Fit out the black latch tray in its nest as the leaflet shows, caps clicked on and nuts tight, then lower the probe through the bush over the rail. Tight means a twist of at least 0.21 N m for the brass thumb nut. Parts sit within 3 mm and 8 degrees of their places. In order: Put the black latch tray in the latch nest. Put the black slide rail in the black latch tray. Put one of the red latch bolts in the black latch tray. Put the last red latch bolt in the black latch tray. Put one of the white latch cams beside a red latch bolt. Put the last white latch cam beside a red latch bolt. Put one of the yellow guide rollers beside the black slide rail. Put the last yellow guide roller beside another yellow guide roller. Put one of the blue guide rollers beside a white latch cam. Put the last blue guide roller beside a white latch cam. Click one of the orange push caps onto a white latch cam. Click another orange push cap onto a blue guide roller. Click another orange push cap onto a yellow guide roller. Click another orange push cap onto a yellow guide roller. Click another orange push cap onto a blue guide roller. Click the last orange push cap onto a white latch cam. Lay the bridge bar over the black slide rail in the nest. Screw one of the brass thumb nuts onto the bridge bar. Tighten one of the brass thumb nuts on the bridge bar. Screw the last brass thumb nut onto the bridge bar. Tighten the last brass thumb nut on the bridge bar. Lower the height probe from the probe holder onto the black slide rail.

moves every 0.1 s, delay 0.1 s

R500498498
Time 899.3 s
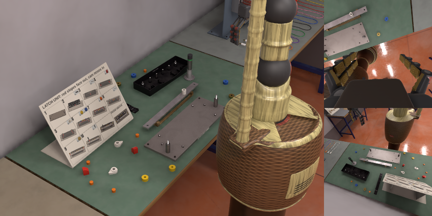C536 R590772768500600500578500563132e593637687

B502496504
B509487514
B517475527
B525465538
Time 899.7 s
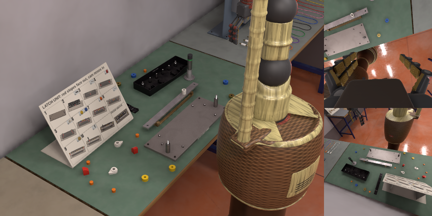C536 R586771772500600501575499566132e593637693

B531457547
B535452552
R500499499 B535452553
B532455549
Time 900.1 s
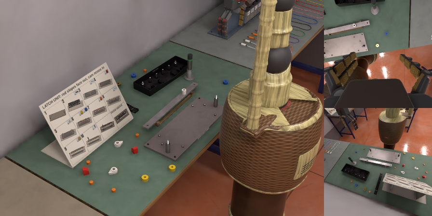C536 R572773795500600500565500576132e590638715

B527462541
B520472530
B511484517
hold
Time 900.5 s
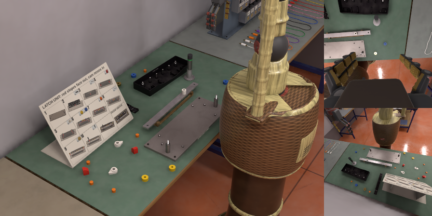C536 R561773805500600500558500582132e587637726

hold
hold
hold
hold
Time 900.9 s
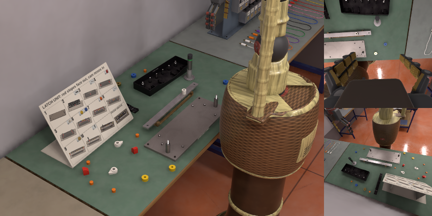C536 R561772804500600500557500582132e587637727

hold
hold
hold
hold
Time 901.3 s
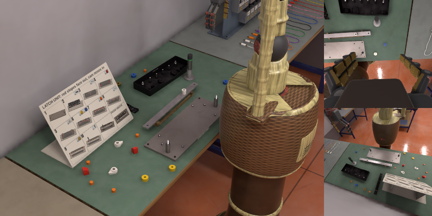C536 R561772805500600500558500582132e587637728

hold
R497501490
R492504479
R486507463
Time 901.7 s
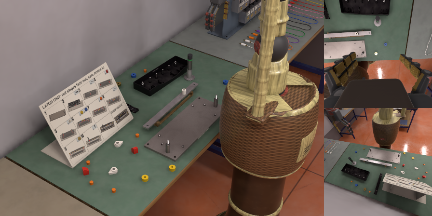C536 R560774801500600500558500582132e586637726

R482509450
R480511443
R479511443
R479512444
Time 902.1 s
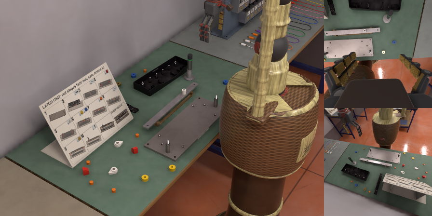C536 R551779779500600501558499582132e585634715

R479512445
R479512445
R479512445
R480512444
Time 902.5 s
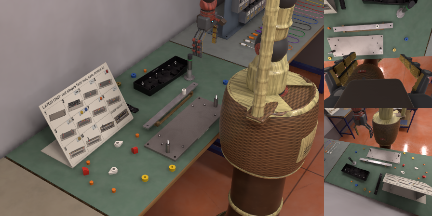C536 R542784756501600502558498582132e583633705

R480512443
R479512444
R479512445
R481511450
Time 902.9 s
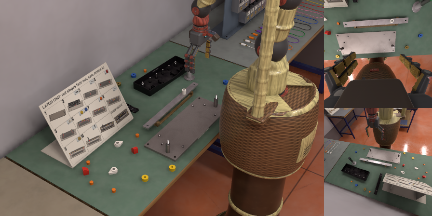C536 R534790732501600502558498582132e580634699

R484509456
R489507468
R494504481
R498501492
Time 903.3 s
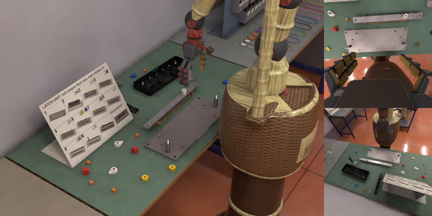C536 R528794718500600501557499582132e576635695

R500499498
hold
hold
hold
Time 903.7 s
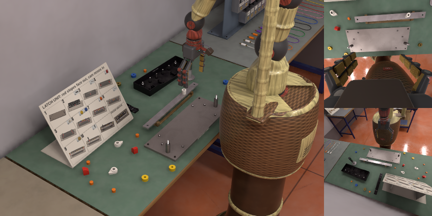C536 R528794717500600500557500582132e576635695

hold
R502497500
hold
hold
hold
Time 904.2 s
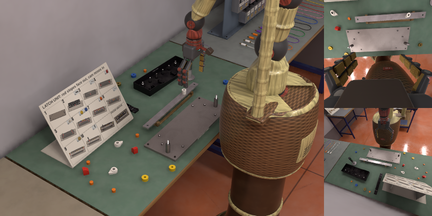C536 R528793717500600500557500582132e576634695

hold
R502500500
R502505500e497506501
R502511500e497513501
R501517501e496519502
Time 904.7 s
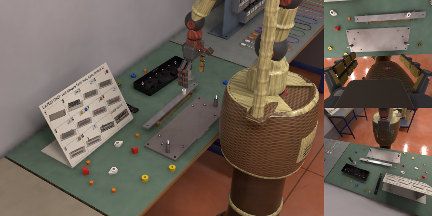C536 R528795717500600500558500582132e576637695

R501522501e493522503
R502522500e495522502
R502519500e498521501
R502517500e499520500
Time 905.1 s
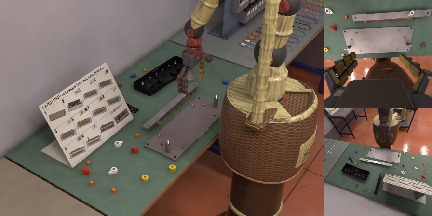C536 R528805717500600500558500582132e575646696

R502517500e499520501
R502518500e498520501
R502518500e498520501
R501519500e497520501
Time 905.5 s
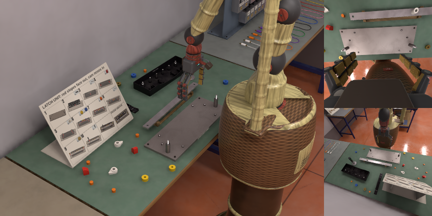C536 R528813717500600500558500582132e575654696

R501517500e498520501
R502517500e498519501
R502516500e499518501
R502516500e498519501
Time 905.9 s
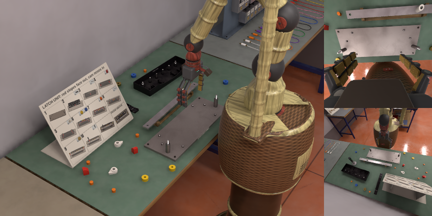C536 R528821717500600500557500582132e574662696

R501515501e499518500
R501516501e499519501
R501517500e499519500
R502514500e501518499
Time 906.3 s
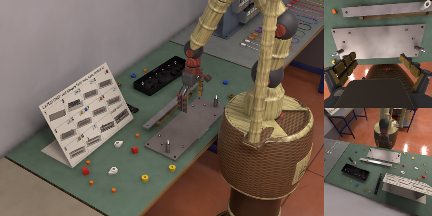C536 R528828717500600500558500582132e575670696

R502508500e504513498
hold
hold
hold
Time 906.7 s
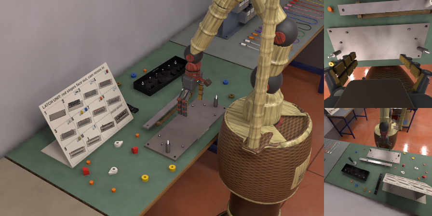C536 R528832717500600500557500582132e576673695

hold
hold
R499499509500496500500
R495499521500491500500
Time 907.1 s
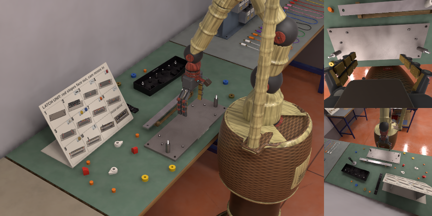C536 R528832717500600500557500582132e576673696

R490500538500485500500
R486501551500480500500
R483501559500477500500
R483501561501476500500
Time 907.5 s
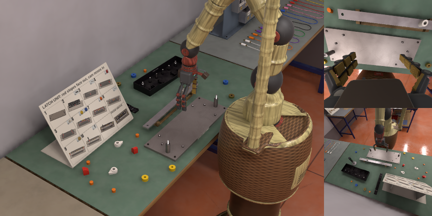C536 R522832735500600499535501594132e569676706

R484501561501476500500
R484500560501476500500
R483500561502476501500
R483500562502476501500
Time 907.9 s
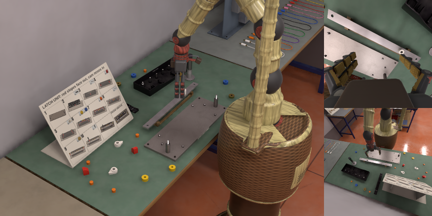C536 R515833760500600498500502600132e562682720

R483501561502476500500
R483501561502476500500
R483501560501476500500
R482500561501476501500
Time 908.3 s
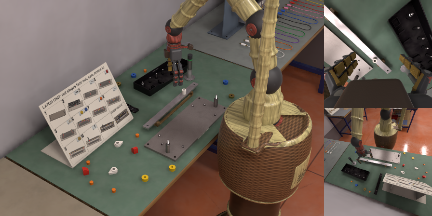C536 R507834786500600499465501594132e555691735

R482500561502476501500
R483500559502476501500
R484500554502479501500
R486500546501482501500
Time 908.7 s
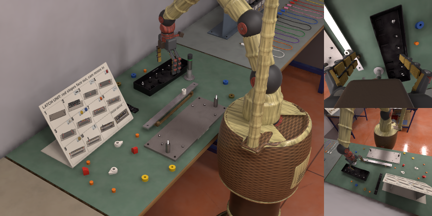C536 R499835812500600499435501576132e550703749

R490499532501487500500
R494498519502492500500
R497498507502496501500
hold
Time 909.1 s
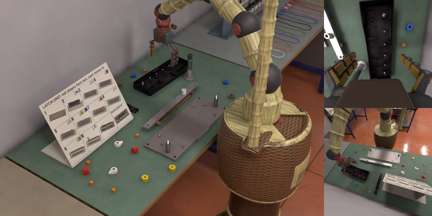C536 R495835825501600499423501563132e548709754

hold
R500498499
hold
hold
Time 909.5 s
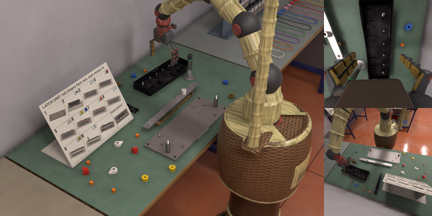C536 R495835825500600500422500563132e548709754

R500498498
hold
R500498498
hold
hold
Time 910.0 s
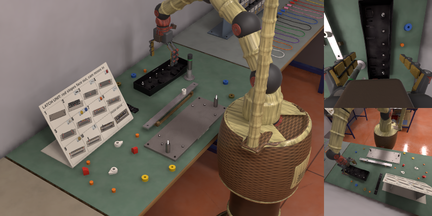C536 R495835824500600500422500563132e548709754

R501508499
R502520498
R502536498500501500500
R501543499
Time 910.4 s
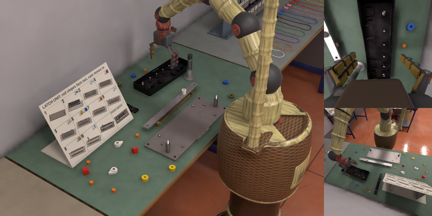C536 R495843824500600500423500564132e547713756

R501541499
R501532499
R501521498
R501513498501500500460
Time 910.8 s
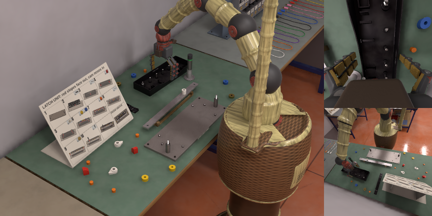C536 R495859824500600499423500564132e544722760

R500505499501500500460
R500500499501500500460
hold
hold
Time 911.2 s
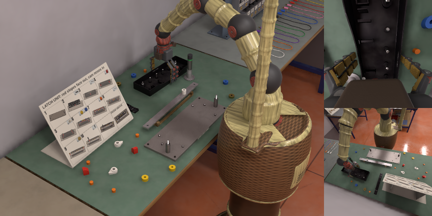C536 R495860824500600501423500564129e544723760

R500498498500500500460
R500498499500500500460
R500498499500500500460
R500498499500500500490
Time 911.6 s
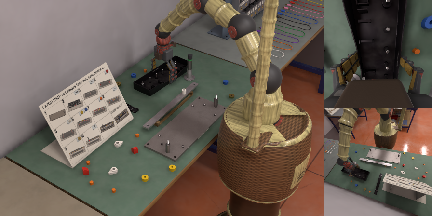C536 R495860824500600500423500564116e544723760

R500498499500500500490
R500497498500500500490
R500489497
R499477495500499500500
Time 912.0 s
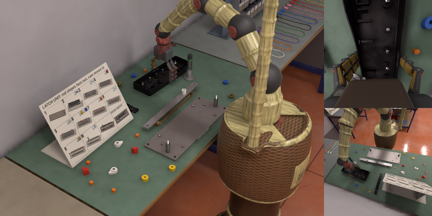C536 R495860824500600500423500564115e544722760

R497458490500498500500
R496445484500498500500
R496438482500497500500
R496439480499497500500
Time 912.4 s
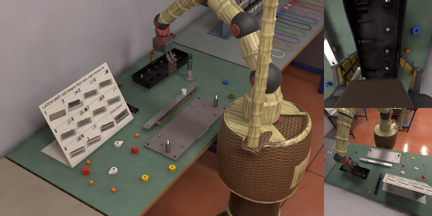C536 R494840819500600501421499561115e547708752

R497442477499497500500
R498449471
R504466460
R510484449499499499500
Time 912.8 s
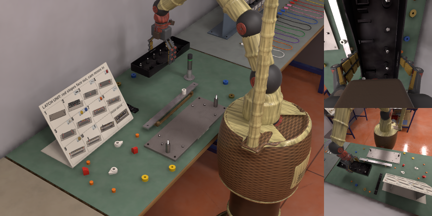C536 R494820807499600501419499559115e552694739

R513497443
R513500443
R514504443
R516507442499500500500
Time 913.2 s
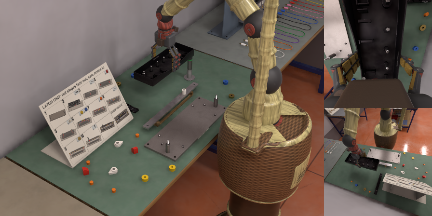C536 R499821783500600501419499559115e558685726

R517511442
R518514443
R519518445
R519520446
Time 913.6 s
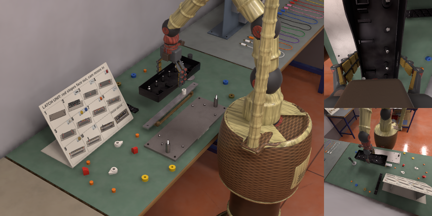C536 R507828759500600501419499559115e561680715

R520522447
R521523448
R522525450
R523526452499499500500
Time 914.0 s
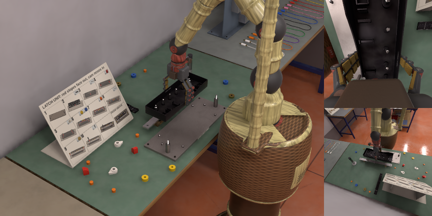C536 R515839736500600501419499559115e562681708

R523525457
R523523463499499500500
R517517475499499500500
R511510485499499500500
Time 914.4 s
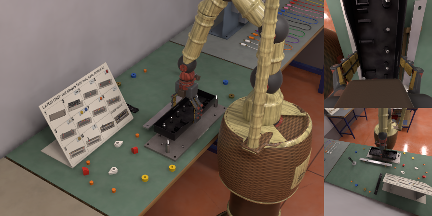C536 R524849721500600501418499558115e559683704

R506503494
hold
hold
hold
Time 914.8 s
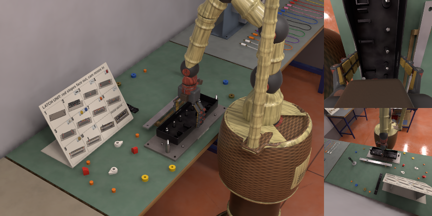C536 R525850719500600500418500557115e559684704

hold
hold
hold
R502498501
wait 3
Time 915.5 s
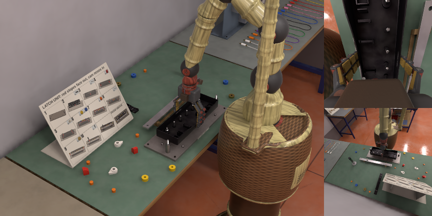C536 R525851720500600500418500557115e559684704

R501504501
R501511501
R502513500
R502511500
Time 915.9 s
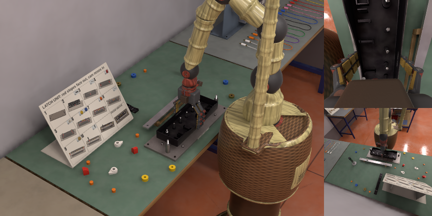C536 R525855720500600500418500557115e555687706

R502508500
R502506500
R501502500
hold
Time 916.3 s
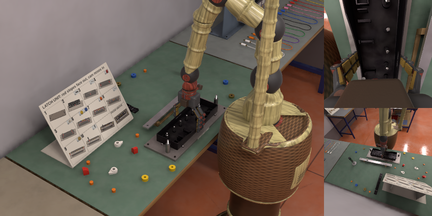C536 R525858720500600500418500557115e553689707

hold
hold
R501499500500499500511
hold
hold
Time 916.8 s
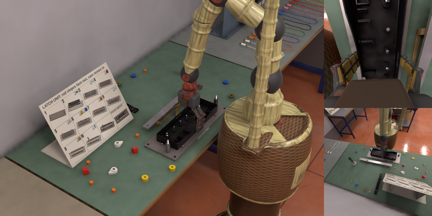C536 R525858720500600500418500557115e553689707

R502499500
hold
hold
hold
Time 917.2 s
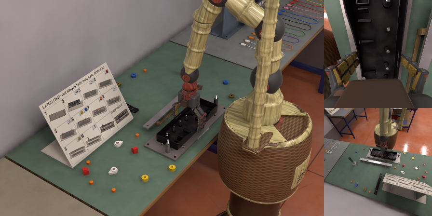C536 R525858720500600500418500557127e553689707

hold
R501497500
R501488500
R501478500
R501472501
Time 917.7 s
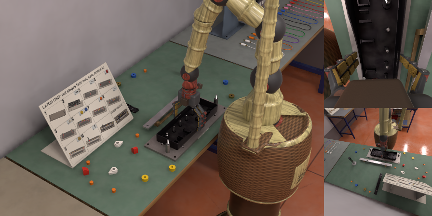C536 R525854720500600500418500557127e556686705

R501473501500501500460
R495483505500503500460
R488493511500507500460
R474499522500514500500
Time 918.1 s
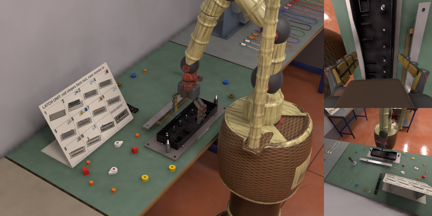C536 R523846722500600501421499561126e561682703

R462500532500520500500
R455500538500524500460
R454499540500526500460
R454498539500526501460
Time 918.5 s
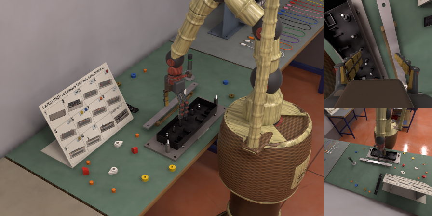C536 R504847737501600499445501584098e550688711

R453498540501525501460
R453499540501525501461
R452499540501526501500
R452499540501526501500
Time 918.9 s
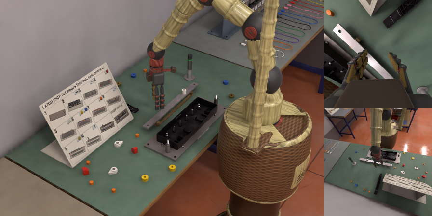C536 R483847753500600499481501598062e540696720

R452499539501526501500
R453500538501526501500
R453500536501526501500
R457500529501523501500
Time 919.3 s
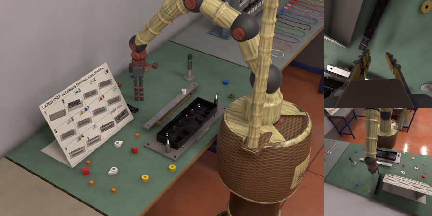C536 R462847769501600499519500598050e529708728

R462500521501520501500
R469499512501517501500
R473498503501515501500
R477495488501514501500
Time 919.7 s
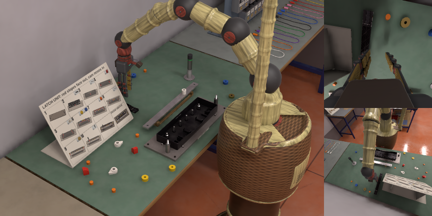C536 R447848775501600500545500589050e521718731

R480493477501513501500
R486493476500509501500
R492495483500506501500
R497497493
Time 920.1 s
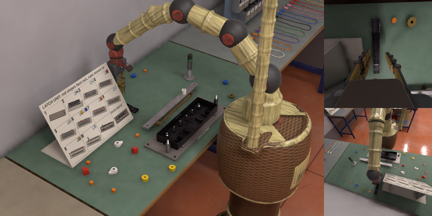C536 R440846766500600500557500582050e518717726

hold
hold
hold
hold
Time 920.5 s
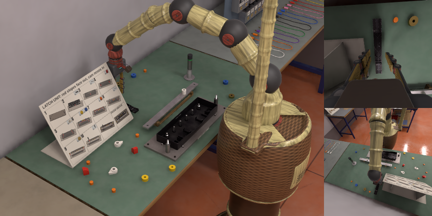C536 R440846766500600500558500582050e518718726

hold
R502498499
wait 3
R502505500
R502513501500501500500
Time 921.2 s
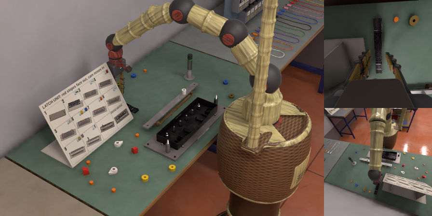C536 R440846766500600500558500582050e518718726

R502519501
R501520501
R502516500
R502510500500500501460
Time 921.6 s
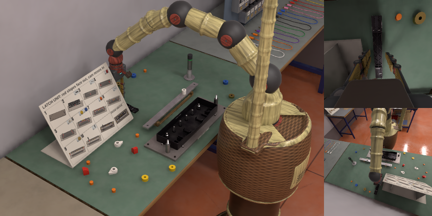C536 R440855766500600500558500581050e516723727

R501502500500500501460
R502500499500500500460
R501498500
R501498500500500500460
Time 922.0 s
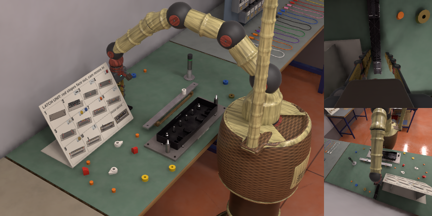C536 R440857766500600500558500581042e516724727

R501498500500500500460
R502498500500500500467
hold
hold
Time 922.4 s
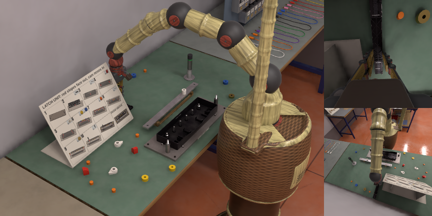C536 R440857766500600500558500581029e516724727

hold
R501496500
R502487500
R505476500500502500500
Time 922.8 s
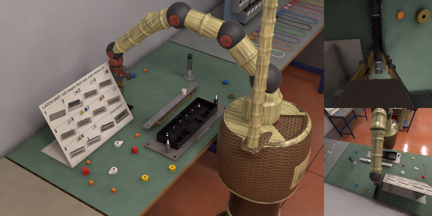C536 R441855766500600500558500581029e516723727

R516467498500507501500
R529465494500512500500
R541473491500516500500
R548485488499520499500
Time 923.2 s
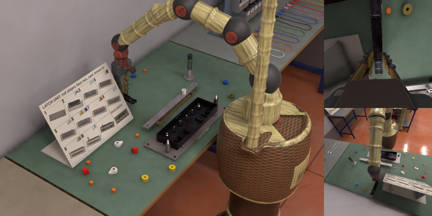C536 R451843764499600501571500571029e525709724

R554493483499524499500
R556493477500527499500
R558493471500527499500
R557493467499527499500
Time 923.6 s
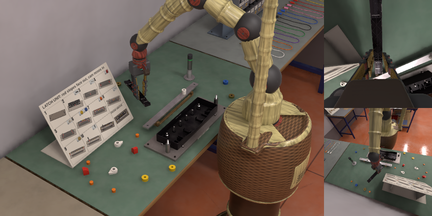C536 R474840755499600501592501540029e539695719

R555493465499527499500
R553493464499527499500
R551494464499526499500
R549494465499525499500
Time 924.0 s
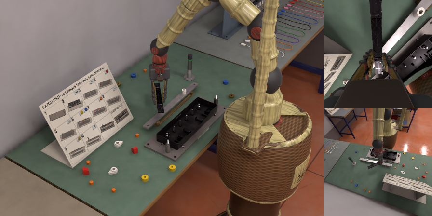C536 R497838740499600501600501501029e553685710

R546494468500524499500
R543495470500522499500
R542497470499521499500
R541499471499521500500
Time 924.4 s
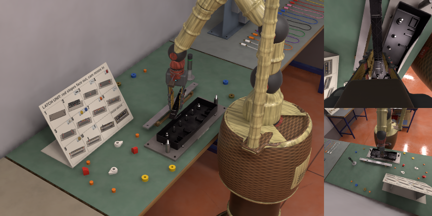C536 R515837727500600501595501468029e564679702

R539502472499520500500
R536505475499518499500
R525508483500513499500
R514509491500507500500
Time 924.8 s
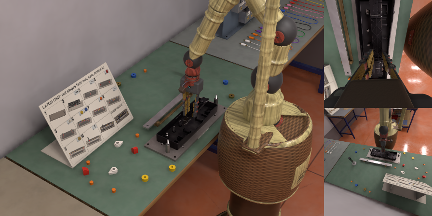C536 R530840717499600501583501445029e571677697

R506506496
hold
R502498500500500500500
hold
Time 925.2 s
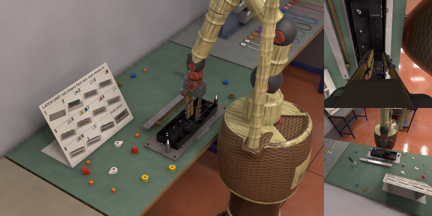C536 R531842716500600500582500443029e571678698

R501498499
R497502495
R493506490
R491509486
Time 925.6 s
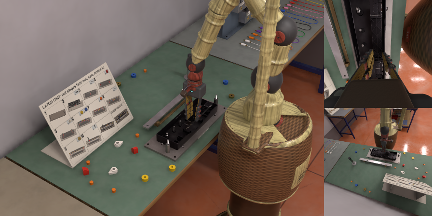C536 R529843713500600501582500443029e568679697

R490510484
R493510488
R498510494
R501508499
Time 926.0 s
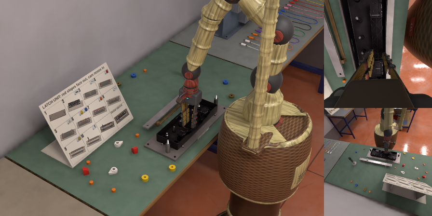C536 R526848708500600500582500443029e562682696

R502507501
R502504500
hold
hold
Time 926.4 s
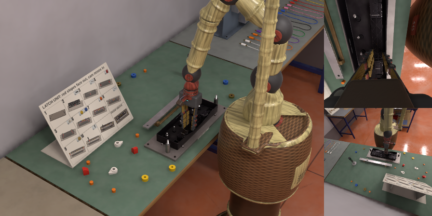C536 R526850708499600500582501443029e561683697

R501499500
R501498500500500500510
R501498500500500500506
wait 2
R501497500
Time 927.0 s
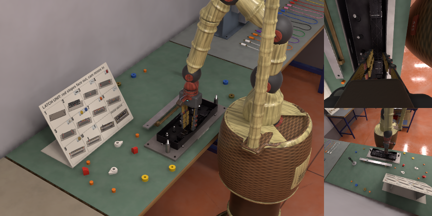C536 R526850708499600500582501443038e561683697

R502490500
R501481500
R501479500500499500500
R499481499500496499509
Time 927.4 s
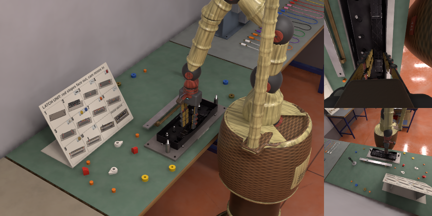C536 R526845708499600501582501443035e566679695

R489485493500489499500
R477487487499481500500
R468492481499475500500
R463495477500472500500
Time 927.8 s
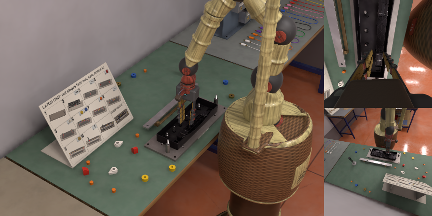C536 R519839704500600500592501461042e565678692

R460498475500472500500
R459499475499473500500
R458501474499473500500
R456501473499472501500
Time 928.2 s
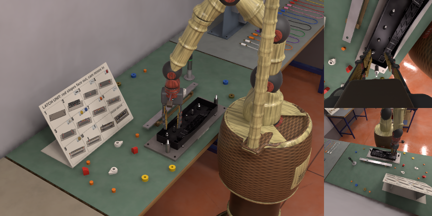C536 R502839694501600501600499500044e554682687

R452502471499470501500
R450502470499468501500
R448503469499467501500
R448502469499467501500
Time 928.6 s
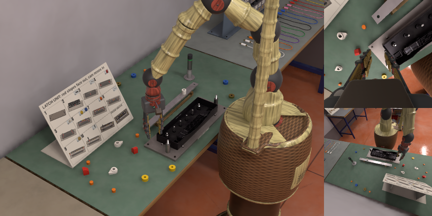C536 R481840681500600501590499544044e541688681

R449502469499468501500
R448502469499468501500
R448502469499467501500
R448502469499467501500
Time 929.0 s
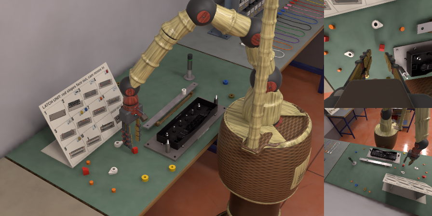C536 R459842667501600501560499580044e528697674

R448502469499468501500
R449503469499468501500
R449502470499468501500
R450502470499468501500
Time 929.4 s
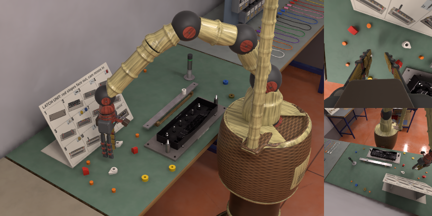C536 R436843654501600501516499599044e515710667

R456501474499472501500
R465501478499477502500
R476500485499484502500
R486499491499491501500
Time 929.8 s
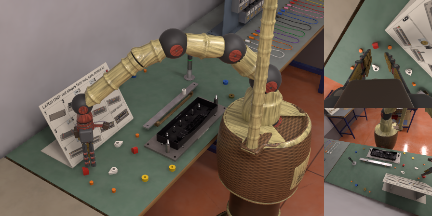C536 R418844643501600500478500597044e507723662

R495498497499496501500
hold
R502498501500500501500
hold
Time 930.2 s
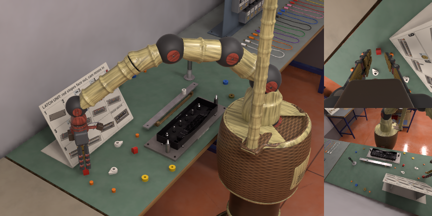C536 R416844641500600500472500596044e506724662

R501500500
R501505501500498500500
R501510501500495500500
R501516502500495500500
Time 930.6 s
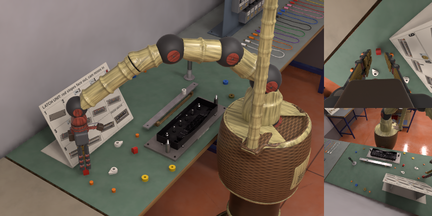C536 R416846641500600500470500595044e505726662

R501518501500496501500
R501516501
R501508500500499501460
R501502500500500500460
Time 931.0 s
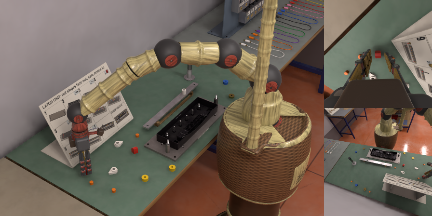C536 R415854642500600500465500594044e504730661

R502499500500500500460
hold
hold
R502498501500500500460
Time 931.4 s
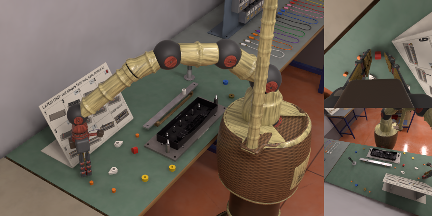C536 R415854641500600500465500594040e504730661

R502498501500500500464
hold
hold
hold
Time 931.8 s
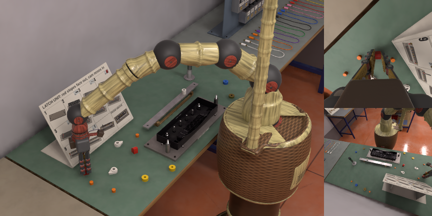C536 R415854642500600500465500594020e504730661

R501497500
R501493500
R503489501500503500500
R510484506500511500500
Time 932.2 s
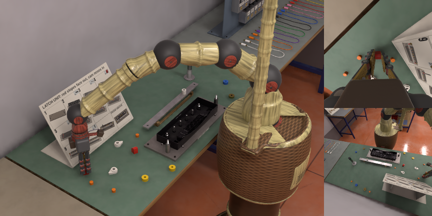C536 R415853642500600500466500594019e504729662

R519482512500519500500
R529481518500526500500
R537484523500530500500
R540487526500532500500
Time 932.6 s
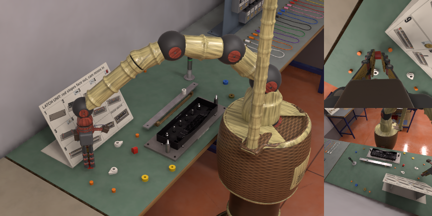C536 R424847647499600500496500600019e512716666

R542490527500532499500
R545491529500533499500
R549491530500535499500
R553490530500537499500
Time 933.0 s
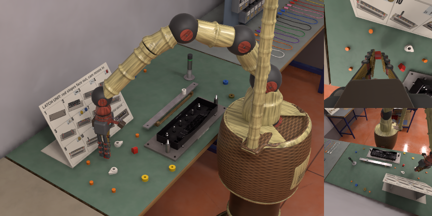C536 R442843660499600499543501590019e523703673

R555490528501538499500
R557490526501539499500
R557490524500539498500
R558490522500538498500
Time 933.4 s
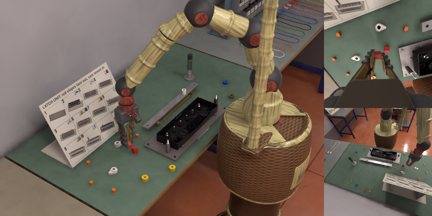C536 R465840671498600500585501553019e537691678

R558490519500537499500
R555491516501535499500
R551493514501533499500
R547495512500532499500
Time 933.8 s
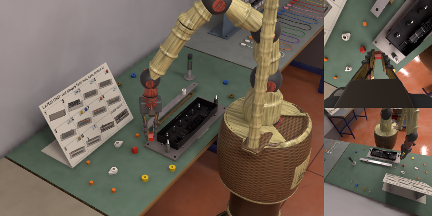C536 R488837680499600500600501502019e552682682

R546497512500532499500
R541501511500531499500
R534505509500528499500
R522508505500520499500
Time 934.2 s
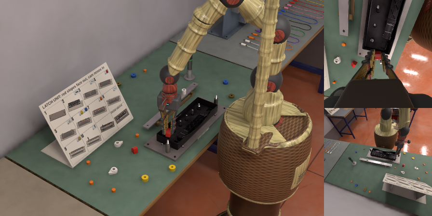C536 R506837685499600499590501457019e561679684

R511508502501512500500
R504504501501506500500
hold
hold
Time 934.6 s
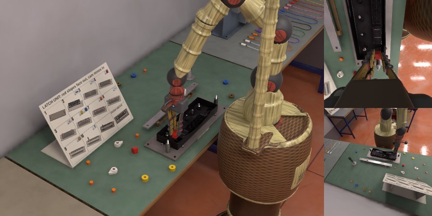C536 R510840686500600500582500443019e561680684

hold
hold
R501508500
R501517500
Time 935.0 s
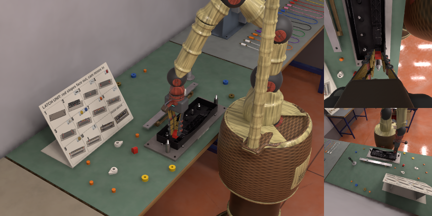C536 R510840686499600500582501443019e560680684

R501521500500501500500
R500517500
R502514500
R502509500
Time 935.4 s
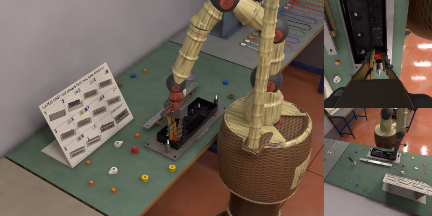C536 R510849686500600500582500442019e553685685

R502508500
hold
hold
hold
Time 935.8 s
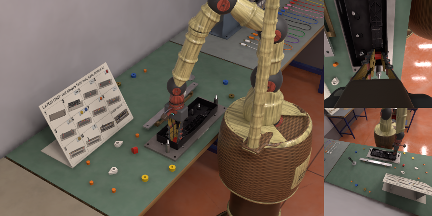C536 R510851686500600500582500442019e552686685

hold
R501498500500500500510
R501498500500500500507
hold
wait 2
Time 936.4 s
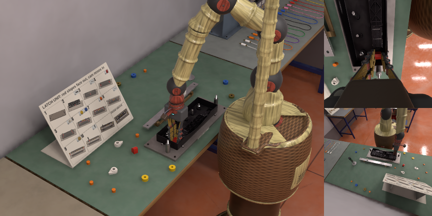C536 R510851686500600500582500442021e552686685

hold
R502497500
R502489500
R502481500
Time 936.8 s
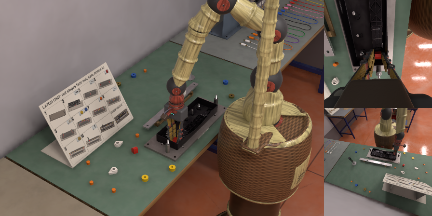C536 R510850686500600500582500442026e553685685

R502478500500499500500
R499481500500497500518
R491485498500489500500
R480488495499479500500
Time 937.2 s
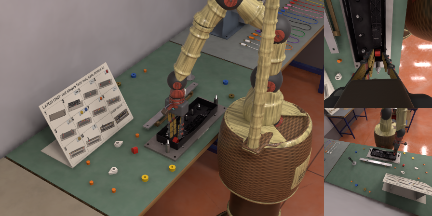C536 R510843685499600500584501445026e559681684

R469493493500471499500
R461498491500467500500
R457501490500466500500
R457503490499466500500
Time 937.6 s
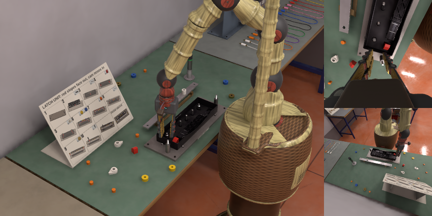C536 R495841682500600500599500486041e550684682

R456504490499466501500
R455504491499467501500
R459504491500470501500
R465504492500474501500
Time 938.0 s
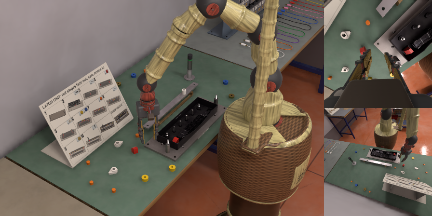C536 R476843678501600500594499534044e538691680

R476502494500481501500
R486500497500489501500
R494498499499495502500
hold
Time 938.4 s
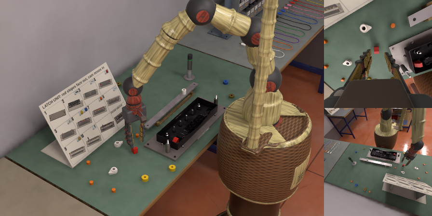C536 R466844675500600500583500556044e533694679

hold
R501499500
hold
hold
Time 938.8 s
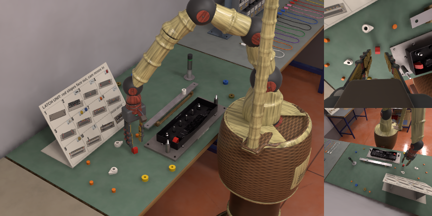C536 R466845675499600500583501556044e533695679

hold
R501498501
hold
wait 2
R501505500
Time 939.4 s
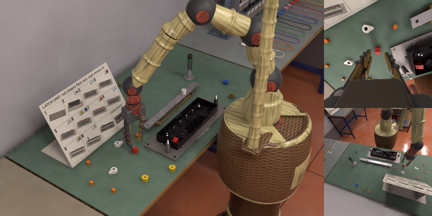C536 R466845675499600500583501556044e533695679

R500512501
R500518501
R500518501
R502515501
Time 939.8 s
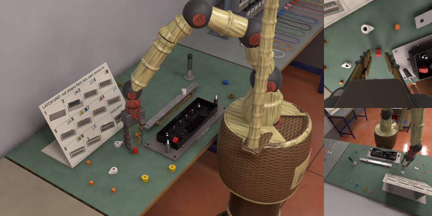C536 R465852675500600500583501556044e529699679

R502509501500500500460
R502503500500500500460
R501500500500500500460
hold
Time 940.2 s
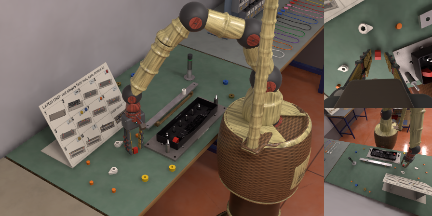C536 R465855675500600500583500556044e527701679

hold
hold
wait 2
R501498500500500501460
R501498500500500501465
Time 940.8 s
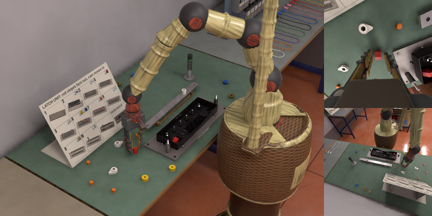C536 R465855675500600500583500556031e527701679

hold
hold
hold
hold
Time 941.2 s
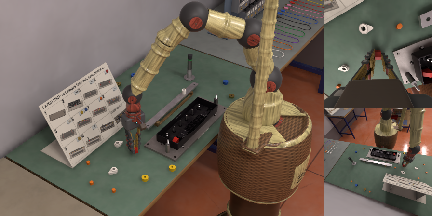C536 R465855675499600500583501556019e527701679

R502497500500501500500
R502491501
R503483503500503500500
R511473511500509500500
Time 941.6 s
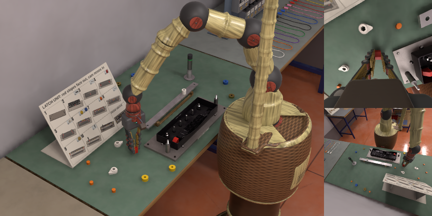C536 R465853676499600500583501555019e529699680

R522468522500515500500
R533471534500518500500
R541479542500519499500
R544488546501518499500
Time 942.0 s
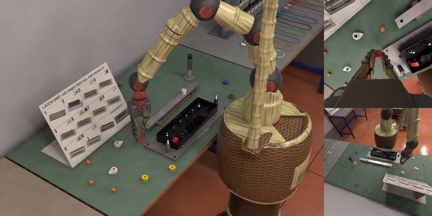C536 R475842687498600499593502536019e542688687

R544492547501518499500
R546494546501518499500
R549494545501518499500
R551495543501517499500
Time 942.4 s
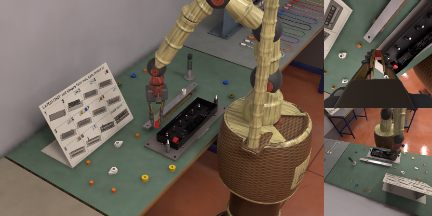C536 R494839706498600499600502510019e554682695

R552495541501517499500
R554495539501518499500
R555494537501518498500
R554495534501517498500
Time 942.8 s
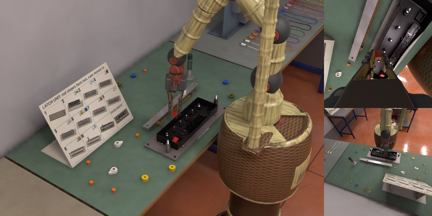C536 R515837724498600499599502484019e567678701

R552496531501516499500
R550497529501515499500
R549498527501515498500
R546502525501515498500
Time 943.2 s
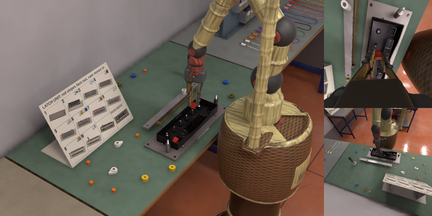C536 R537836737498600499592502462019e578676704

R541507523501515498500
R529510516501512499500
R516511509501508499500
R506507503
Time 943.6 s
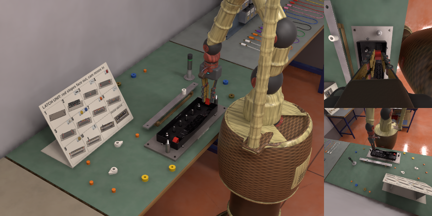C536 R551839745499600500583501444019e581677709

hold
hold
hold
R501508499
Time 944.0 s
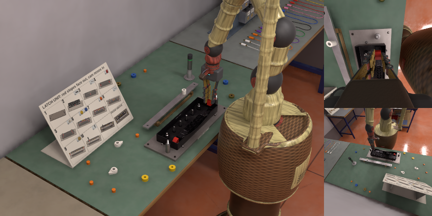C536 R552840746500600500582501443019e580678710

R501517499500501500500
R501521499
R500518500
R501514500
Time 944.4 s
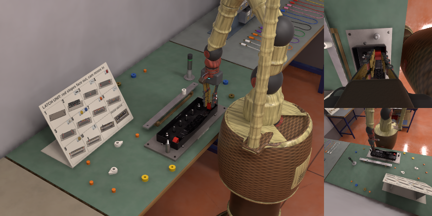C536 R551848746500600500582500442019e575683716

R502509499
R501506498
R501501499
hold
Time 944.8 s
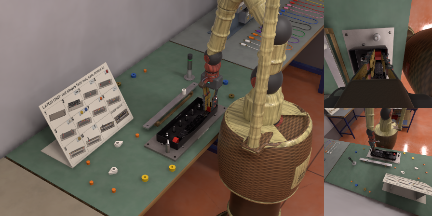C536 R552851746500600501582500442019e574684718

hold
R501499499
R501499499500500500510
R501499499500500500507
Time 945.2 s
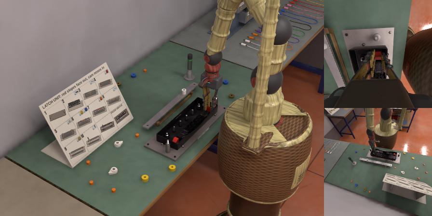C536 R552851746500600500582500442019e574684718

hold
hold
hold
hold
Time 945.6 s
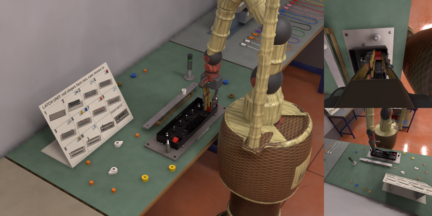C536 R552851746500600501582500442023e574684718

R501497499
R501488499
R499477497500499500532
R490472489500495500500
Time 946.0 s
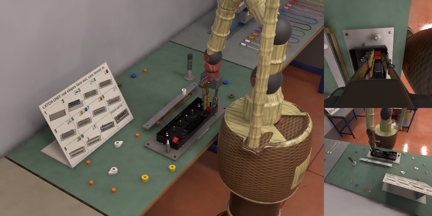C536 R552848745500600500582500442026e577681714

R478473480500490500500
R468481471500486500500
R462490466499485500500
R461496464499486501500
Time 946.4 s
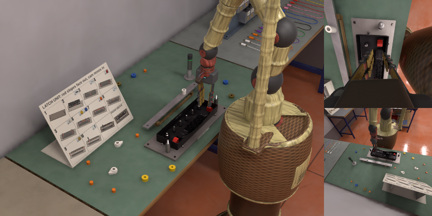C536 R542839736500600501590500456039e576677704

R460497464499486501500
R460498462499486501500
R459499460498486501500
R457499459498485501500
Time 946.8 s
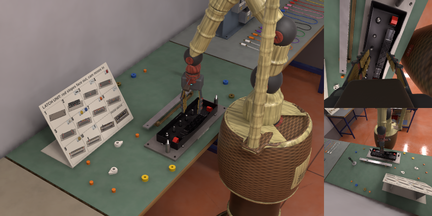C536 R525839720501600502597500475058e568678697

R455499458499484501500
R454499457499484501500
R453500456498484501500
R453500456498484501500
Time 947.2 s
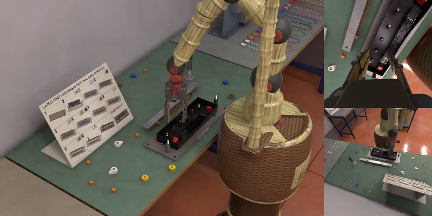C536 R505839702501600502600499498058e557681690

R453500456498484501500
R454499456498484501500
R453499456498484502500
R454499457499485502500
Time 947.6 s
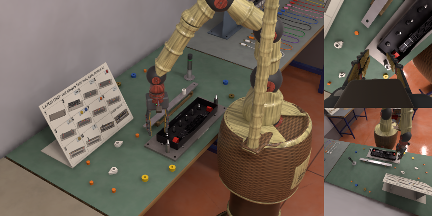C536 R486839683501600501598499521058e545686682

R454499458499485501500
R455500459499485501500
R457501460499485501500
R459502461499485501500
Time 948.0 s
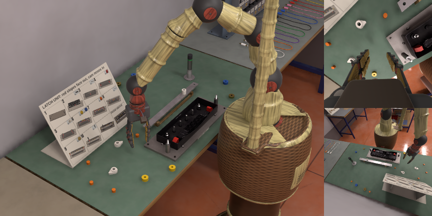C536 R466839665500600501591499542058e534693673

R459503461499485501500
R462507464499485501500
R466509468499486501500
R478511479499489501500
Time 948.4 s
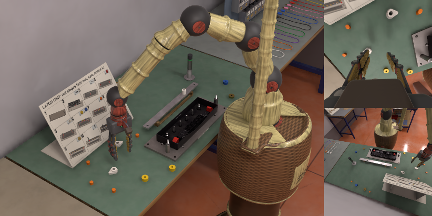C536 R450842649501600501579499561058e524703665

R488510489499493501500
R497506497499496501500
hold
hold
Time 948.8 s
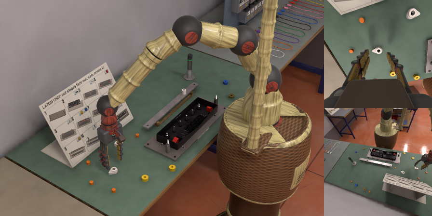C536 R445846644500600500573500568058e521706663

hold
R501506500500499501500
R500514501
R501521501500498500500
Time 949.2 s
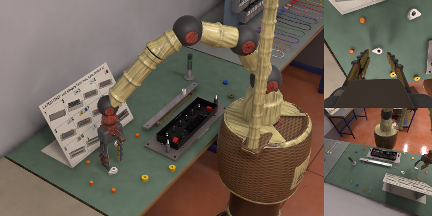C536 R445848644499600500573500569058e520708663

R501522501500498500500
R501517501
R501510500500499501460
R501503500500500501460
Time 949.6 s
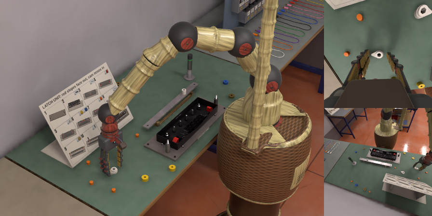C536 R444856644500600500571500570058e517713662

R502500500500500500460
hold
hold
R501498500500500500460
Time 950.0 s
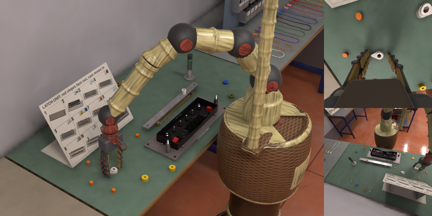C536 R444857644500600500571500570054e517713662

R501498500500500500460
R502498500500500501460
R502498501500500501490
R502498501500500500490
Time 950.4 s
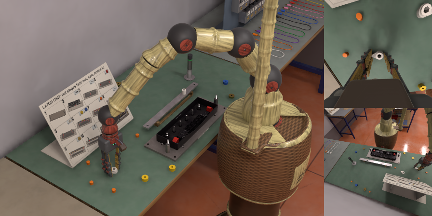C536 R444857644499600500571500570038e517713662

R502497501500500500490
R504489504
R508481510500499500500
R517478524
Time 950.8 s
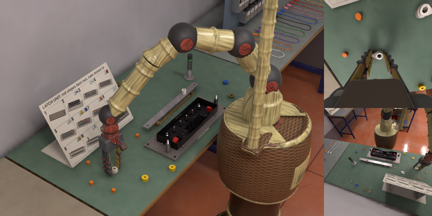C536 R445855645499600500571501570038e519710664

R528483537500498500500
R533487544
R533489544500498499500
R532491544500498499500
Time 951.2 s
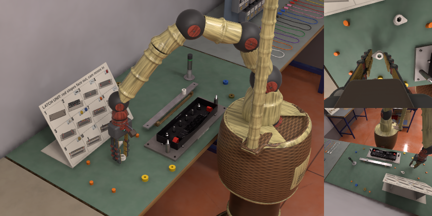C536 R456849661498600499569502572038e527700673

R532492545501498499500
R536493548501498499500
R539492550501498499500
R541492550501498500500
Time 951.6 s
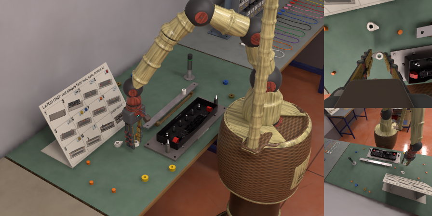C536 R470846681499600499567501574038e536693684

R542492550501498500500
R543492549501497499500
R544492548
R544492546501498499500
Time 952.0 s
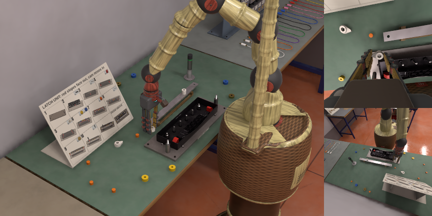C536 R487843702499600499564502577038e547687694

R546492545501498499500
R547493544501498499500
R548493543501498499500
R547493541501497499500
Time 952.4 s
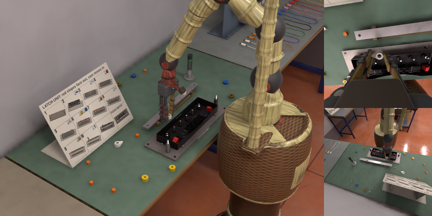C536 R506841722499600499562502578038e559682703

R544493539
R543495537502498499500
R542497536502498499500
R541501535501498499500
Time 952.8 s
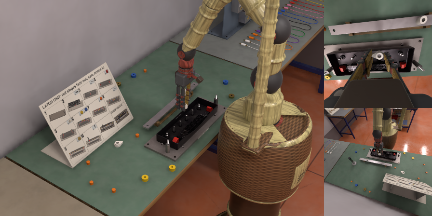C536 R525839738498600499559501580038e569679708

R537504532501498499500
R527508523
R516509513501499499500
R506506505501499499500
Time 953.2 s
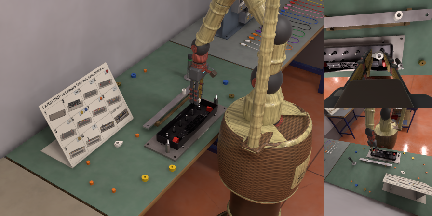C536 R538842749499600499558501582038e572681715

hold
hold
R501498500
R501499501
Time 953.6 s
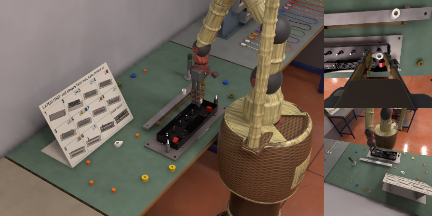C536 R539843750499600500557500582038e572681715

R501504500
R500510499
R500512499
R501511500
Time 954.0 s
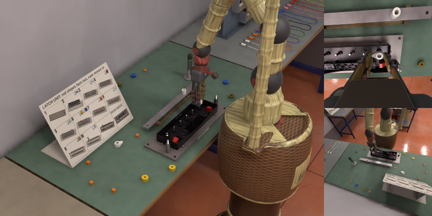C536 R538846750499600500557500582038e570684717

R502510499
R501509500
R501508500
R501507500
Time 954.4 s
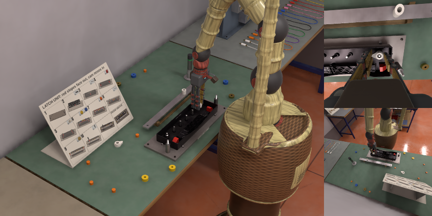C536 R538851750499600500557500582038e567686720

R501504500
hold
hold
R501500499
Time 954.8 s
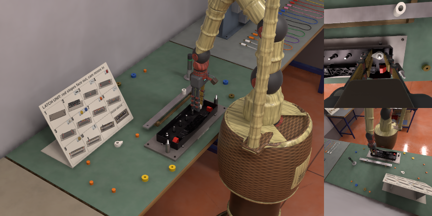C536 R538852750499600500557500582038e567687721

R501499499500500500510
hold
hold
hold
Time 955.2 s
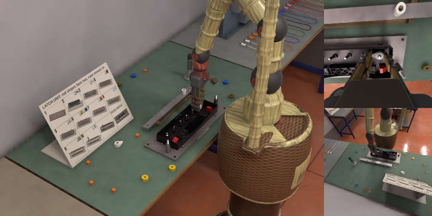C536 R538852750500600500557500582038e567687720

hold
hold
R500496499
R501487499
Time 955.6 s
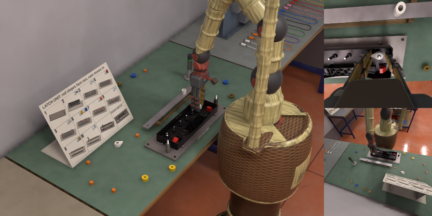C536 R539852750500600500557500582047e567687720

R499477498500500500511
R489470492500501500500
R477471485500503500500
R466481477500504500500
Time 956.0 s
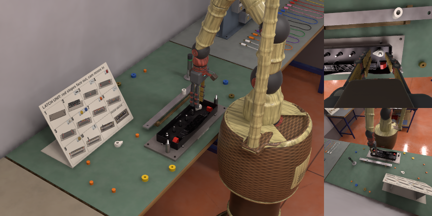C536 R535842748499600501558500581048e571681712

R459492473499504500500
R456499470499504500500
R455501470499504501500
R455502470499504501500
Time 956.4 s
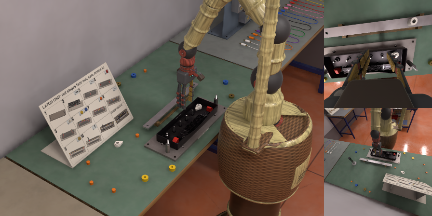C536 R518839736500600501563499578058e562681707

R455503470499504501500
R453503468499504501500
R450504466499505501500
R447504464499505501500
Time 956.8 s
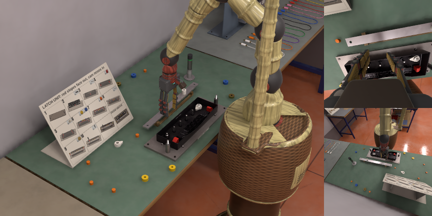C536 R498841723500600501568499574059e550685701

R446504464499505501500
R447504465499505501500
R448504465499505501500
R447504465499504502500
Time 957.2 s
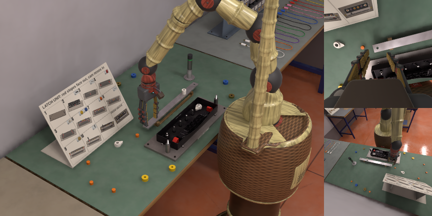C536 R475843708501600501573499568058e537692694

R448504465499504502500
R451503467499504501500
R457503471499504501500
R469502479499503502500
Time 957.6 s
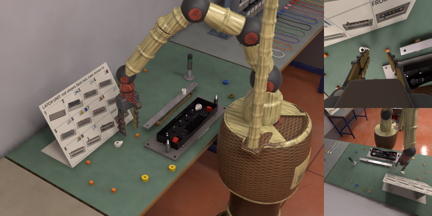C536 R454845693501600500577499564059e525701688

R482501488499502502500
R492499495
hold
R501498500
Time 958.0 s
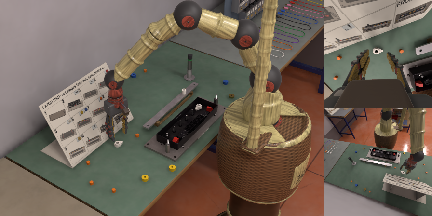C536 R446846688500600500579500562059e522703686

hold
R501500500
R501506500
R502513501500501500500
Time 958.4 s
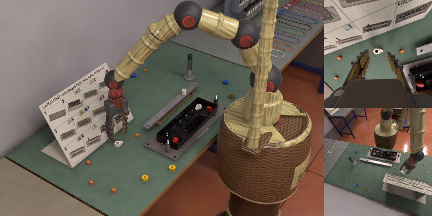C536 R446846688499600500579501562058e522704686

R502520501
R502523501
R502518500
R502510500
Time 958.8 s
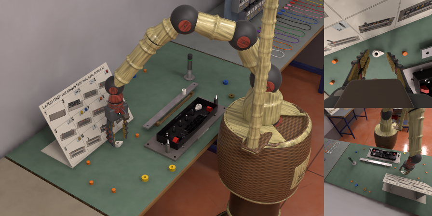C536 R447855688500600500579500561059e518709686

R501503500
hold
hold
R502498500500500500460
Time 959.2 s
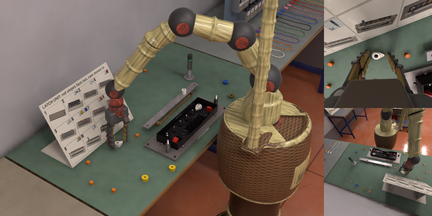C536 R447857688500600500579501561059e517710686

R502498500500500500460
R501498500500500500460
hold
R501498501500500500460
R502498501500500500460
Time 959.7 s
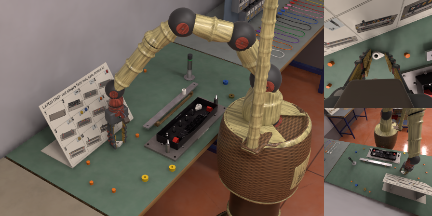C536 R447857688500600500579500561042e517710686

R502498500500500500490
R501498500500500500490
R502497500500500501490
R505489501500499501500
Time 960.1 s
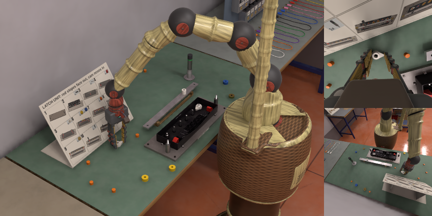C536 R447857688500600500579501561041e517710686

R511480502500498500500
R525475504500496500500
R541477505500493500500
R550479506500492500500
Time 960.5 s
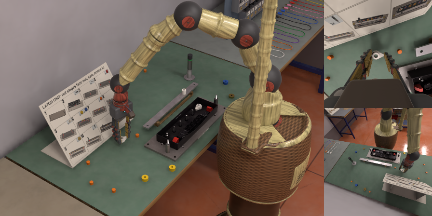C536 R456849690498600500575501566041e526700687

R551481507500493499500
R551485507500493498500
R550487507500493498500
R549488507500493499500
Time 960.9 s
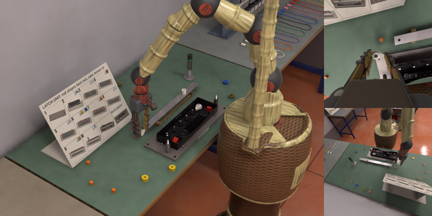C536 R478843693499600500568501574041e541689688

R549489507501493499500
R549493507501493499500
R544498506500493499500
R531504504500495499500
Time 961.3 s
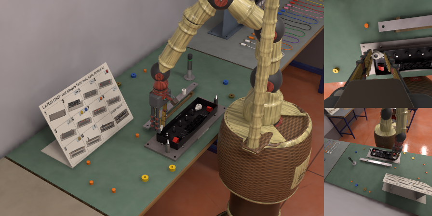C536 R497840696499600500560501580041e553683689

R517508503500497499500
R507505502500498499500
hold
hold
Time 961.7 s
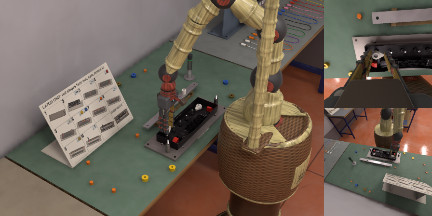C536 R501843697500600500557500582041e554683690

R502498500
hold
R501499500
R501502500
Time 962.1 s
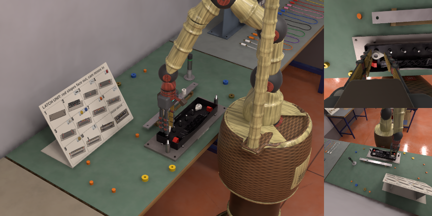C536 R502843697500600500557500582041e554683690

R501507499
R502510499500499501500
R502510500
R501510501
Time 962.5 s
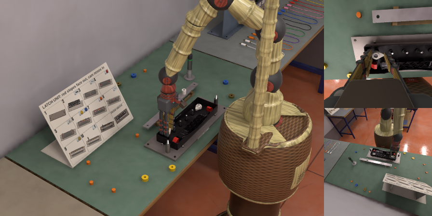C536 R502847696499600500556500583041e551686690

R501510501
R501509500
R502508500
R502505500
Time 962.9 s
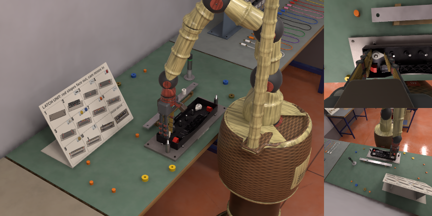C536 R502852697499600500556500583041e547689691

hold
hold
R501500500
R501499500500500500510
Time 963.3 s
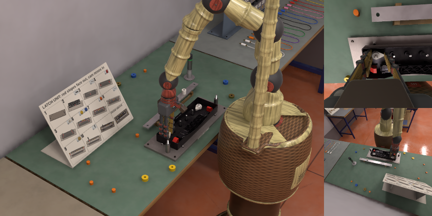C536 R502852697499600500556500583041e547689691

R502499500500500500506
hold
hold
R501496500
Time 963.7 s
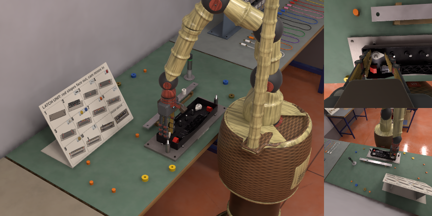C536 R502852697499600500556500583047e547689691

R501486500
R500476499
R496470492
R490470484
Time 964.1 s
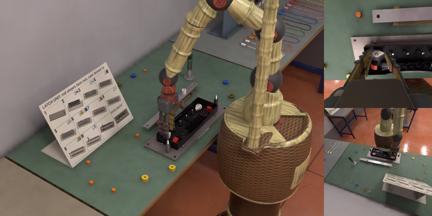C536 R501844695499600500556501583047e553684689

R483480475
R477493467
R474502460
R474504455
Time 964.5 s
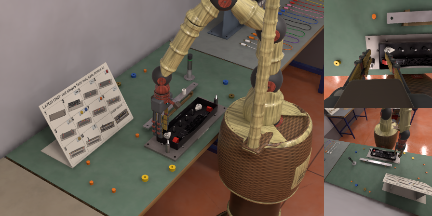C536 R492840682500600501556500583047e550684683

R477505449
R480506443
R483507439499501500500
R486507438
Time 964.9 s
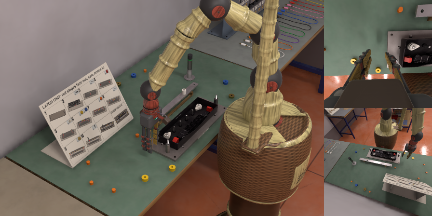C536 R483843658500600501557499582047e543689671

R490506440
R493505447
R496503461
R499501476
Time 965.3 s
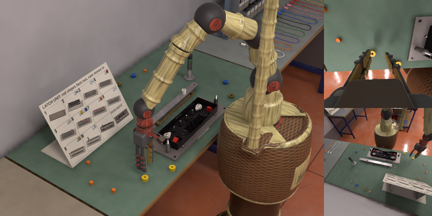C536 R479845636500600501557499582047e539694659

R500500490
R501499497
hold
hold
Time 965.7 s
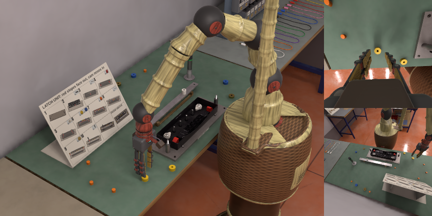C536 R479846633500600500557500582047e539694658

R500506500
R499514501
R500521501
R500521500
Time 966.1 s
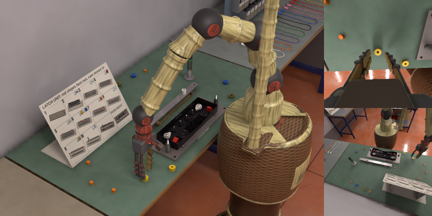C536 R478851633500600500557500582047e536698657

R501517500
R501510500500500501460
R502503501500500501460
R502500501500500501460
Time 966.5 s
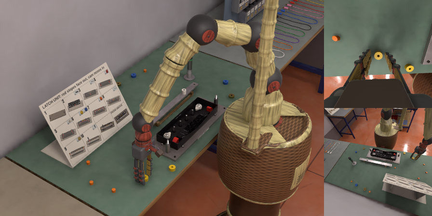C536 R478857633500600500557500582047e533701656

hold
R501499500500500500460
R501498500500500500462
hold
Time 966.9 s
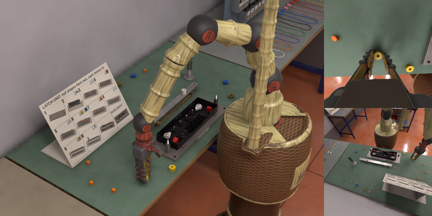C536 R478857633500600500557500582026e533701656

hold
hold
hold
R501497500
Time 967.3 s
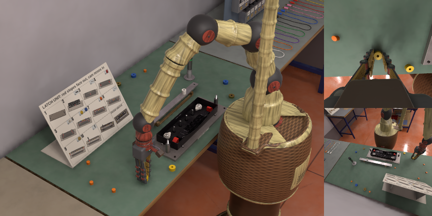C536 R478857633499600500557500582026e533701656

R502488501
R503478505
R506469519
R510467535
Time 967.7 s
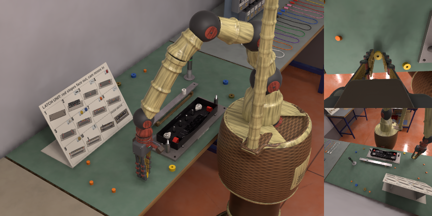C536 R479850636499600500557500582026e537696659

R513473547
R515483553
R516490556
R517493557
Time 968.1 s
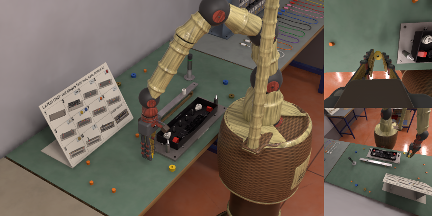C536 R484842658499600499557502582026e545688671

R521494558
R524494558
R527493556
R530493554
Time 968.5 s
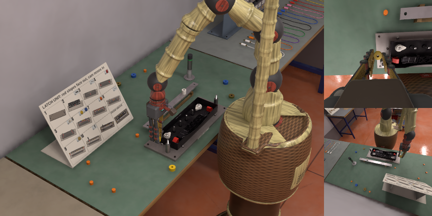C536 R493840682499600499557502582026e552683683

R532494551
R532495548
R531496544
R529498541
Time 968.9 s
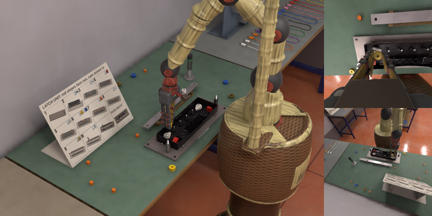C536 R506838703499600499557502582026e560680692

R528502538
R526506534
R518510524
R510511513
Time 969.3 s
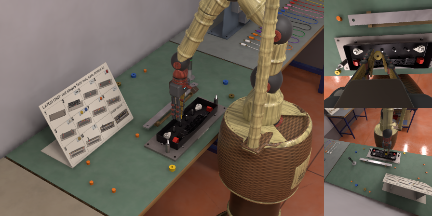C536 R515840717499600499557501582026e563680699

R504507505
hold
hold
hold
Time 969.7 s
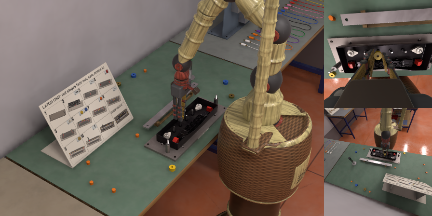C536 R516843718499600501557500582026e562681699

hold
hold
R502505500
R502510500
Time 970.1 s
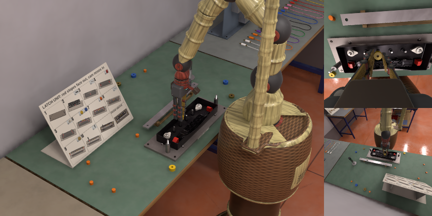C536 R516843718500600500557500582026e561682700

R502512500
R501510501
R502510500
R502510500
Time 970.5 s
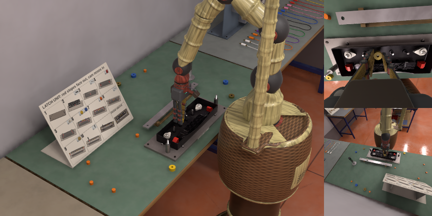C536 R516849718500600500557500582026e557685702

R501508500
R501507500
R501504500
hold
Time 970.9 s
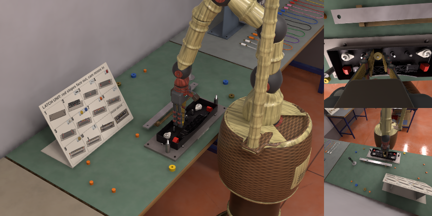C536 R516852718499600501557500582026e555687702

hold
R502500500
R502499500500500500510
R502499500499500500506
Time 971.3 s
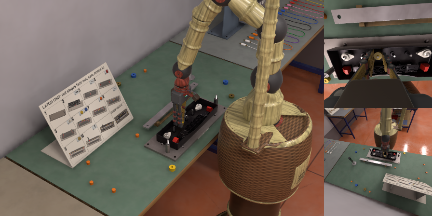C536 R516852718499600500557500582026e555687702

hold
hold
R501496500
R501489500
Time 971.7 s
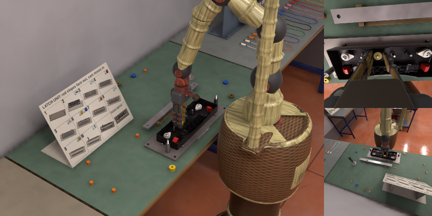C536 R516852718500600500557501582033e555687703

R501480499501500500515
R502471494
R503468486500500500500
R504478475
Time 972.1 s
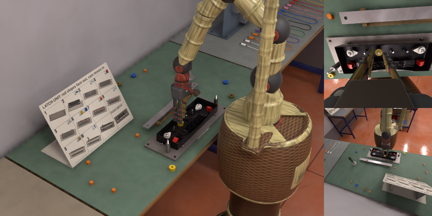C536 R517841715499600501557500582037e563680698

R504491465
R504500460
R504503457
R502504451
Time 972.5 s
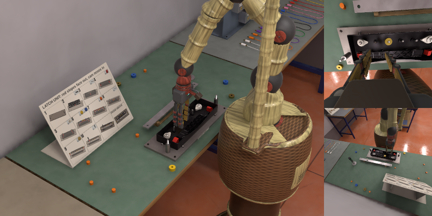C536 R518840699500600501557499582048e566678690

R499505446
R494506443
R490507442
R486506443
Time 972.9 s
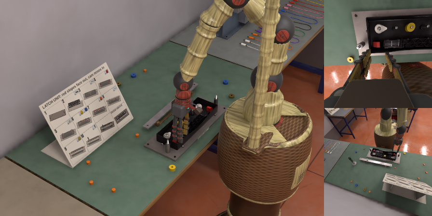C536 R516843675500600502557499582048e562680679

R484506445
R484505450
R486504456
R489503469
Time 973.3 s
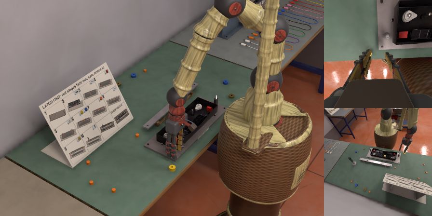C536 R509845654500600501557499582048e556684669

R493502481
R498500491
hold
hold
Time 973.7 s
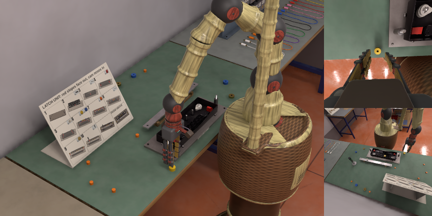C536 R507846649500600500557500582048e554685666

hold
R500506500
R500514500
R500521500
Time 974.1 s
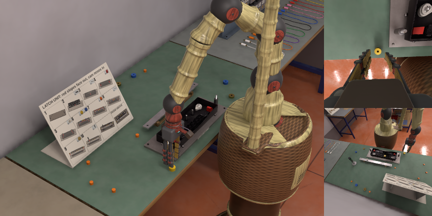C536 R507849649500600500557500582048e551687665

R500522500
R502517501
R502510501500500501460
R502503500500500501460
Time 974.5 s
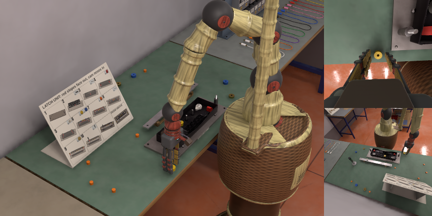C536 R506857649500600500557500582048e546692663

R502500500500500501460
hold
R501499500500500500460
R501499500500500500460
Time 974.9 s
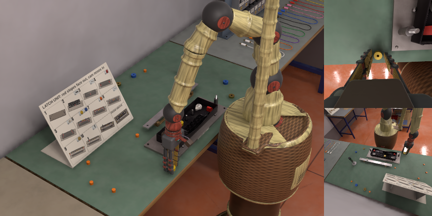C536 R506857649499600500557500582032e546692663

hold
hold
hold
hold
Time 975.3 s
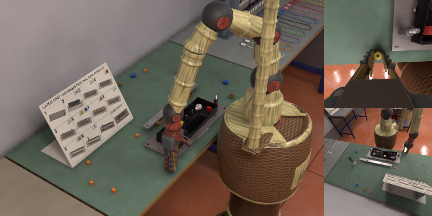C536 R506857649499600500557500582026e546692663

R501496501
R502488501
R503477504
R509469517
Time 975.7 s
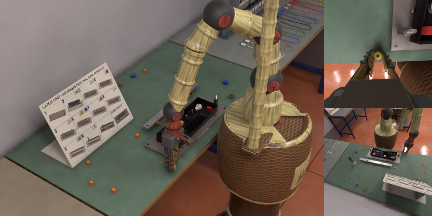C536 R507853649499600500557501582026e549689665

R516466533
R522474544
R524483550
R524490555501500499500
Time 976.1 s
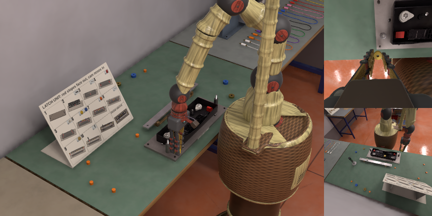C536 R514842666498600499557502582026e562680676

R523492558
R520494560
R516494561
R512493561
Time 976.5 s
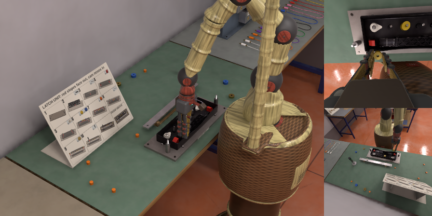C536 R522840691499600498557502582026e568677687

R508493561
R505495556
R503497551
R502501547
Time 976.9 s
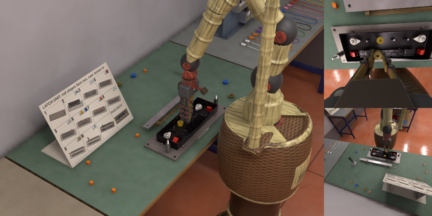C536 R524838715499600498557502582026e570677697

R501505543
R501510531
R501511517
R502508506
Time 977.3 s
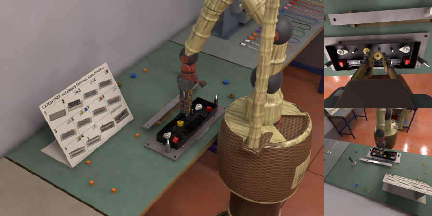C536 R524842728500600499557501582026e566680704

hold
hold
hold
R501504501
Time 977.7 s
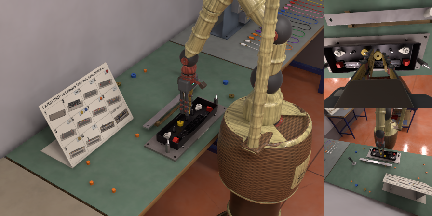C536 R524843728499600500557500582026e565681705

R501510501
R501512500
R501510500
R502510500
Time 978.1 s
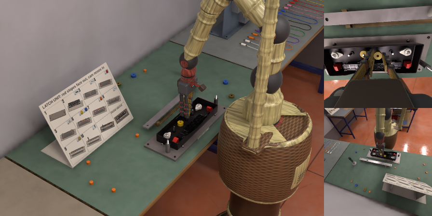C536 R524847729500600500557500582026e562684707

R502510500
R502509499
R501507500
R501504500
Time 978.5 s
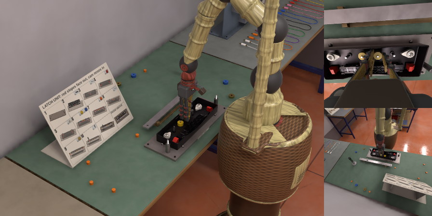C536 R524852729499600500557500582026e559686708

hold
hold
R502500500
R502499500500500500510
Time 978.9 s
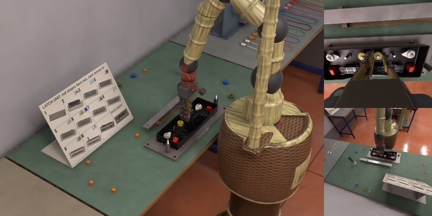C536 R524852729499600500557500582026e558686709

R502499500500500500506
hold
hold
hold
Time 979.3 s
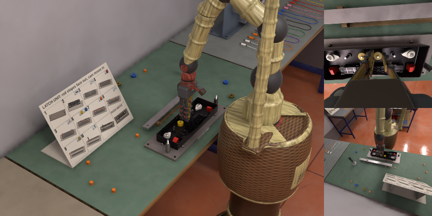C536 R524852729499600500557500582029e559686709

hold
R501497500
R501488500
R500478501500500500516
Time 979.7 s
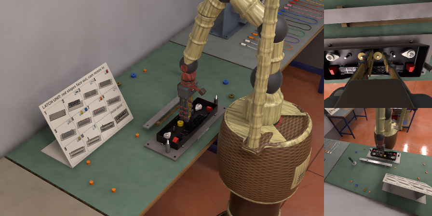C536 R524850729500600500557500582032e560685708

R494471511
R486471523
R478480534
R473492541
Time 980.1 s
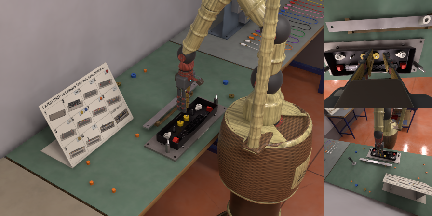C536 R518839737499600500557500582035e564681708

R471499545
R472500544
R473500543
R473501544
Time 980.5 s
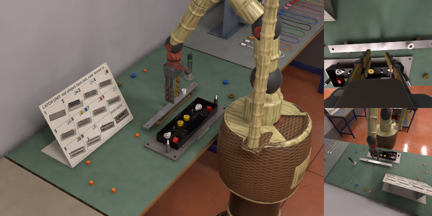C536 R505840755500600499557500582048e555687718

R470501547
R468502550
R467503551
R467503551
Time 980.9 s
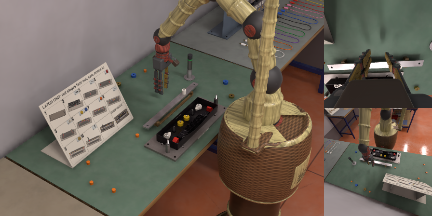C536 R491841776500600499557500582048e546696730

R467503551
R467503551
R467503552
R466502552
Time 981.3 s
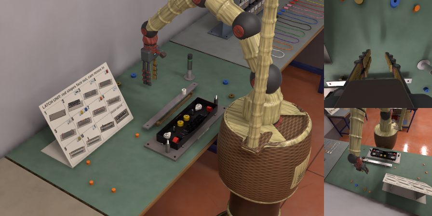C536 R476843798500600499557500582048e538710742

R466502551
R467503550
R470503547
R473502541
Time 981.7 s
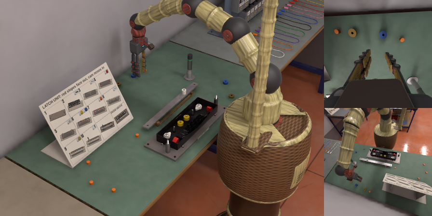C536 R462845819501600499557500582048e530729754

R480500529
R488500517
R496498507
hold
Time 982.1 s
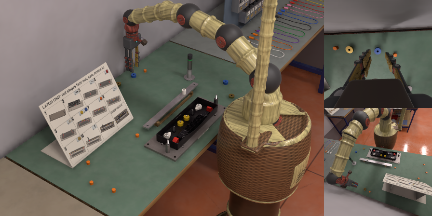C536 R456846829500600500557500582048e526740758

hold
R500499498
R500500499
R501506498
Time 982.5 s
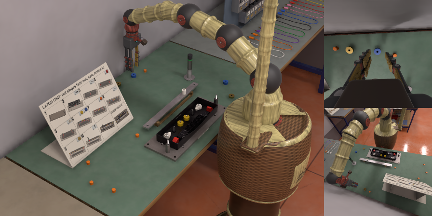C536 R456845829500600500557500582048e526740758

R501513497
R501520497
R501522498
R502518498
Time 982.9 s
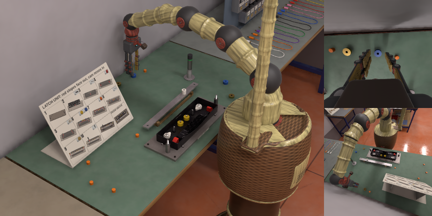C536 R456854828500600500557500582048e525745759

R501510499500500501460
R501503499500500501460
R501499499500500500460
hold
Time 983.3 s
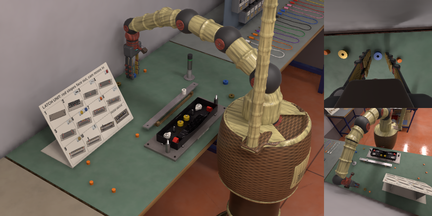C536 R456857828499600500557500582042e525747759

R501498498500500500460
R501498498500500500466
R502498499
hold
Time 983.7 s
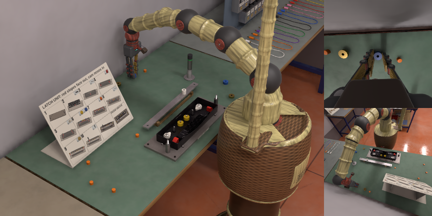C536 R456857828500600500557500582026e525747759

R502497498
R503489494
R505481487
R512478472
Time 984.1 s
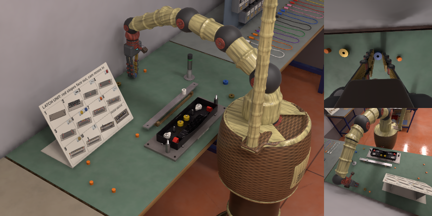C536 R456853826499600500557500582026e526741758

R519482457
R522485449
R523487447
R523491447
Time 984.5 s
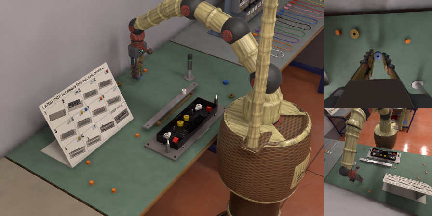C536 R465848806499600501557500582026e531720747

R523492447
R524492445
R525491442
R526492440
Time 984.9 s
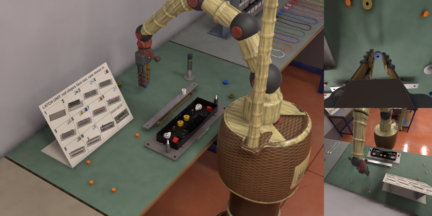C536 R475845783499600501557500582026e538705734

R526492440
R526492440
R526491441
R526492441
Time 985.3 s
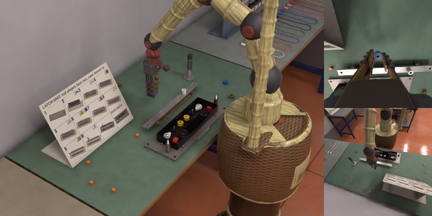C536 R486842758499600501557500582026e545694720

R526492442
R525493444
R524493446
R524495447
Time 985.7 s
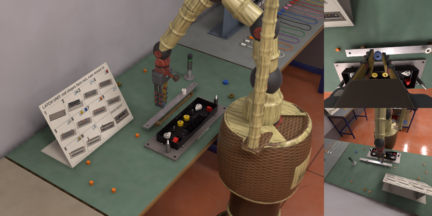C536 R497840734499600501557500582026e553685707

R523496448
R522499450
R521502453
R515506466
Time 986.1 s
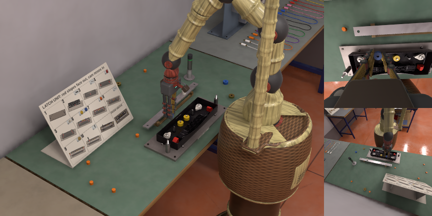C536 R507840712499600501557500582026e559681696

R508509480
R503507492
hold
hold
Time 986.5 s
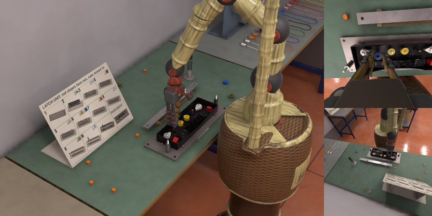C536 R509843707500600500557500582026e558682695

hold
hold
hold
R501504501
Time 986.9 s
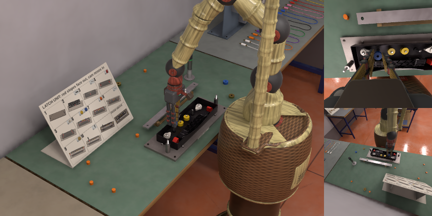C536 R509843707500600500557501582026e558682695

R501509501
R501512501
R501510500
R502510500
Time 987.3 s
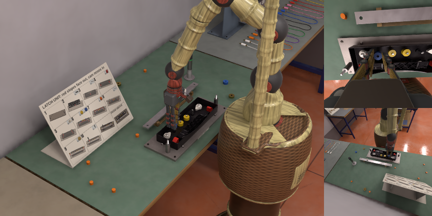C536 R508847707500600500557500582026e554685696

R502511499
R501509499
R501506499
R502503499
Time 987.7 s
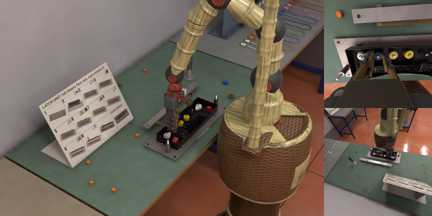C536 R508852707500600500557500582026e551688697

R502501499
hold
hold
R502500500
R502499500500500500510
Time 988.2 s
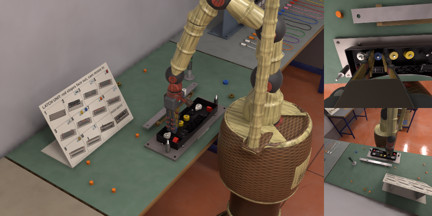C536 R508852707500600500557500582026e551688697

R502499499500500500506
hold
hold
hold
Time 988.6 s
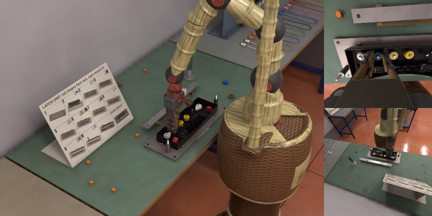C536 R508852707500600500557500582026e551688696

hold
hold
hold
hold
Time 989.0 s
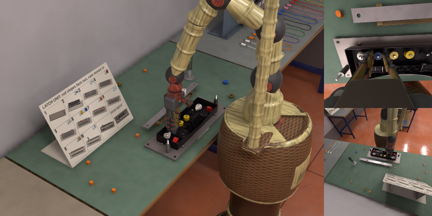C536 R509852707500600500557500582032e551688696

R501498501
R501496501
R501487501
R503477502500500500516
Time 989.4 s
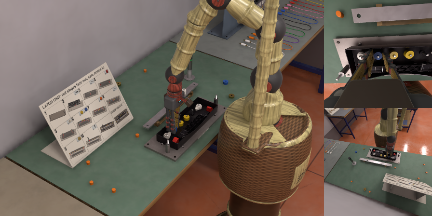C536 R509850707500600500557500582032e552686696

R509471512
R517471525
R525481536
R529492543
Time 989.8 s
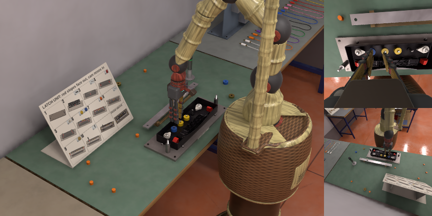C536 R515839716499600500557501582036e564680698

R531499545
R531500546
R532502546
R533503547
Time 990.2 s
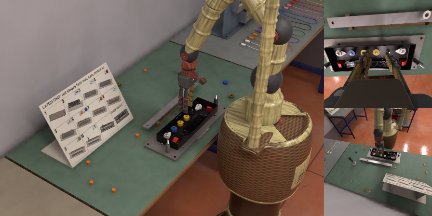C536 R527840736499600499557502582048e569680707

R535503550
R536503553
R537504554
R537504554
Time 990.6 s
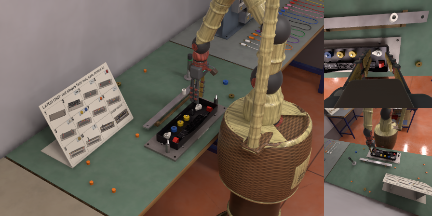C536 R541842758499600499557502582048e574682718

R537503555
R537504554
R537504554
R537504554
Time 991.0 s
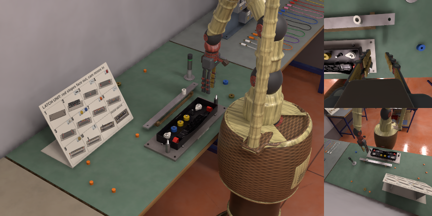C536 R556843781499600499557502582048e580686732

R536504554
R536504553
R534503550
R530502545
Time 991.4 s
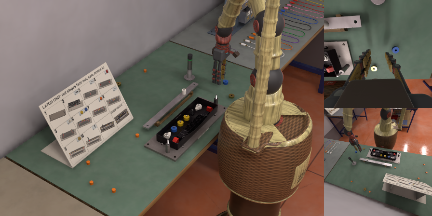C536 R571845804499600499557501582048e586691745

R522502532
R514501519
R506499508
R502498502
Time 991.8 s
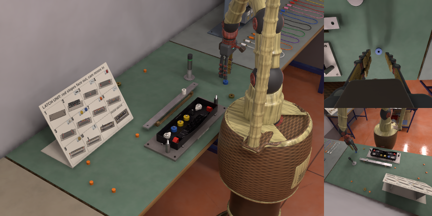C536 R578846814500600499557501582048e589695750

R500499499501500500500
R500499499
hold
hold
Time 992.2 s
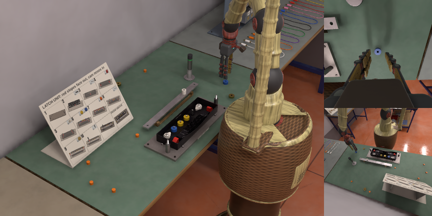C536 R578846814500600500557500582048e589695750

hold
R500498498
R499498497
hold
hold
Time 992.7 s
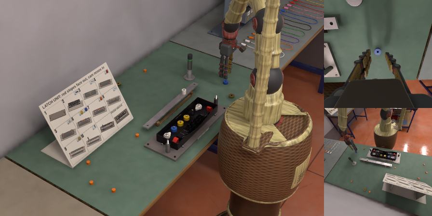C536 R577846813500600500557500582048e589695750

hold
R501505499
R501513498
R501520498
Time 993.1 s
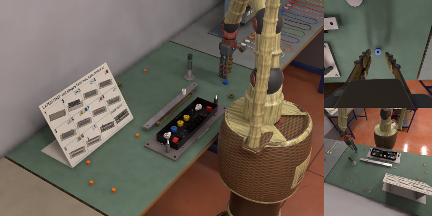C536 R577848813500600500557500582048e589696752

R500522498
R500518498
R500511498500500500460
R500503499501500500460
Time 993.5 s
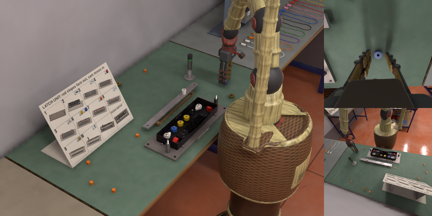C536 R577857813500600500557500582048e588701756

R501499498501500500460
hold
R500498499500500500460
R500499500500500500460
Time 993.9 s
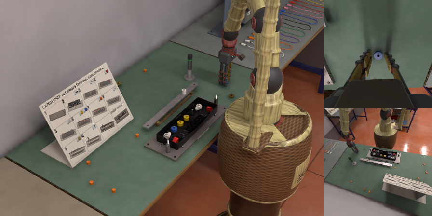C536 R578857813500600500557500582036e588701756

hold
hold
hold
hold
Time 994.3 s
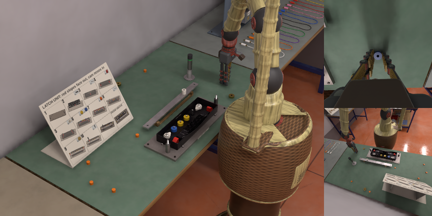C536 R577857813500600500557500582026e588701756

R500497498
R498489494500499500500
R493481489500497500500
R484477475500494500500
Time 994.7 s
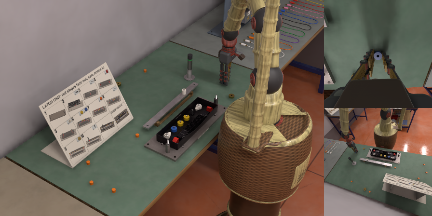C536 R577855812500600500556500583026e588698753

R476480460500492500500
R471483452500492500500
R470485452499492501500
R470488452499491501500
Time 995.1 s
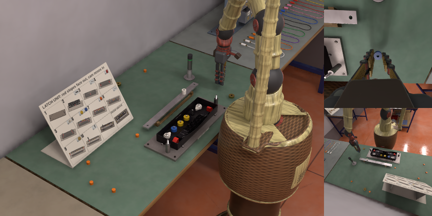C536 R566847796500600502547499588026e583690739

R470489452499491501500
R469489450499492500500
R468489449499492500500
R469490449498491501500
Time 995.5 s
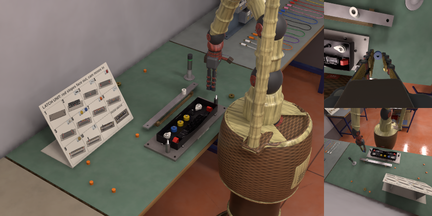C536 R554843775500600502536498593026e578684726

R470491451498491501500
R471492452498492501500
R471494453499492501500
R472498455499491501500
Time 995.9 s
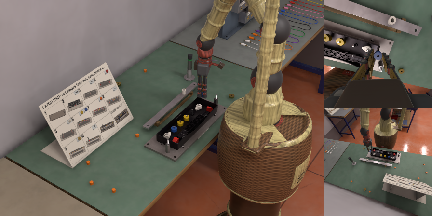C536 R541840755500600501524499597026e574680714

R474502458498491501500
R482505470498493501500
R490508484499496501500
R497506494499498501500
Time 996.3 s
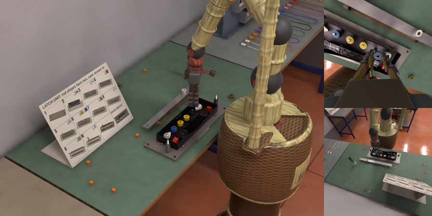C536 R531841740500600501513499599026e569681709

hold
hold
hold
hold
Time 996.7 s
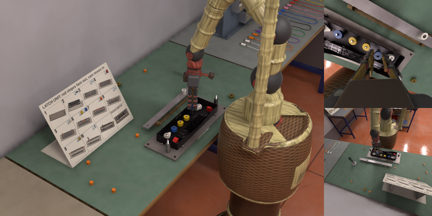C536 R531843739499600500512500599026e569681709

R501499501
R502499501
R502499501
hold
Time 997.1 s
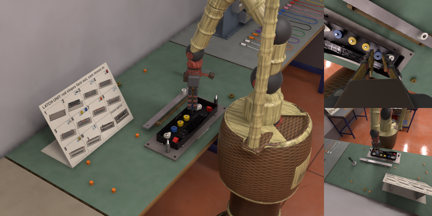C536 R531843739499600500512500599026e569681710

hold
R501504500
R502510500
R502512500
R501510500
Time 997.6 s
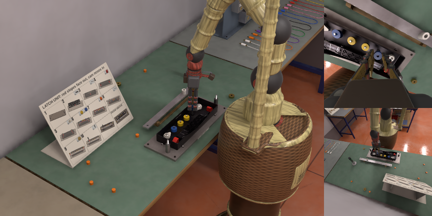C536 R531846739500600500512500599026e566683712

R501510500
R501510500
R502509499
R502507499
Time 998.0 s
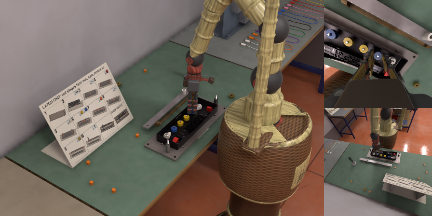C536 R531851739500600500512500599026e563686714

R501503500
hold
hold
R501500500
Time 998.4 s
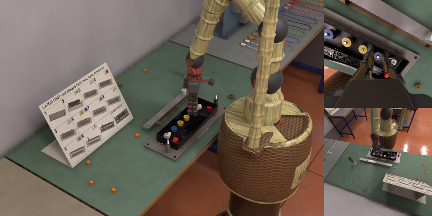C536 R531852739500600500512500599026e563686714

R501499500500500500510
R501499500500500500506
hold
hold
hold
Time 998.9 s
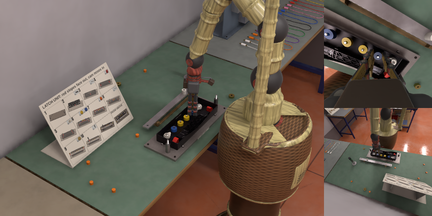C536 R531852739500600500512500599029e563687715

hold
R501496500
R501487500
R500476498500500500504
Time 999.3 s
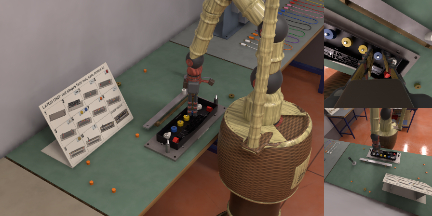C536 R531851739500600500512500599032e564685713

R491471489500502500500
R480472478500504500500
R470482468500505500500
R464492463499505500500
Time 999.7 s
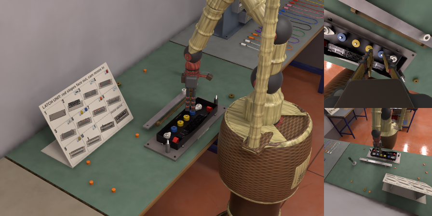C536 R525840733499600501516499599032e567679704

R463499461499505500500
R462500460499505500500
R463501459499505501500
R461501459499505501500
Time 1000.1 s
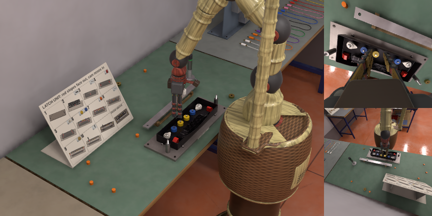C536 R509840716500600501523499597036e559681697

R459502456499505501500
R456503454498506501500
R456503453498506501500
R456503453499506501500
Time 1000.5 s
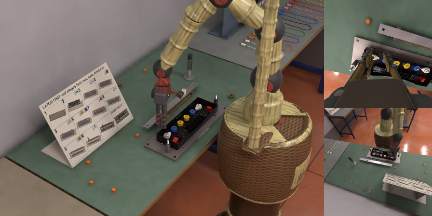C536 R491841697500600501531499595036e547686689

R455503453499505501500
R455503452498505501500
R455503452498506501500
R455502453499506501500
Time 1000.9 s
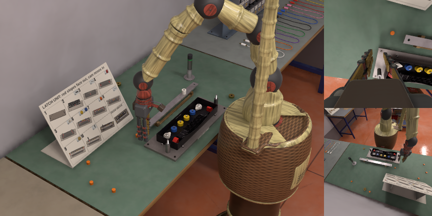C536 R472842677501600501538499593036e536692679

R456503453499506501500
R455503453499506501500
R455503453499506501500
R455503453499506501500
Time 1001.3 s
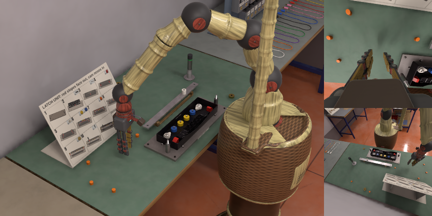C536 R453844657501600501546499589036e524702669

R456503453499506502500
R456503454499505502500
R459502456499505501500
R463502461499505501500
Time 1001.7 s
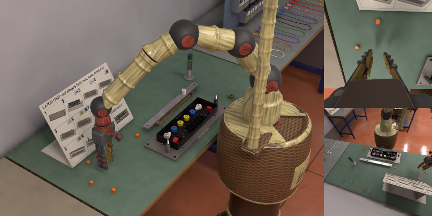C536 R434845637500600500553499585036e514715658

R473502471499504501500
R484501483
R494499493
hold
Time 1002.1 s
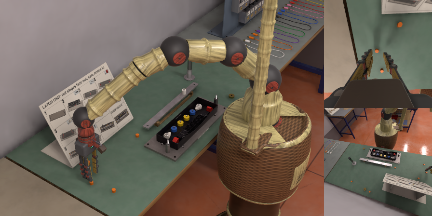C536 R424847626501600500557500582036e510723654

hold
R501499500
R501500500
R501505500
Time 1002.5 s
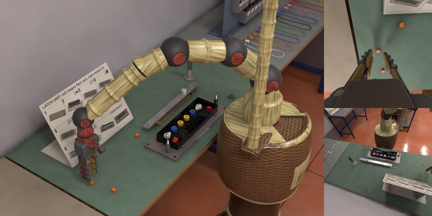C536 R424847626500600500557500582036e510723654

R501512501
R502518501
R502519501
R502515501
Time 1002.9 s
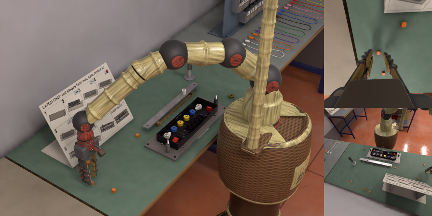C536 R424853626500600500557500582036e508727653

R501509500500501501464
R501502500
hold
hold
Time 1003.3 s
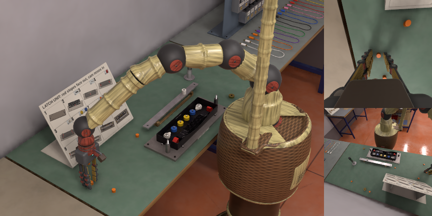C536 R423857626500600500557501582034e507729653

hold
hold
hold
hold
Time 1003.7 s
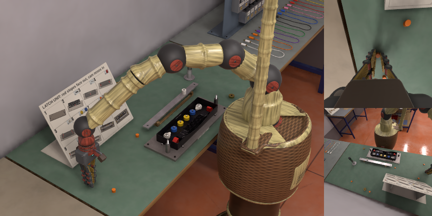C536 R423857626500600500557501582014e507729653

R502497501
R506489504
R511481509
R524477520
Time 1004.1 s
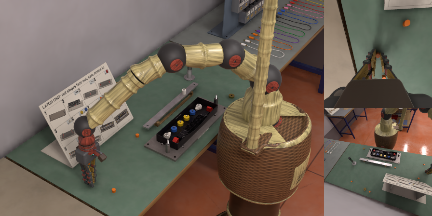C536 R425855627499600500557501582014e509724654

R537480531
R544484537
R544486538
R544489537
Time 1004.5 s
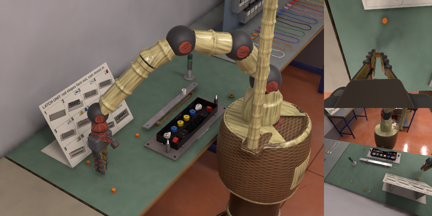C536 R439848640498600499557502582014e520709663

R543490537
R545490539
R548490542
R550490542
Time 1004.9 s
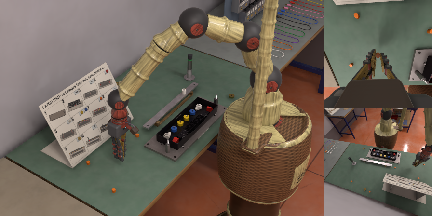C536 R458844657499600499557502582014e531697672

R549490541
R546490540
R544492539
R543493538
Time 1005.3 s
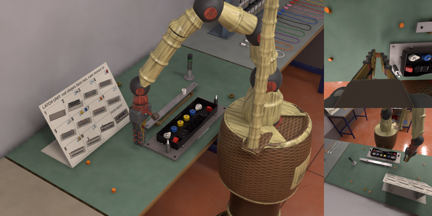C536 R477841674498600499557502582014e544688681

R544495537
R542498536
R538502533
R528506524
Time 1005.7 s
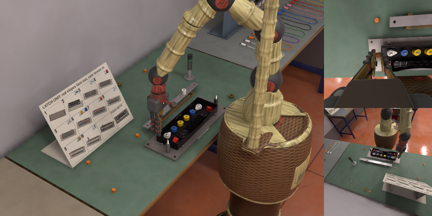C536 R495840690499600499557502582014e553683688

R515508514
R506506505
R502502501
hold
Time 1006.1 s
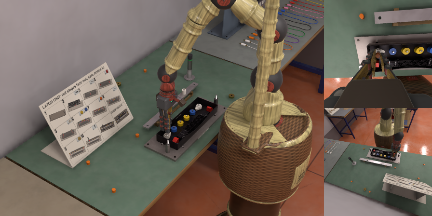C536 R500843695500600500557500582014e553684689

hold
hold
hold
R501505501
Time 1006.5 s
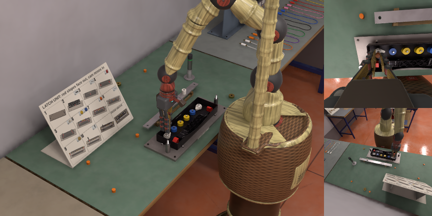C536 R501843695499600500557500582014e553684689

R502511501
R502512500
R501509500
R501504500
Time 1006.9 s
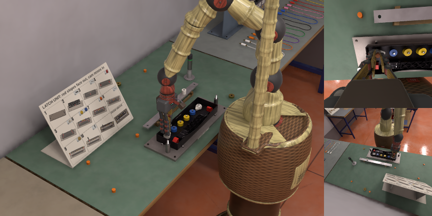C536 R501847695500600500557500582014e550687690

R501501500
hold
hold
R501503500
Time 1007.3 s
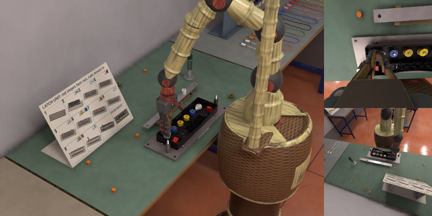C536 R501848695500600500557500582014e549687690

R501504500
R501506500
R501508500
hold
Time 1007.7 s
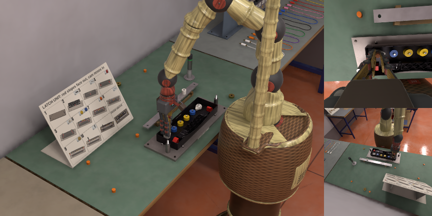C536 R501848695499600500557500582014e549687690

R501508499
hold
hold
R501505499
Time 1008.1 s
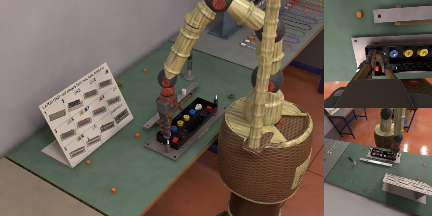C536 R501848696500600500557500582014e549687690

R501502499
R501499499
R501496499
hold
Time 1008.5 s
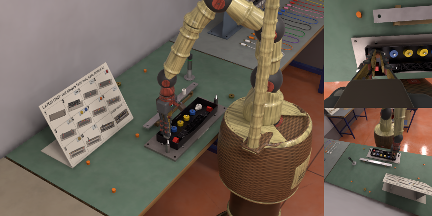C536 R501848696500600500557500582013e549687690

hold
R501498499
R501499499499500500510
hold
hold
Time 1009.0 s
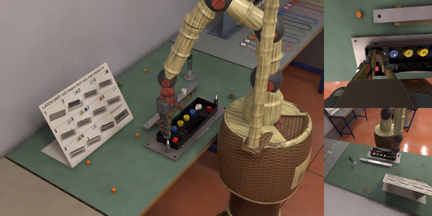C536 R501848696500600500557500582013e549687690

hold
hold
hold
hold
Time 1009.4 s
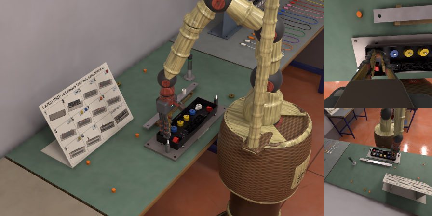C536 R500848695500600500557500582023e549687690

hold
R502497501
R502489500
R499480498500499501513
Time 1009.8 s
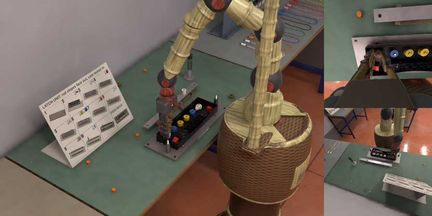C536 R501848695500600499558500582023e550686690

R490478485
R481483470500500500500
R474491461
R472497458
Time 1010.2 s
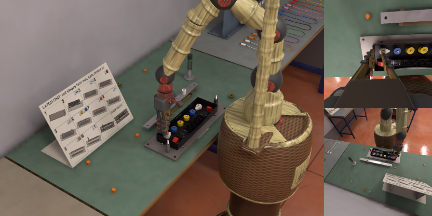C536 R495840687499600500557501582026e551684684

R472500458
R472501458
R473502458
R472503457
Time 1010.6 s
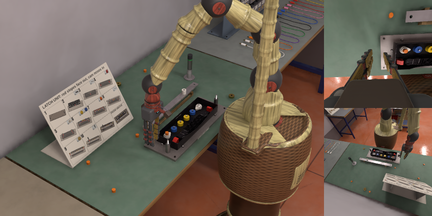C536 R483841669500600500557500582037e543688675

R470504454
R467504451
R466504450
R467505450
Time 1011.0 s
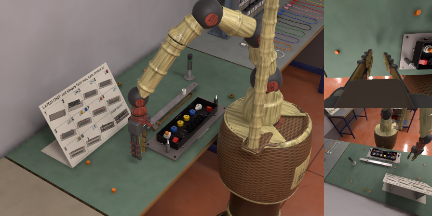C536 R469843648500600500557500582037e534695665

R467505450
R467504450
R469503454
R474503460
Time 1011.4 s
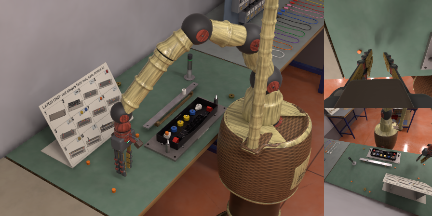C536 R455845627500600500557500582037e526705653

R482502471
R489500482
R496499493
hold
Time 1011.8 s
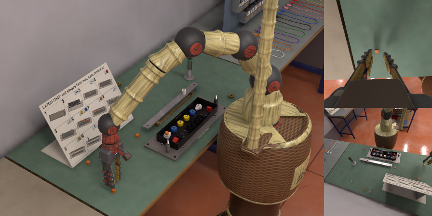C536 R448847616500600500557500582037e522710649

hold
hold
R500499500500500500500
R500502500
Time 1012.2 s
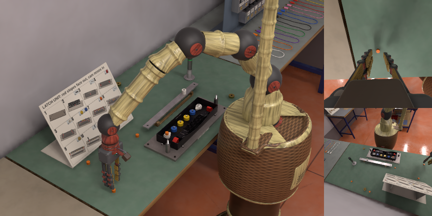C536 R448847616500600499557501582037e522710649

R500508500
R501515500
R502519500
R502518501
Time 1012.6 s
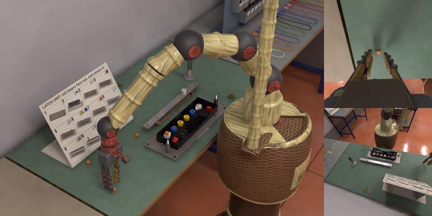C536 R447852616500600499557501582037e520714648

R501512501
R502506501500500501464
R502501500
R502499500500500500500
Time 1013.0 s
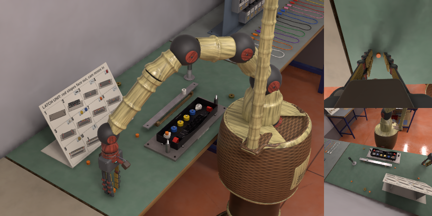C536 R447857616499600500557501582037e519717647

hold
R501498500
hold
hold
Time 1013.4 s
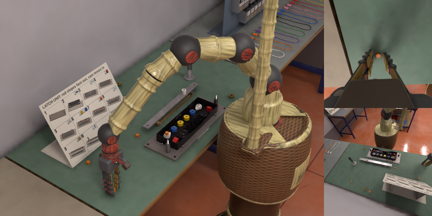C536 R447857616500600500557500582025e519717647

hold
hold
hold
hold
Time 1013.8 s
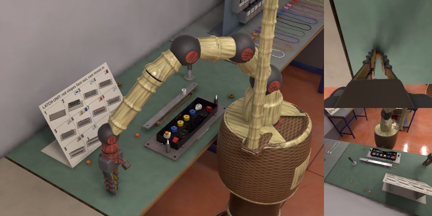C536 R447857616500600500557500582014e519717647

hold
R503494502
R505486506
R512479516
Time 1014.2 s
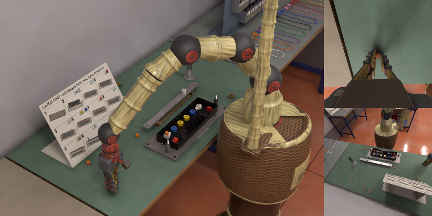C536 R448855617500600500557501582014e520715648

R522479530
R529482541
R532486545
R532489545
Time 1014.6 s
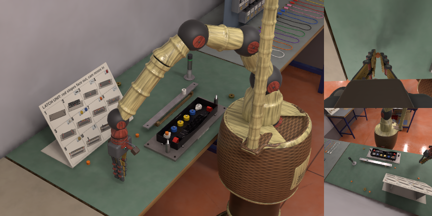C536 R458848632499600499557502582014e528703657

R532491544
R532491545
R534491547
R534490549
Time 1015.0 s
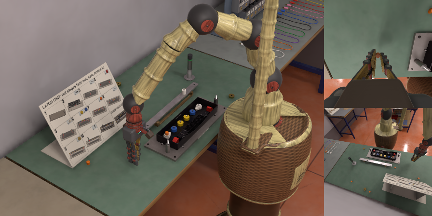C536 R471845651499600499557502582014e536694668

R536491550
R535491550
R535491549
R533491547
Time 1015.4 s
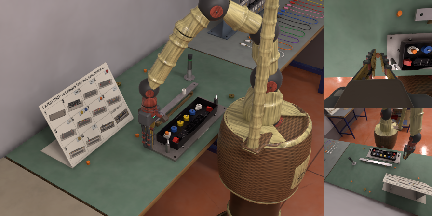C536 R486842673499600499557502582014e546687679

R533493546
R532494545
R532495545
R531497544
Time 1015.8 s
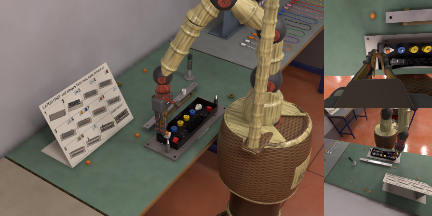C536 R499839692499600499557502582014e555682688

R529501542
R523505533
R515508521
R507507510
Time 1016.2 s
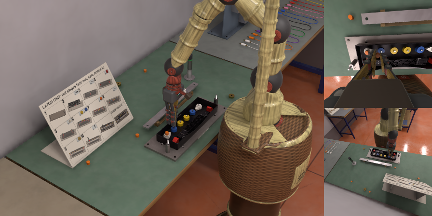C536 R508842706499600499557501582014e559682694

R503503503
hold
hold
hold
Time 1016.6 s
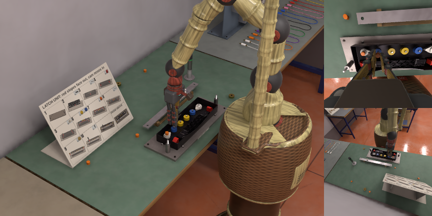C536 R509843707500600500557500582014e558682695

hold
R501505501
R501511501
R501513500
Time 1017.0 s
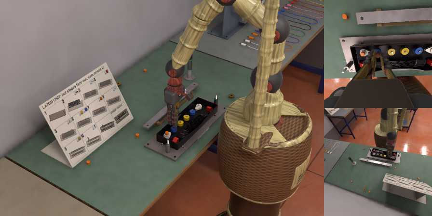C536 R509845707500600500557500582014e556684695

R501510500
hold
hold
R501500499
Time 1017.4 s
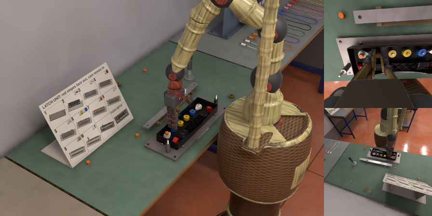C536 R509848707500600500557500582014e554685696

hold
hold
R501502499
R501504499
R501506499
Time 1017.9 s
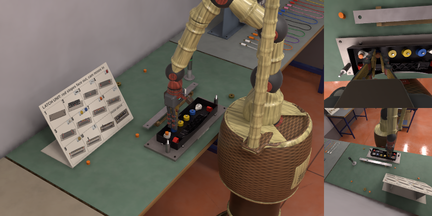C536 R509848707500600500557500582014e553685696

R501508499
hold
hold
hold
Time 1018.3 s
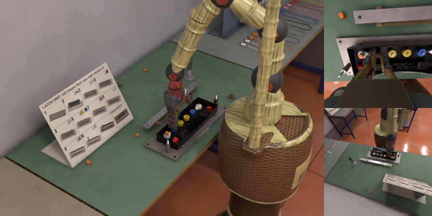C536 R509848707500600500557500582014e553686696

hold
R501505499
R501502499
R501499499
R501497499
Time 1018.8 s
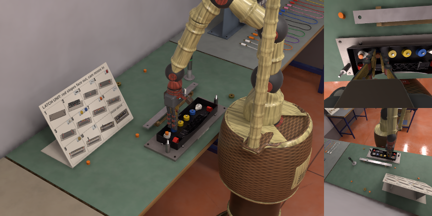C536 R509848707500600500557500582013e553686696

R501496499
hold
hold
R501498499
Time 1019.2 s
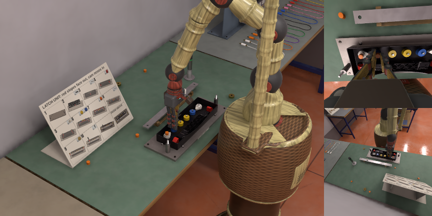C536 R509848707500600500557500582013e554685696

R501499499499500500510
hold
hold
hold
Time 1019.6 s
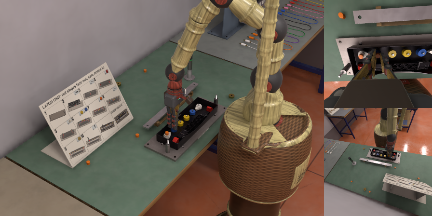C536 R509848707500600500557500582013e553685696

hold
hold
R501499500500500501500
hold
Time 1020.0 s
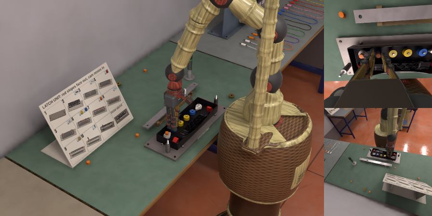C536 R509848707500600500557500582024e553686696

R502497501
R502488501
R499480499500500500513
R485478492500498500500
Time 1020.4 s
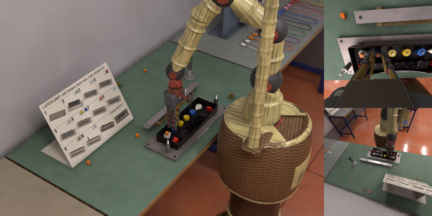C536 R508844707499600500557501582023e557683695

R471483483500496500500
R460490478500496500500
R457496477500496499500
R457500477499497500500
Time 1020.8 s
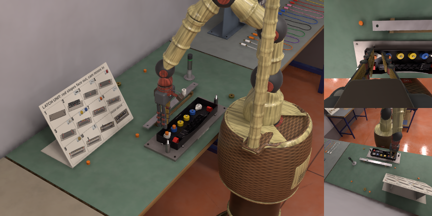C536 R493840698500600501553499585032e551684690

R458501477499497501500
R459501477499496501500
R457501477499496501500
R454503475499496501500
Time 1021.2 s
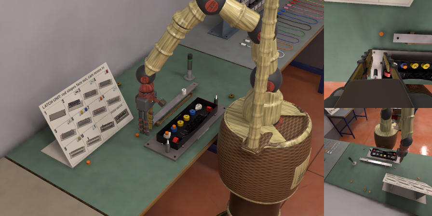C536 R475841688500600500548500588036e540690686

R450504473500496501500
R449504472500496501500
R449503472499496501500
R449503473499496501500
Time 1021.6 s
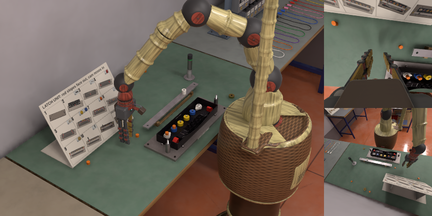C536 R453843676501600500543499590036e526700680

R449503473499496502500
R449503473500496502500
R450503473500496501500
R454503475499497501500
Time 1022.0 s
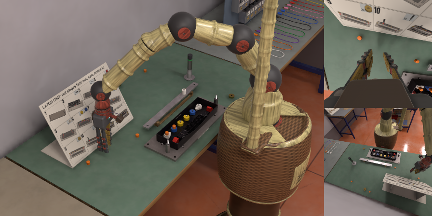C536 R430845664501600500537499593037e513712673

R460502478499497502500
R472501485
R484499491500498501500
R494498497
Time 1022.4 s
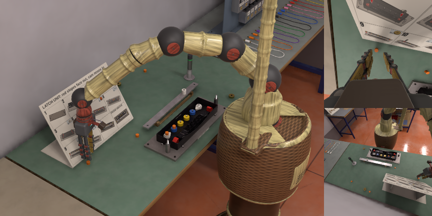C536 R417847657501600500534500594037e506722670

hold
hold
hold
hold
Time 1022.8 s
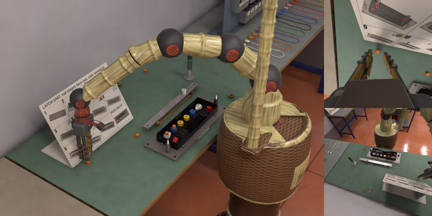C536 R417846657500600500534500594037e506723670

hold
R502505499
R502512499
R502518500
R501519500
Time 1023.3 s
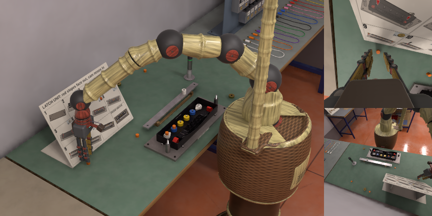C536 R417850656500600500534500594037e505726669

R502515500
R502509500500500501464
R501502500
hold
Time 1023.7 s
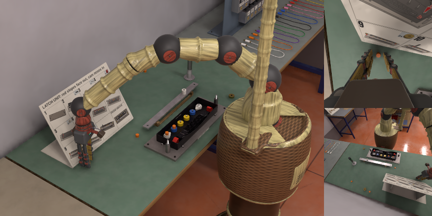C536 R417857656500600500534500594037e504729669

hold
hold
hold
hold
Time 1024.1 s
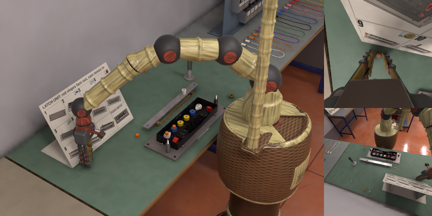C536 R417857656499600500534500594022e504729669

hold
hold
hold
R502496501
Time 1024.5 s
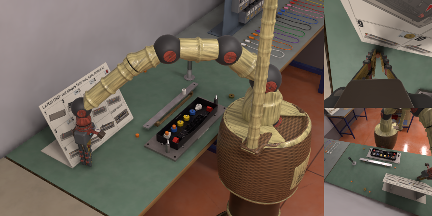C536 R416857656499600500534500594014e504729669

R506489503499501500500
R513481507
R527478516500502500500
R541481524500503500500
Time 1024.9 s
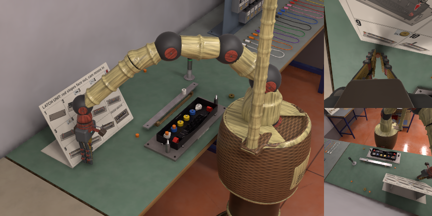C536 R420852658499600499535501594013e508721671

R549485529500504500500
R550487530500504499500
R550490529501504498500
R550491529501503498500
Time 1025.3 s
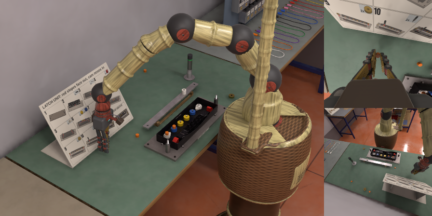C536 R440847671498600499540502592013e520706678

R552491531501503499500
R554491533500504499500
R556491533500504499500
R556491533500504499500
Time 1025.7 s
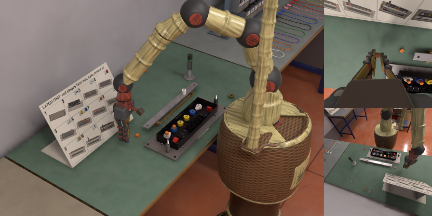C536 R461844684499600499545501589013e533694685

R556491533501504499500
R555491533501503499500
R553492531501503499500
R551493530501504499500
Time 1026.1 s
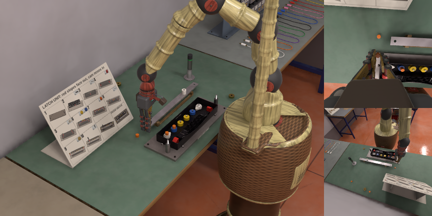C536 R484841698498600499549502587013e548686691

R550495530501504498500
R549496530500503499500
R547499529500503499500
R544502526501504499500
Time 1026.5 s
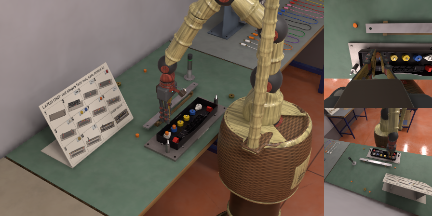C536 R505839711498600499554502584013e560681697

R531507518501503499500
R517509510501502499500
R507506505
hold
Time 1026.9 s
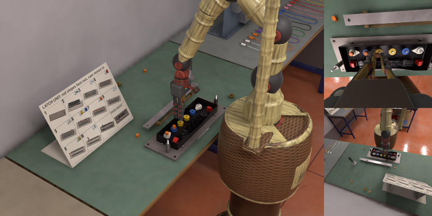C536 R516843718499600500557501582013e562682700

hold
hold
hold
R501505500
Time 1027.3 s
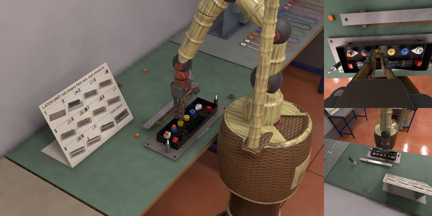C536 R516843718499600500557500582013e562682700

R501511500
R502513500
R501509501
R501505500
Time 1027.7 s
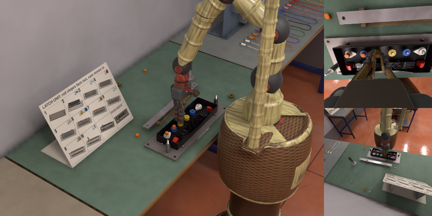C536 R516848718500600500557500582013e558685701

hold
hold
R501503500
R501505500
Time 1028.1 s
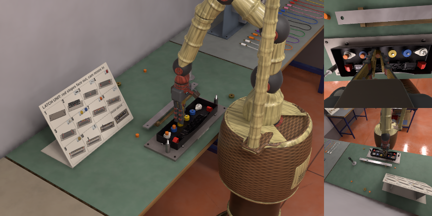C536 R516848718500600500557500582013e558685701

R501507500
R501508500
hold
hold
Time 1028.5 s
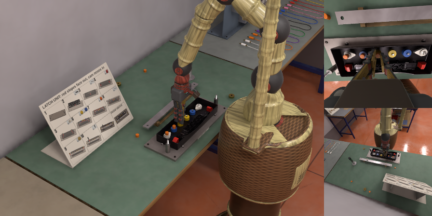C536 R516848718499600500557500582013e557685702

R501508499
hold
R501505499
R501502499
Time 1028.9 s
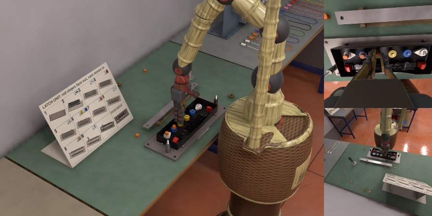C536 R516848718500600500557500582013e557685702

R501499499
R501497499
hold
hold
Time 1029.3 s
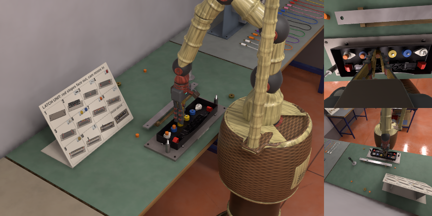C536 R516848718500600500557500582013e558685701

R501498500
R501499500500500500510
hold
hold
hold
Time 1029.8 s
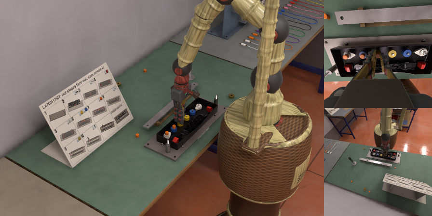C536 R516848718500600501557500582013e558685701

hold
R501499500
R501498500
R502490500
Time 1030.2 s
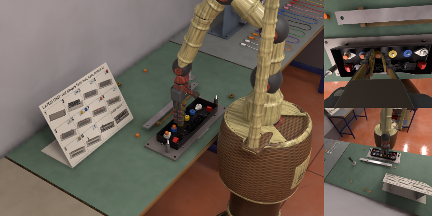C536 R516848718500600500557500582023e557685701

R499481499500500501513
R485479495
R470484491
R459494488499500499500
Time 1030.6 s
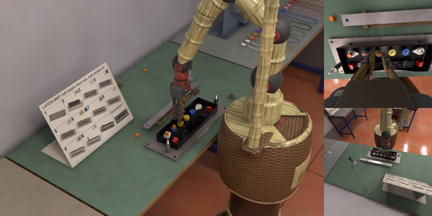C536 R512842716499600501557500582024e559682698

R455501487
R455504487
R456504487
R457505486
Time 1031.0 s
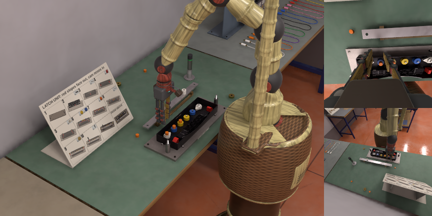C536 R492843711500600500557500582036e547687696

R457506486
R458507487
R461506489
R471504492
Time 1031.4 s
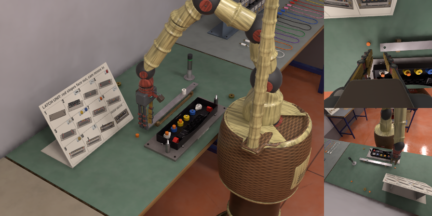C536 R474846705500600500557500582036e535694694

R483501495
R494499498
R499498499
R501498500
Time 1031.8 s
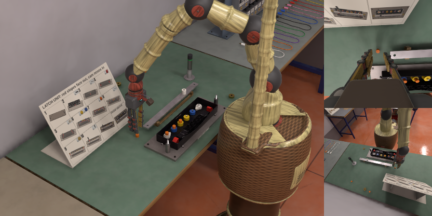C536 R467847703500600500557500582036e533696693

hold
R501500500
R501505500
R501512500
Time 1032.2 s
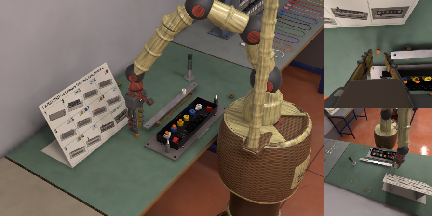C536 R467847702500600500557501582036e532697694

R501518500
R501520500
R501515500
R502509500500500501464
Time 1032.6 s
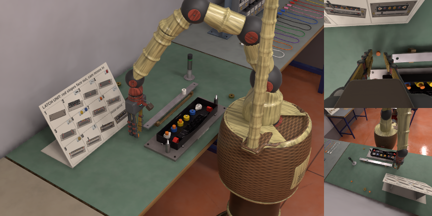C536 R466855702500600500557500582036e528702694

R502503500
hold
hold
hold
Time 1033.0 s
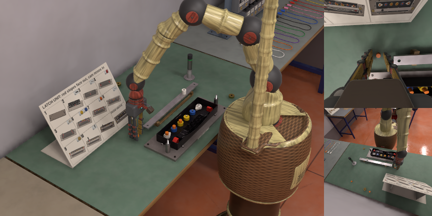C536 R467857702499600500557501582036e527703694

hold
hold
hold
hold
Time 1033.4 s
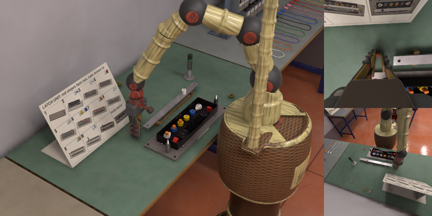C536 R467857702499600500557501582014e527703694

hold
R502496501
R503487501
R507476503
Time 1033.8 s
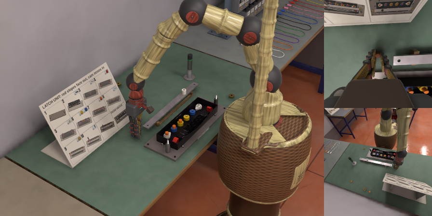C536 R467857703499600500557501582014e528701694

R523468510
R542467518
R554472524
R558480526
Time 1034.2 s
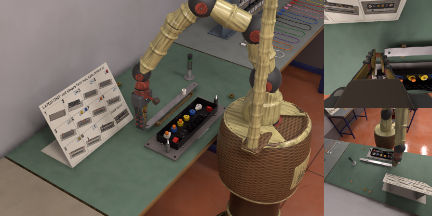C536 R478844708498600499557502582014e543689697

R556487525
R554492523
R552494523501500498500
R551496523
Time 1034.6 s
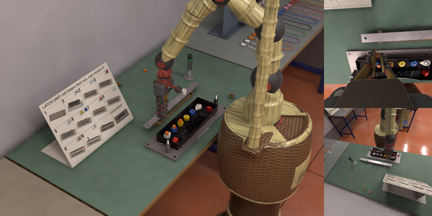C536 R502840718498600499557502582014e558682700

R549499522
R546503519
R533508514
R519510508
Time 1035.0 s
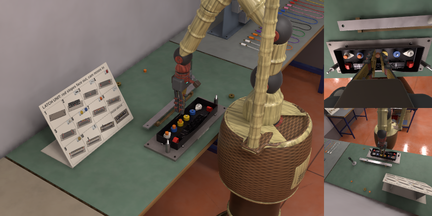C536 R521840727498600499557501582014e566680703

R508507504
hold
hold
hold
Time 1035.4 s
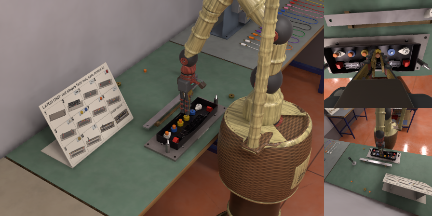C536 R523843729500600500557500582014e565681704

hold
R502505500
R502512500
R501513500
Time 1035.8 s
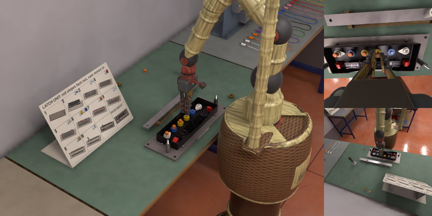C536 R524845729500600500557500582014e563683706

R501509500
R502505500
hold
hold
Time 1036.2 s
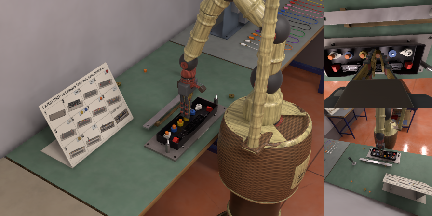C536 R524848729499600500557500582014e562684707

R501503500
R501505500
R501506500
R501508500
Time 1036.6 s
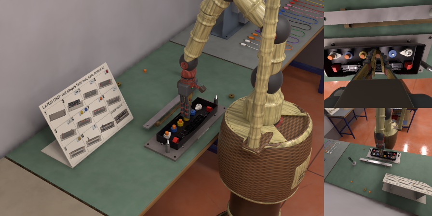C536 R524848729500600500557500582014e561685707

hold
hold
hold
hold
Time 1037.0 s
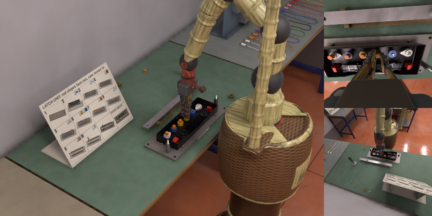C536 R524848729500600500557500582014e561685707

R501505499
R501502499
R502499499
R502497499
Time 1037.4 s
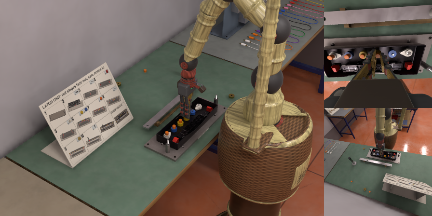C536 R524848729500600500557500582013e561685707

R502496499
hold
hold
R501497500
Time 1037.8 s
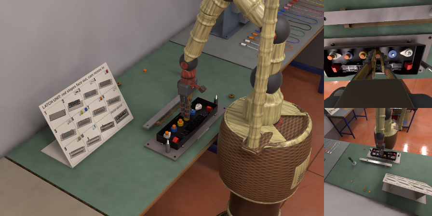C536 R524848729499600501557500582013e562684706

hold
R501499500
R501500500500500500510
R501500500
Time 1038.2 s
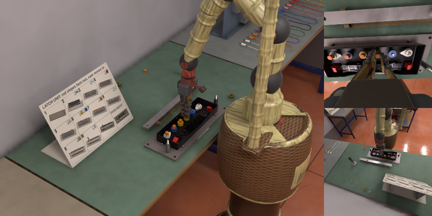C536 R524848729500600501557500582013e562684707

hold
hold
hold
hold
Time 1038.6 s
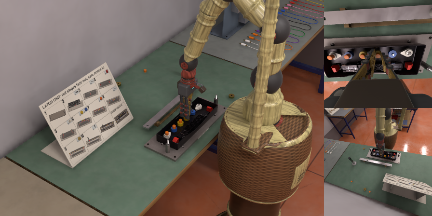C536 R524849729500600500557500582024e561685707

R501497500
R502487500
R499478502500500500512
R484477512
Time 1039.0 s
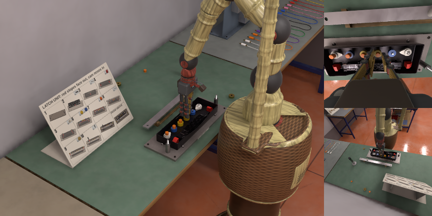C536 R523844729500600501557500582024e565682705

R467484524
R457492531499500500500
R455498532
R457500532
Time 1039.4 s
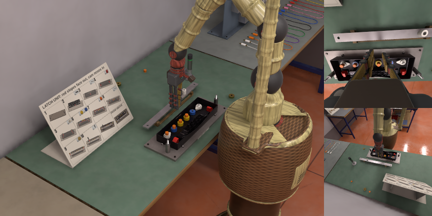C536 R507840740500600499557500582035e557685710

R458500531
R456501531
R454502533
R451503535
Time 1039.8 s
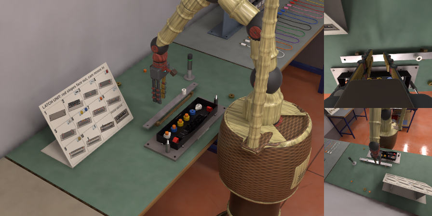C536 R487841753500600499557500582036e545693718

R449504537
R448504537
R449503537
R449503537
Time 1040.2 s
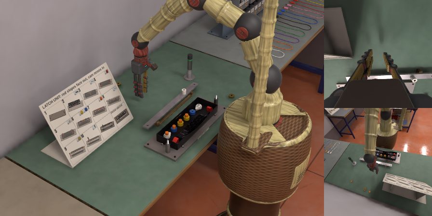C536 R464843769501600499557500582036e532706727

R449503537
R448503537
R449503537
R453503534
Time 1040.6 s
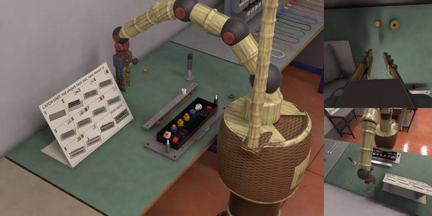C536 R442845784501600499557500582036e519724736

R459503531
R470501523
R482500514
R492498506
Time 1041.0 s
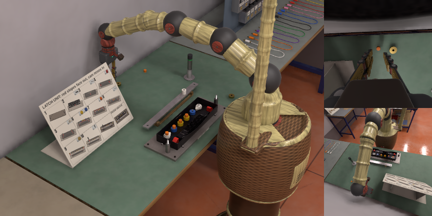C536 R427847794501600499557500582036e512742741

hold
hold
hold
R502506501
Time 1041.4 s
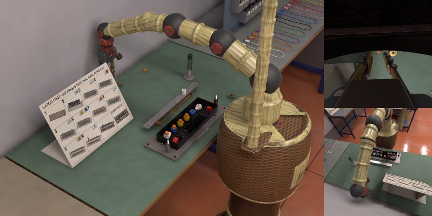C536 R427846795500600500557500582036e512743741

R503513502
R503518501
R502518500
R502515499
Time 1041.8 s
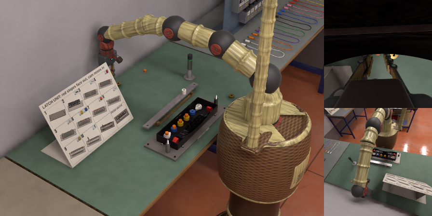C536 R427854795500600500557500582036e511747742

R502510499500500501464
R502504499
R503500500500500500500
hold
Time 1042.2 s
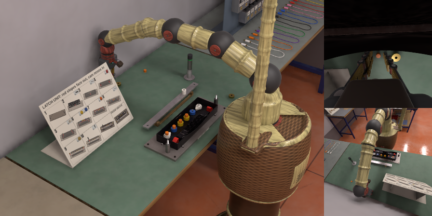C536 R427857795499600500557501582031e511749742

hold
hold
hold
hold
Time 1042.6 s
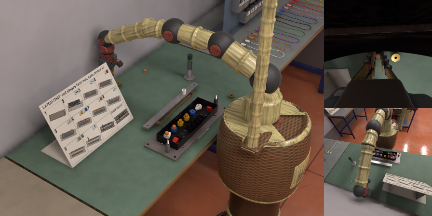C536 R427857795500600500557501582014e510749742

R502496499
R506489497
R513481494
R527479486
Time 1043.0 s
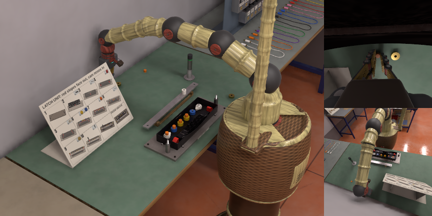C536 R429854794499600500557501582014e512743741

R540481479
R548485474
R550487473
R551490473
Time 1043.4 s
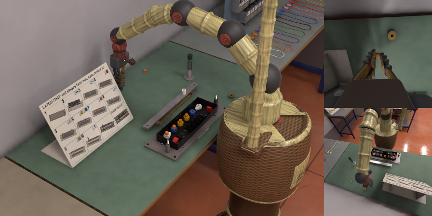C536 R448848784498600500557501582014e523721735

R551490473
R553491472
R555491470
R557491469
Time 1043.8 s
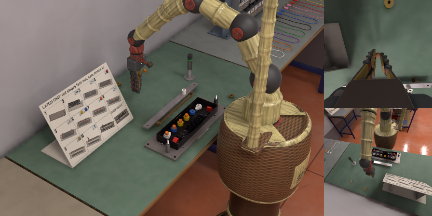C536 R470844772498600500557501582014e535704728

R558490469
R558491470
R556492470
R554492471
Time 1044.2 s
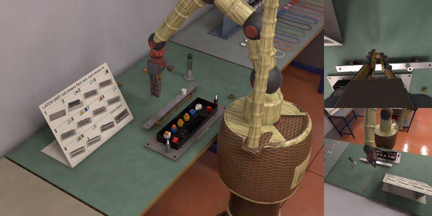C536 R494841759498600500557501582014e550692720

R552492472
R551494473
R551496473
R550499474
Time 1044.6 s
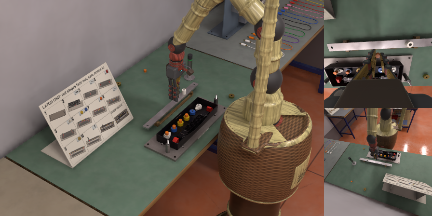C536 R516839748499600500557501582014e563683713

R546501475
R534505482
R520508490
R509507496
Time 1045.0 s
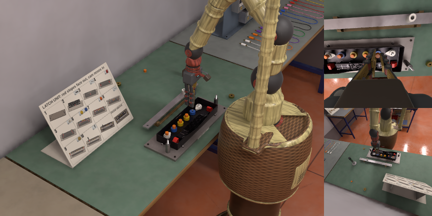C536 R530842740499600500557501582014e569681709

hold
hold
R502498499
hold
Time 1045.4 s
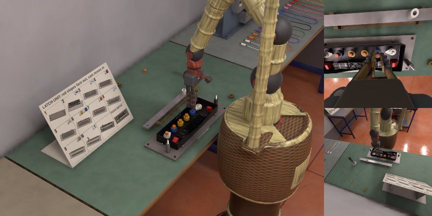C536 R531843740500600500557500582014e569681709

hold
R501505501
R501512501
R501513500
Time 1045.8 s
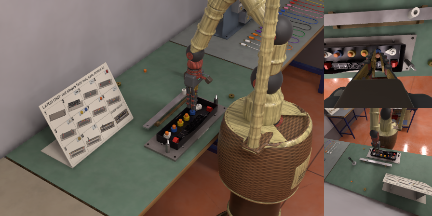C536 R531845740500600500557501582014e567683711

R501510500
hold
hold
R501500500
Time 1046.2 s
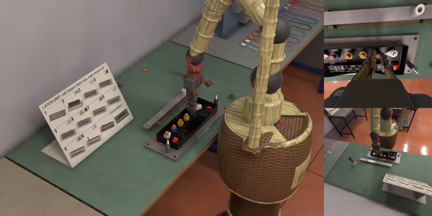C536 R531848740500600500557500582014e566685712

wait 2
R501502500
R501504500
R501506500
R501508500
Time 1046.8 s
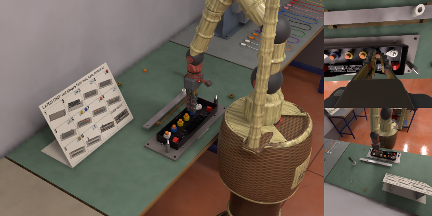C536 R531848740500600500557500582014e565685713

hold
hold
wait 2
R501505500
R501502500
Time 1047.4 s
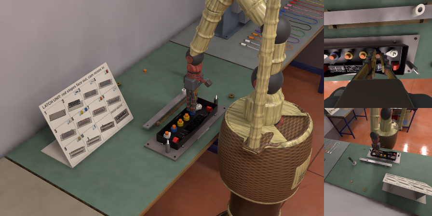C536 R531848740500600500557500582014e565685713

R501500500
R501497500
hold
hold
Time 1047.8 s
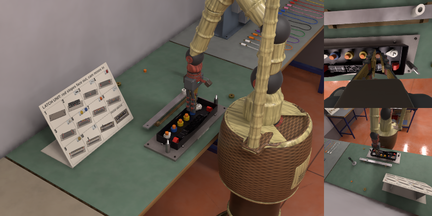C536 R531848740500600500557500582014e566685712

hold
R501498499
R501499500500500500510
R501500500
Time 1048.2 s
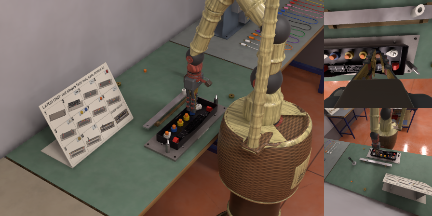C536 R531848740500600500557500582014e566685712

hold
hold
hold
hold
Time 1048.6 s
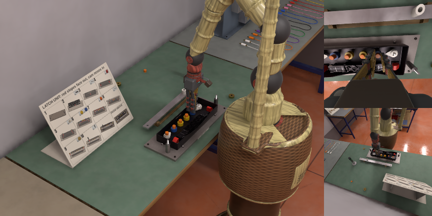C536 R531848740500600500557500582023e565685712

R501496500
R501487500
R500478503500500500512
R491478518
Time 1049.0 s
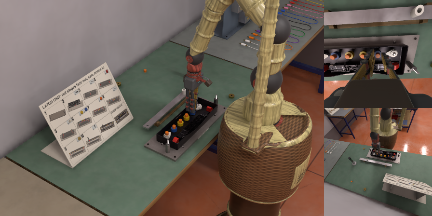C536 R531845740500600500557500582024e568682710

R481484534500500500500
R474492546
R473498548
R474500548
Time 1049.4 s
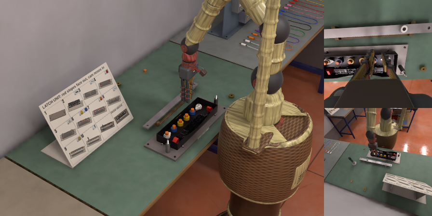C536 R522840754500600500557500582027e564685718

R474501547
R474502548
R472503549
R470503552
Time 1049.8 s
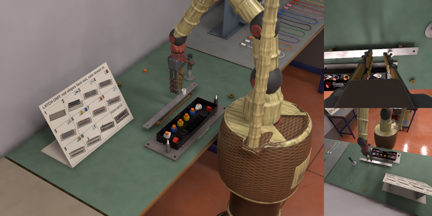C536 R510841775500600499557501582036e556692730

R469503555
R468504555
R468504555
R468504555
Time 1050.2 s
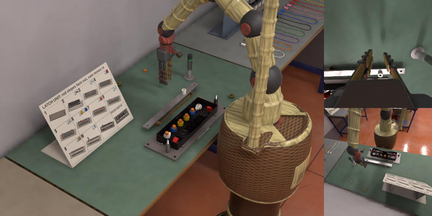C536 R496843798500600499557501582036e547705743

R468503555
R468503555
R469503555
R471503551
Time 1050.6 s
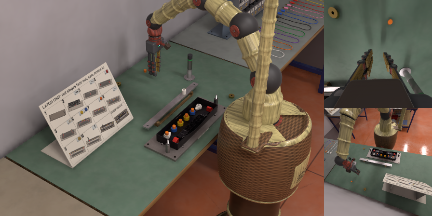C536 R482845822500600499557501582036e539723757

R474503545
R480502532
R488500519
R495498507
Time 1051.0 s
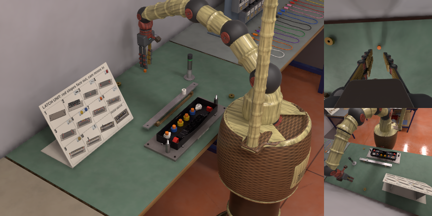C536 R472847839500600499557501582036e534739764

R499497501
hold
hold
hold
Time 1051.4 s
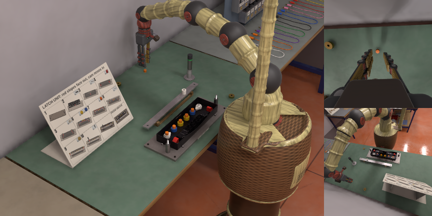C536 R471846841500600500557500582036e534740765

hold
R500498498
R500497497
hold
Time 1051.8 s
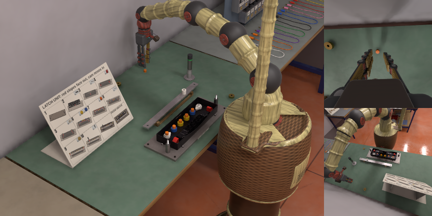C536 R471847841500600500557500582036e534740764

hold
hold
R501505498
R501512498
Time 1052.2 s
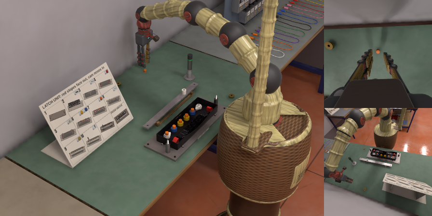C536 R470847840500600500557500582036e534740765

R501519498
R500519499
R500515498
R501509498500500501464
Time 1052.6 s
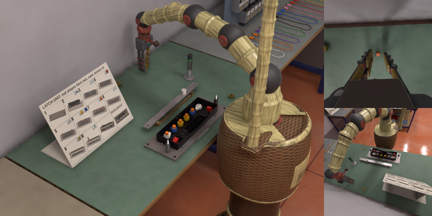C536 R470856840500600500557500582036e533745766

R501502498
hold
R501498499501500500500
hold
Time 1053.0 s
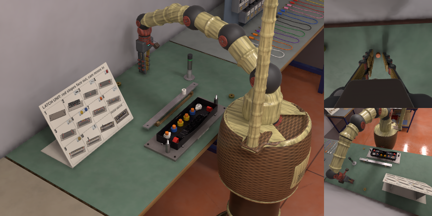C536 R471857840499600500557501582022e533745766

Re495508504
hold
hold
R501497497
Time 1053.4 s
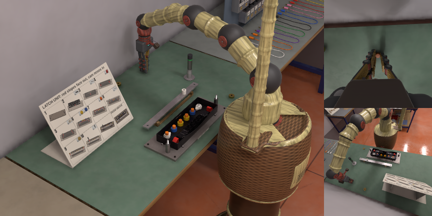C536 R471857840499600500557500582014e533745766

R503489494
R507481489
R517478477
R527481464
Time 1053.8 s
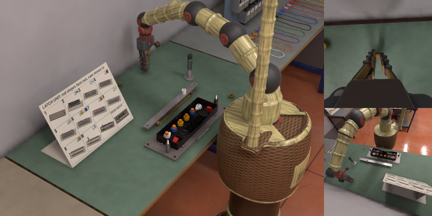C536 R474852836499600501557500582014e535735763

R532484457
R533486455
R533489455
R533491455
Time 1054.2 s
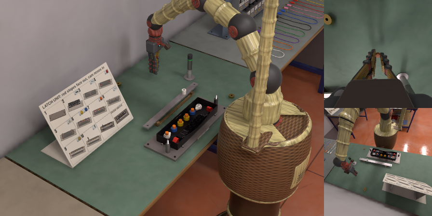C536 R488846818498600501557500582014e543714752

R534491454
R536491452
R537491450
R538491449
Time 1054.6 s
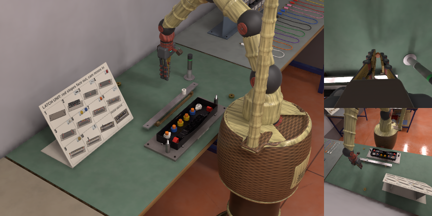C536 R503844798498600501557500582014e552700741

R537491450
R536491451
R535492453
R534493455
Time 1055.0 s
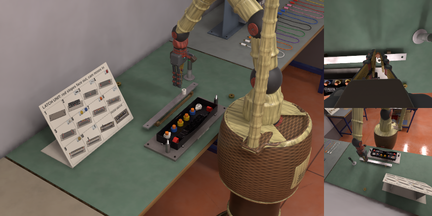C536 R519841777499600501557500582014e562689729

R534494456
R534495456
R532499458
R529503461
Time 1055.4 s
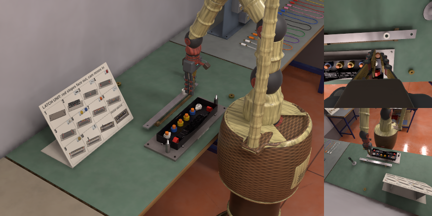C536 R533839759499600501557500582014e571682718

R521506472
R512508484
R506506494
hold
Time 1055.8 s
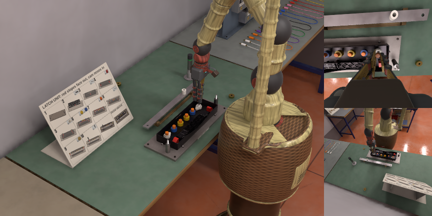C536 R539843751499600500557500582014e572681715

hold
hold
hold
hold
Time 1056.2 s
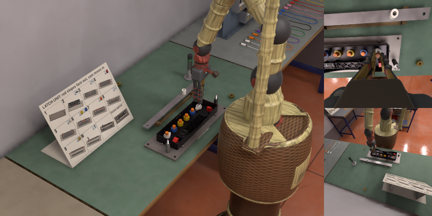C536 R539843751499600500557500582014e573681715

hold
R501499501
hold
hold
hold
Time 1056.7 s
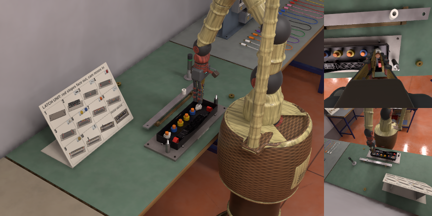C536 R539843751499600500557500582014e572681715

R501505500
R501511500
R501513500
R501510500
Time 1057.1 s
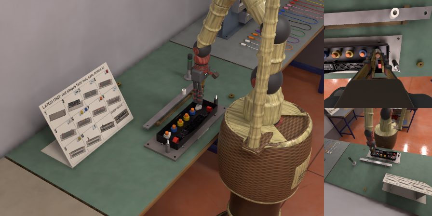C536 R539846751499600500557500582014e570684718

R501505499
hold
hold
R501502500
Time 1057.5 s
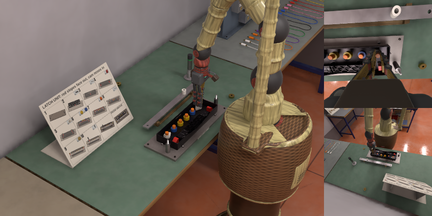C536 R539848751499600500557500582014e569685719

R501504500
R501506500
R501508499
hold
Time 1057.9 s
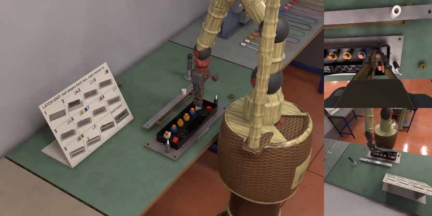C536 R539848751499600500557500582014e569685719

hold
R502507499
hold
R502504499
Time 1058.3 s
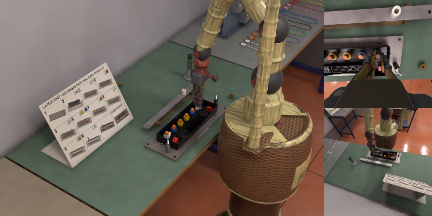C536 R539849752499600500557500582013e569685719

R502501499
R502498499
R502496499
hold
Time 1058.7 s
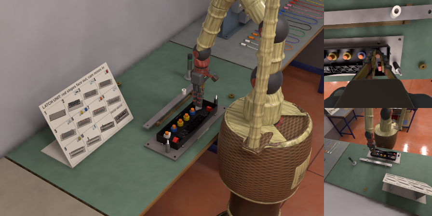C536 R539849751499600500557500582013e569685719

R501496499
hold
hold
R501499500
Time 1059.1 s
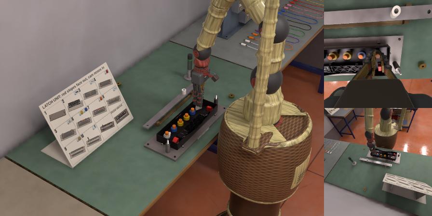C536 R539848751499600501557500582013e570684718

R501501500500500500510
hold
R501499499
hold
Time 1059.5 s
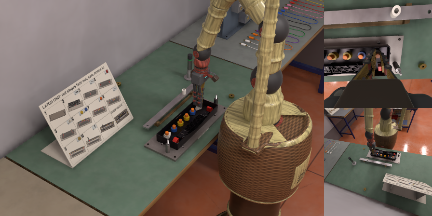C536 R539849751499600501557500582013e569685719

hold
hold
R501498500
R501491500
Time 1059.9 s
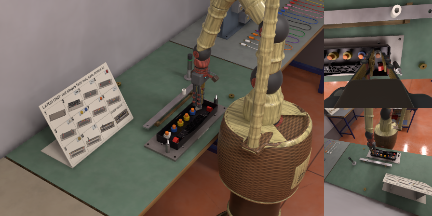C536 R539849751499600501557500582023e569685719

R501484500
R500483500500498500500
R500487499499495500531
R494489501499484500500
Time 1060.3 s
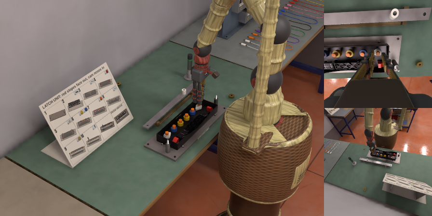C536 R539843751499600500554500584023e572681715

R487488503500472500500
R478489504500462500500
R473492504500457500500
R468495506500455500500
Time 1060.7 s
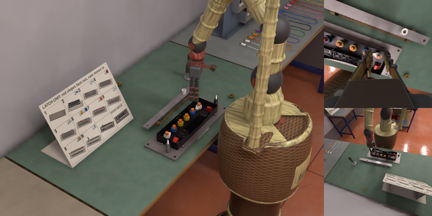C536 R530839753500600500506500600044e570681715

R466496507500454500500
R465497507500454501500
R466498506500456501500
R470499505500462501500
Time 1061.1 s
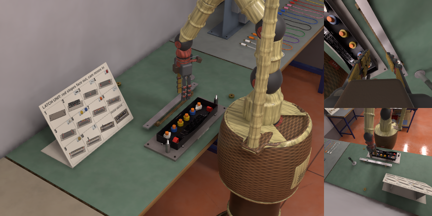C536 R515838755500600500443500582054e562684717

R475498504500469501500
R484498503500478501500
R491499502500486501500
R496499501
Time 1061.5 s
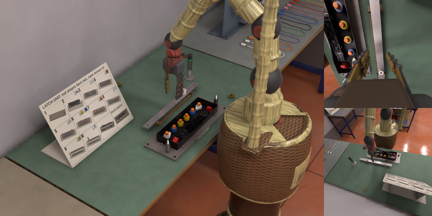C536 R507838757500600500418500557054e557686718

hold
R501498500500500501500
hold
hold
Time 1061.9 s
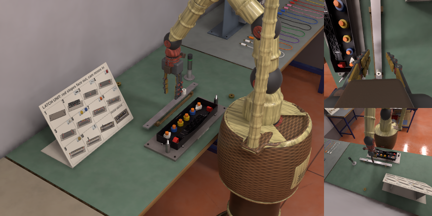C536 R506838757499600500417499556054e557686718

R502499500
hold
hold
R502499500
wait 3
R502508500
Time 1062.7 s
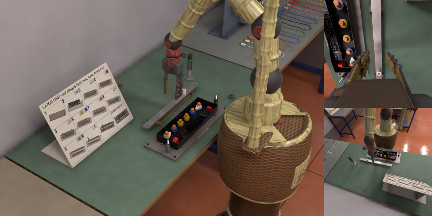C536 R507838757499600500417499556054e557686718

R502519500
R502529500
R500531500
R501524500
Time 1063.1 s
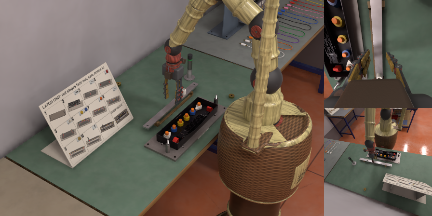C536 R507850757500600500417500556054e552692722

R502514499501500500460
R502505500501500500460
R501500499500500500460
hold
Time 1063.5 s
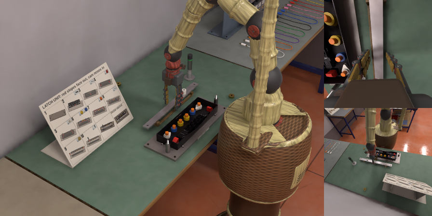C536 R507854757500600500417500556054e550695724

hold
R501499500500500501460
R501499500500500501460
R502499500500500500461
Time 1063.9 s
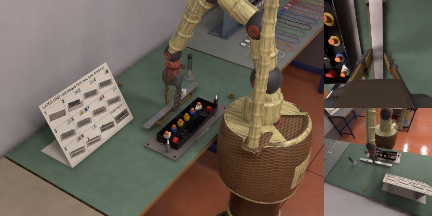C536 R507854757499600500417499556032e550695724

hold
hold
R501497500
R501490500
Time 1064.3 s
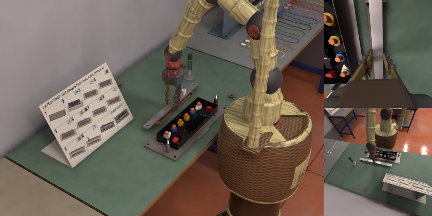C536 R507854757499600500417500556031e550695724

R501482500
R501479500500502500500
R501480500500506500500
R501474501500517500500
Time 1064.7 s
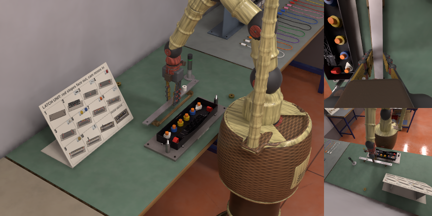C536 R507847757499600500419499559031e553691721

R501465501500529500500
R501455500500539500500
R502451498500545500500
R504453495499548500500
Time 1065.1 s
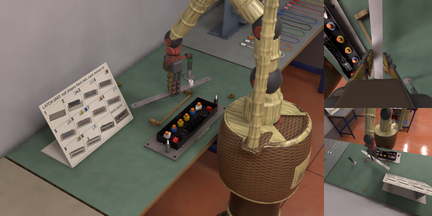C536 R507830756499600501462499592031e562682714

R506460491499548500500
R508469487499548500500
R511477482499548499500
R514486477500548499500
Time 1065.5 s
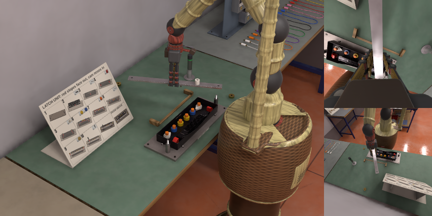C536 R511817751499600500533500594031e571675706

R516494473500548500500
R519503468499549500500
R522509464499549500500
R524516461499548500500
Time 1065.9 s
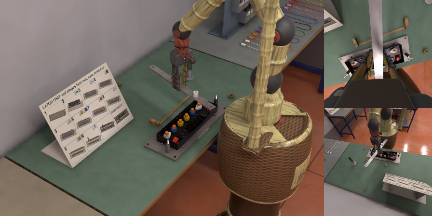C536 R518818738499600501588500548031e578672699

R524520461499548500500
R523523462499548500500
R521523465499546500500
R518522472499541500500
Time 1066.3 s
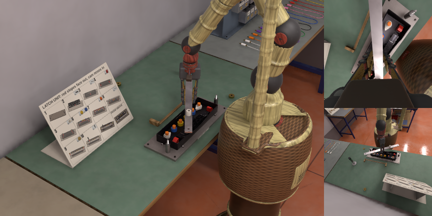C536 R527829722500600501598501479031e579673695

R514519480499534500500
R508515488499523500500
R504510495499514501500
hold
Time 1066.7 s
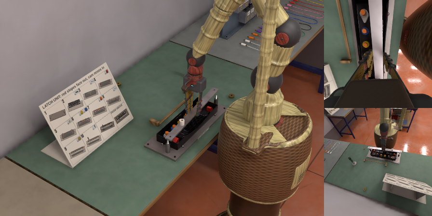C536 R531837716500600500583500444031e576676695

R502499500500502500500
hold
hold
hold
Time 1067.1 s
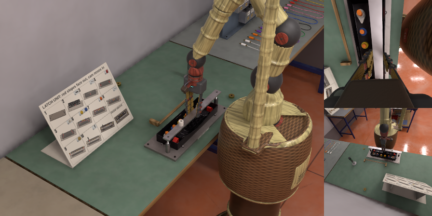C536 R531837716500600500582500443031e576676695

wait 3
R501497500
hold
hold
R501498501
R501501501
R501508501
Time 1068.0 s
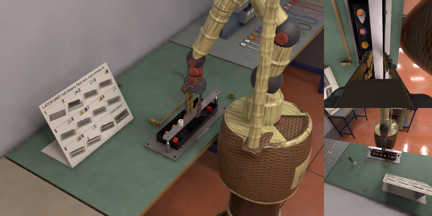C536 R531837716500600500582500443031e575676696

R502512500
R502513500
R501511500
R501509500500501501500
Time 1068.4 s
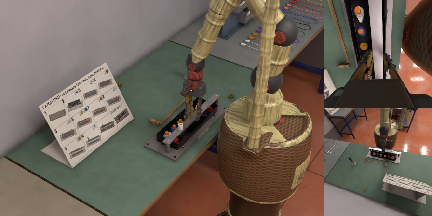C536 R531843716500600500582500443031e570679698

R501506500
R502502500
hold
hold
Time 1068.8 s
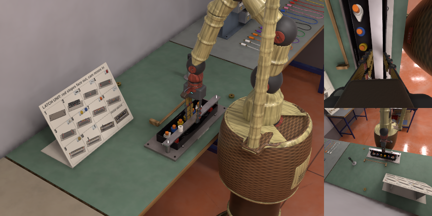C536 R531845716499600500582501442031e568680699

R501499500
R501499500500500500511
hold
hold
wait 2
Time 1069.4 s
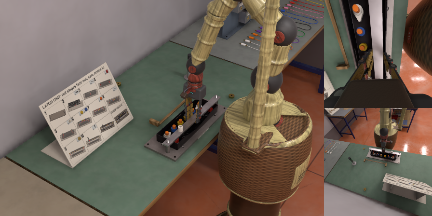C536 R531845716500600500582500442039e568680699

R502498501
R502496501
R502489500
R501482500500499500508
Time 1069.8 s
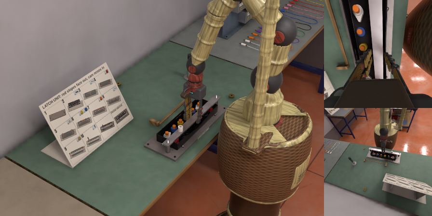C536 R531844716499600500582500442042e570679698

R497479504500497500500
R491482510500494500500
R479488522500489500500
R469493532500485500500
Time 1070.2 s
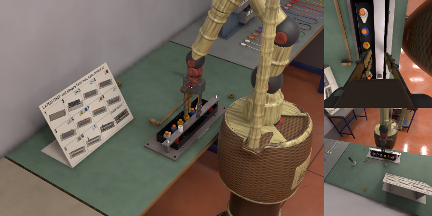C536 R528837719499600500585501448047e572677698

R464497536500484500500
R465500537500485500500
R465501536500485500500
R465502537501485501500
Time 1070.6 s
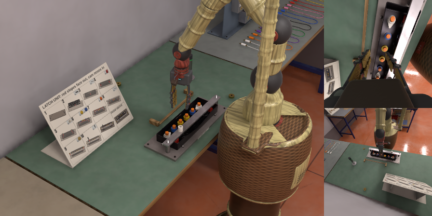C536 R512836734500600499595500469050e562681707

R462503539501484501500
R459503542501484501500
R457503543501483501500
R457504544501483501500
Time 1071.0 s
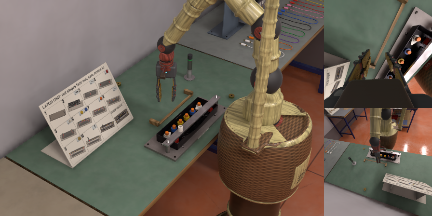C536 R495838751500600499600500492050e549689717

R457504544501483501500
R457504544501482501500
R457504544501482501500
R457504544501483501500
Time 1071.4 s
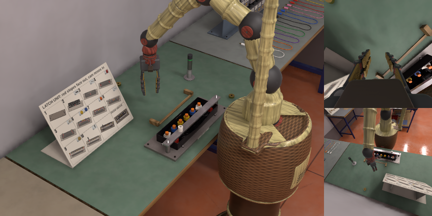C536 R476840769500600499598500518050e537701728

R456504544501483501500
R456504544501482502500
R456504544500482502500
R457503544500483501500
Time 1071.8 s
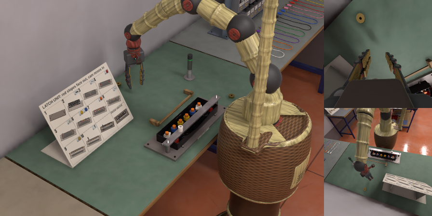C536 R456843788500600499590500543050e526718738

R461503541501485501500
R466503535501486502500
R476502524501490502500
R486500514501494501500
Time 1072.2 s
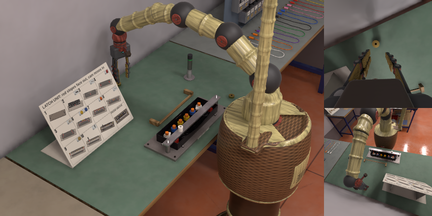C536 R440845804500600499579501562050e518738747

R495498506
R499497501501499501500
hold
hold
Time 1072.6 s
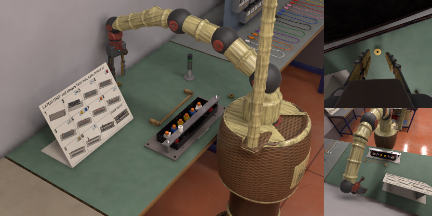C536 R437845807500600500576500565050e517740747

hold
hold
R503503499500496501500
R504508497500490501500
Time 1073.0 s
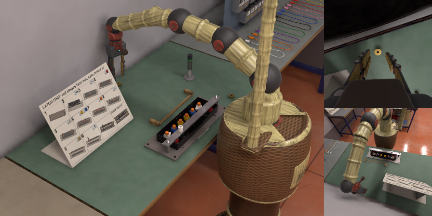C536 R437846807499600500575501566050e517740747

R503513497500485500500
R501515499501483500500
R501516500500487500500
R501513500500493500500
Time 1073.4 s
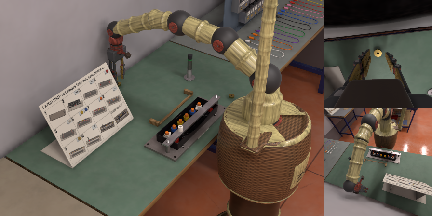C536 R437852806500600500559500581050e516744747

R501510500
R501507499500499501460
R502503499500500501460
R502500500500500500460
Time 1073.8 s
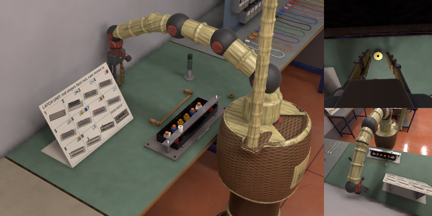C536 R437856806499600500557501582050e516746748

R502498500
R502499499500500500460
R502498499500500500461
hold
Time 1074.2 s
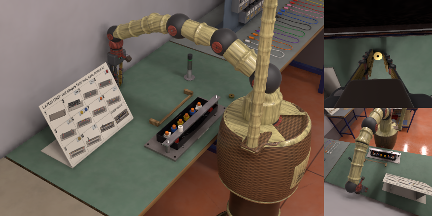C536 R437856806500600500557501582028e516746748

hold
R501498500
hold
R501497500
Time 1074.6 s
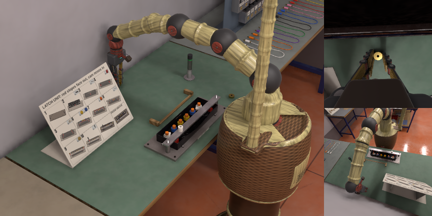C536 R437856806500600499557501582027e515747748

R502493500
R503488498500497501500
R506483490500489501500
R511482480500480500500
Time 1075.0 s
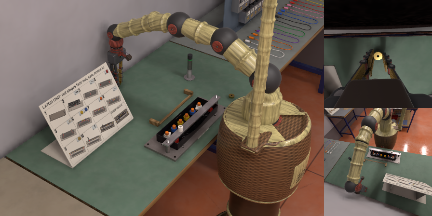C536 R438853805499600499551501586027e517742747

R516482468500471500500
R520483460500466499500
R523486455500465499500
R523488453499465499500
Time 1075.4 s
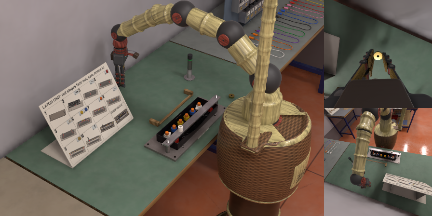C536 R445847789499600501507500600027e521724738

R524489452499464499500
R525489450499463500500
R527489447499461500500
R528489444499460499500
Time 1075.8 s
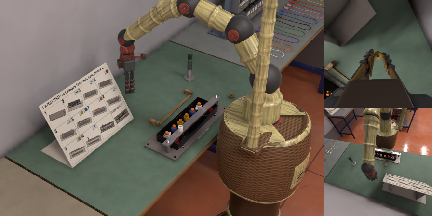C536 R456843768499600500454499589027e528708726

R528489444500459499500
R527489444499459499500
R527489444499459499500
R527489444499459499500
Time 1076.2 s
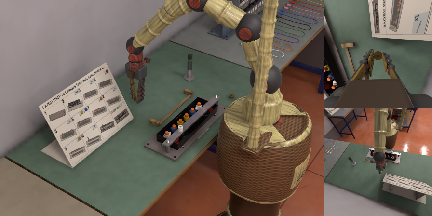C536 R467839744499600501412499547027e536696713

R528489444499459499500
R528489444499459499500
R528489444499459500500
R528489444499459500500
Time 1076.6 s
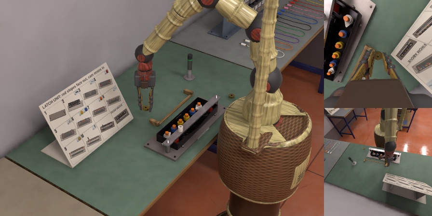C536 R479836720499600501401500488027e545687700

R527489445499460500500
R526489447499461499500
R525491450498463499500
R523492453498465499500
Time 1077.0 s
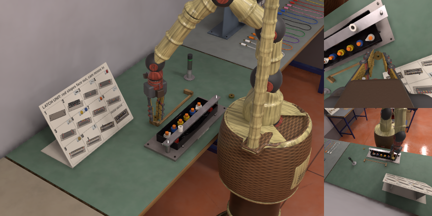C536 R490832697499600501423500436027e555681689

R522494455499465499500
R520496457499465500500
R518500461499467500500
R516503468498470500500
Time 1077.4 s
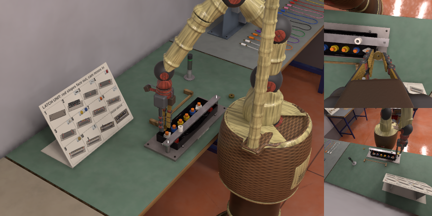C536 R499831679499600501464501407027e562678682

R510506480498478499500
R505507491499486499500
R501504497499493500500
hold
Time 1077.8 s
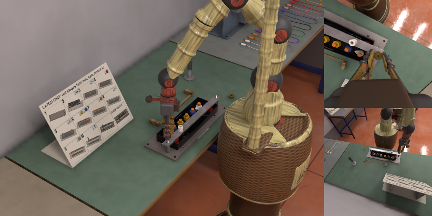C536 R502834674500600500488500401027e561679680

hold
R502498500
R501499500
R501503500
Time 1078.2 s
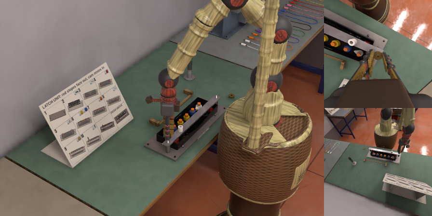C536 R502834673499600499488499401027e561679680

R502507500
R502509500
R502508500
R502507500
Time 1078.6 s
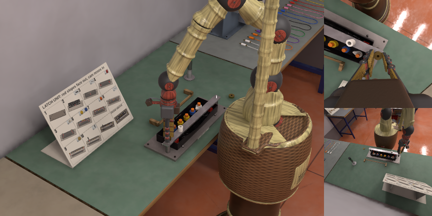C536 R502838673500600499488499401027e558681679

R501505500
R501502500
hold
hold
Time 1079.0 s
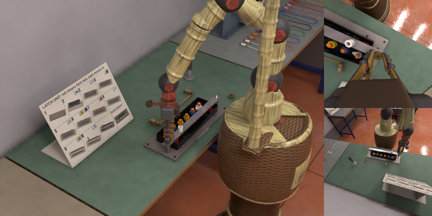C536 R502839673500600499488499401027e557682679

R501502500500525500500
R501502500500550500500
R501502500500561500500
R501502500500561500500
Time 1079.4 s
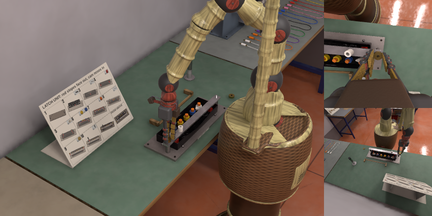C536 R502839673499600500436499423027e557682679

R501502500500561500500
R501502500500562500500
R501502500500562500500
R501502500500562500500
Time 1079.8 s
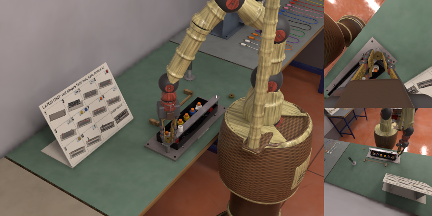C536 R502839673499600500400499502027e557682679

R501502500500562500500
R501502500500562500500
R501502501499561500500
R501502501499561500500
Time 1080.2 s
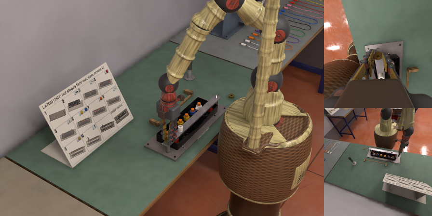C536 R502839673499600500439500579027e557682679

R501502501500562500500
R501502501500562500500
R501502501500562500500
R501502501500562500500
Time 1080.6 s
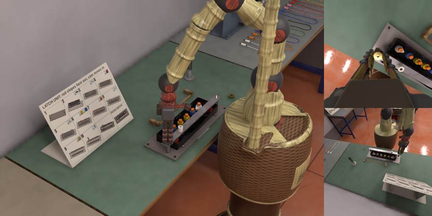C536 R502839673499600500524500597027e557682679

R501502501499562500500
R501502501500562500500
R501502501500562500500
R502502500500561500500
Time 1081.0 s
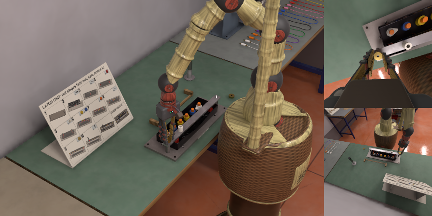C536 R502839674500600500591500542027e556682679

R502502500500561500500
R502502500500562500500
R502502500500562500500
R502502500500562500500
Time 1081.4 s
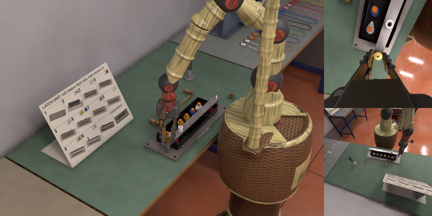C536 R502840674499600500589500455027e556682679

R501502500500562500500
R501502500500558500510
R501502500500537500500
hold
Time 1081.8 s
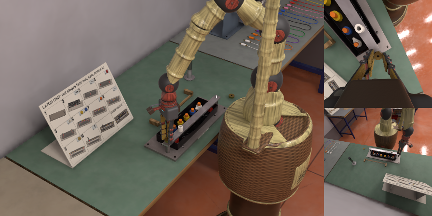C536 R502840674499600500534500406027e556682679

hold
hold
hold
R503498500500497500500
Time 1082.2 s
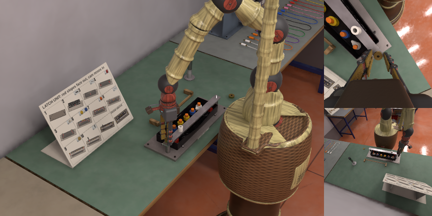C536 R502841674500600500533500406037e556682679

R502498500500477500500
R501498500500455500500
R501498500500445500500
R501499500500443500500
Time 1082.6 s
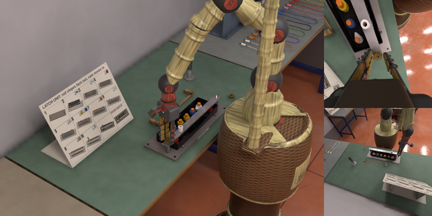C536 R502840673500600500576500436037e556682679

R501498501500442500500
R502498501500442500500
R502498500499443500500
R501498500499443500500
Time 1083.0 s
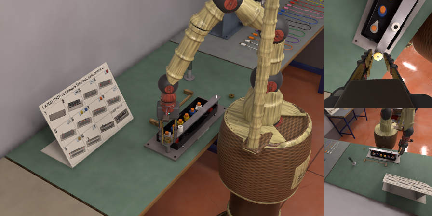C536 R502840673500600500599500515037e556682679

R501498500500443501500
R501498501500442501500
R502499500500442500500
R501499500500443500500
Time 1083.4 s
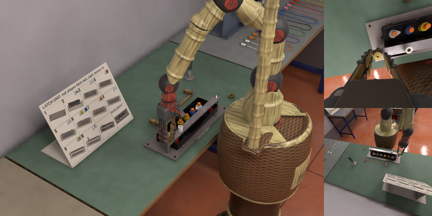C536 R502840673499600500554501584037e556682679

R501498500500443500500
R501498501500443500500
R501498501500442500500
R501498500500442500500
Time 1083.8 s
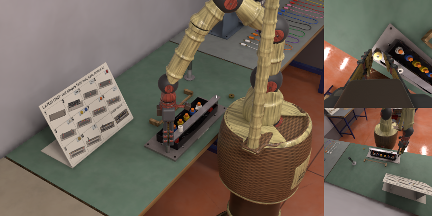C536 R502840674500600500473500596037e556682679

R501498500500443501500
R501498500500443501500
R502498500500443500500
R501498500500442500500
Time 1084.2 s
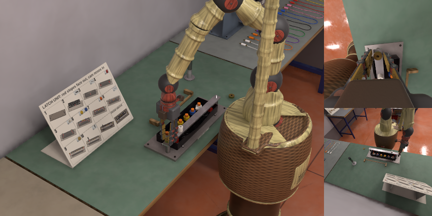C536 R502840673500600500410500544037e556682679

R501499500500442500500
R501499500500443501500
R502498500500443501500
R502498501500443500500
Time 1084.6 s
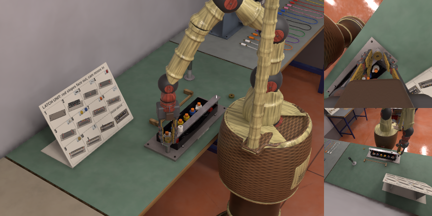C536 R502840673499600500407499462037e556682679

R501498500500442500500
R501498500500446500463
R501498500500466500500
hold
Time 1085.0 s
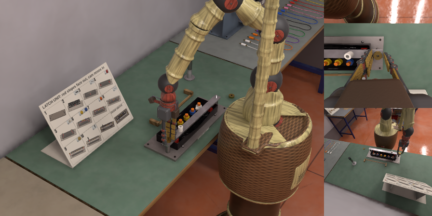C536 R502840673500600500455500411037e556682679

hold
R501498500500500501500
hold
R501498500
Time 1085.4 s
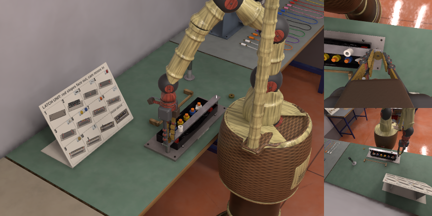C536 R502840674499600500456500410027e556682679

hold
hold
hold
R501498500500523500500
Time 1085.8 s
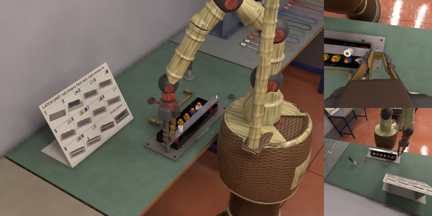C536 R502840674499600500456500410027e556682679

R501498500500547500500
R501499500500557500500
R501499500500558500500
R501499500500558500500
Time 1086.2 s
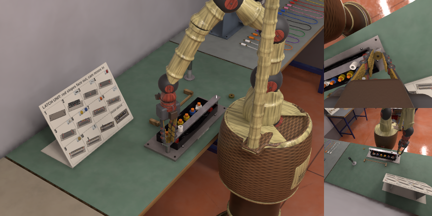C536 R502840674500600500406500465027e556682679

R501499500500557500500
R501499500500557500500
R501499500500558500500
R501499500500558500500
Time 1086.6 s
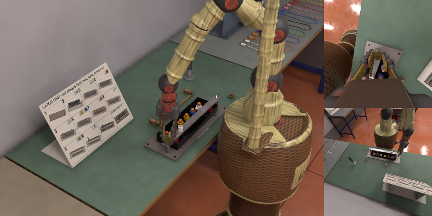C536 R502840674500600500411500547027e556682679

R501499500500557500500
R500499500500557500500
R500499500500558500500
R500499500500558500500
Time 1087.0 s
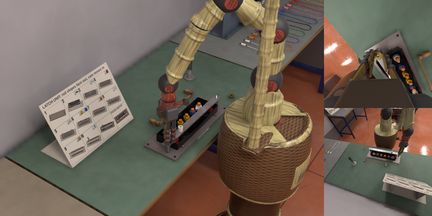C536 R502840673500600500476500597027e556682679

R500499500500558500500
R500499500500557501500
R500499500500557501500
R500499500500558500500
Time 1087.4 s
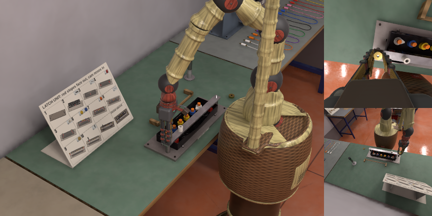C536 R502840673500600500556500583027e556682679

R501499500500558500500
R501499500500557500500
R501499500500557500500
R501499500500558500500
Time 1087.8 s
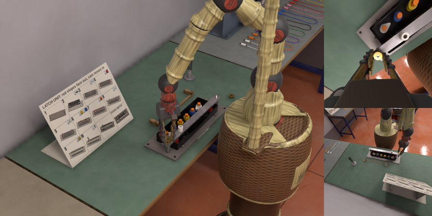C536 R502840673500600499599500512027e556682679

R501499500500558500500
R501499500500557500500
R501499500500557500500
R501499500500558500500
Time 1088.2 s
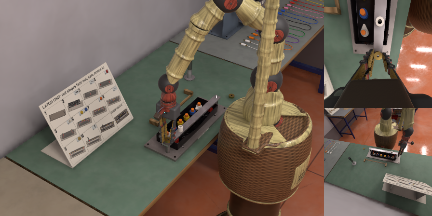C536 R502840673499600499575500434027e556682679

R501499500500554500510
R501499500500534500500
R501499500500513500500
hold
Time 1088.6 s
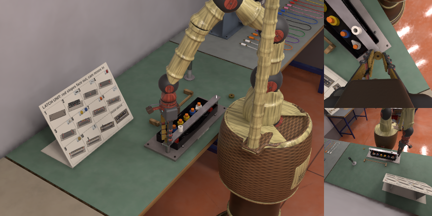C536 R502840673499600500532500405031e556682679

hold
hold
R502498501500496500500
R501498501500476500500
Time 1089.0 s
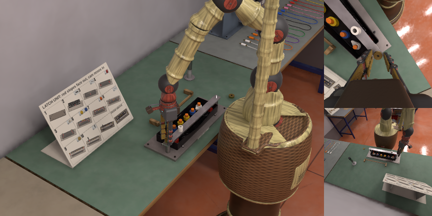C536 R502840673499600500534500406037e556682679

R501498500500455500500
R501498500500445500500
R502498500500443500500
R502499500500442500500
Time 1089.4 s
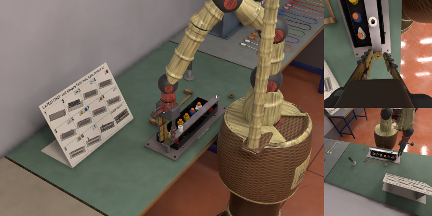C536 R501840673500600500588500453037e556682679

R502499500500442500500
R501499500500443500500
R501498501500443500500
R501498501500442500500
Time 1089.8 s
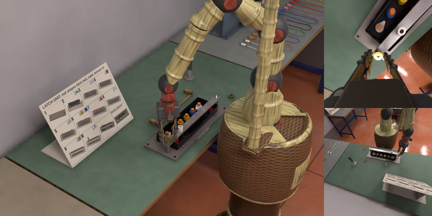C536 R501840673500600500594500535037e556682679

R502498500500442500500
R502498500500443500500
R501499500499443500500
R501499500499443500500
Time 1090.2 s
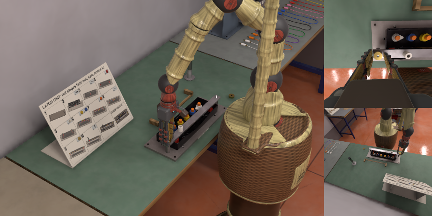C536 R502840673500600500536500593037e556682679

R501499501500443500500
R501498501500442501500
R501498500500442501500
R502498500500443500500
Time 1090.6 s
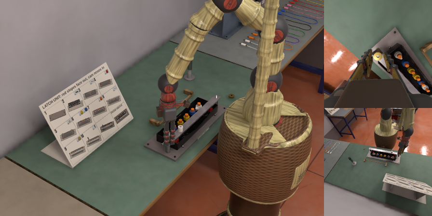C536 R501840673499600499454500589037e556682679

R502498500500443500500
R501499500500442501500
R501499501500442501500
R501498501500443500500
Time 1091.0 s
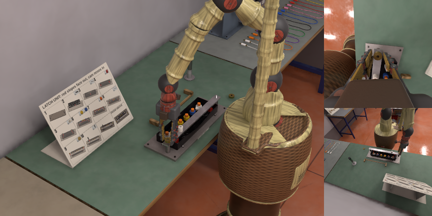C536 R502840673499600499403500524037e556682679

R501498500500443500500
R501498500500443501500
R502499500500442501500
R502498500500442500500
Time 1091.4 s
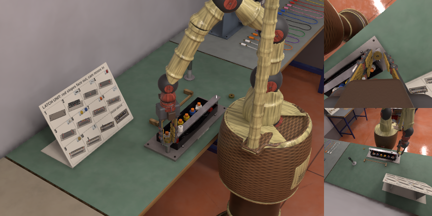C536 R501840673499600500418499443037e556682679

R502498500500447500463
R501498500500466500500
hold
hold
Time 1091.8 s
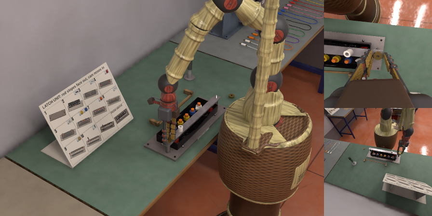C536 R502840673500600500456500410032e556682679

hold
R501499500500500501500
hold
hold
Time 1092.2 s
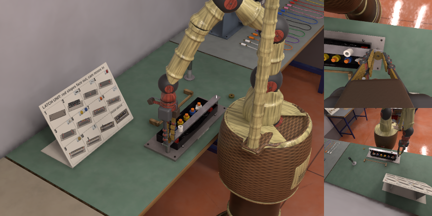C536 R502840673499600500456500410027e556682679

hold
hold
R501499500500524500500
R501499500500547500500
R501499500500557500500
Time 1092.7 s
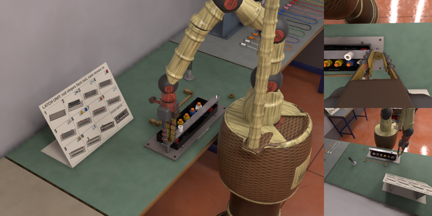C536 R502840673500600500429500429027e556682679

R501499500500557500500
R501499500500557500500
R501499500500558500500
R501499500500558500500
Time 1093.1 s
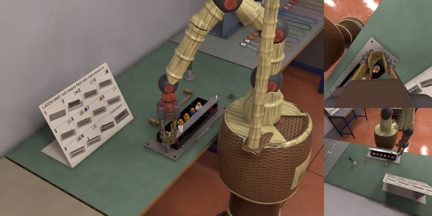C536 R502840673500600500400500506027e556682679

R501499500500557500500
R501499500500557500500
R501499500500558500500
R501499500500558500500
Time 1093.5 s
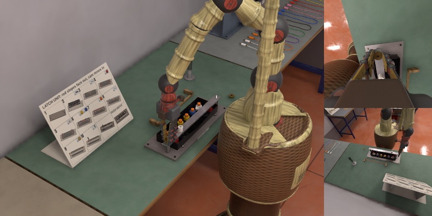C536 R502840673500600500438500579027e556682679

R501499500500557500500
R501499500500557500500
R501499500500558500500
R501499500500558500500
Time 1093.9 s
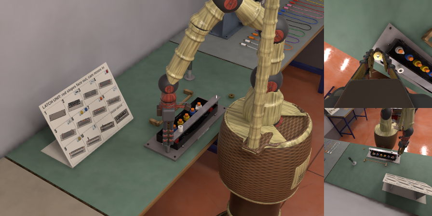C536 R502840673499600500518500598027e556682679

R501499500500557500500
R501499500500557500500
R501499500500558500500
R501499500500558500500
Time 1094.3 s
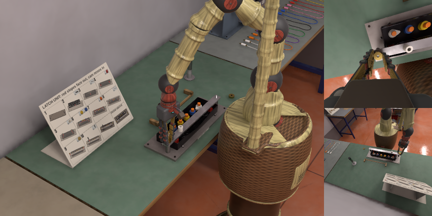C536 R502840673499600500586501552027e556682679

R501499500500557500500
R501499500500557500500
R501499500500558500500
R501499500500558500500
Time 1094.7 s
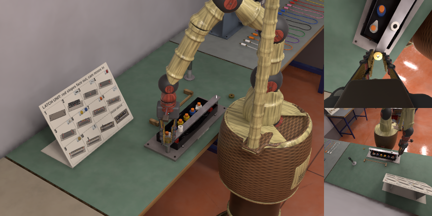C536 R502840673499600500596501470027e555682679

R501499500500558500500
R501499500500557500500
R501499500500553500510
R501499500500534500500
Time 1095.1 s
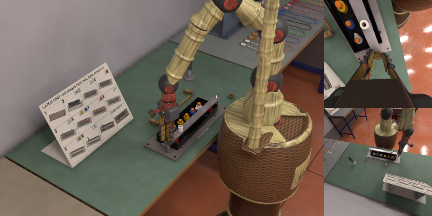C536 R502840673499600500543500410027e555682679

R501499500500513500500
hold
hold
hold
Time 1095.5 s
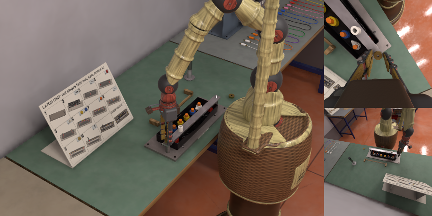C536 R501841673500600500533500405037e555682679

R502498501500496500500
R501498500500477500500
R501498500500456500500
R501499500500445500500
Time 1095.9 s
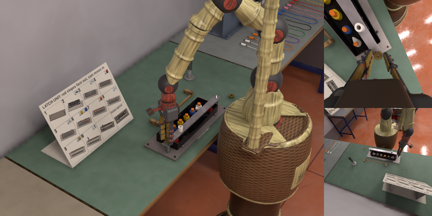C536 R501841673500600500561500421037e555682679

R502499500499442500500
R502498500499442500500
R502498501500443501500
R501498501500443501500
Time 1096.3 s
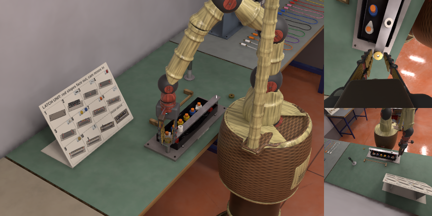C536 R502841673499600500600501493037e555682679

R501499500500442500500
R501498500500442500500
R501498500500443500500
R501498501500443500500
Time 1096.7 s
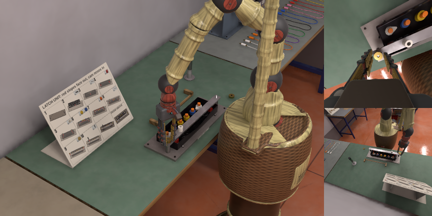C536 R502841673500600500571501570037e555682679

R501499501500442500500
R502499500500442500500
R502498500500443500500
R502498500500443501500
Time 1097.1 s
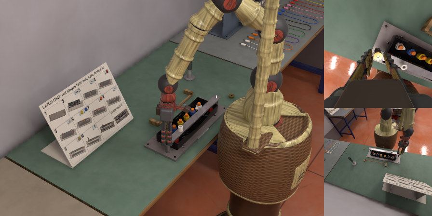C536 R502841673500600500494500600037e555682679

R501498500500443501500
R501499501500443500500
R500498501500442500500
R501499500500442500500
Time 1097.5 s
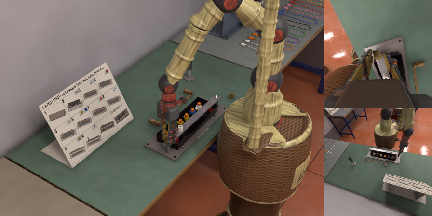C536 R501841674500600500421500562037e555682679

R502498500500443500500
R502499500500443500500
R501498500500443501500
R501499500500442501500
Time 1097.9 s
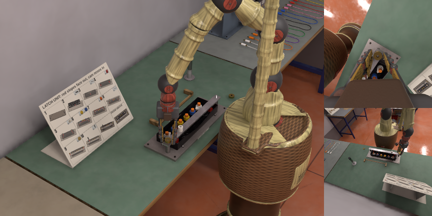C536 R501841673500600500402500483037e555682679

R502498500500442500500
R502498500500443500500
R501498500500447500463
R501499500500466500500
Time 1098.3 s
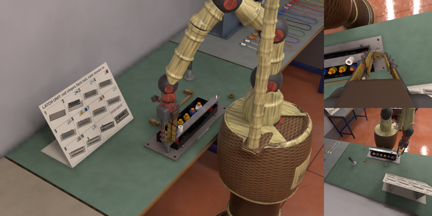C536 R502841673500600500446500416037e555682679

R501499500500487500500
hold
R502498501
hold
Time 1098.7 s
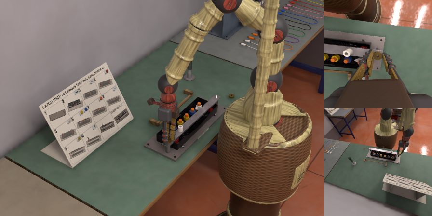C536 R502841674500600500456500410028e555682679

hold
hold
hold
hold
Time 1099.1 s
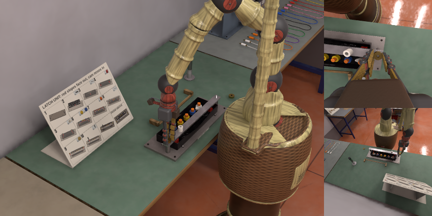C536 R502841674500600500456500410027e555682679

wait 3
R502497500
hold
hold
R502497500500523501500
R502497500500547501500
R501497500499557500500
R501497500499558500500
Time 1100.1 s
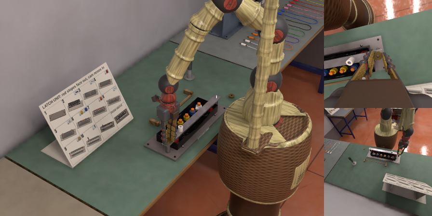C536 R502841674500600500416500445027e556682679

R501497500500558500500
R501497500500558500500
R501497500500558500500
R501497500500557500500
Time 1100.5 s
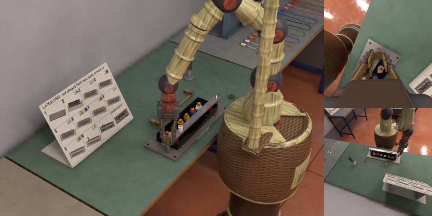C536 R502841674500600500404500527027e555682679

R501497500500557500500
R501497500500558500500
R501497500500558500500
R501497500500557500500
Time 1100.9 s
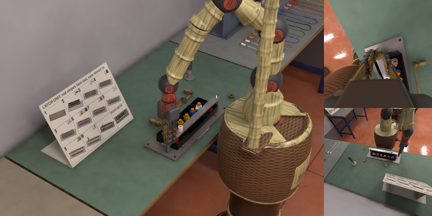C536 R502841674499600500456500590027e555682679

R501497500500557500500
R501497500500558500500
R501497500500558500500
R501497500500557500500
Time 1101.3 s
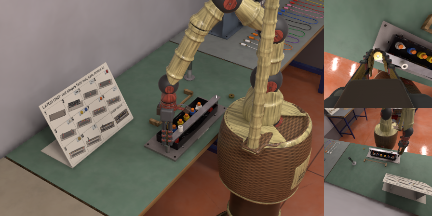C536 R502841673499600500538500592027e555682679

R501497500500557500500
R501497500500558500500
R501497500500558500500
R501497501500557500500
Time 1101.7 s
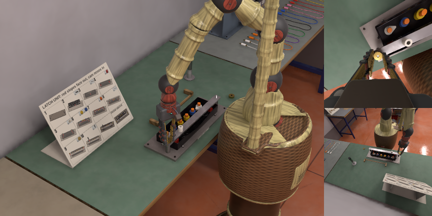C536 R502841673499600500595501532027e555682679

R501497501500557500500
R501497501500558500500
R501497501500558500500
R501497500500557500500
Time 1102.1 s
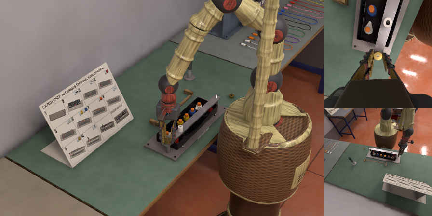C536 R502841673499600500587500451027e555682679

R501497500500557500500
R501497500500554500510
R501497500500534500500
R502497500500513500500
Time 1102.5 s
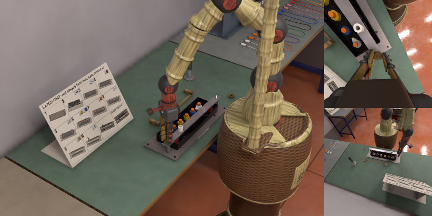C536 R502841673499600500534500406027e555682679

hold
hold
hold
R501499501500496500500
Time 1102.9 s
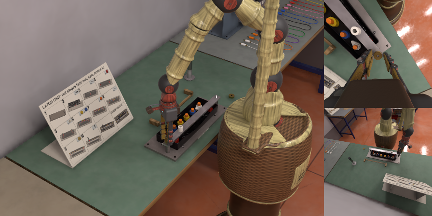C536 R502841673499600500532500405037e555682679

R501499501500476500500
R502499500500455500500
R502499500500444500500
R502498500500442500500
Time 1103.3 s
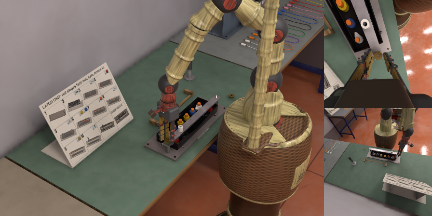C536 R502841673499600500577500436037e555682679

R501498500500442500500
R501498500499442500500
R501499500499441500500
R501499501500441500500
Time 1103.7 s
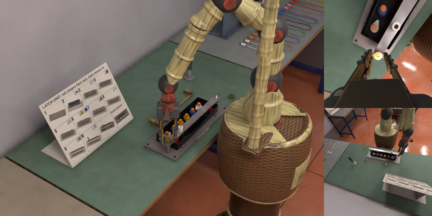C536 R502841673500600499599500516037e555682679

R502498501500442501500
R502498500500442500500
R502498500500442500500
R500498500500442500500
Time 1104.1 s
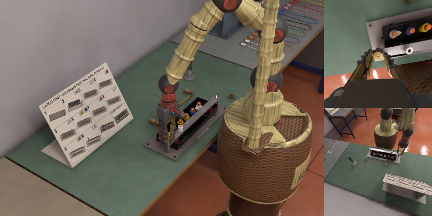C536 R502841673500600500552500585037e555682679

R501499501500442501500
R501499501500442501500
R502498500500442500500
R501498500500442500500
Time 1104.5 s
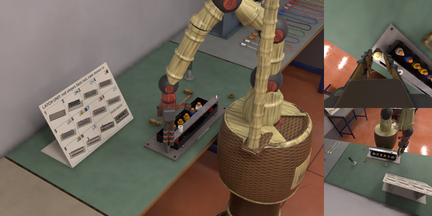C536 R502841673499600500470500595037e555682679

R501498500500441500500
R501499500500441500500
R501498500500442501500
R502499501500442501500
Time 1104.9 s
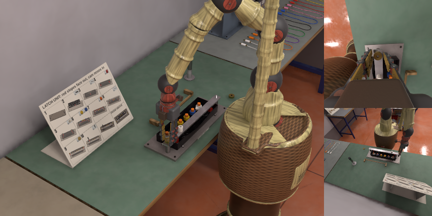C536 R501841673500600500408500539037e555682679

R502498501500442500500
R501498500500446500463
R501498500500466501500
R502499500500487501500
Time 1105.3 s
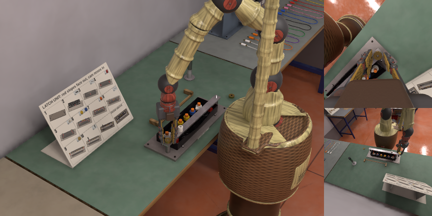C536 R502841673499600500405499469037e555682679

hold
R501498500500500500500
hold
hold
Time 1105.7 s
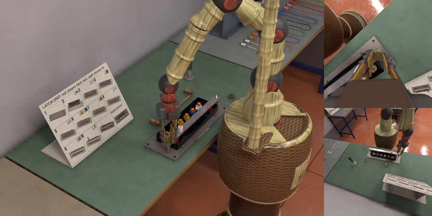C536 R502841673499600500405499467028e555682679

hold
hold
hold
hold
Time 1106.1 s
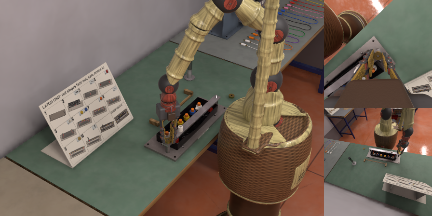C536 R502841673499600500405499467027e555682679

hold
R501498500500523500500
R501498500500546500500
R501498500500555500500
R501498500500555500500
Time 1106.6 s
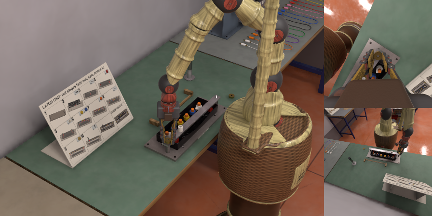C536 R502841673499600500402499519027e555682679

R501499500500556500500
R501499500500556500500
R501499500500556500500
R501499500500556500500
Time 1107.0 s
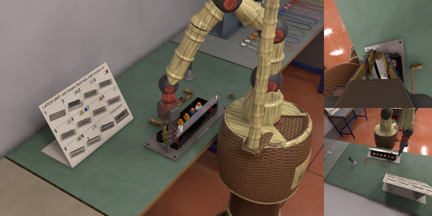C536 R502841673499600500447500585027e555682679

R501499500499556500500
R501499500499556500500
R501499500500556500500
R501499500499556500500
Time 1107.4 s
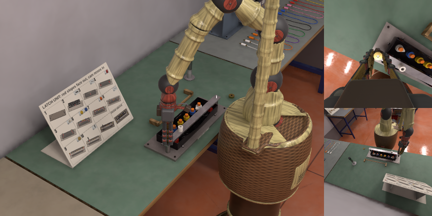C536 R502841673499600500526500596027e555682679

R501499500499556500500
R501499500500556500500
R501499500500557500500
R501499500500557500500
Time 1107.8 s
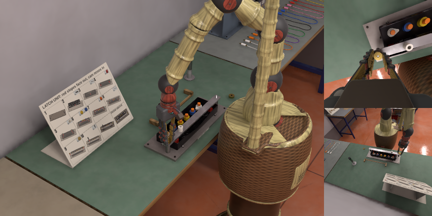C536 R502841674500600500589500546027e555682679

R501499500500556500500
R501499500500553500500
R501499500500535500500
R500499499500514501500
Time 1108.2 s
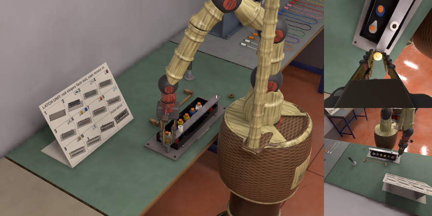C536 R502841674500600500598500480028e555682679

hold
R500498500
R500498500499500501510
hold
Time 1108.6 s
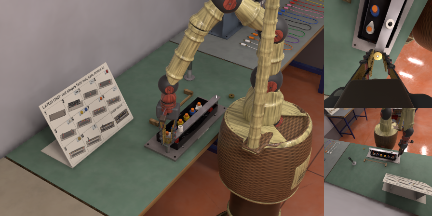C536 R502841673500600500597500477027e555682679

hold
hold
hold
R501499500500500500500
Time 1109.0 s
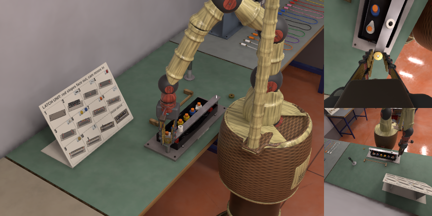C536 R501841673499600500597501477037e555682679

R502498501
R502490501
R503482501500500500513
R504480503500497500500
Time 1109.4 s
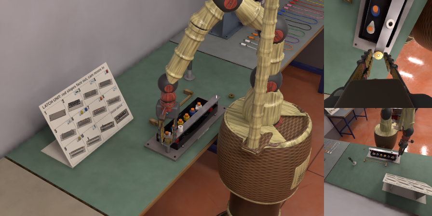C536 R502838674500600500597500477041e558680679

R506483507500491500500
R512488520500482500500
R519491532500475500500
R525495541500471500500
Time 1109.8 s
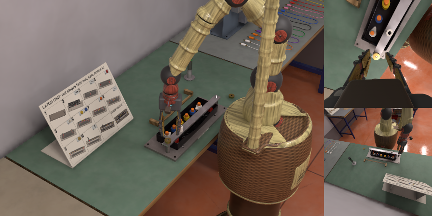C536 R506832681499600499600501501051e565677683

R527498543500470500500
R528500544501471500500
R528501545501471500500
R529502548501469500500
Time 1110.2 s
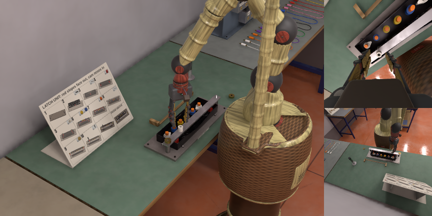C536 R517833700499600499590502543051e572675690

R532503552502467499500
R536503554502465499500
R538504553502464500500
R539504552502465500500
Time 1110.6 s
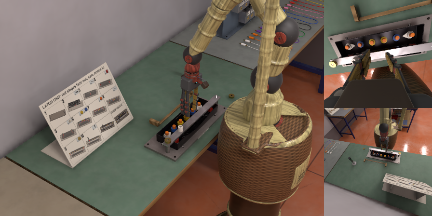C536 R531834722499600498558502581050e576675698

R541504551502465499500
R543504550502464499500
R543504550502464499500
R544503549502465499500
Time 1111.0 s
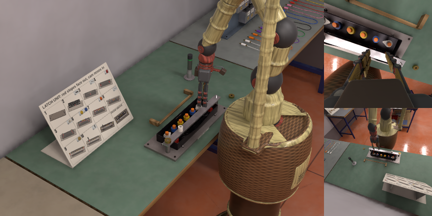C536 R547836744498600498510502600051e581676707

R545503547502465499500
R545504543502467499500
R543504541502468499500
R541506539502468499500
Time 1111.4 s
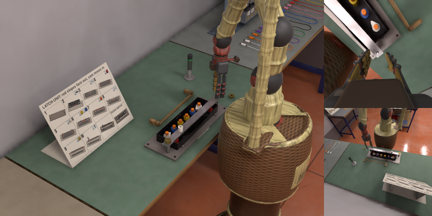C536 R565838763498600499462501592050e587678718

R539508538502468499500
R535511534502469498500
R529512528502472498500
R519512517502480499500
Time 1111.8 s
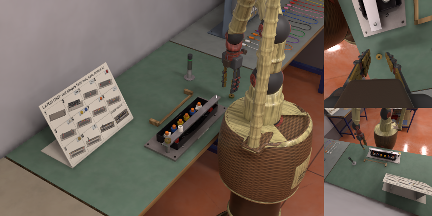C536 R580843778499600499425500566051e591683729

R509510508501488499500
R503506502501494499500
hold
hold
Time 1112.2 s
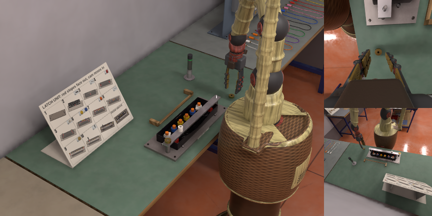C536 R582846780499600500418499557051e592685733

hold
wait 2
R499499498
R499499497
hold
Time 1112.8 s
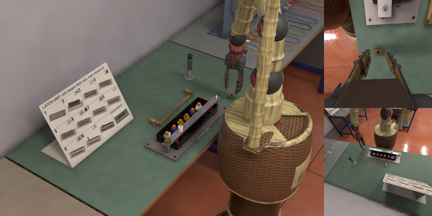C536 R582846780500600500418500557051e592685733

hold
hold
R501505501
R501512502
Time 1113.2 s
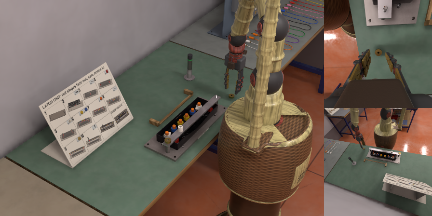C536 R582847780500600500418499557050e592686733

R501518501
R500519501
R500517498
R500511498501500500460
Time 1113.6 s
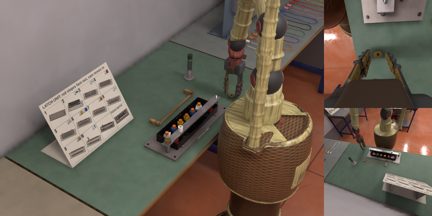C536 R582856781500600500418500557051e590691740

R501504498501500500460
R501500499500500500460
hold
R500498499500500500460
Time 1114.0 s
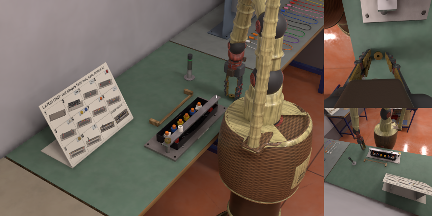C536 R582857781500600500418500557040e590692741

R500498499501500500460
hold
hold
hold
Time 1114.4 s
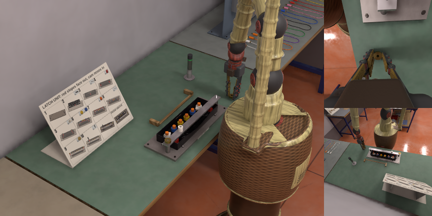C536 R582857781500600501418499557028e590692741

hold
R500498499
R500494499500499500500
R499489498500498500500
R496482495500493500500
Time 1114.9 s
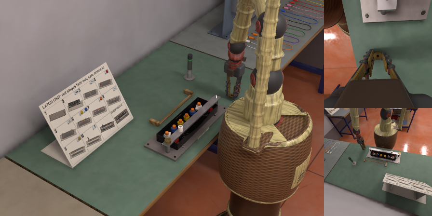C536 R582856781500600501418499557027e590691739

R491476489500487500500
R484470482500480500500
R477467476500476500500
R475469473499476500500
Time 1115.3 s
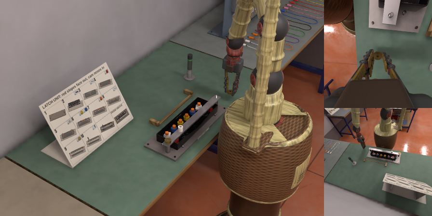C536 R577846776500600501407500537027e589682727

R475473474499477501500
R477477475499478501500
R478480476499478501500
R479486478499478501500
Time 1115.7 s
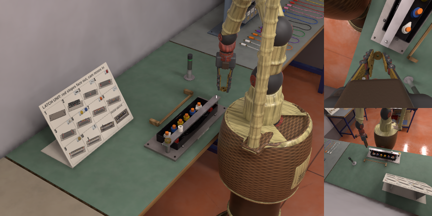C536 R567835765500600502400500504027e588676714

R482493481499478501500
R489500487499483500500
R495504494499489500500
R499504498499495501500
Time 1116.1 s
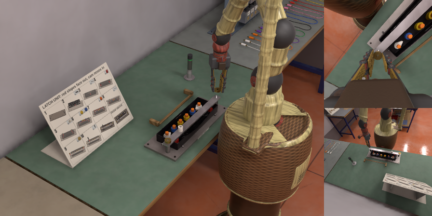C536 R560833758500600501403500477027e586675711

hold
hold
hold
R500503499
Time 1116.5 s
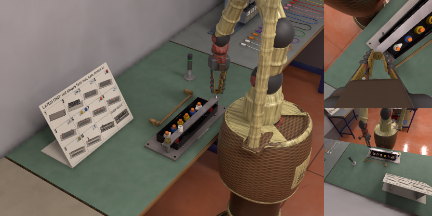C536 R560834758499600500403499474027e586676711

R500508499
R500510499
R501509500
R501508500
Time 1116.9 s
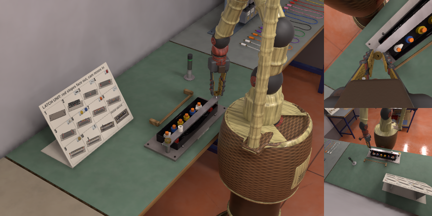C536 R560837758500600500403500474027e585677714

R501510500
R501510500
hold
hold
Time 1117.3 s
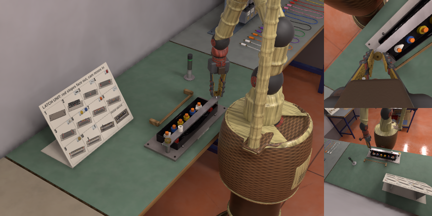C536 R560839758500600500403500474027e584678715

hold
R501503499
R501501499
R502499499
R502497499
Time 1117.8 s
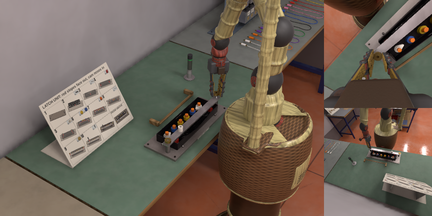C536 R560839758500600500403500474027e584678715

R501494499
R501492499
R501490499
R501489499
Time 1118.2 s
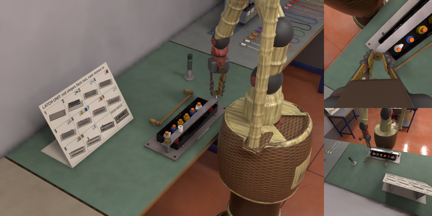C536 R560837758499600500403499474027e585676713

R501492500
R501496500
hold
hold
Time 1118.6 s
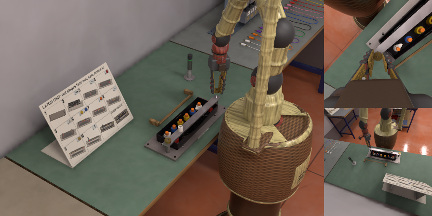C536 R560834758499600500403499474027e586676711

hold
R500503500
R500508502
R500510502
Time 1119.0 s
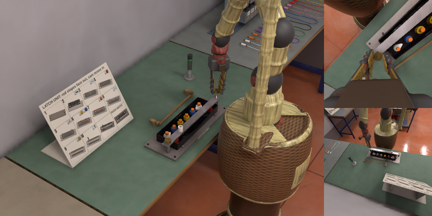C536 R560836758499600500403499474027e585677713

R501508501
R501507499
R501505498
R501506498
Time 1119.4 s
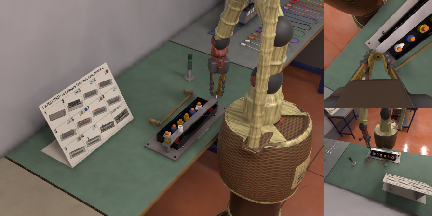C536 R560839759499600501403499474027e584678715

hold
hold
R501502498
R501499498
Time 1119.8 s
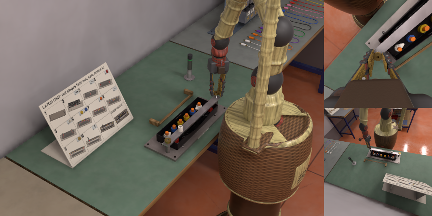C536 R560839759500600500403500474027e584678716

R502498497500500500500
R502497496
hold
R501497498
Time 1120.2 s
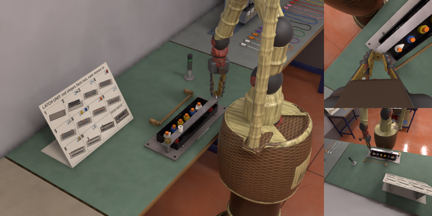C536 R560838758500600501403500474027e584678714

hold
hold
R500500499
R500502499
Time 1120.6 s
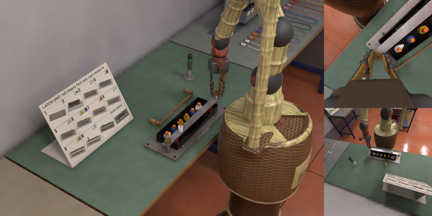C536 R560838758500600500403500474027e584678714

R501502499
R501502500
hold
hold
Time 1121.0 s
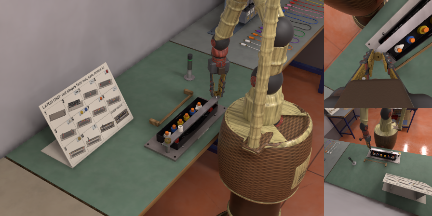C536 R560839758500600501403500474027e584678715

hold
R501501500
hold
R501500500
hold
R502500500
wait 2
R502499499
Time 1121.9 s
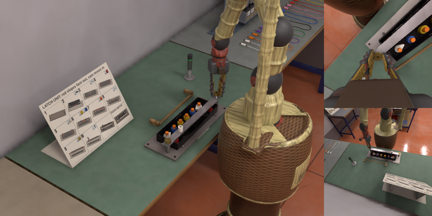C536 R560839758500600500403500474027e584678715

R501499499
R501500499
hold
hold
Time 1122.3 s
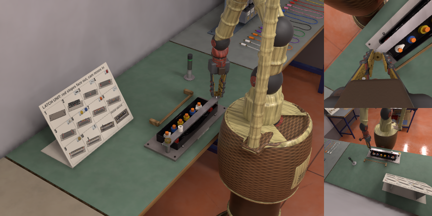C536 R560839758500600501403500474027e584678715

hold
R501501499
R501503499
R500504499
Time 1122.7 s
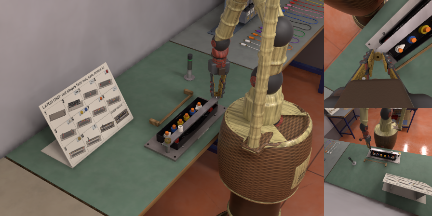C536 R560840758499600501403500474027e584679716

R500504499
hold
hold
R501502500500524500500
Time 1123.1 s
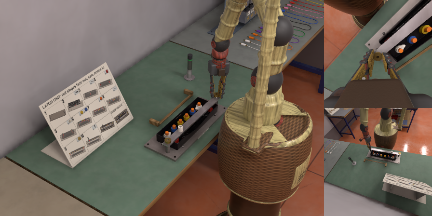C536 R560841758499600501403500474027e583679717

R500502500500549500500
R500502500499561500500
R501502500499562500500
R501502500500562500500
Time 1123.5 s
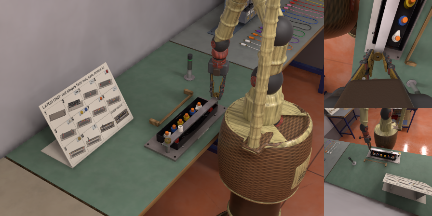C536 R560841758499600500414499551027e583679717

R501502500500561500500
R501502500500561500500
R501502500500562500500
R501502500500562500500
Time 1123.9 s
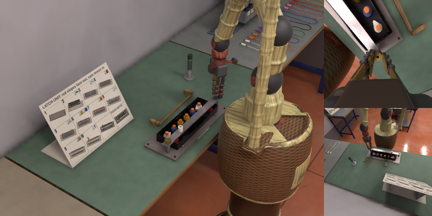C536 R560841758500600501485499599027e583679717

R501502500500562500500
R501502500500561500500
R501502500500561500500
R501502500500562500500
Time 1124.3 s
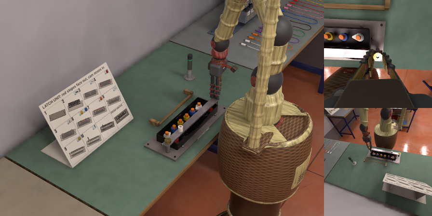C536 R560841758500600501568500574027e583679717

R501502499500562500500
R501502499500562500500
R501502499500562500500
R501502499500562500500
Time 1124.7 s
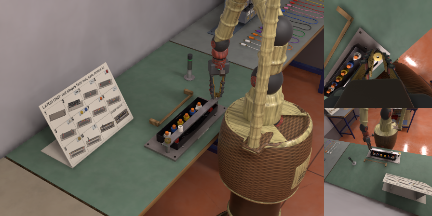C536 R560841758500600500600500493027e583679717

R501502499500561500500
R501502499500561500500
R501502499500562500500
R501502499500562500500
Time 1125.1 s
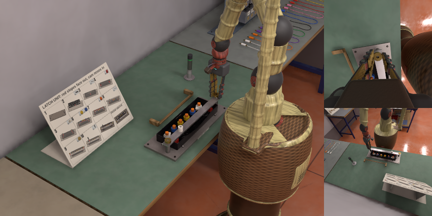C536 R560841758500600500557500418027e583679717

R501502499500562500500
R501502499500562500500
R500502499500562500500
R500502499500561500500
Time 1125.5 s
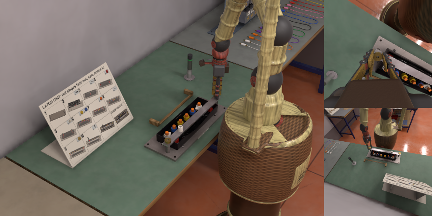C536 R560841758500600500471500404027e583679717

R500502499500557500510
R500502499500537500500
hold
R501502499500503500500
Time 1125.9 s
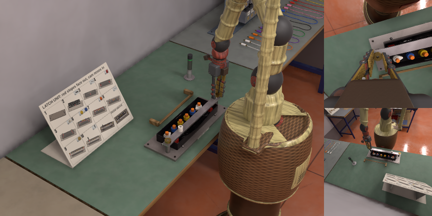C536 R560842758500600500426500433031e583679718

hold
hold
R501499500500496500500
R501499500500476500500
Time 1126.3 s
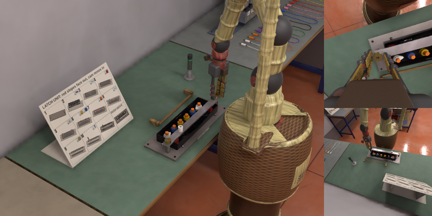C536 R560842758500600500426500432037e583679718

R500499500500455500500
R501498499500445500500
R501498499500443500500
R501498500500442501500
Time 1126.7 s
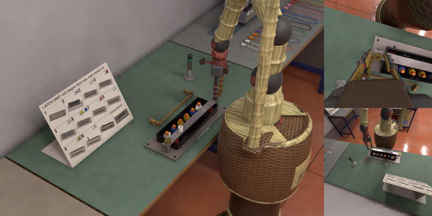C536 R560842758500600500491500400037e583679718

R500498499500442501500
R500498500500443500500
R501498500501443500500
R501498500500443500500
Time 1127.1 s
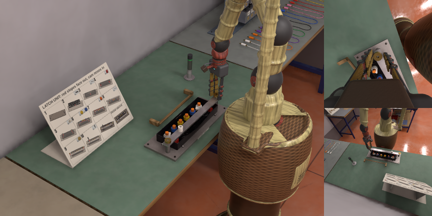C536 R560842758500600500568500427037e583679718

R501498499500442500500
R500498499500442500500
R501498499500443501500
R501498500500443500500
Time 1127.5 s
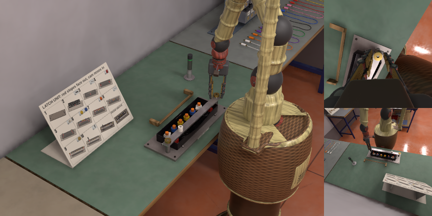C536 R560841758499600500600500503037e583679717

R501498500500443500500
R500498500500442500500
R501498500500442500500
R501498499500443500500
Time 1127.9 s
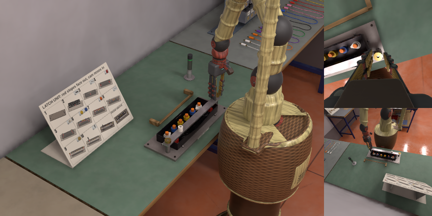C536 R560841758500600500564500577037e583679717

R501498499500443500500
R501498499500442500500
R500498500500442500500
R500498500500443501500
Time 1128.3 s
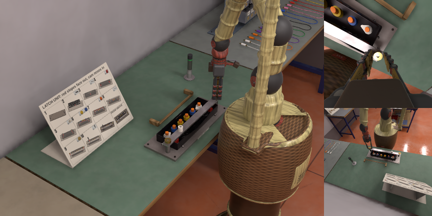C536 R560841758500600500485500599037e583679717

R501498499500443501500
R501498499501443500500
R501498499501442500500
R501498499500442500500
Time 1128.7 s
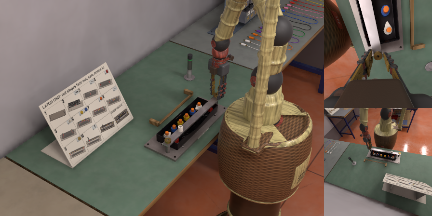C536 R560840758500600501416499554037e583678717

R501498500500447500463
R500498500500466500500
hold
hold
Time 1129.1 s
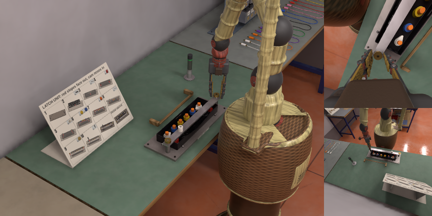C536 R560840758500600500400500506032e583678717

hold
hold
hold
hold
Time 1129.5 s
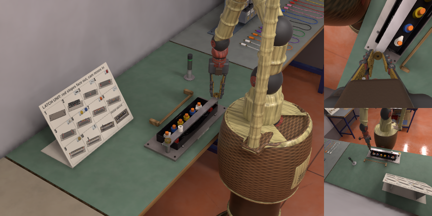C536 R560840758500600500400500506028e583678717

hold
hold
R501499499500523500500
R501499499500547500500
R501499499500557500500
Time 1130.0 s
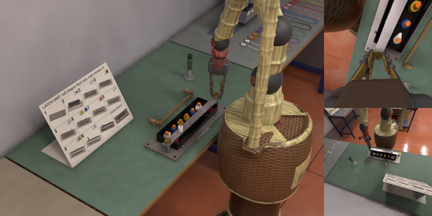C536 R560840758500600500408500538027e583678717

R501499499500557500500
R501499499500557500500
R501499499500558500500
R501499499500558500500
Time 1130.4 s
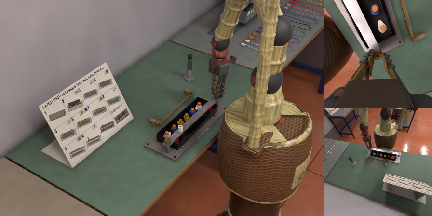C536 R560840758500600500467499594027e583678717

R501499499500557500500
R501499499500557500500
R500499499500558500500
R500499499500558500500
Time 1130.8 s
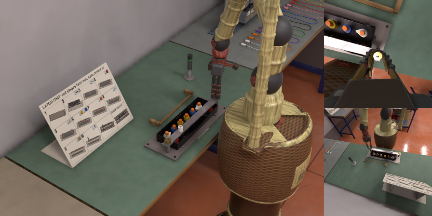C536 R560840758500600500549500587027e583678717

R500499500500557500500
R500499500500557500500
R500499500500558500500
R500499500500558500500
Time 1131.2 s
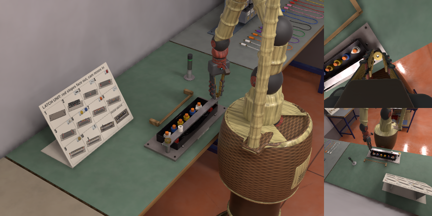C536 R560840758500600500598500521027e583678717

R500499500500558500500
R500499500501557500500
R500499500501557500500
R500499500500558500500
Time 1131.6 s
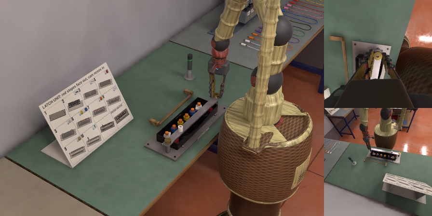C536 R560840758500600500581500441027e583678717

R501499500500558500500
R501499500500557500500
R501499500500557500500
R501499500500558500500
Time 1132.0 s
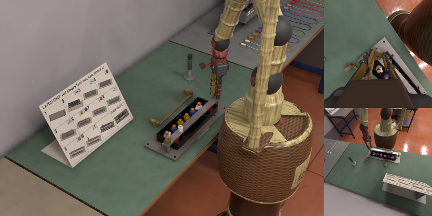C536 R560840758499600500509500400027e583678717

R501499500500558500500
R501499500500557500500
R501499500500553500510
R501499500500534500500
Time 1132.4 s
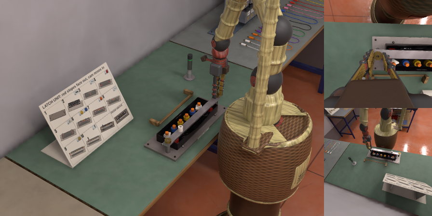C536 R560840758499600500433500426027e583678717

R501499500500513500500
hold
hold
hold
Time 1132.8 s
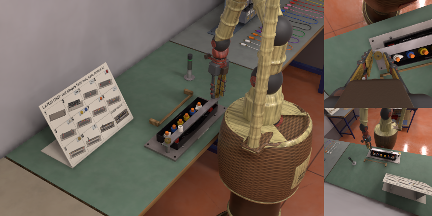C536 R560841758499600500425500434037e583678717

R501498499500496500500
R501498499500477500500
R501499500500455500500
R500499500500444500500
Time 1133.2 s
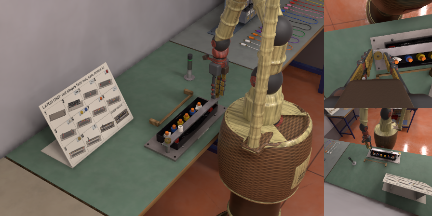C536 R560840758499600500451500413037e583678717

R500499499500443500500
R501499499500443500500
R501499499500443500500
R501498499500443501500
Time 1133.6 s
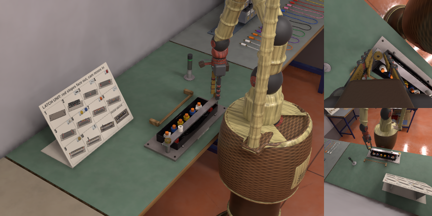C536 R560841758500600500532500405037e583679717

R501498499500442501500
R501499499500442500500
R501499500501443500500
R501499500500443500500
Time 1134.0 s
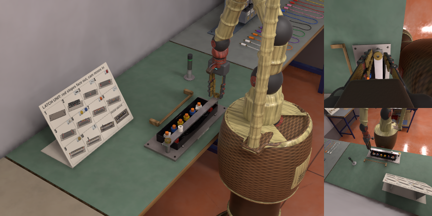C536 R560841758500600500592501461037e583678717

R501498499500443500500
R501498499500442500500
R501499499500442500500
R501499500500443500500
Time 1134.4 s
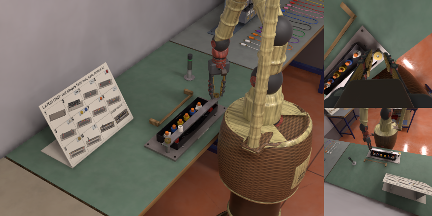C536 R560840758500600500590500544037e583678717

R500499500500443500500
R500499499500443500500
R501499499500442500500
R501498499500442501500
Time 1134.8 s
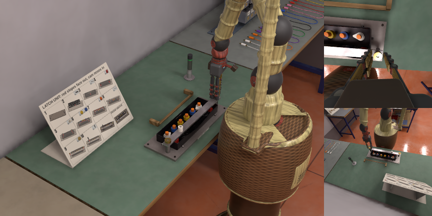C536 R560841758500600500527500596038e583679717

R501498499500443501500
R501499500500443500500
R501499500501443500500
R500499499501442500500
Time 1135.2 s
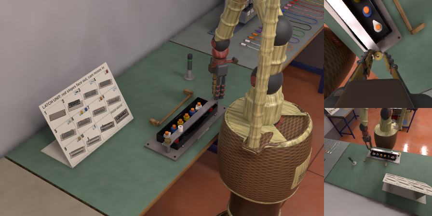C536 R560841758500600500446500584037e583679717

R500498499500442500500
R501498499500443500500
R501499500500447500463
R501499499500466500500
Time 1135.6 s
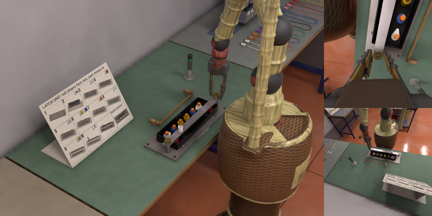C536 R560841758500600500402500517038e583679717

R500499499500487500500
hold
hold
R501498500
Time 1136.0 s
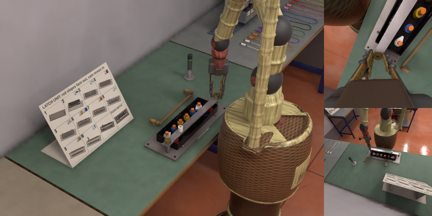C536 R560841758500600500400500506028e583679717

hold
hold
hold
hold
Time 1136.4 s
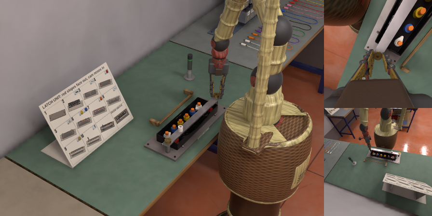C536 R560841758500600500400500506027e583679717

R501498499500524500500
R501498499500547500500
R501498499500557500500
R501498499500557500500
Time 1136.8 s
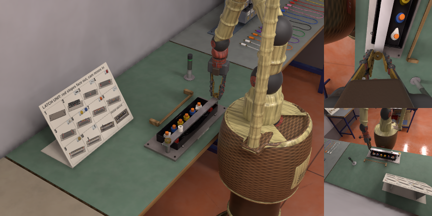C536 R560841758500600500418500557027e583679717

R501498499500557500500
R501498499500558500500
R501498499500558500500
R501498499500557500500
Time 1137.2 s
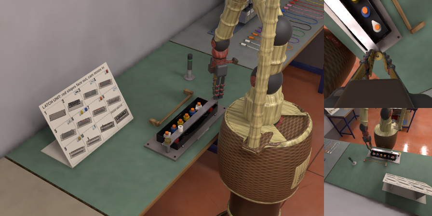C536 R560841758500600500488500599027e583679717

R501498499500557500500
R501498499500558500500
R500498499500558500500
R500498499500557500500
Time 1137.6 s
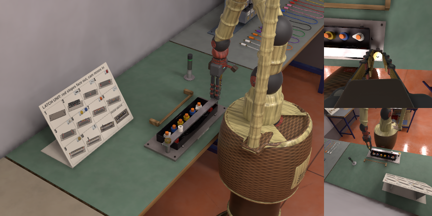C536 R560841758500600500566500575027e583678717

R500498500500557500500
R500498500500558500500
R500498500500558500500
R500498500500557500500
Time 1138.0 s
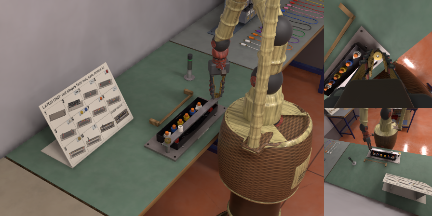C536 R560841758500600500600500500027e583679717

R500498500500557500500
R500498500500558500500
R500498500500558500500
R500498500500557500500
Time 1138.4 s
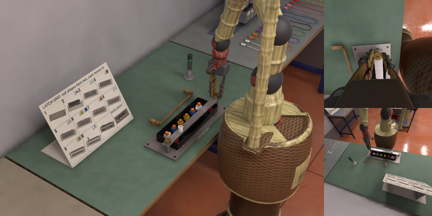C536 R560841758499600500566501425027e583678717

R501498500500557500500
R501498500500558500500
R501498500500558500500
R501498500500557500500
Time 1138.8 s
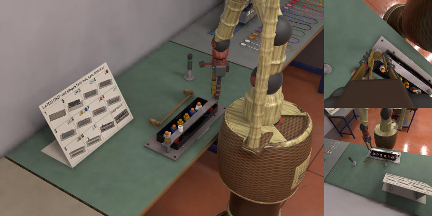C536 R560841758499600501488501401027e583678717

R501498500500557500500
R501498500499554500510
R501498500499534500500
R501498500500513500500
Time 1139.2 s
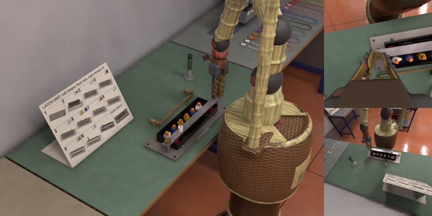C536 R560841758499600500426500432027e583678718

hold
hold
hold
R501499499500496500500
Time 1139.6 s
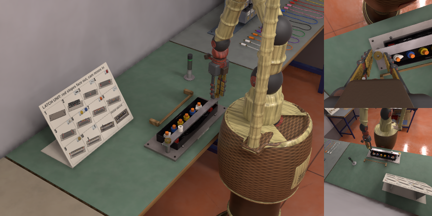C536 R560841758499600501425500434037e583678718

R501499499500476500500
R501499499500455500500
R501499499500445500500
R501499499500443500500
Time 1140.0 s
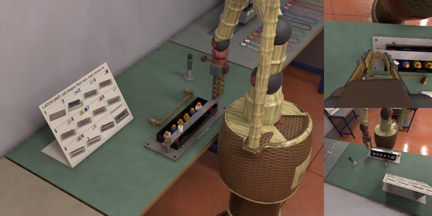C536 R560841758500600500470500405037e583678718

R501499500500442500500
R500498500500442500500
R500498499500443500500
R501499499500443500500
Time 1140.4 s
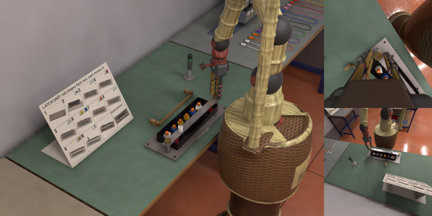C536 R560841758500600500551500414038e583678718

R501499499500443500500
R501499500500443501500
R501498500500442501500
R501498499500442500500
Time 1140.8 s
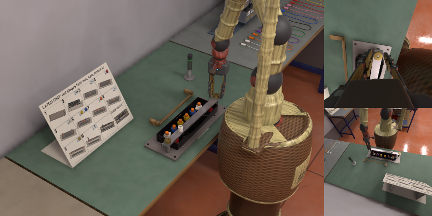C536 R560841758499600500598501482037e583678718

R501499499500442500500
R500499499500443500500
R501499500500443500500
R501498500501443500500
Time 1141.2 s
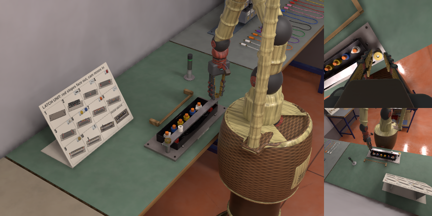C536 R560841758500600500579500561038e583679718

R501499499500443500500
R500499499500442500500
R500499500500442500500
R501498499500443500500
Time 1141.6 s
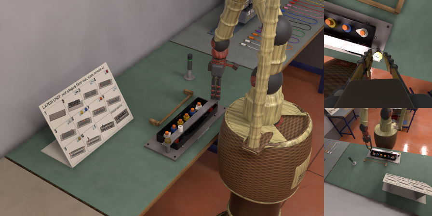C536 R560841758500600500506500600037e583679718

R501498499500443500500
R501499499500443501500
R501499499500442501500
R501499499500442500500
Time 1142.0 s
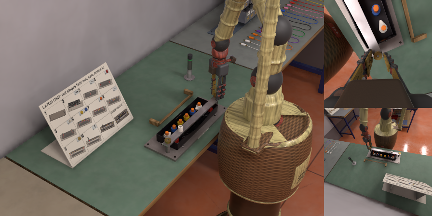C536 R560841758499600500430500571038e583679718

R500498500501443500500
R500498500501447500463
R501499499500466500500
R501499499500487500500
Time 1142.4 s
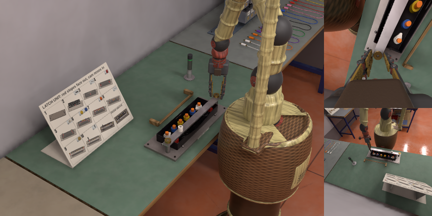C536 R560841758500600501400500508037e583679717

hold
hold
hold
hold
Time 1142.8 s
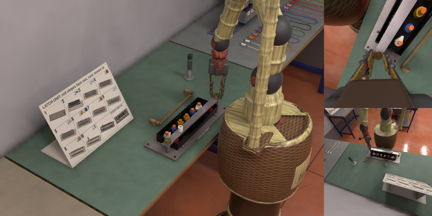C536 R560841758500600501400500506028e583679717

hold
hold
hold
hold
R501499499500523500500
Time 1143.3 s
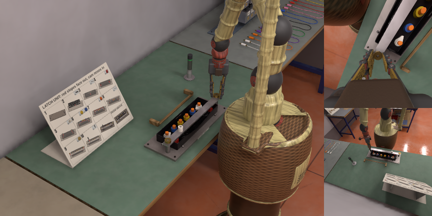C536 R560841758500600501400500506028e583679717

R501499499500547500500
R501499499500557500500
R501499499500557500500
R501499499500557500500
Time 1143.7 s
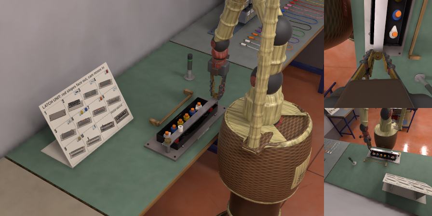C536 R560841758500600501424499565027e583679717

R501499499500558500500
R501499499500558500500
R501499499500558501500
R501499499500557501500
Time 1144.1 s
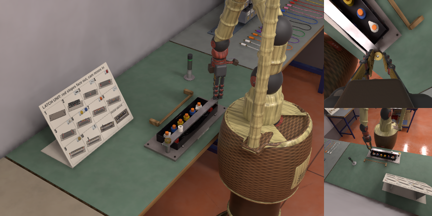C536 R560841758500600501498499600027e583679717

R501499499500557500500
R500499499499558500500
R500499499500558500500
R500499499500557500500
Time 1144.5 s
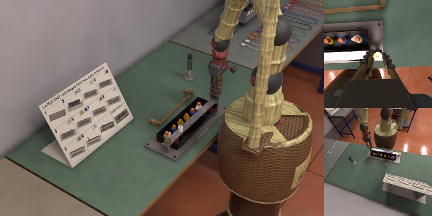C536 R560841758500600500574500567027e583679717

R500499500500557500500
R500499500500558500500
R500499500500558500500
R500499500500558500500
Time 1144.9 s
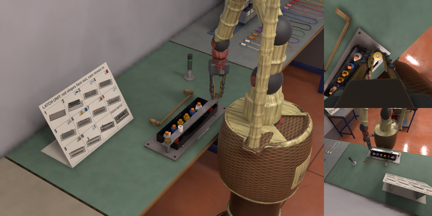C536 R560841758500600500599500489027e583679718

R500499500500557500500
R500499500500557500500
R500499500500558500500
R501499500500558500500
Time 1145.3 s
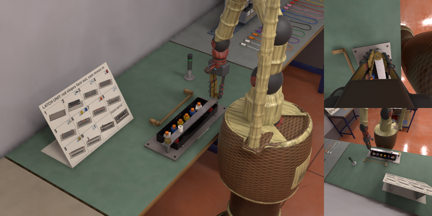C536 R560841758499600500558500419027e583679718

R501499500500557500500
R501499500500557500500
R501499500500558500500
R501499500500558500500
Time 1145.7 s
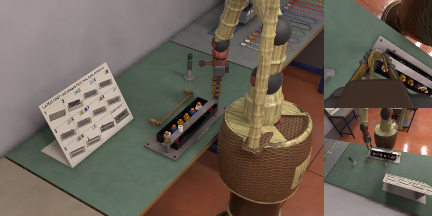C536 R560841758499600500478500403027e583678718

R501499500500553500510
R501499500500534500500
hold
hold
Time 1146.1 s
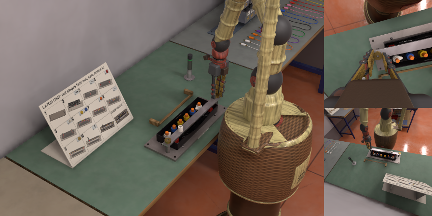C536 R560841758499600501425500434028e583678718

hold
hold
R501498499500496500500
R501498499500476500500
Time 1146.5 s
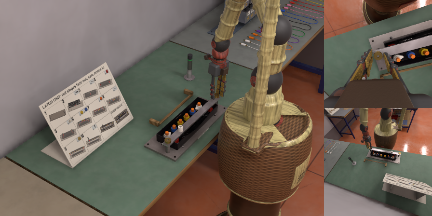C536 R560841758499600501426500433038e583678718

R501499500500455500500
R501499500500444500500
R500499499500442500500
R500498499500442500500
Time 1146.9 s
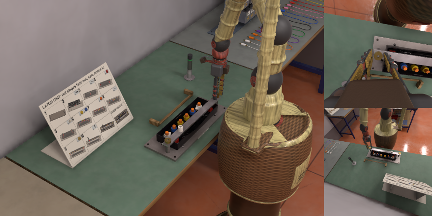C536 R560841758499600500481500402037e583679718

R501498499500442500500
R501498500500442500500
R501499499500442500500
R501499499500442500500
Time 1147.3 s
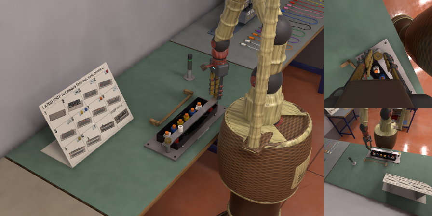C536 R560841758500600500562500421037e583679718

R501499499500442500500
R501499500500442500500
R501499500500442500500
R500498500500442501500
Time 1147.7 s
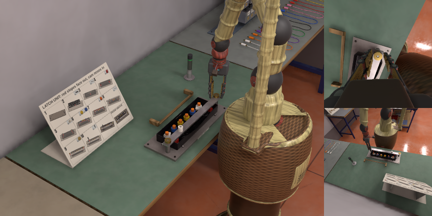C536 R560841758500600500600500495037e582679718

R500498499500441501500
R501499499500441500500
R501499499500442500500
R501499500500442500500
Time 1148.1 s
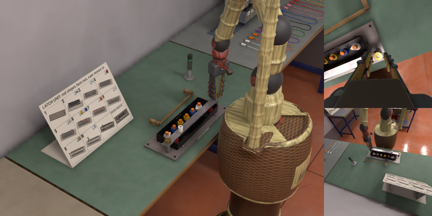C536 R560841758499600500569500573037e583679718

R501498500501442500500
R501499499501442500500
R500499499500442500500
R500499499500442500500
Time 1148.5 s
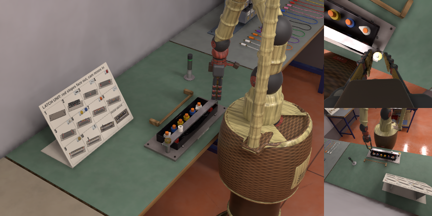C536 R560841758500600500491499600037e583679718

R500498500500445500463
R501498499500465500500
hold
R501499499
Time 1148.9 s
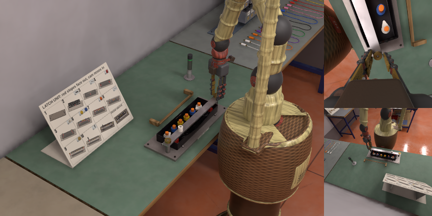C536 R560841758500600500434500575037e583679718

hold
R501499499500500500500
hold
hold
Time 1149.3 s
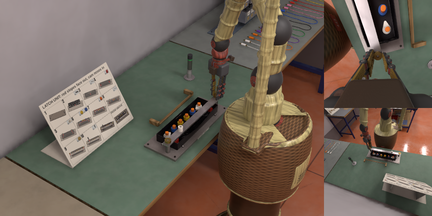C536 R560841758500600500434500575028e583679718

R501499499
hold
hold
R501499499500523500500
R501499499500546500500
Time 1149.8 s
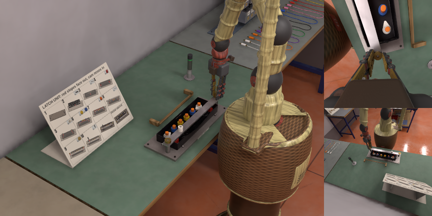C536 R560841758500600500443500582027e583679718

R501499499500555500500
R501499499500555500500
R501499499500556500500
R501499499500556500500
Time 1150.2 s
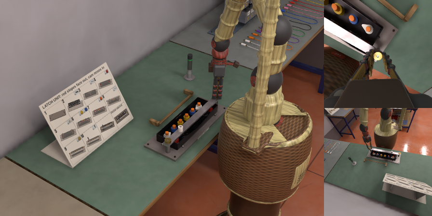C536 R560841758500600500521500598027e583679718

R500499499500556500500
R500499499500556500500
R500499499500556500500
R500499500500556500500
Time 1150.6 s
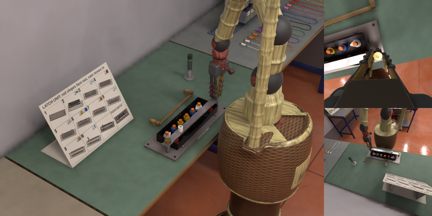C536 R560841758499600500586500551027e583679718

R500499500500556500500
R500499500500556500500
R500499500500556500500
R500499500500556500500
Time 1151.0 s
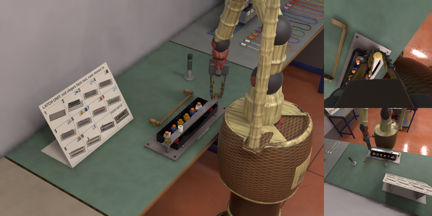C536 R560841758499600500596501471027e583679718

R500499500500556500500
R500499500500556500500
R500499500500556500500
R500499500500553500500
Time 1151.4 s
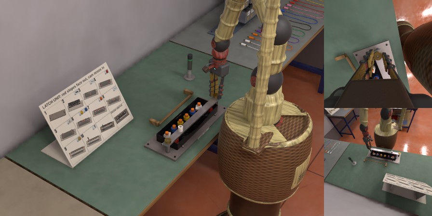C536 R560841758500600500545500411028e582679718

R501499500500534500500
R502499500501514500500
R502499500501503500500
hold
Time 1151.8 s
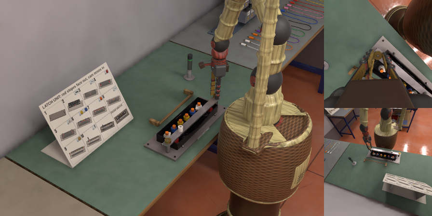C536 R560841758499600500516500401027e582679718

hold
R503499500500511500500
R503499500500520500500
R503499500500516500500
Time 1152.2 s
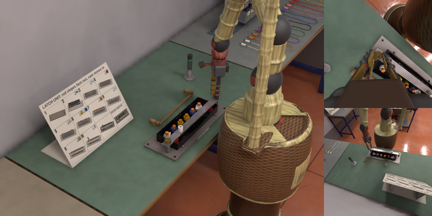C536 R560841758499600500503500400027e583679718

hold
hold
R502499500500501499510
hold
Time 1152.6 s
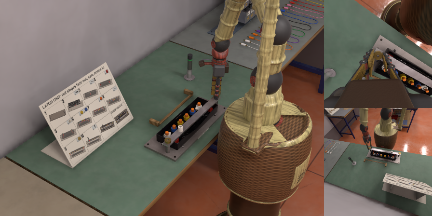C536 R560841758499600500498500400027e582679718

hold
hold
hold
hold
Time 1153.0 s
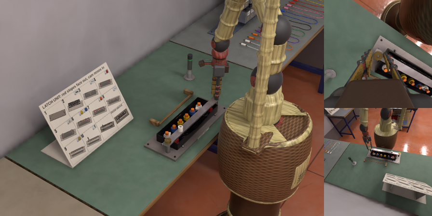C536 R560841758500600500497500400037e582679718

R501497499
R501490499
R501483499500500500511
R499480502500498500500
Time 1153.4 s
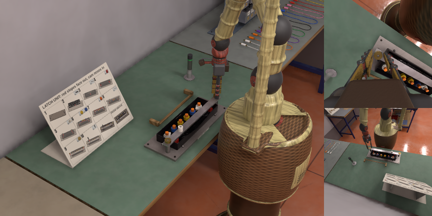C536 R560838758500600500497500400037e584677716

R497481507500495500500
R491480521500489500500
R486479534500485500500
R482479543500482500500
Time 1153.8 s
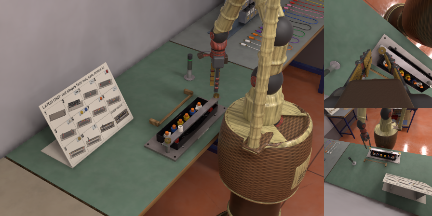C536 R557830766500600501511501401048e585675715

R481482546500482500500
R481483547500482500500
R481483546500482500500
R481484545500483501500
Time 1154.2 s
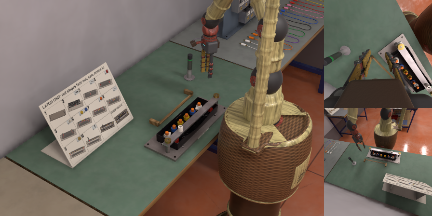C536 R548823786500600500537500407048e581677724

R480485545501483501500
R481486545501483500500
R481487544501483500500
R481489543501483501500
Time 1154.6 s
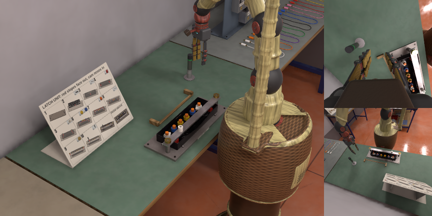C536 R539817806500600500560500420048e576682734

R482491542501483501500
R484494539501483500500
R485498534501484500500
R489503522501487500500
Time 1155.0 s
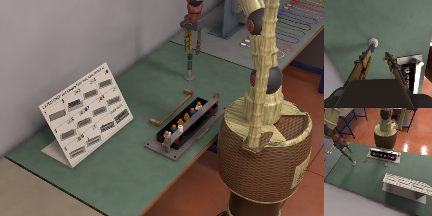C536 R532815823500600499578500437048e571689745

R494505511501492501500
R499503502501496501500
hold
hold
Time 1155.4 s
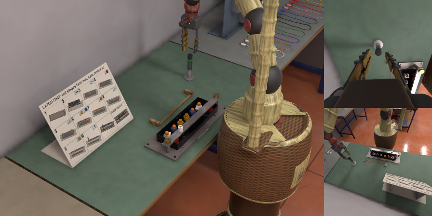C536 R530817826499600500582500443048e570691747

hold
R500503499501493500500
R500507499500485500500
R500513498500482500500
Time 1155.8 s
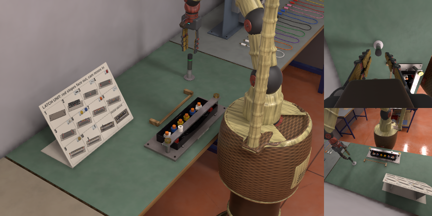C536 R530819826499600500588501452048e570692748

R500517498500484500500
R501524497500490500500
R501526498
R501522498
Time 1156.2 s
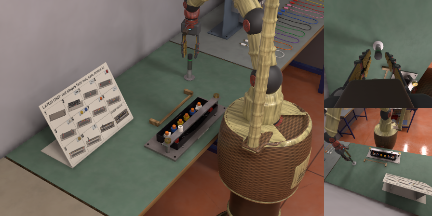C536 R530829826500600500594500467048e568696752

R500514499501500500460
R500505499501500500460
R500500498501500500460
hold
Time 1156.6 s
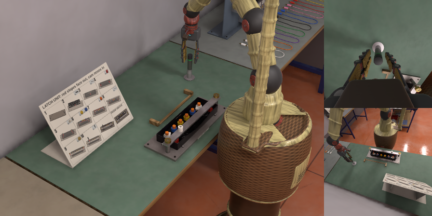C536 R530833826500600500594500467047e567698753

hold
R501498499500500500460
R500498499500500500466
R500498499
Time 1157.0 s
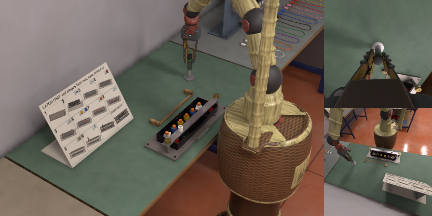C536 R530833826500600500594500467024e567698753

hold
hold
R500497499
R500488499
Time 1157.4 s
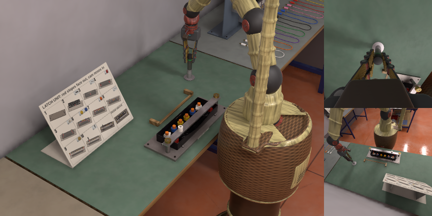C536 R530833826500600500594500467024e567698753

R501477498
R501466498
R501461497
R500464495499497500500
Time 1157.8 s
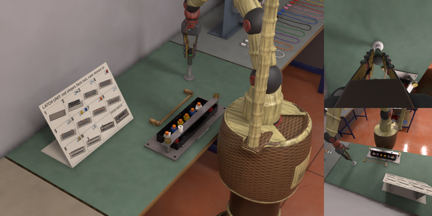C536 R530821826499600501594501467024e569692748

R499470489499493500500
R496475472500487500500
R494476454500483500500
R494482441500481500500
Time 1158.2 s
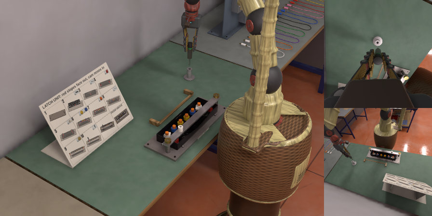C536 R529811815499600501599501483024e572684737

R494488437500481500500
R493495437499482500500
R492497438498484500500
R493500438498484500500
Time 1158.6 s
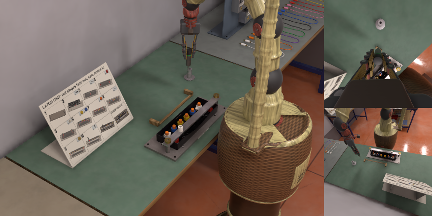C536 R526808789499600501600501509024e575675721

R493500438499484500500
R494500437499484500500
R493499437499484500500
R493499437499484500500
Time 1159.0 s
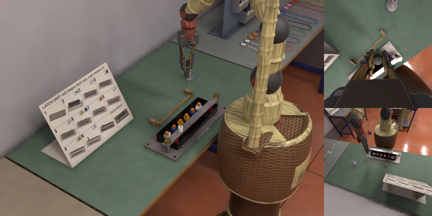C536 R523809763499600501595500533024e579671706

R493500437499483500500
R494501438498483500500
R494500438498484500500
R494500439498484500500
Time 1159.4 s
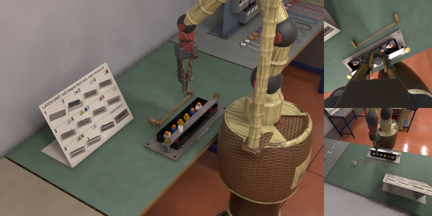C536 R520809736500600501584499554024e584669694

R494500438498484501500
R493500438498484501500
R494500439498484500500
R495500445498485500500
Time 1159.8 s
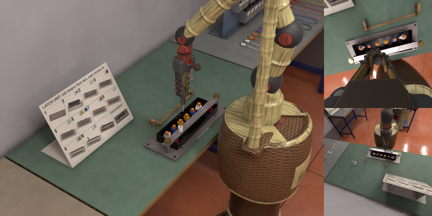C536 R518810710500600501569499573024e589668687

R495500452498487500500
R497500465498491500500
R499499479498494500500
R500499491
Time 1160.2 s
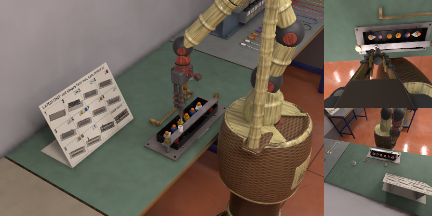C536 R516811694500600500557500582024e589668685

hold
hold
R501498500
hold
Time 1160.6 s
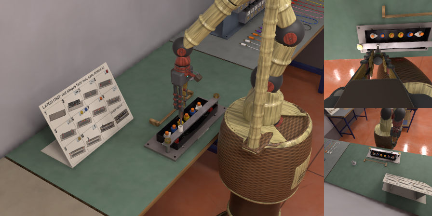C536 R516811694500600499557501582024e589668685

hold
hold
R502498501
hold
hold
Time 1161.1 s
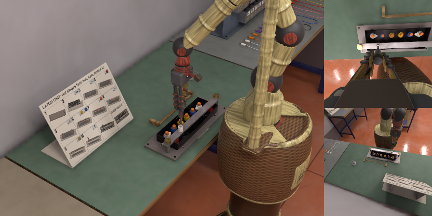C536 R516811694500600499557501582024e589668685

hold
R501504501
R501510501
R501513501
R501511501
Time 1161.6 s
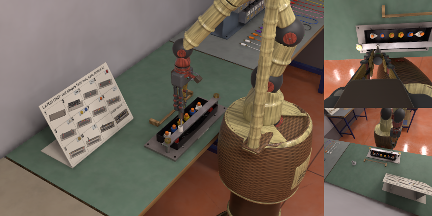C536 R516814694500600499557500582024e585669686

R501510500
R502510500
R502510500
R502509500
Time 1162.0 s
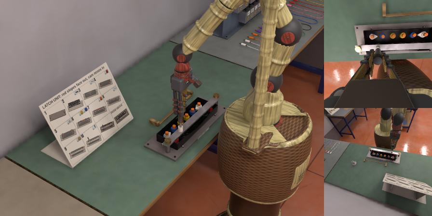C536 R516819694500600499557501582024e581670686

R502510500
R502510501500500500500
R502509501
R502507500
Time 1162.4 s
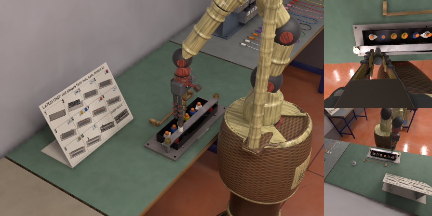C536 R516824694499600499557501582024e577672687

hold
R502501500
hold
hold
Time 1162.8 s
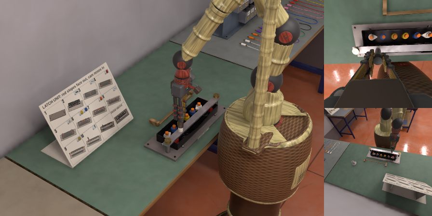C536 R516826694499600500557501582024e577672687

R501500500
R501499500500500500512
hold
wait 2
R502498500
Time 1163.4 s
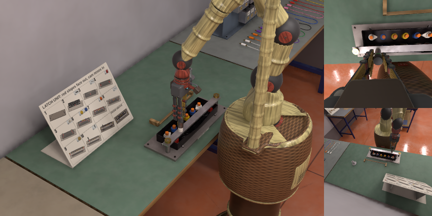C536 R516826694499600500557501582033e576672687

hold
R502496501
R501487501
R501474500500500500540
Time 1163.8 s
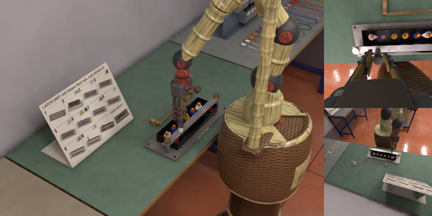C536 R516824694499600500557501582036e578671687

R502456500500500500540
R502443500500500500540
R501439500500500500540
R501444500500500499540
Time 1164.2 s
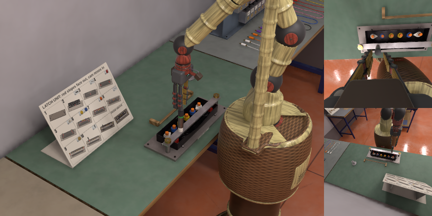C536 R516803694498600500557501582037e596666684

R500459501500500499540
R500474501500500499537
R501488500
hold
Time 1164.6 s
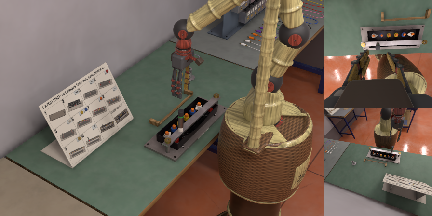C536 R516791694499600500557501582069e603665683

hold
hold
hold
hold
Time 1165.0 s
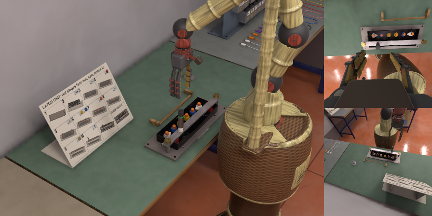C536 R516791694500600500557500582080e603665683

hold
hold
hold
hold
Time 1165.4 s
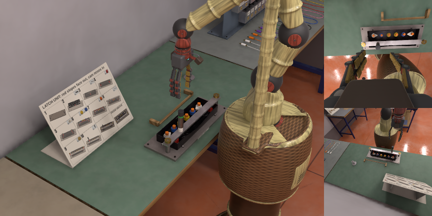C536 R516791694500600500557500582080e603665683

hold
hold
hold
hold
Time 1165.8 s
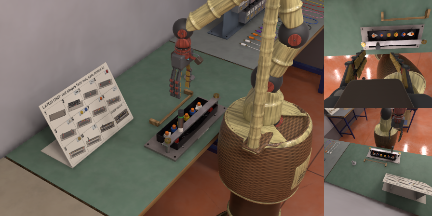C536 R516791694500600500557500582080e603665683

done
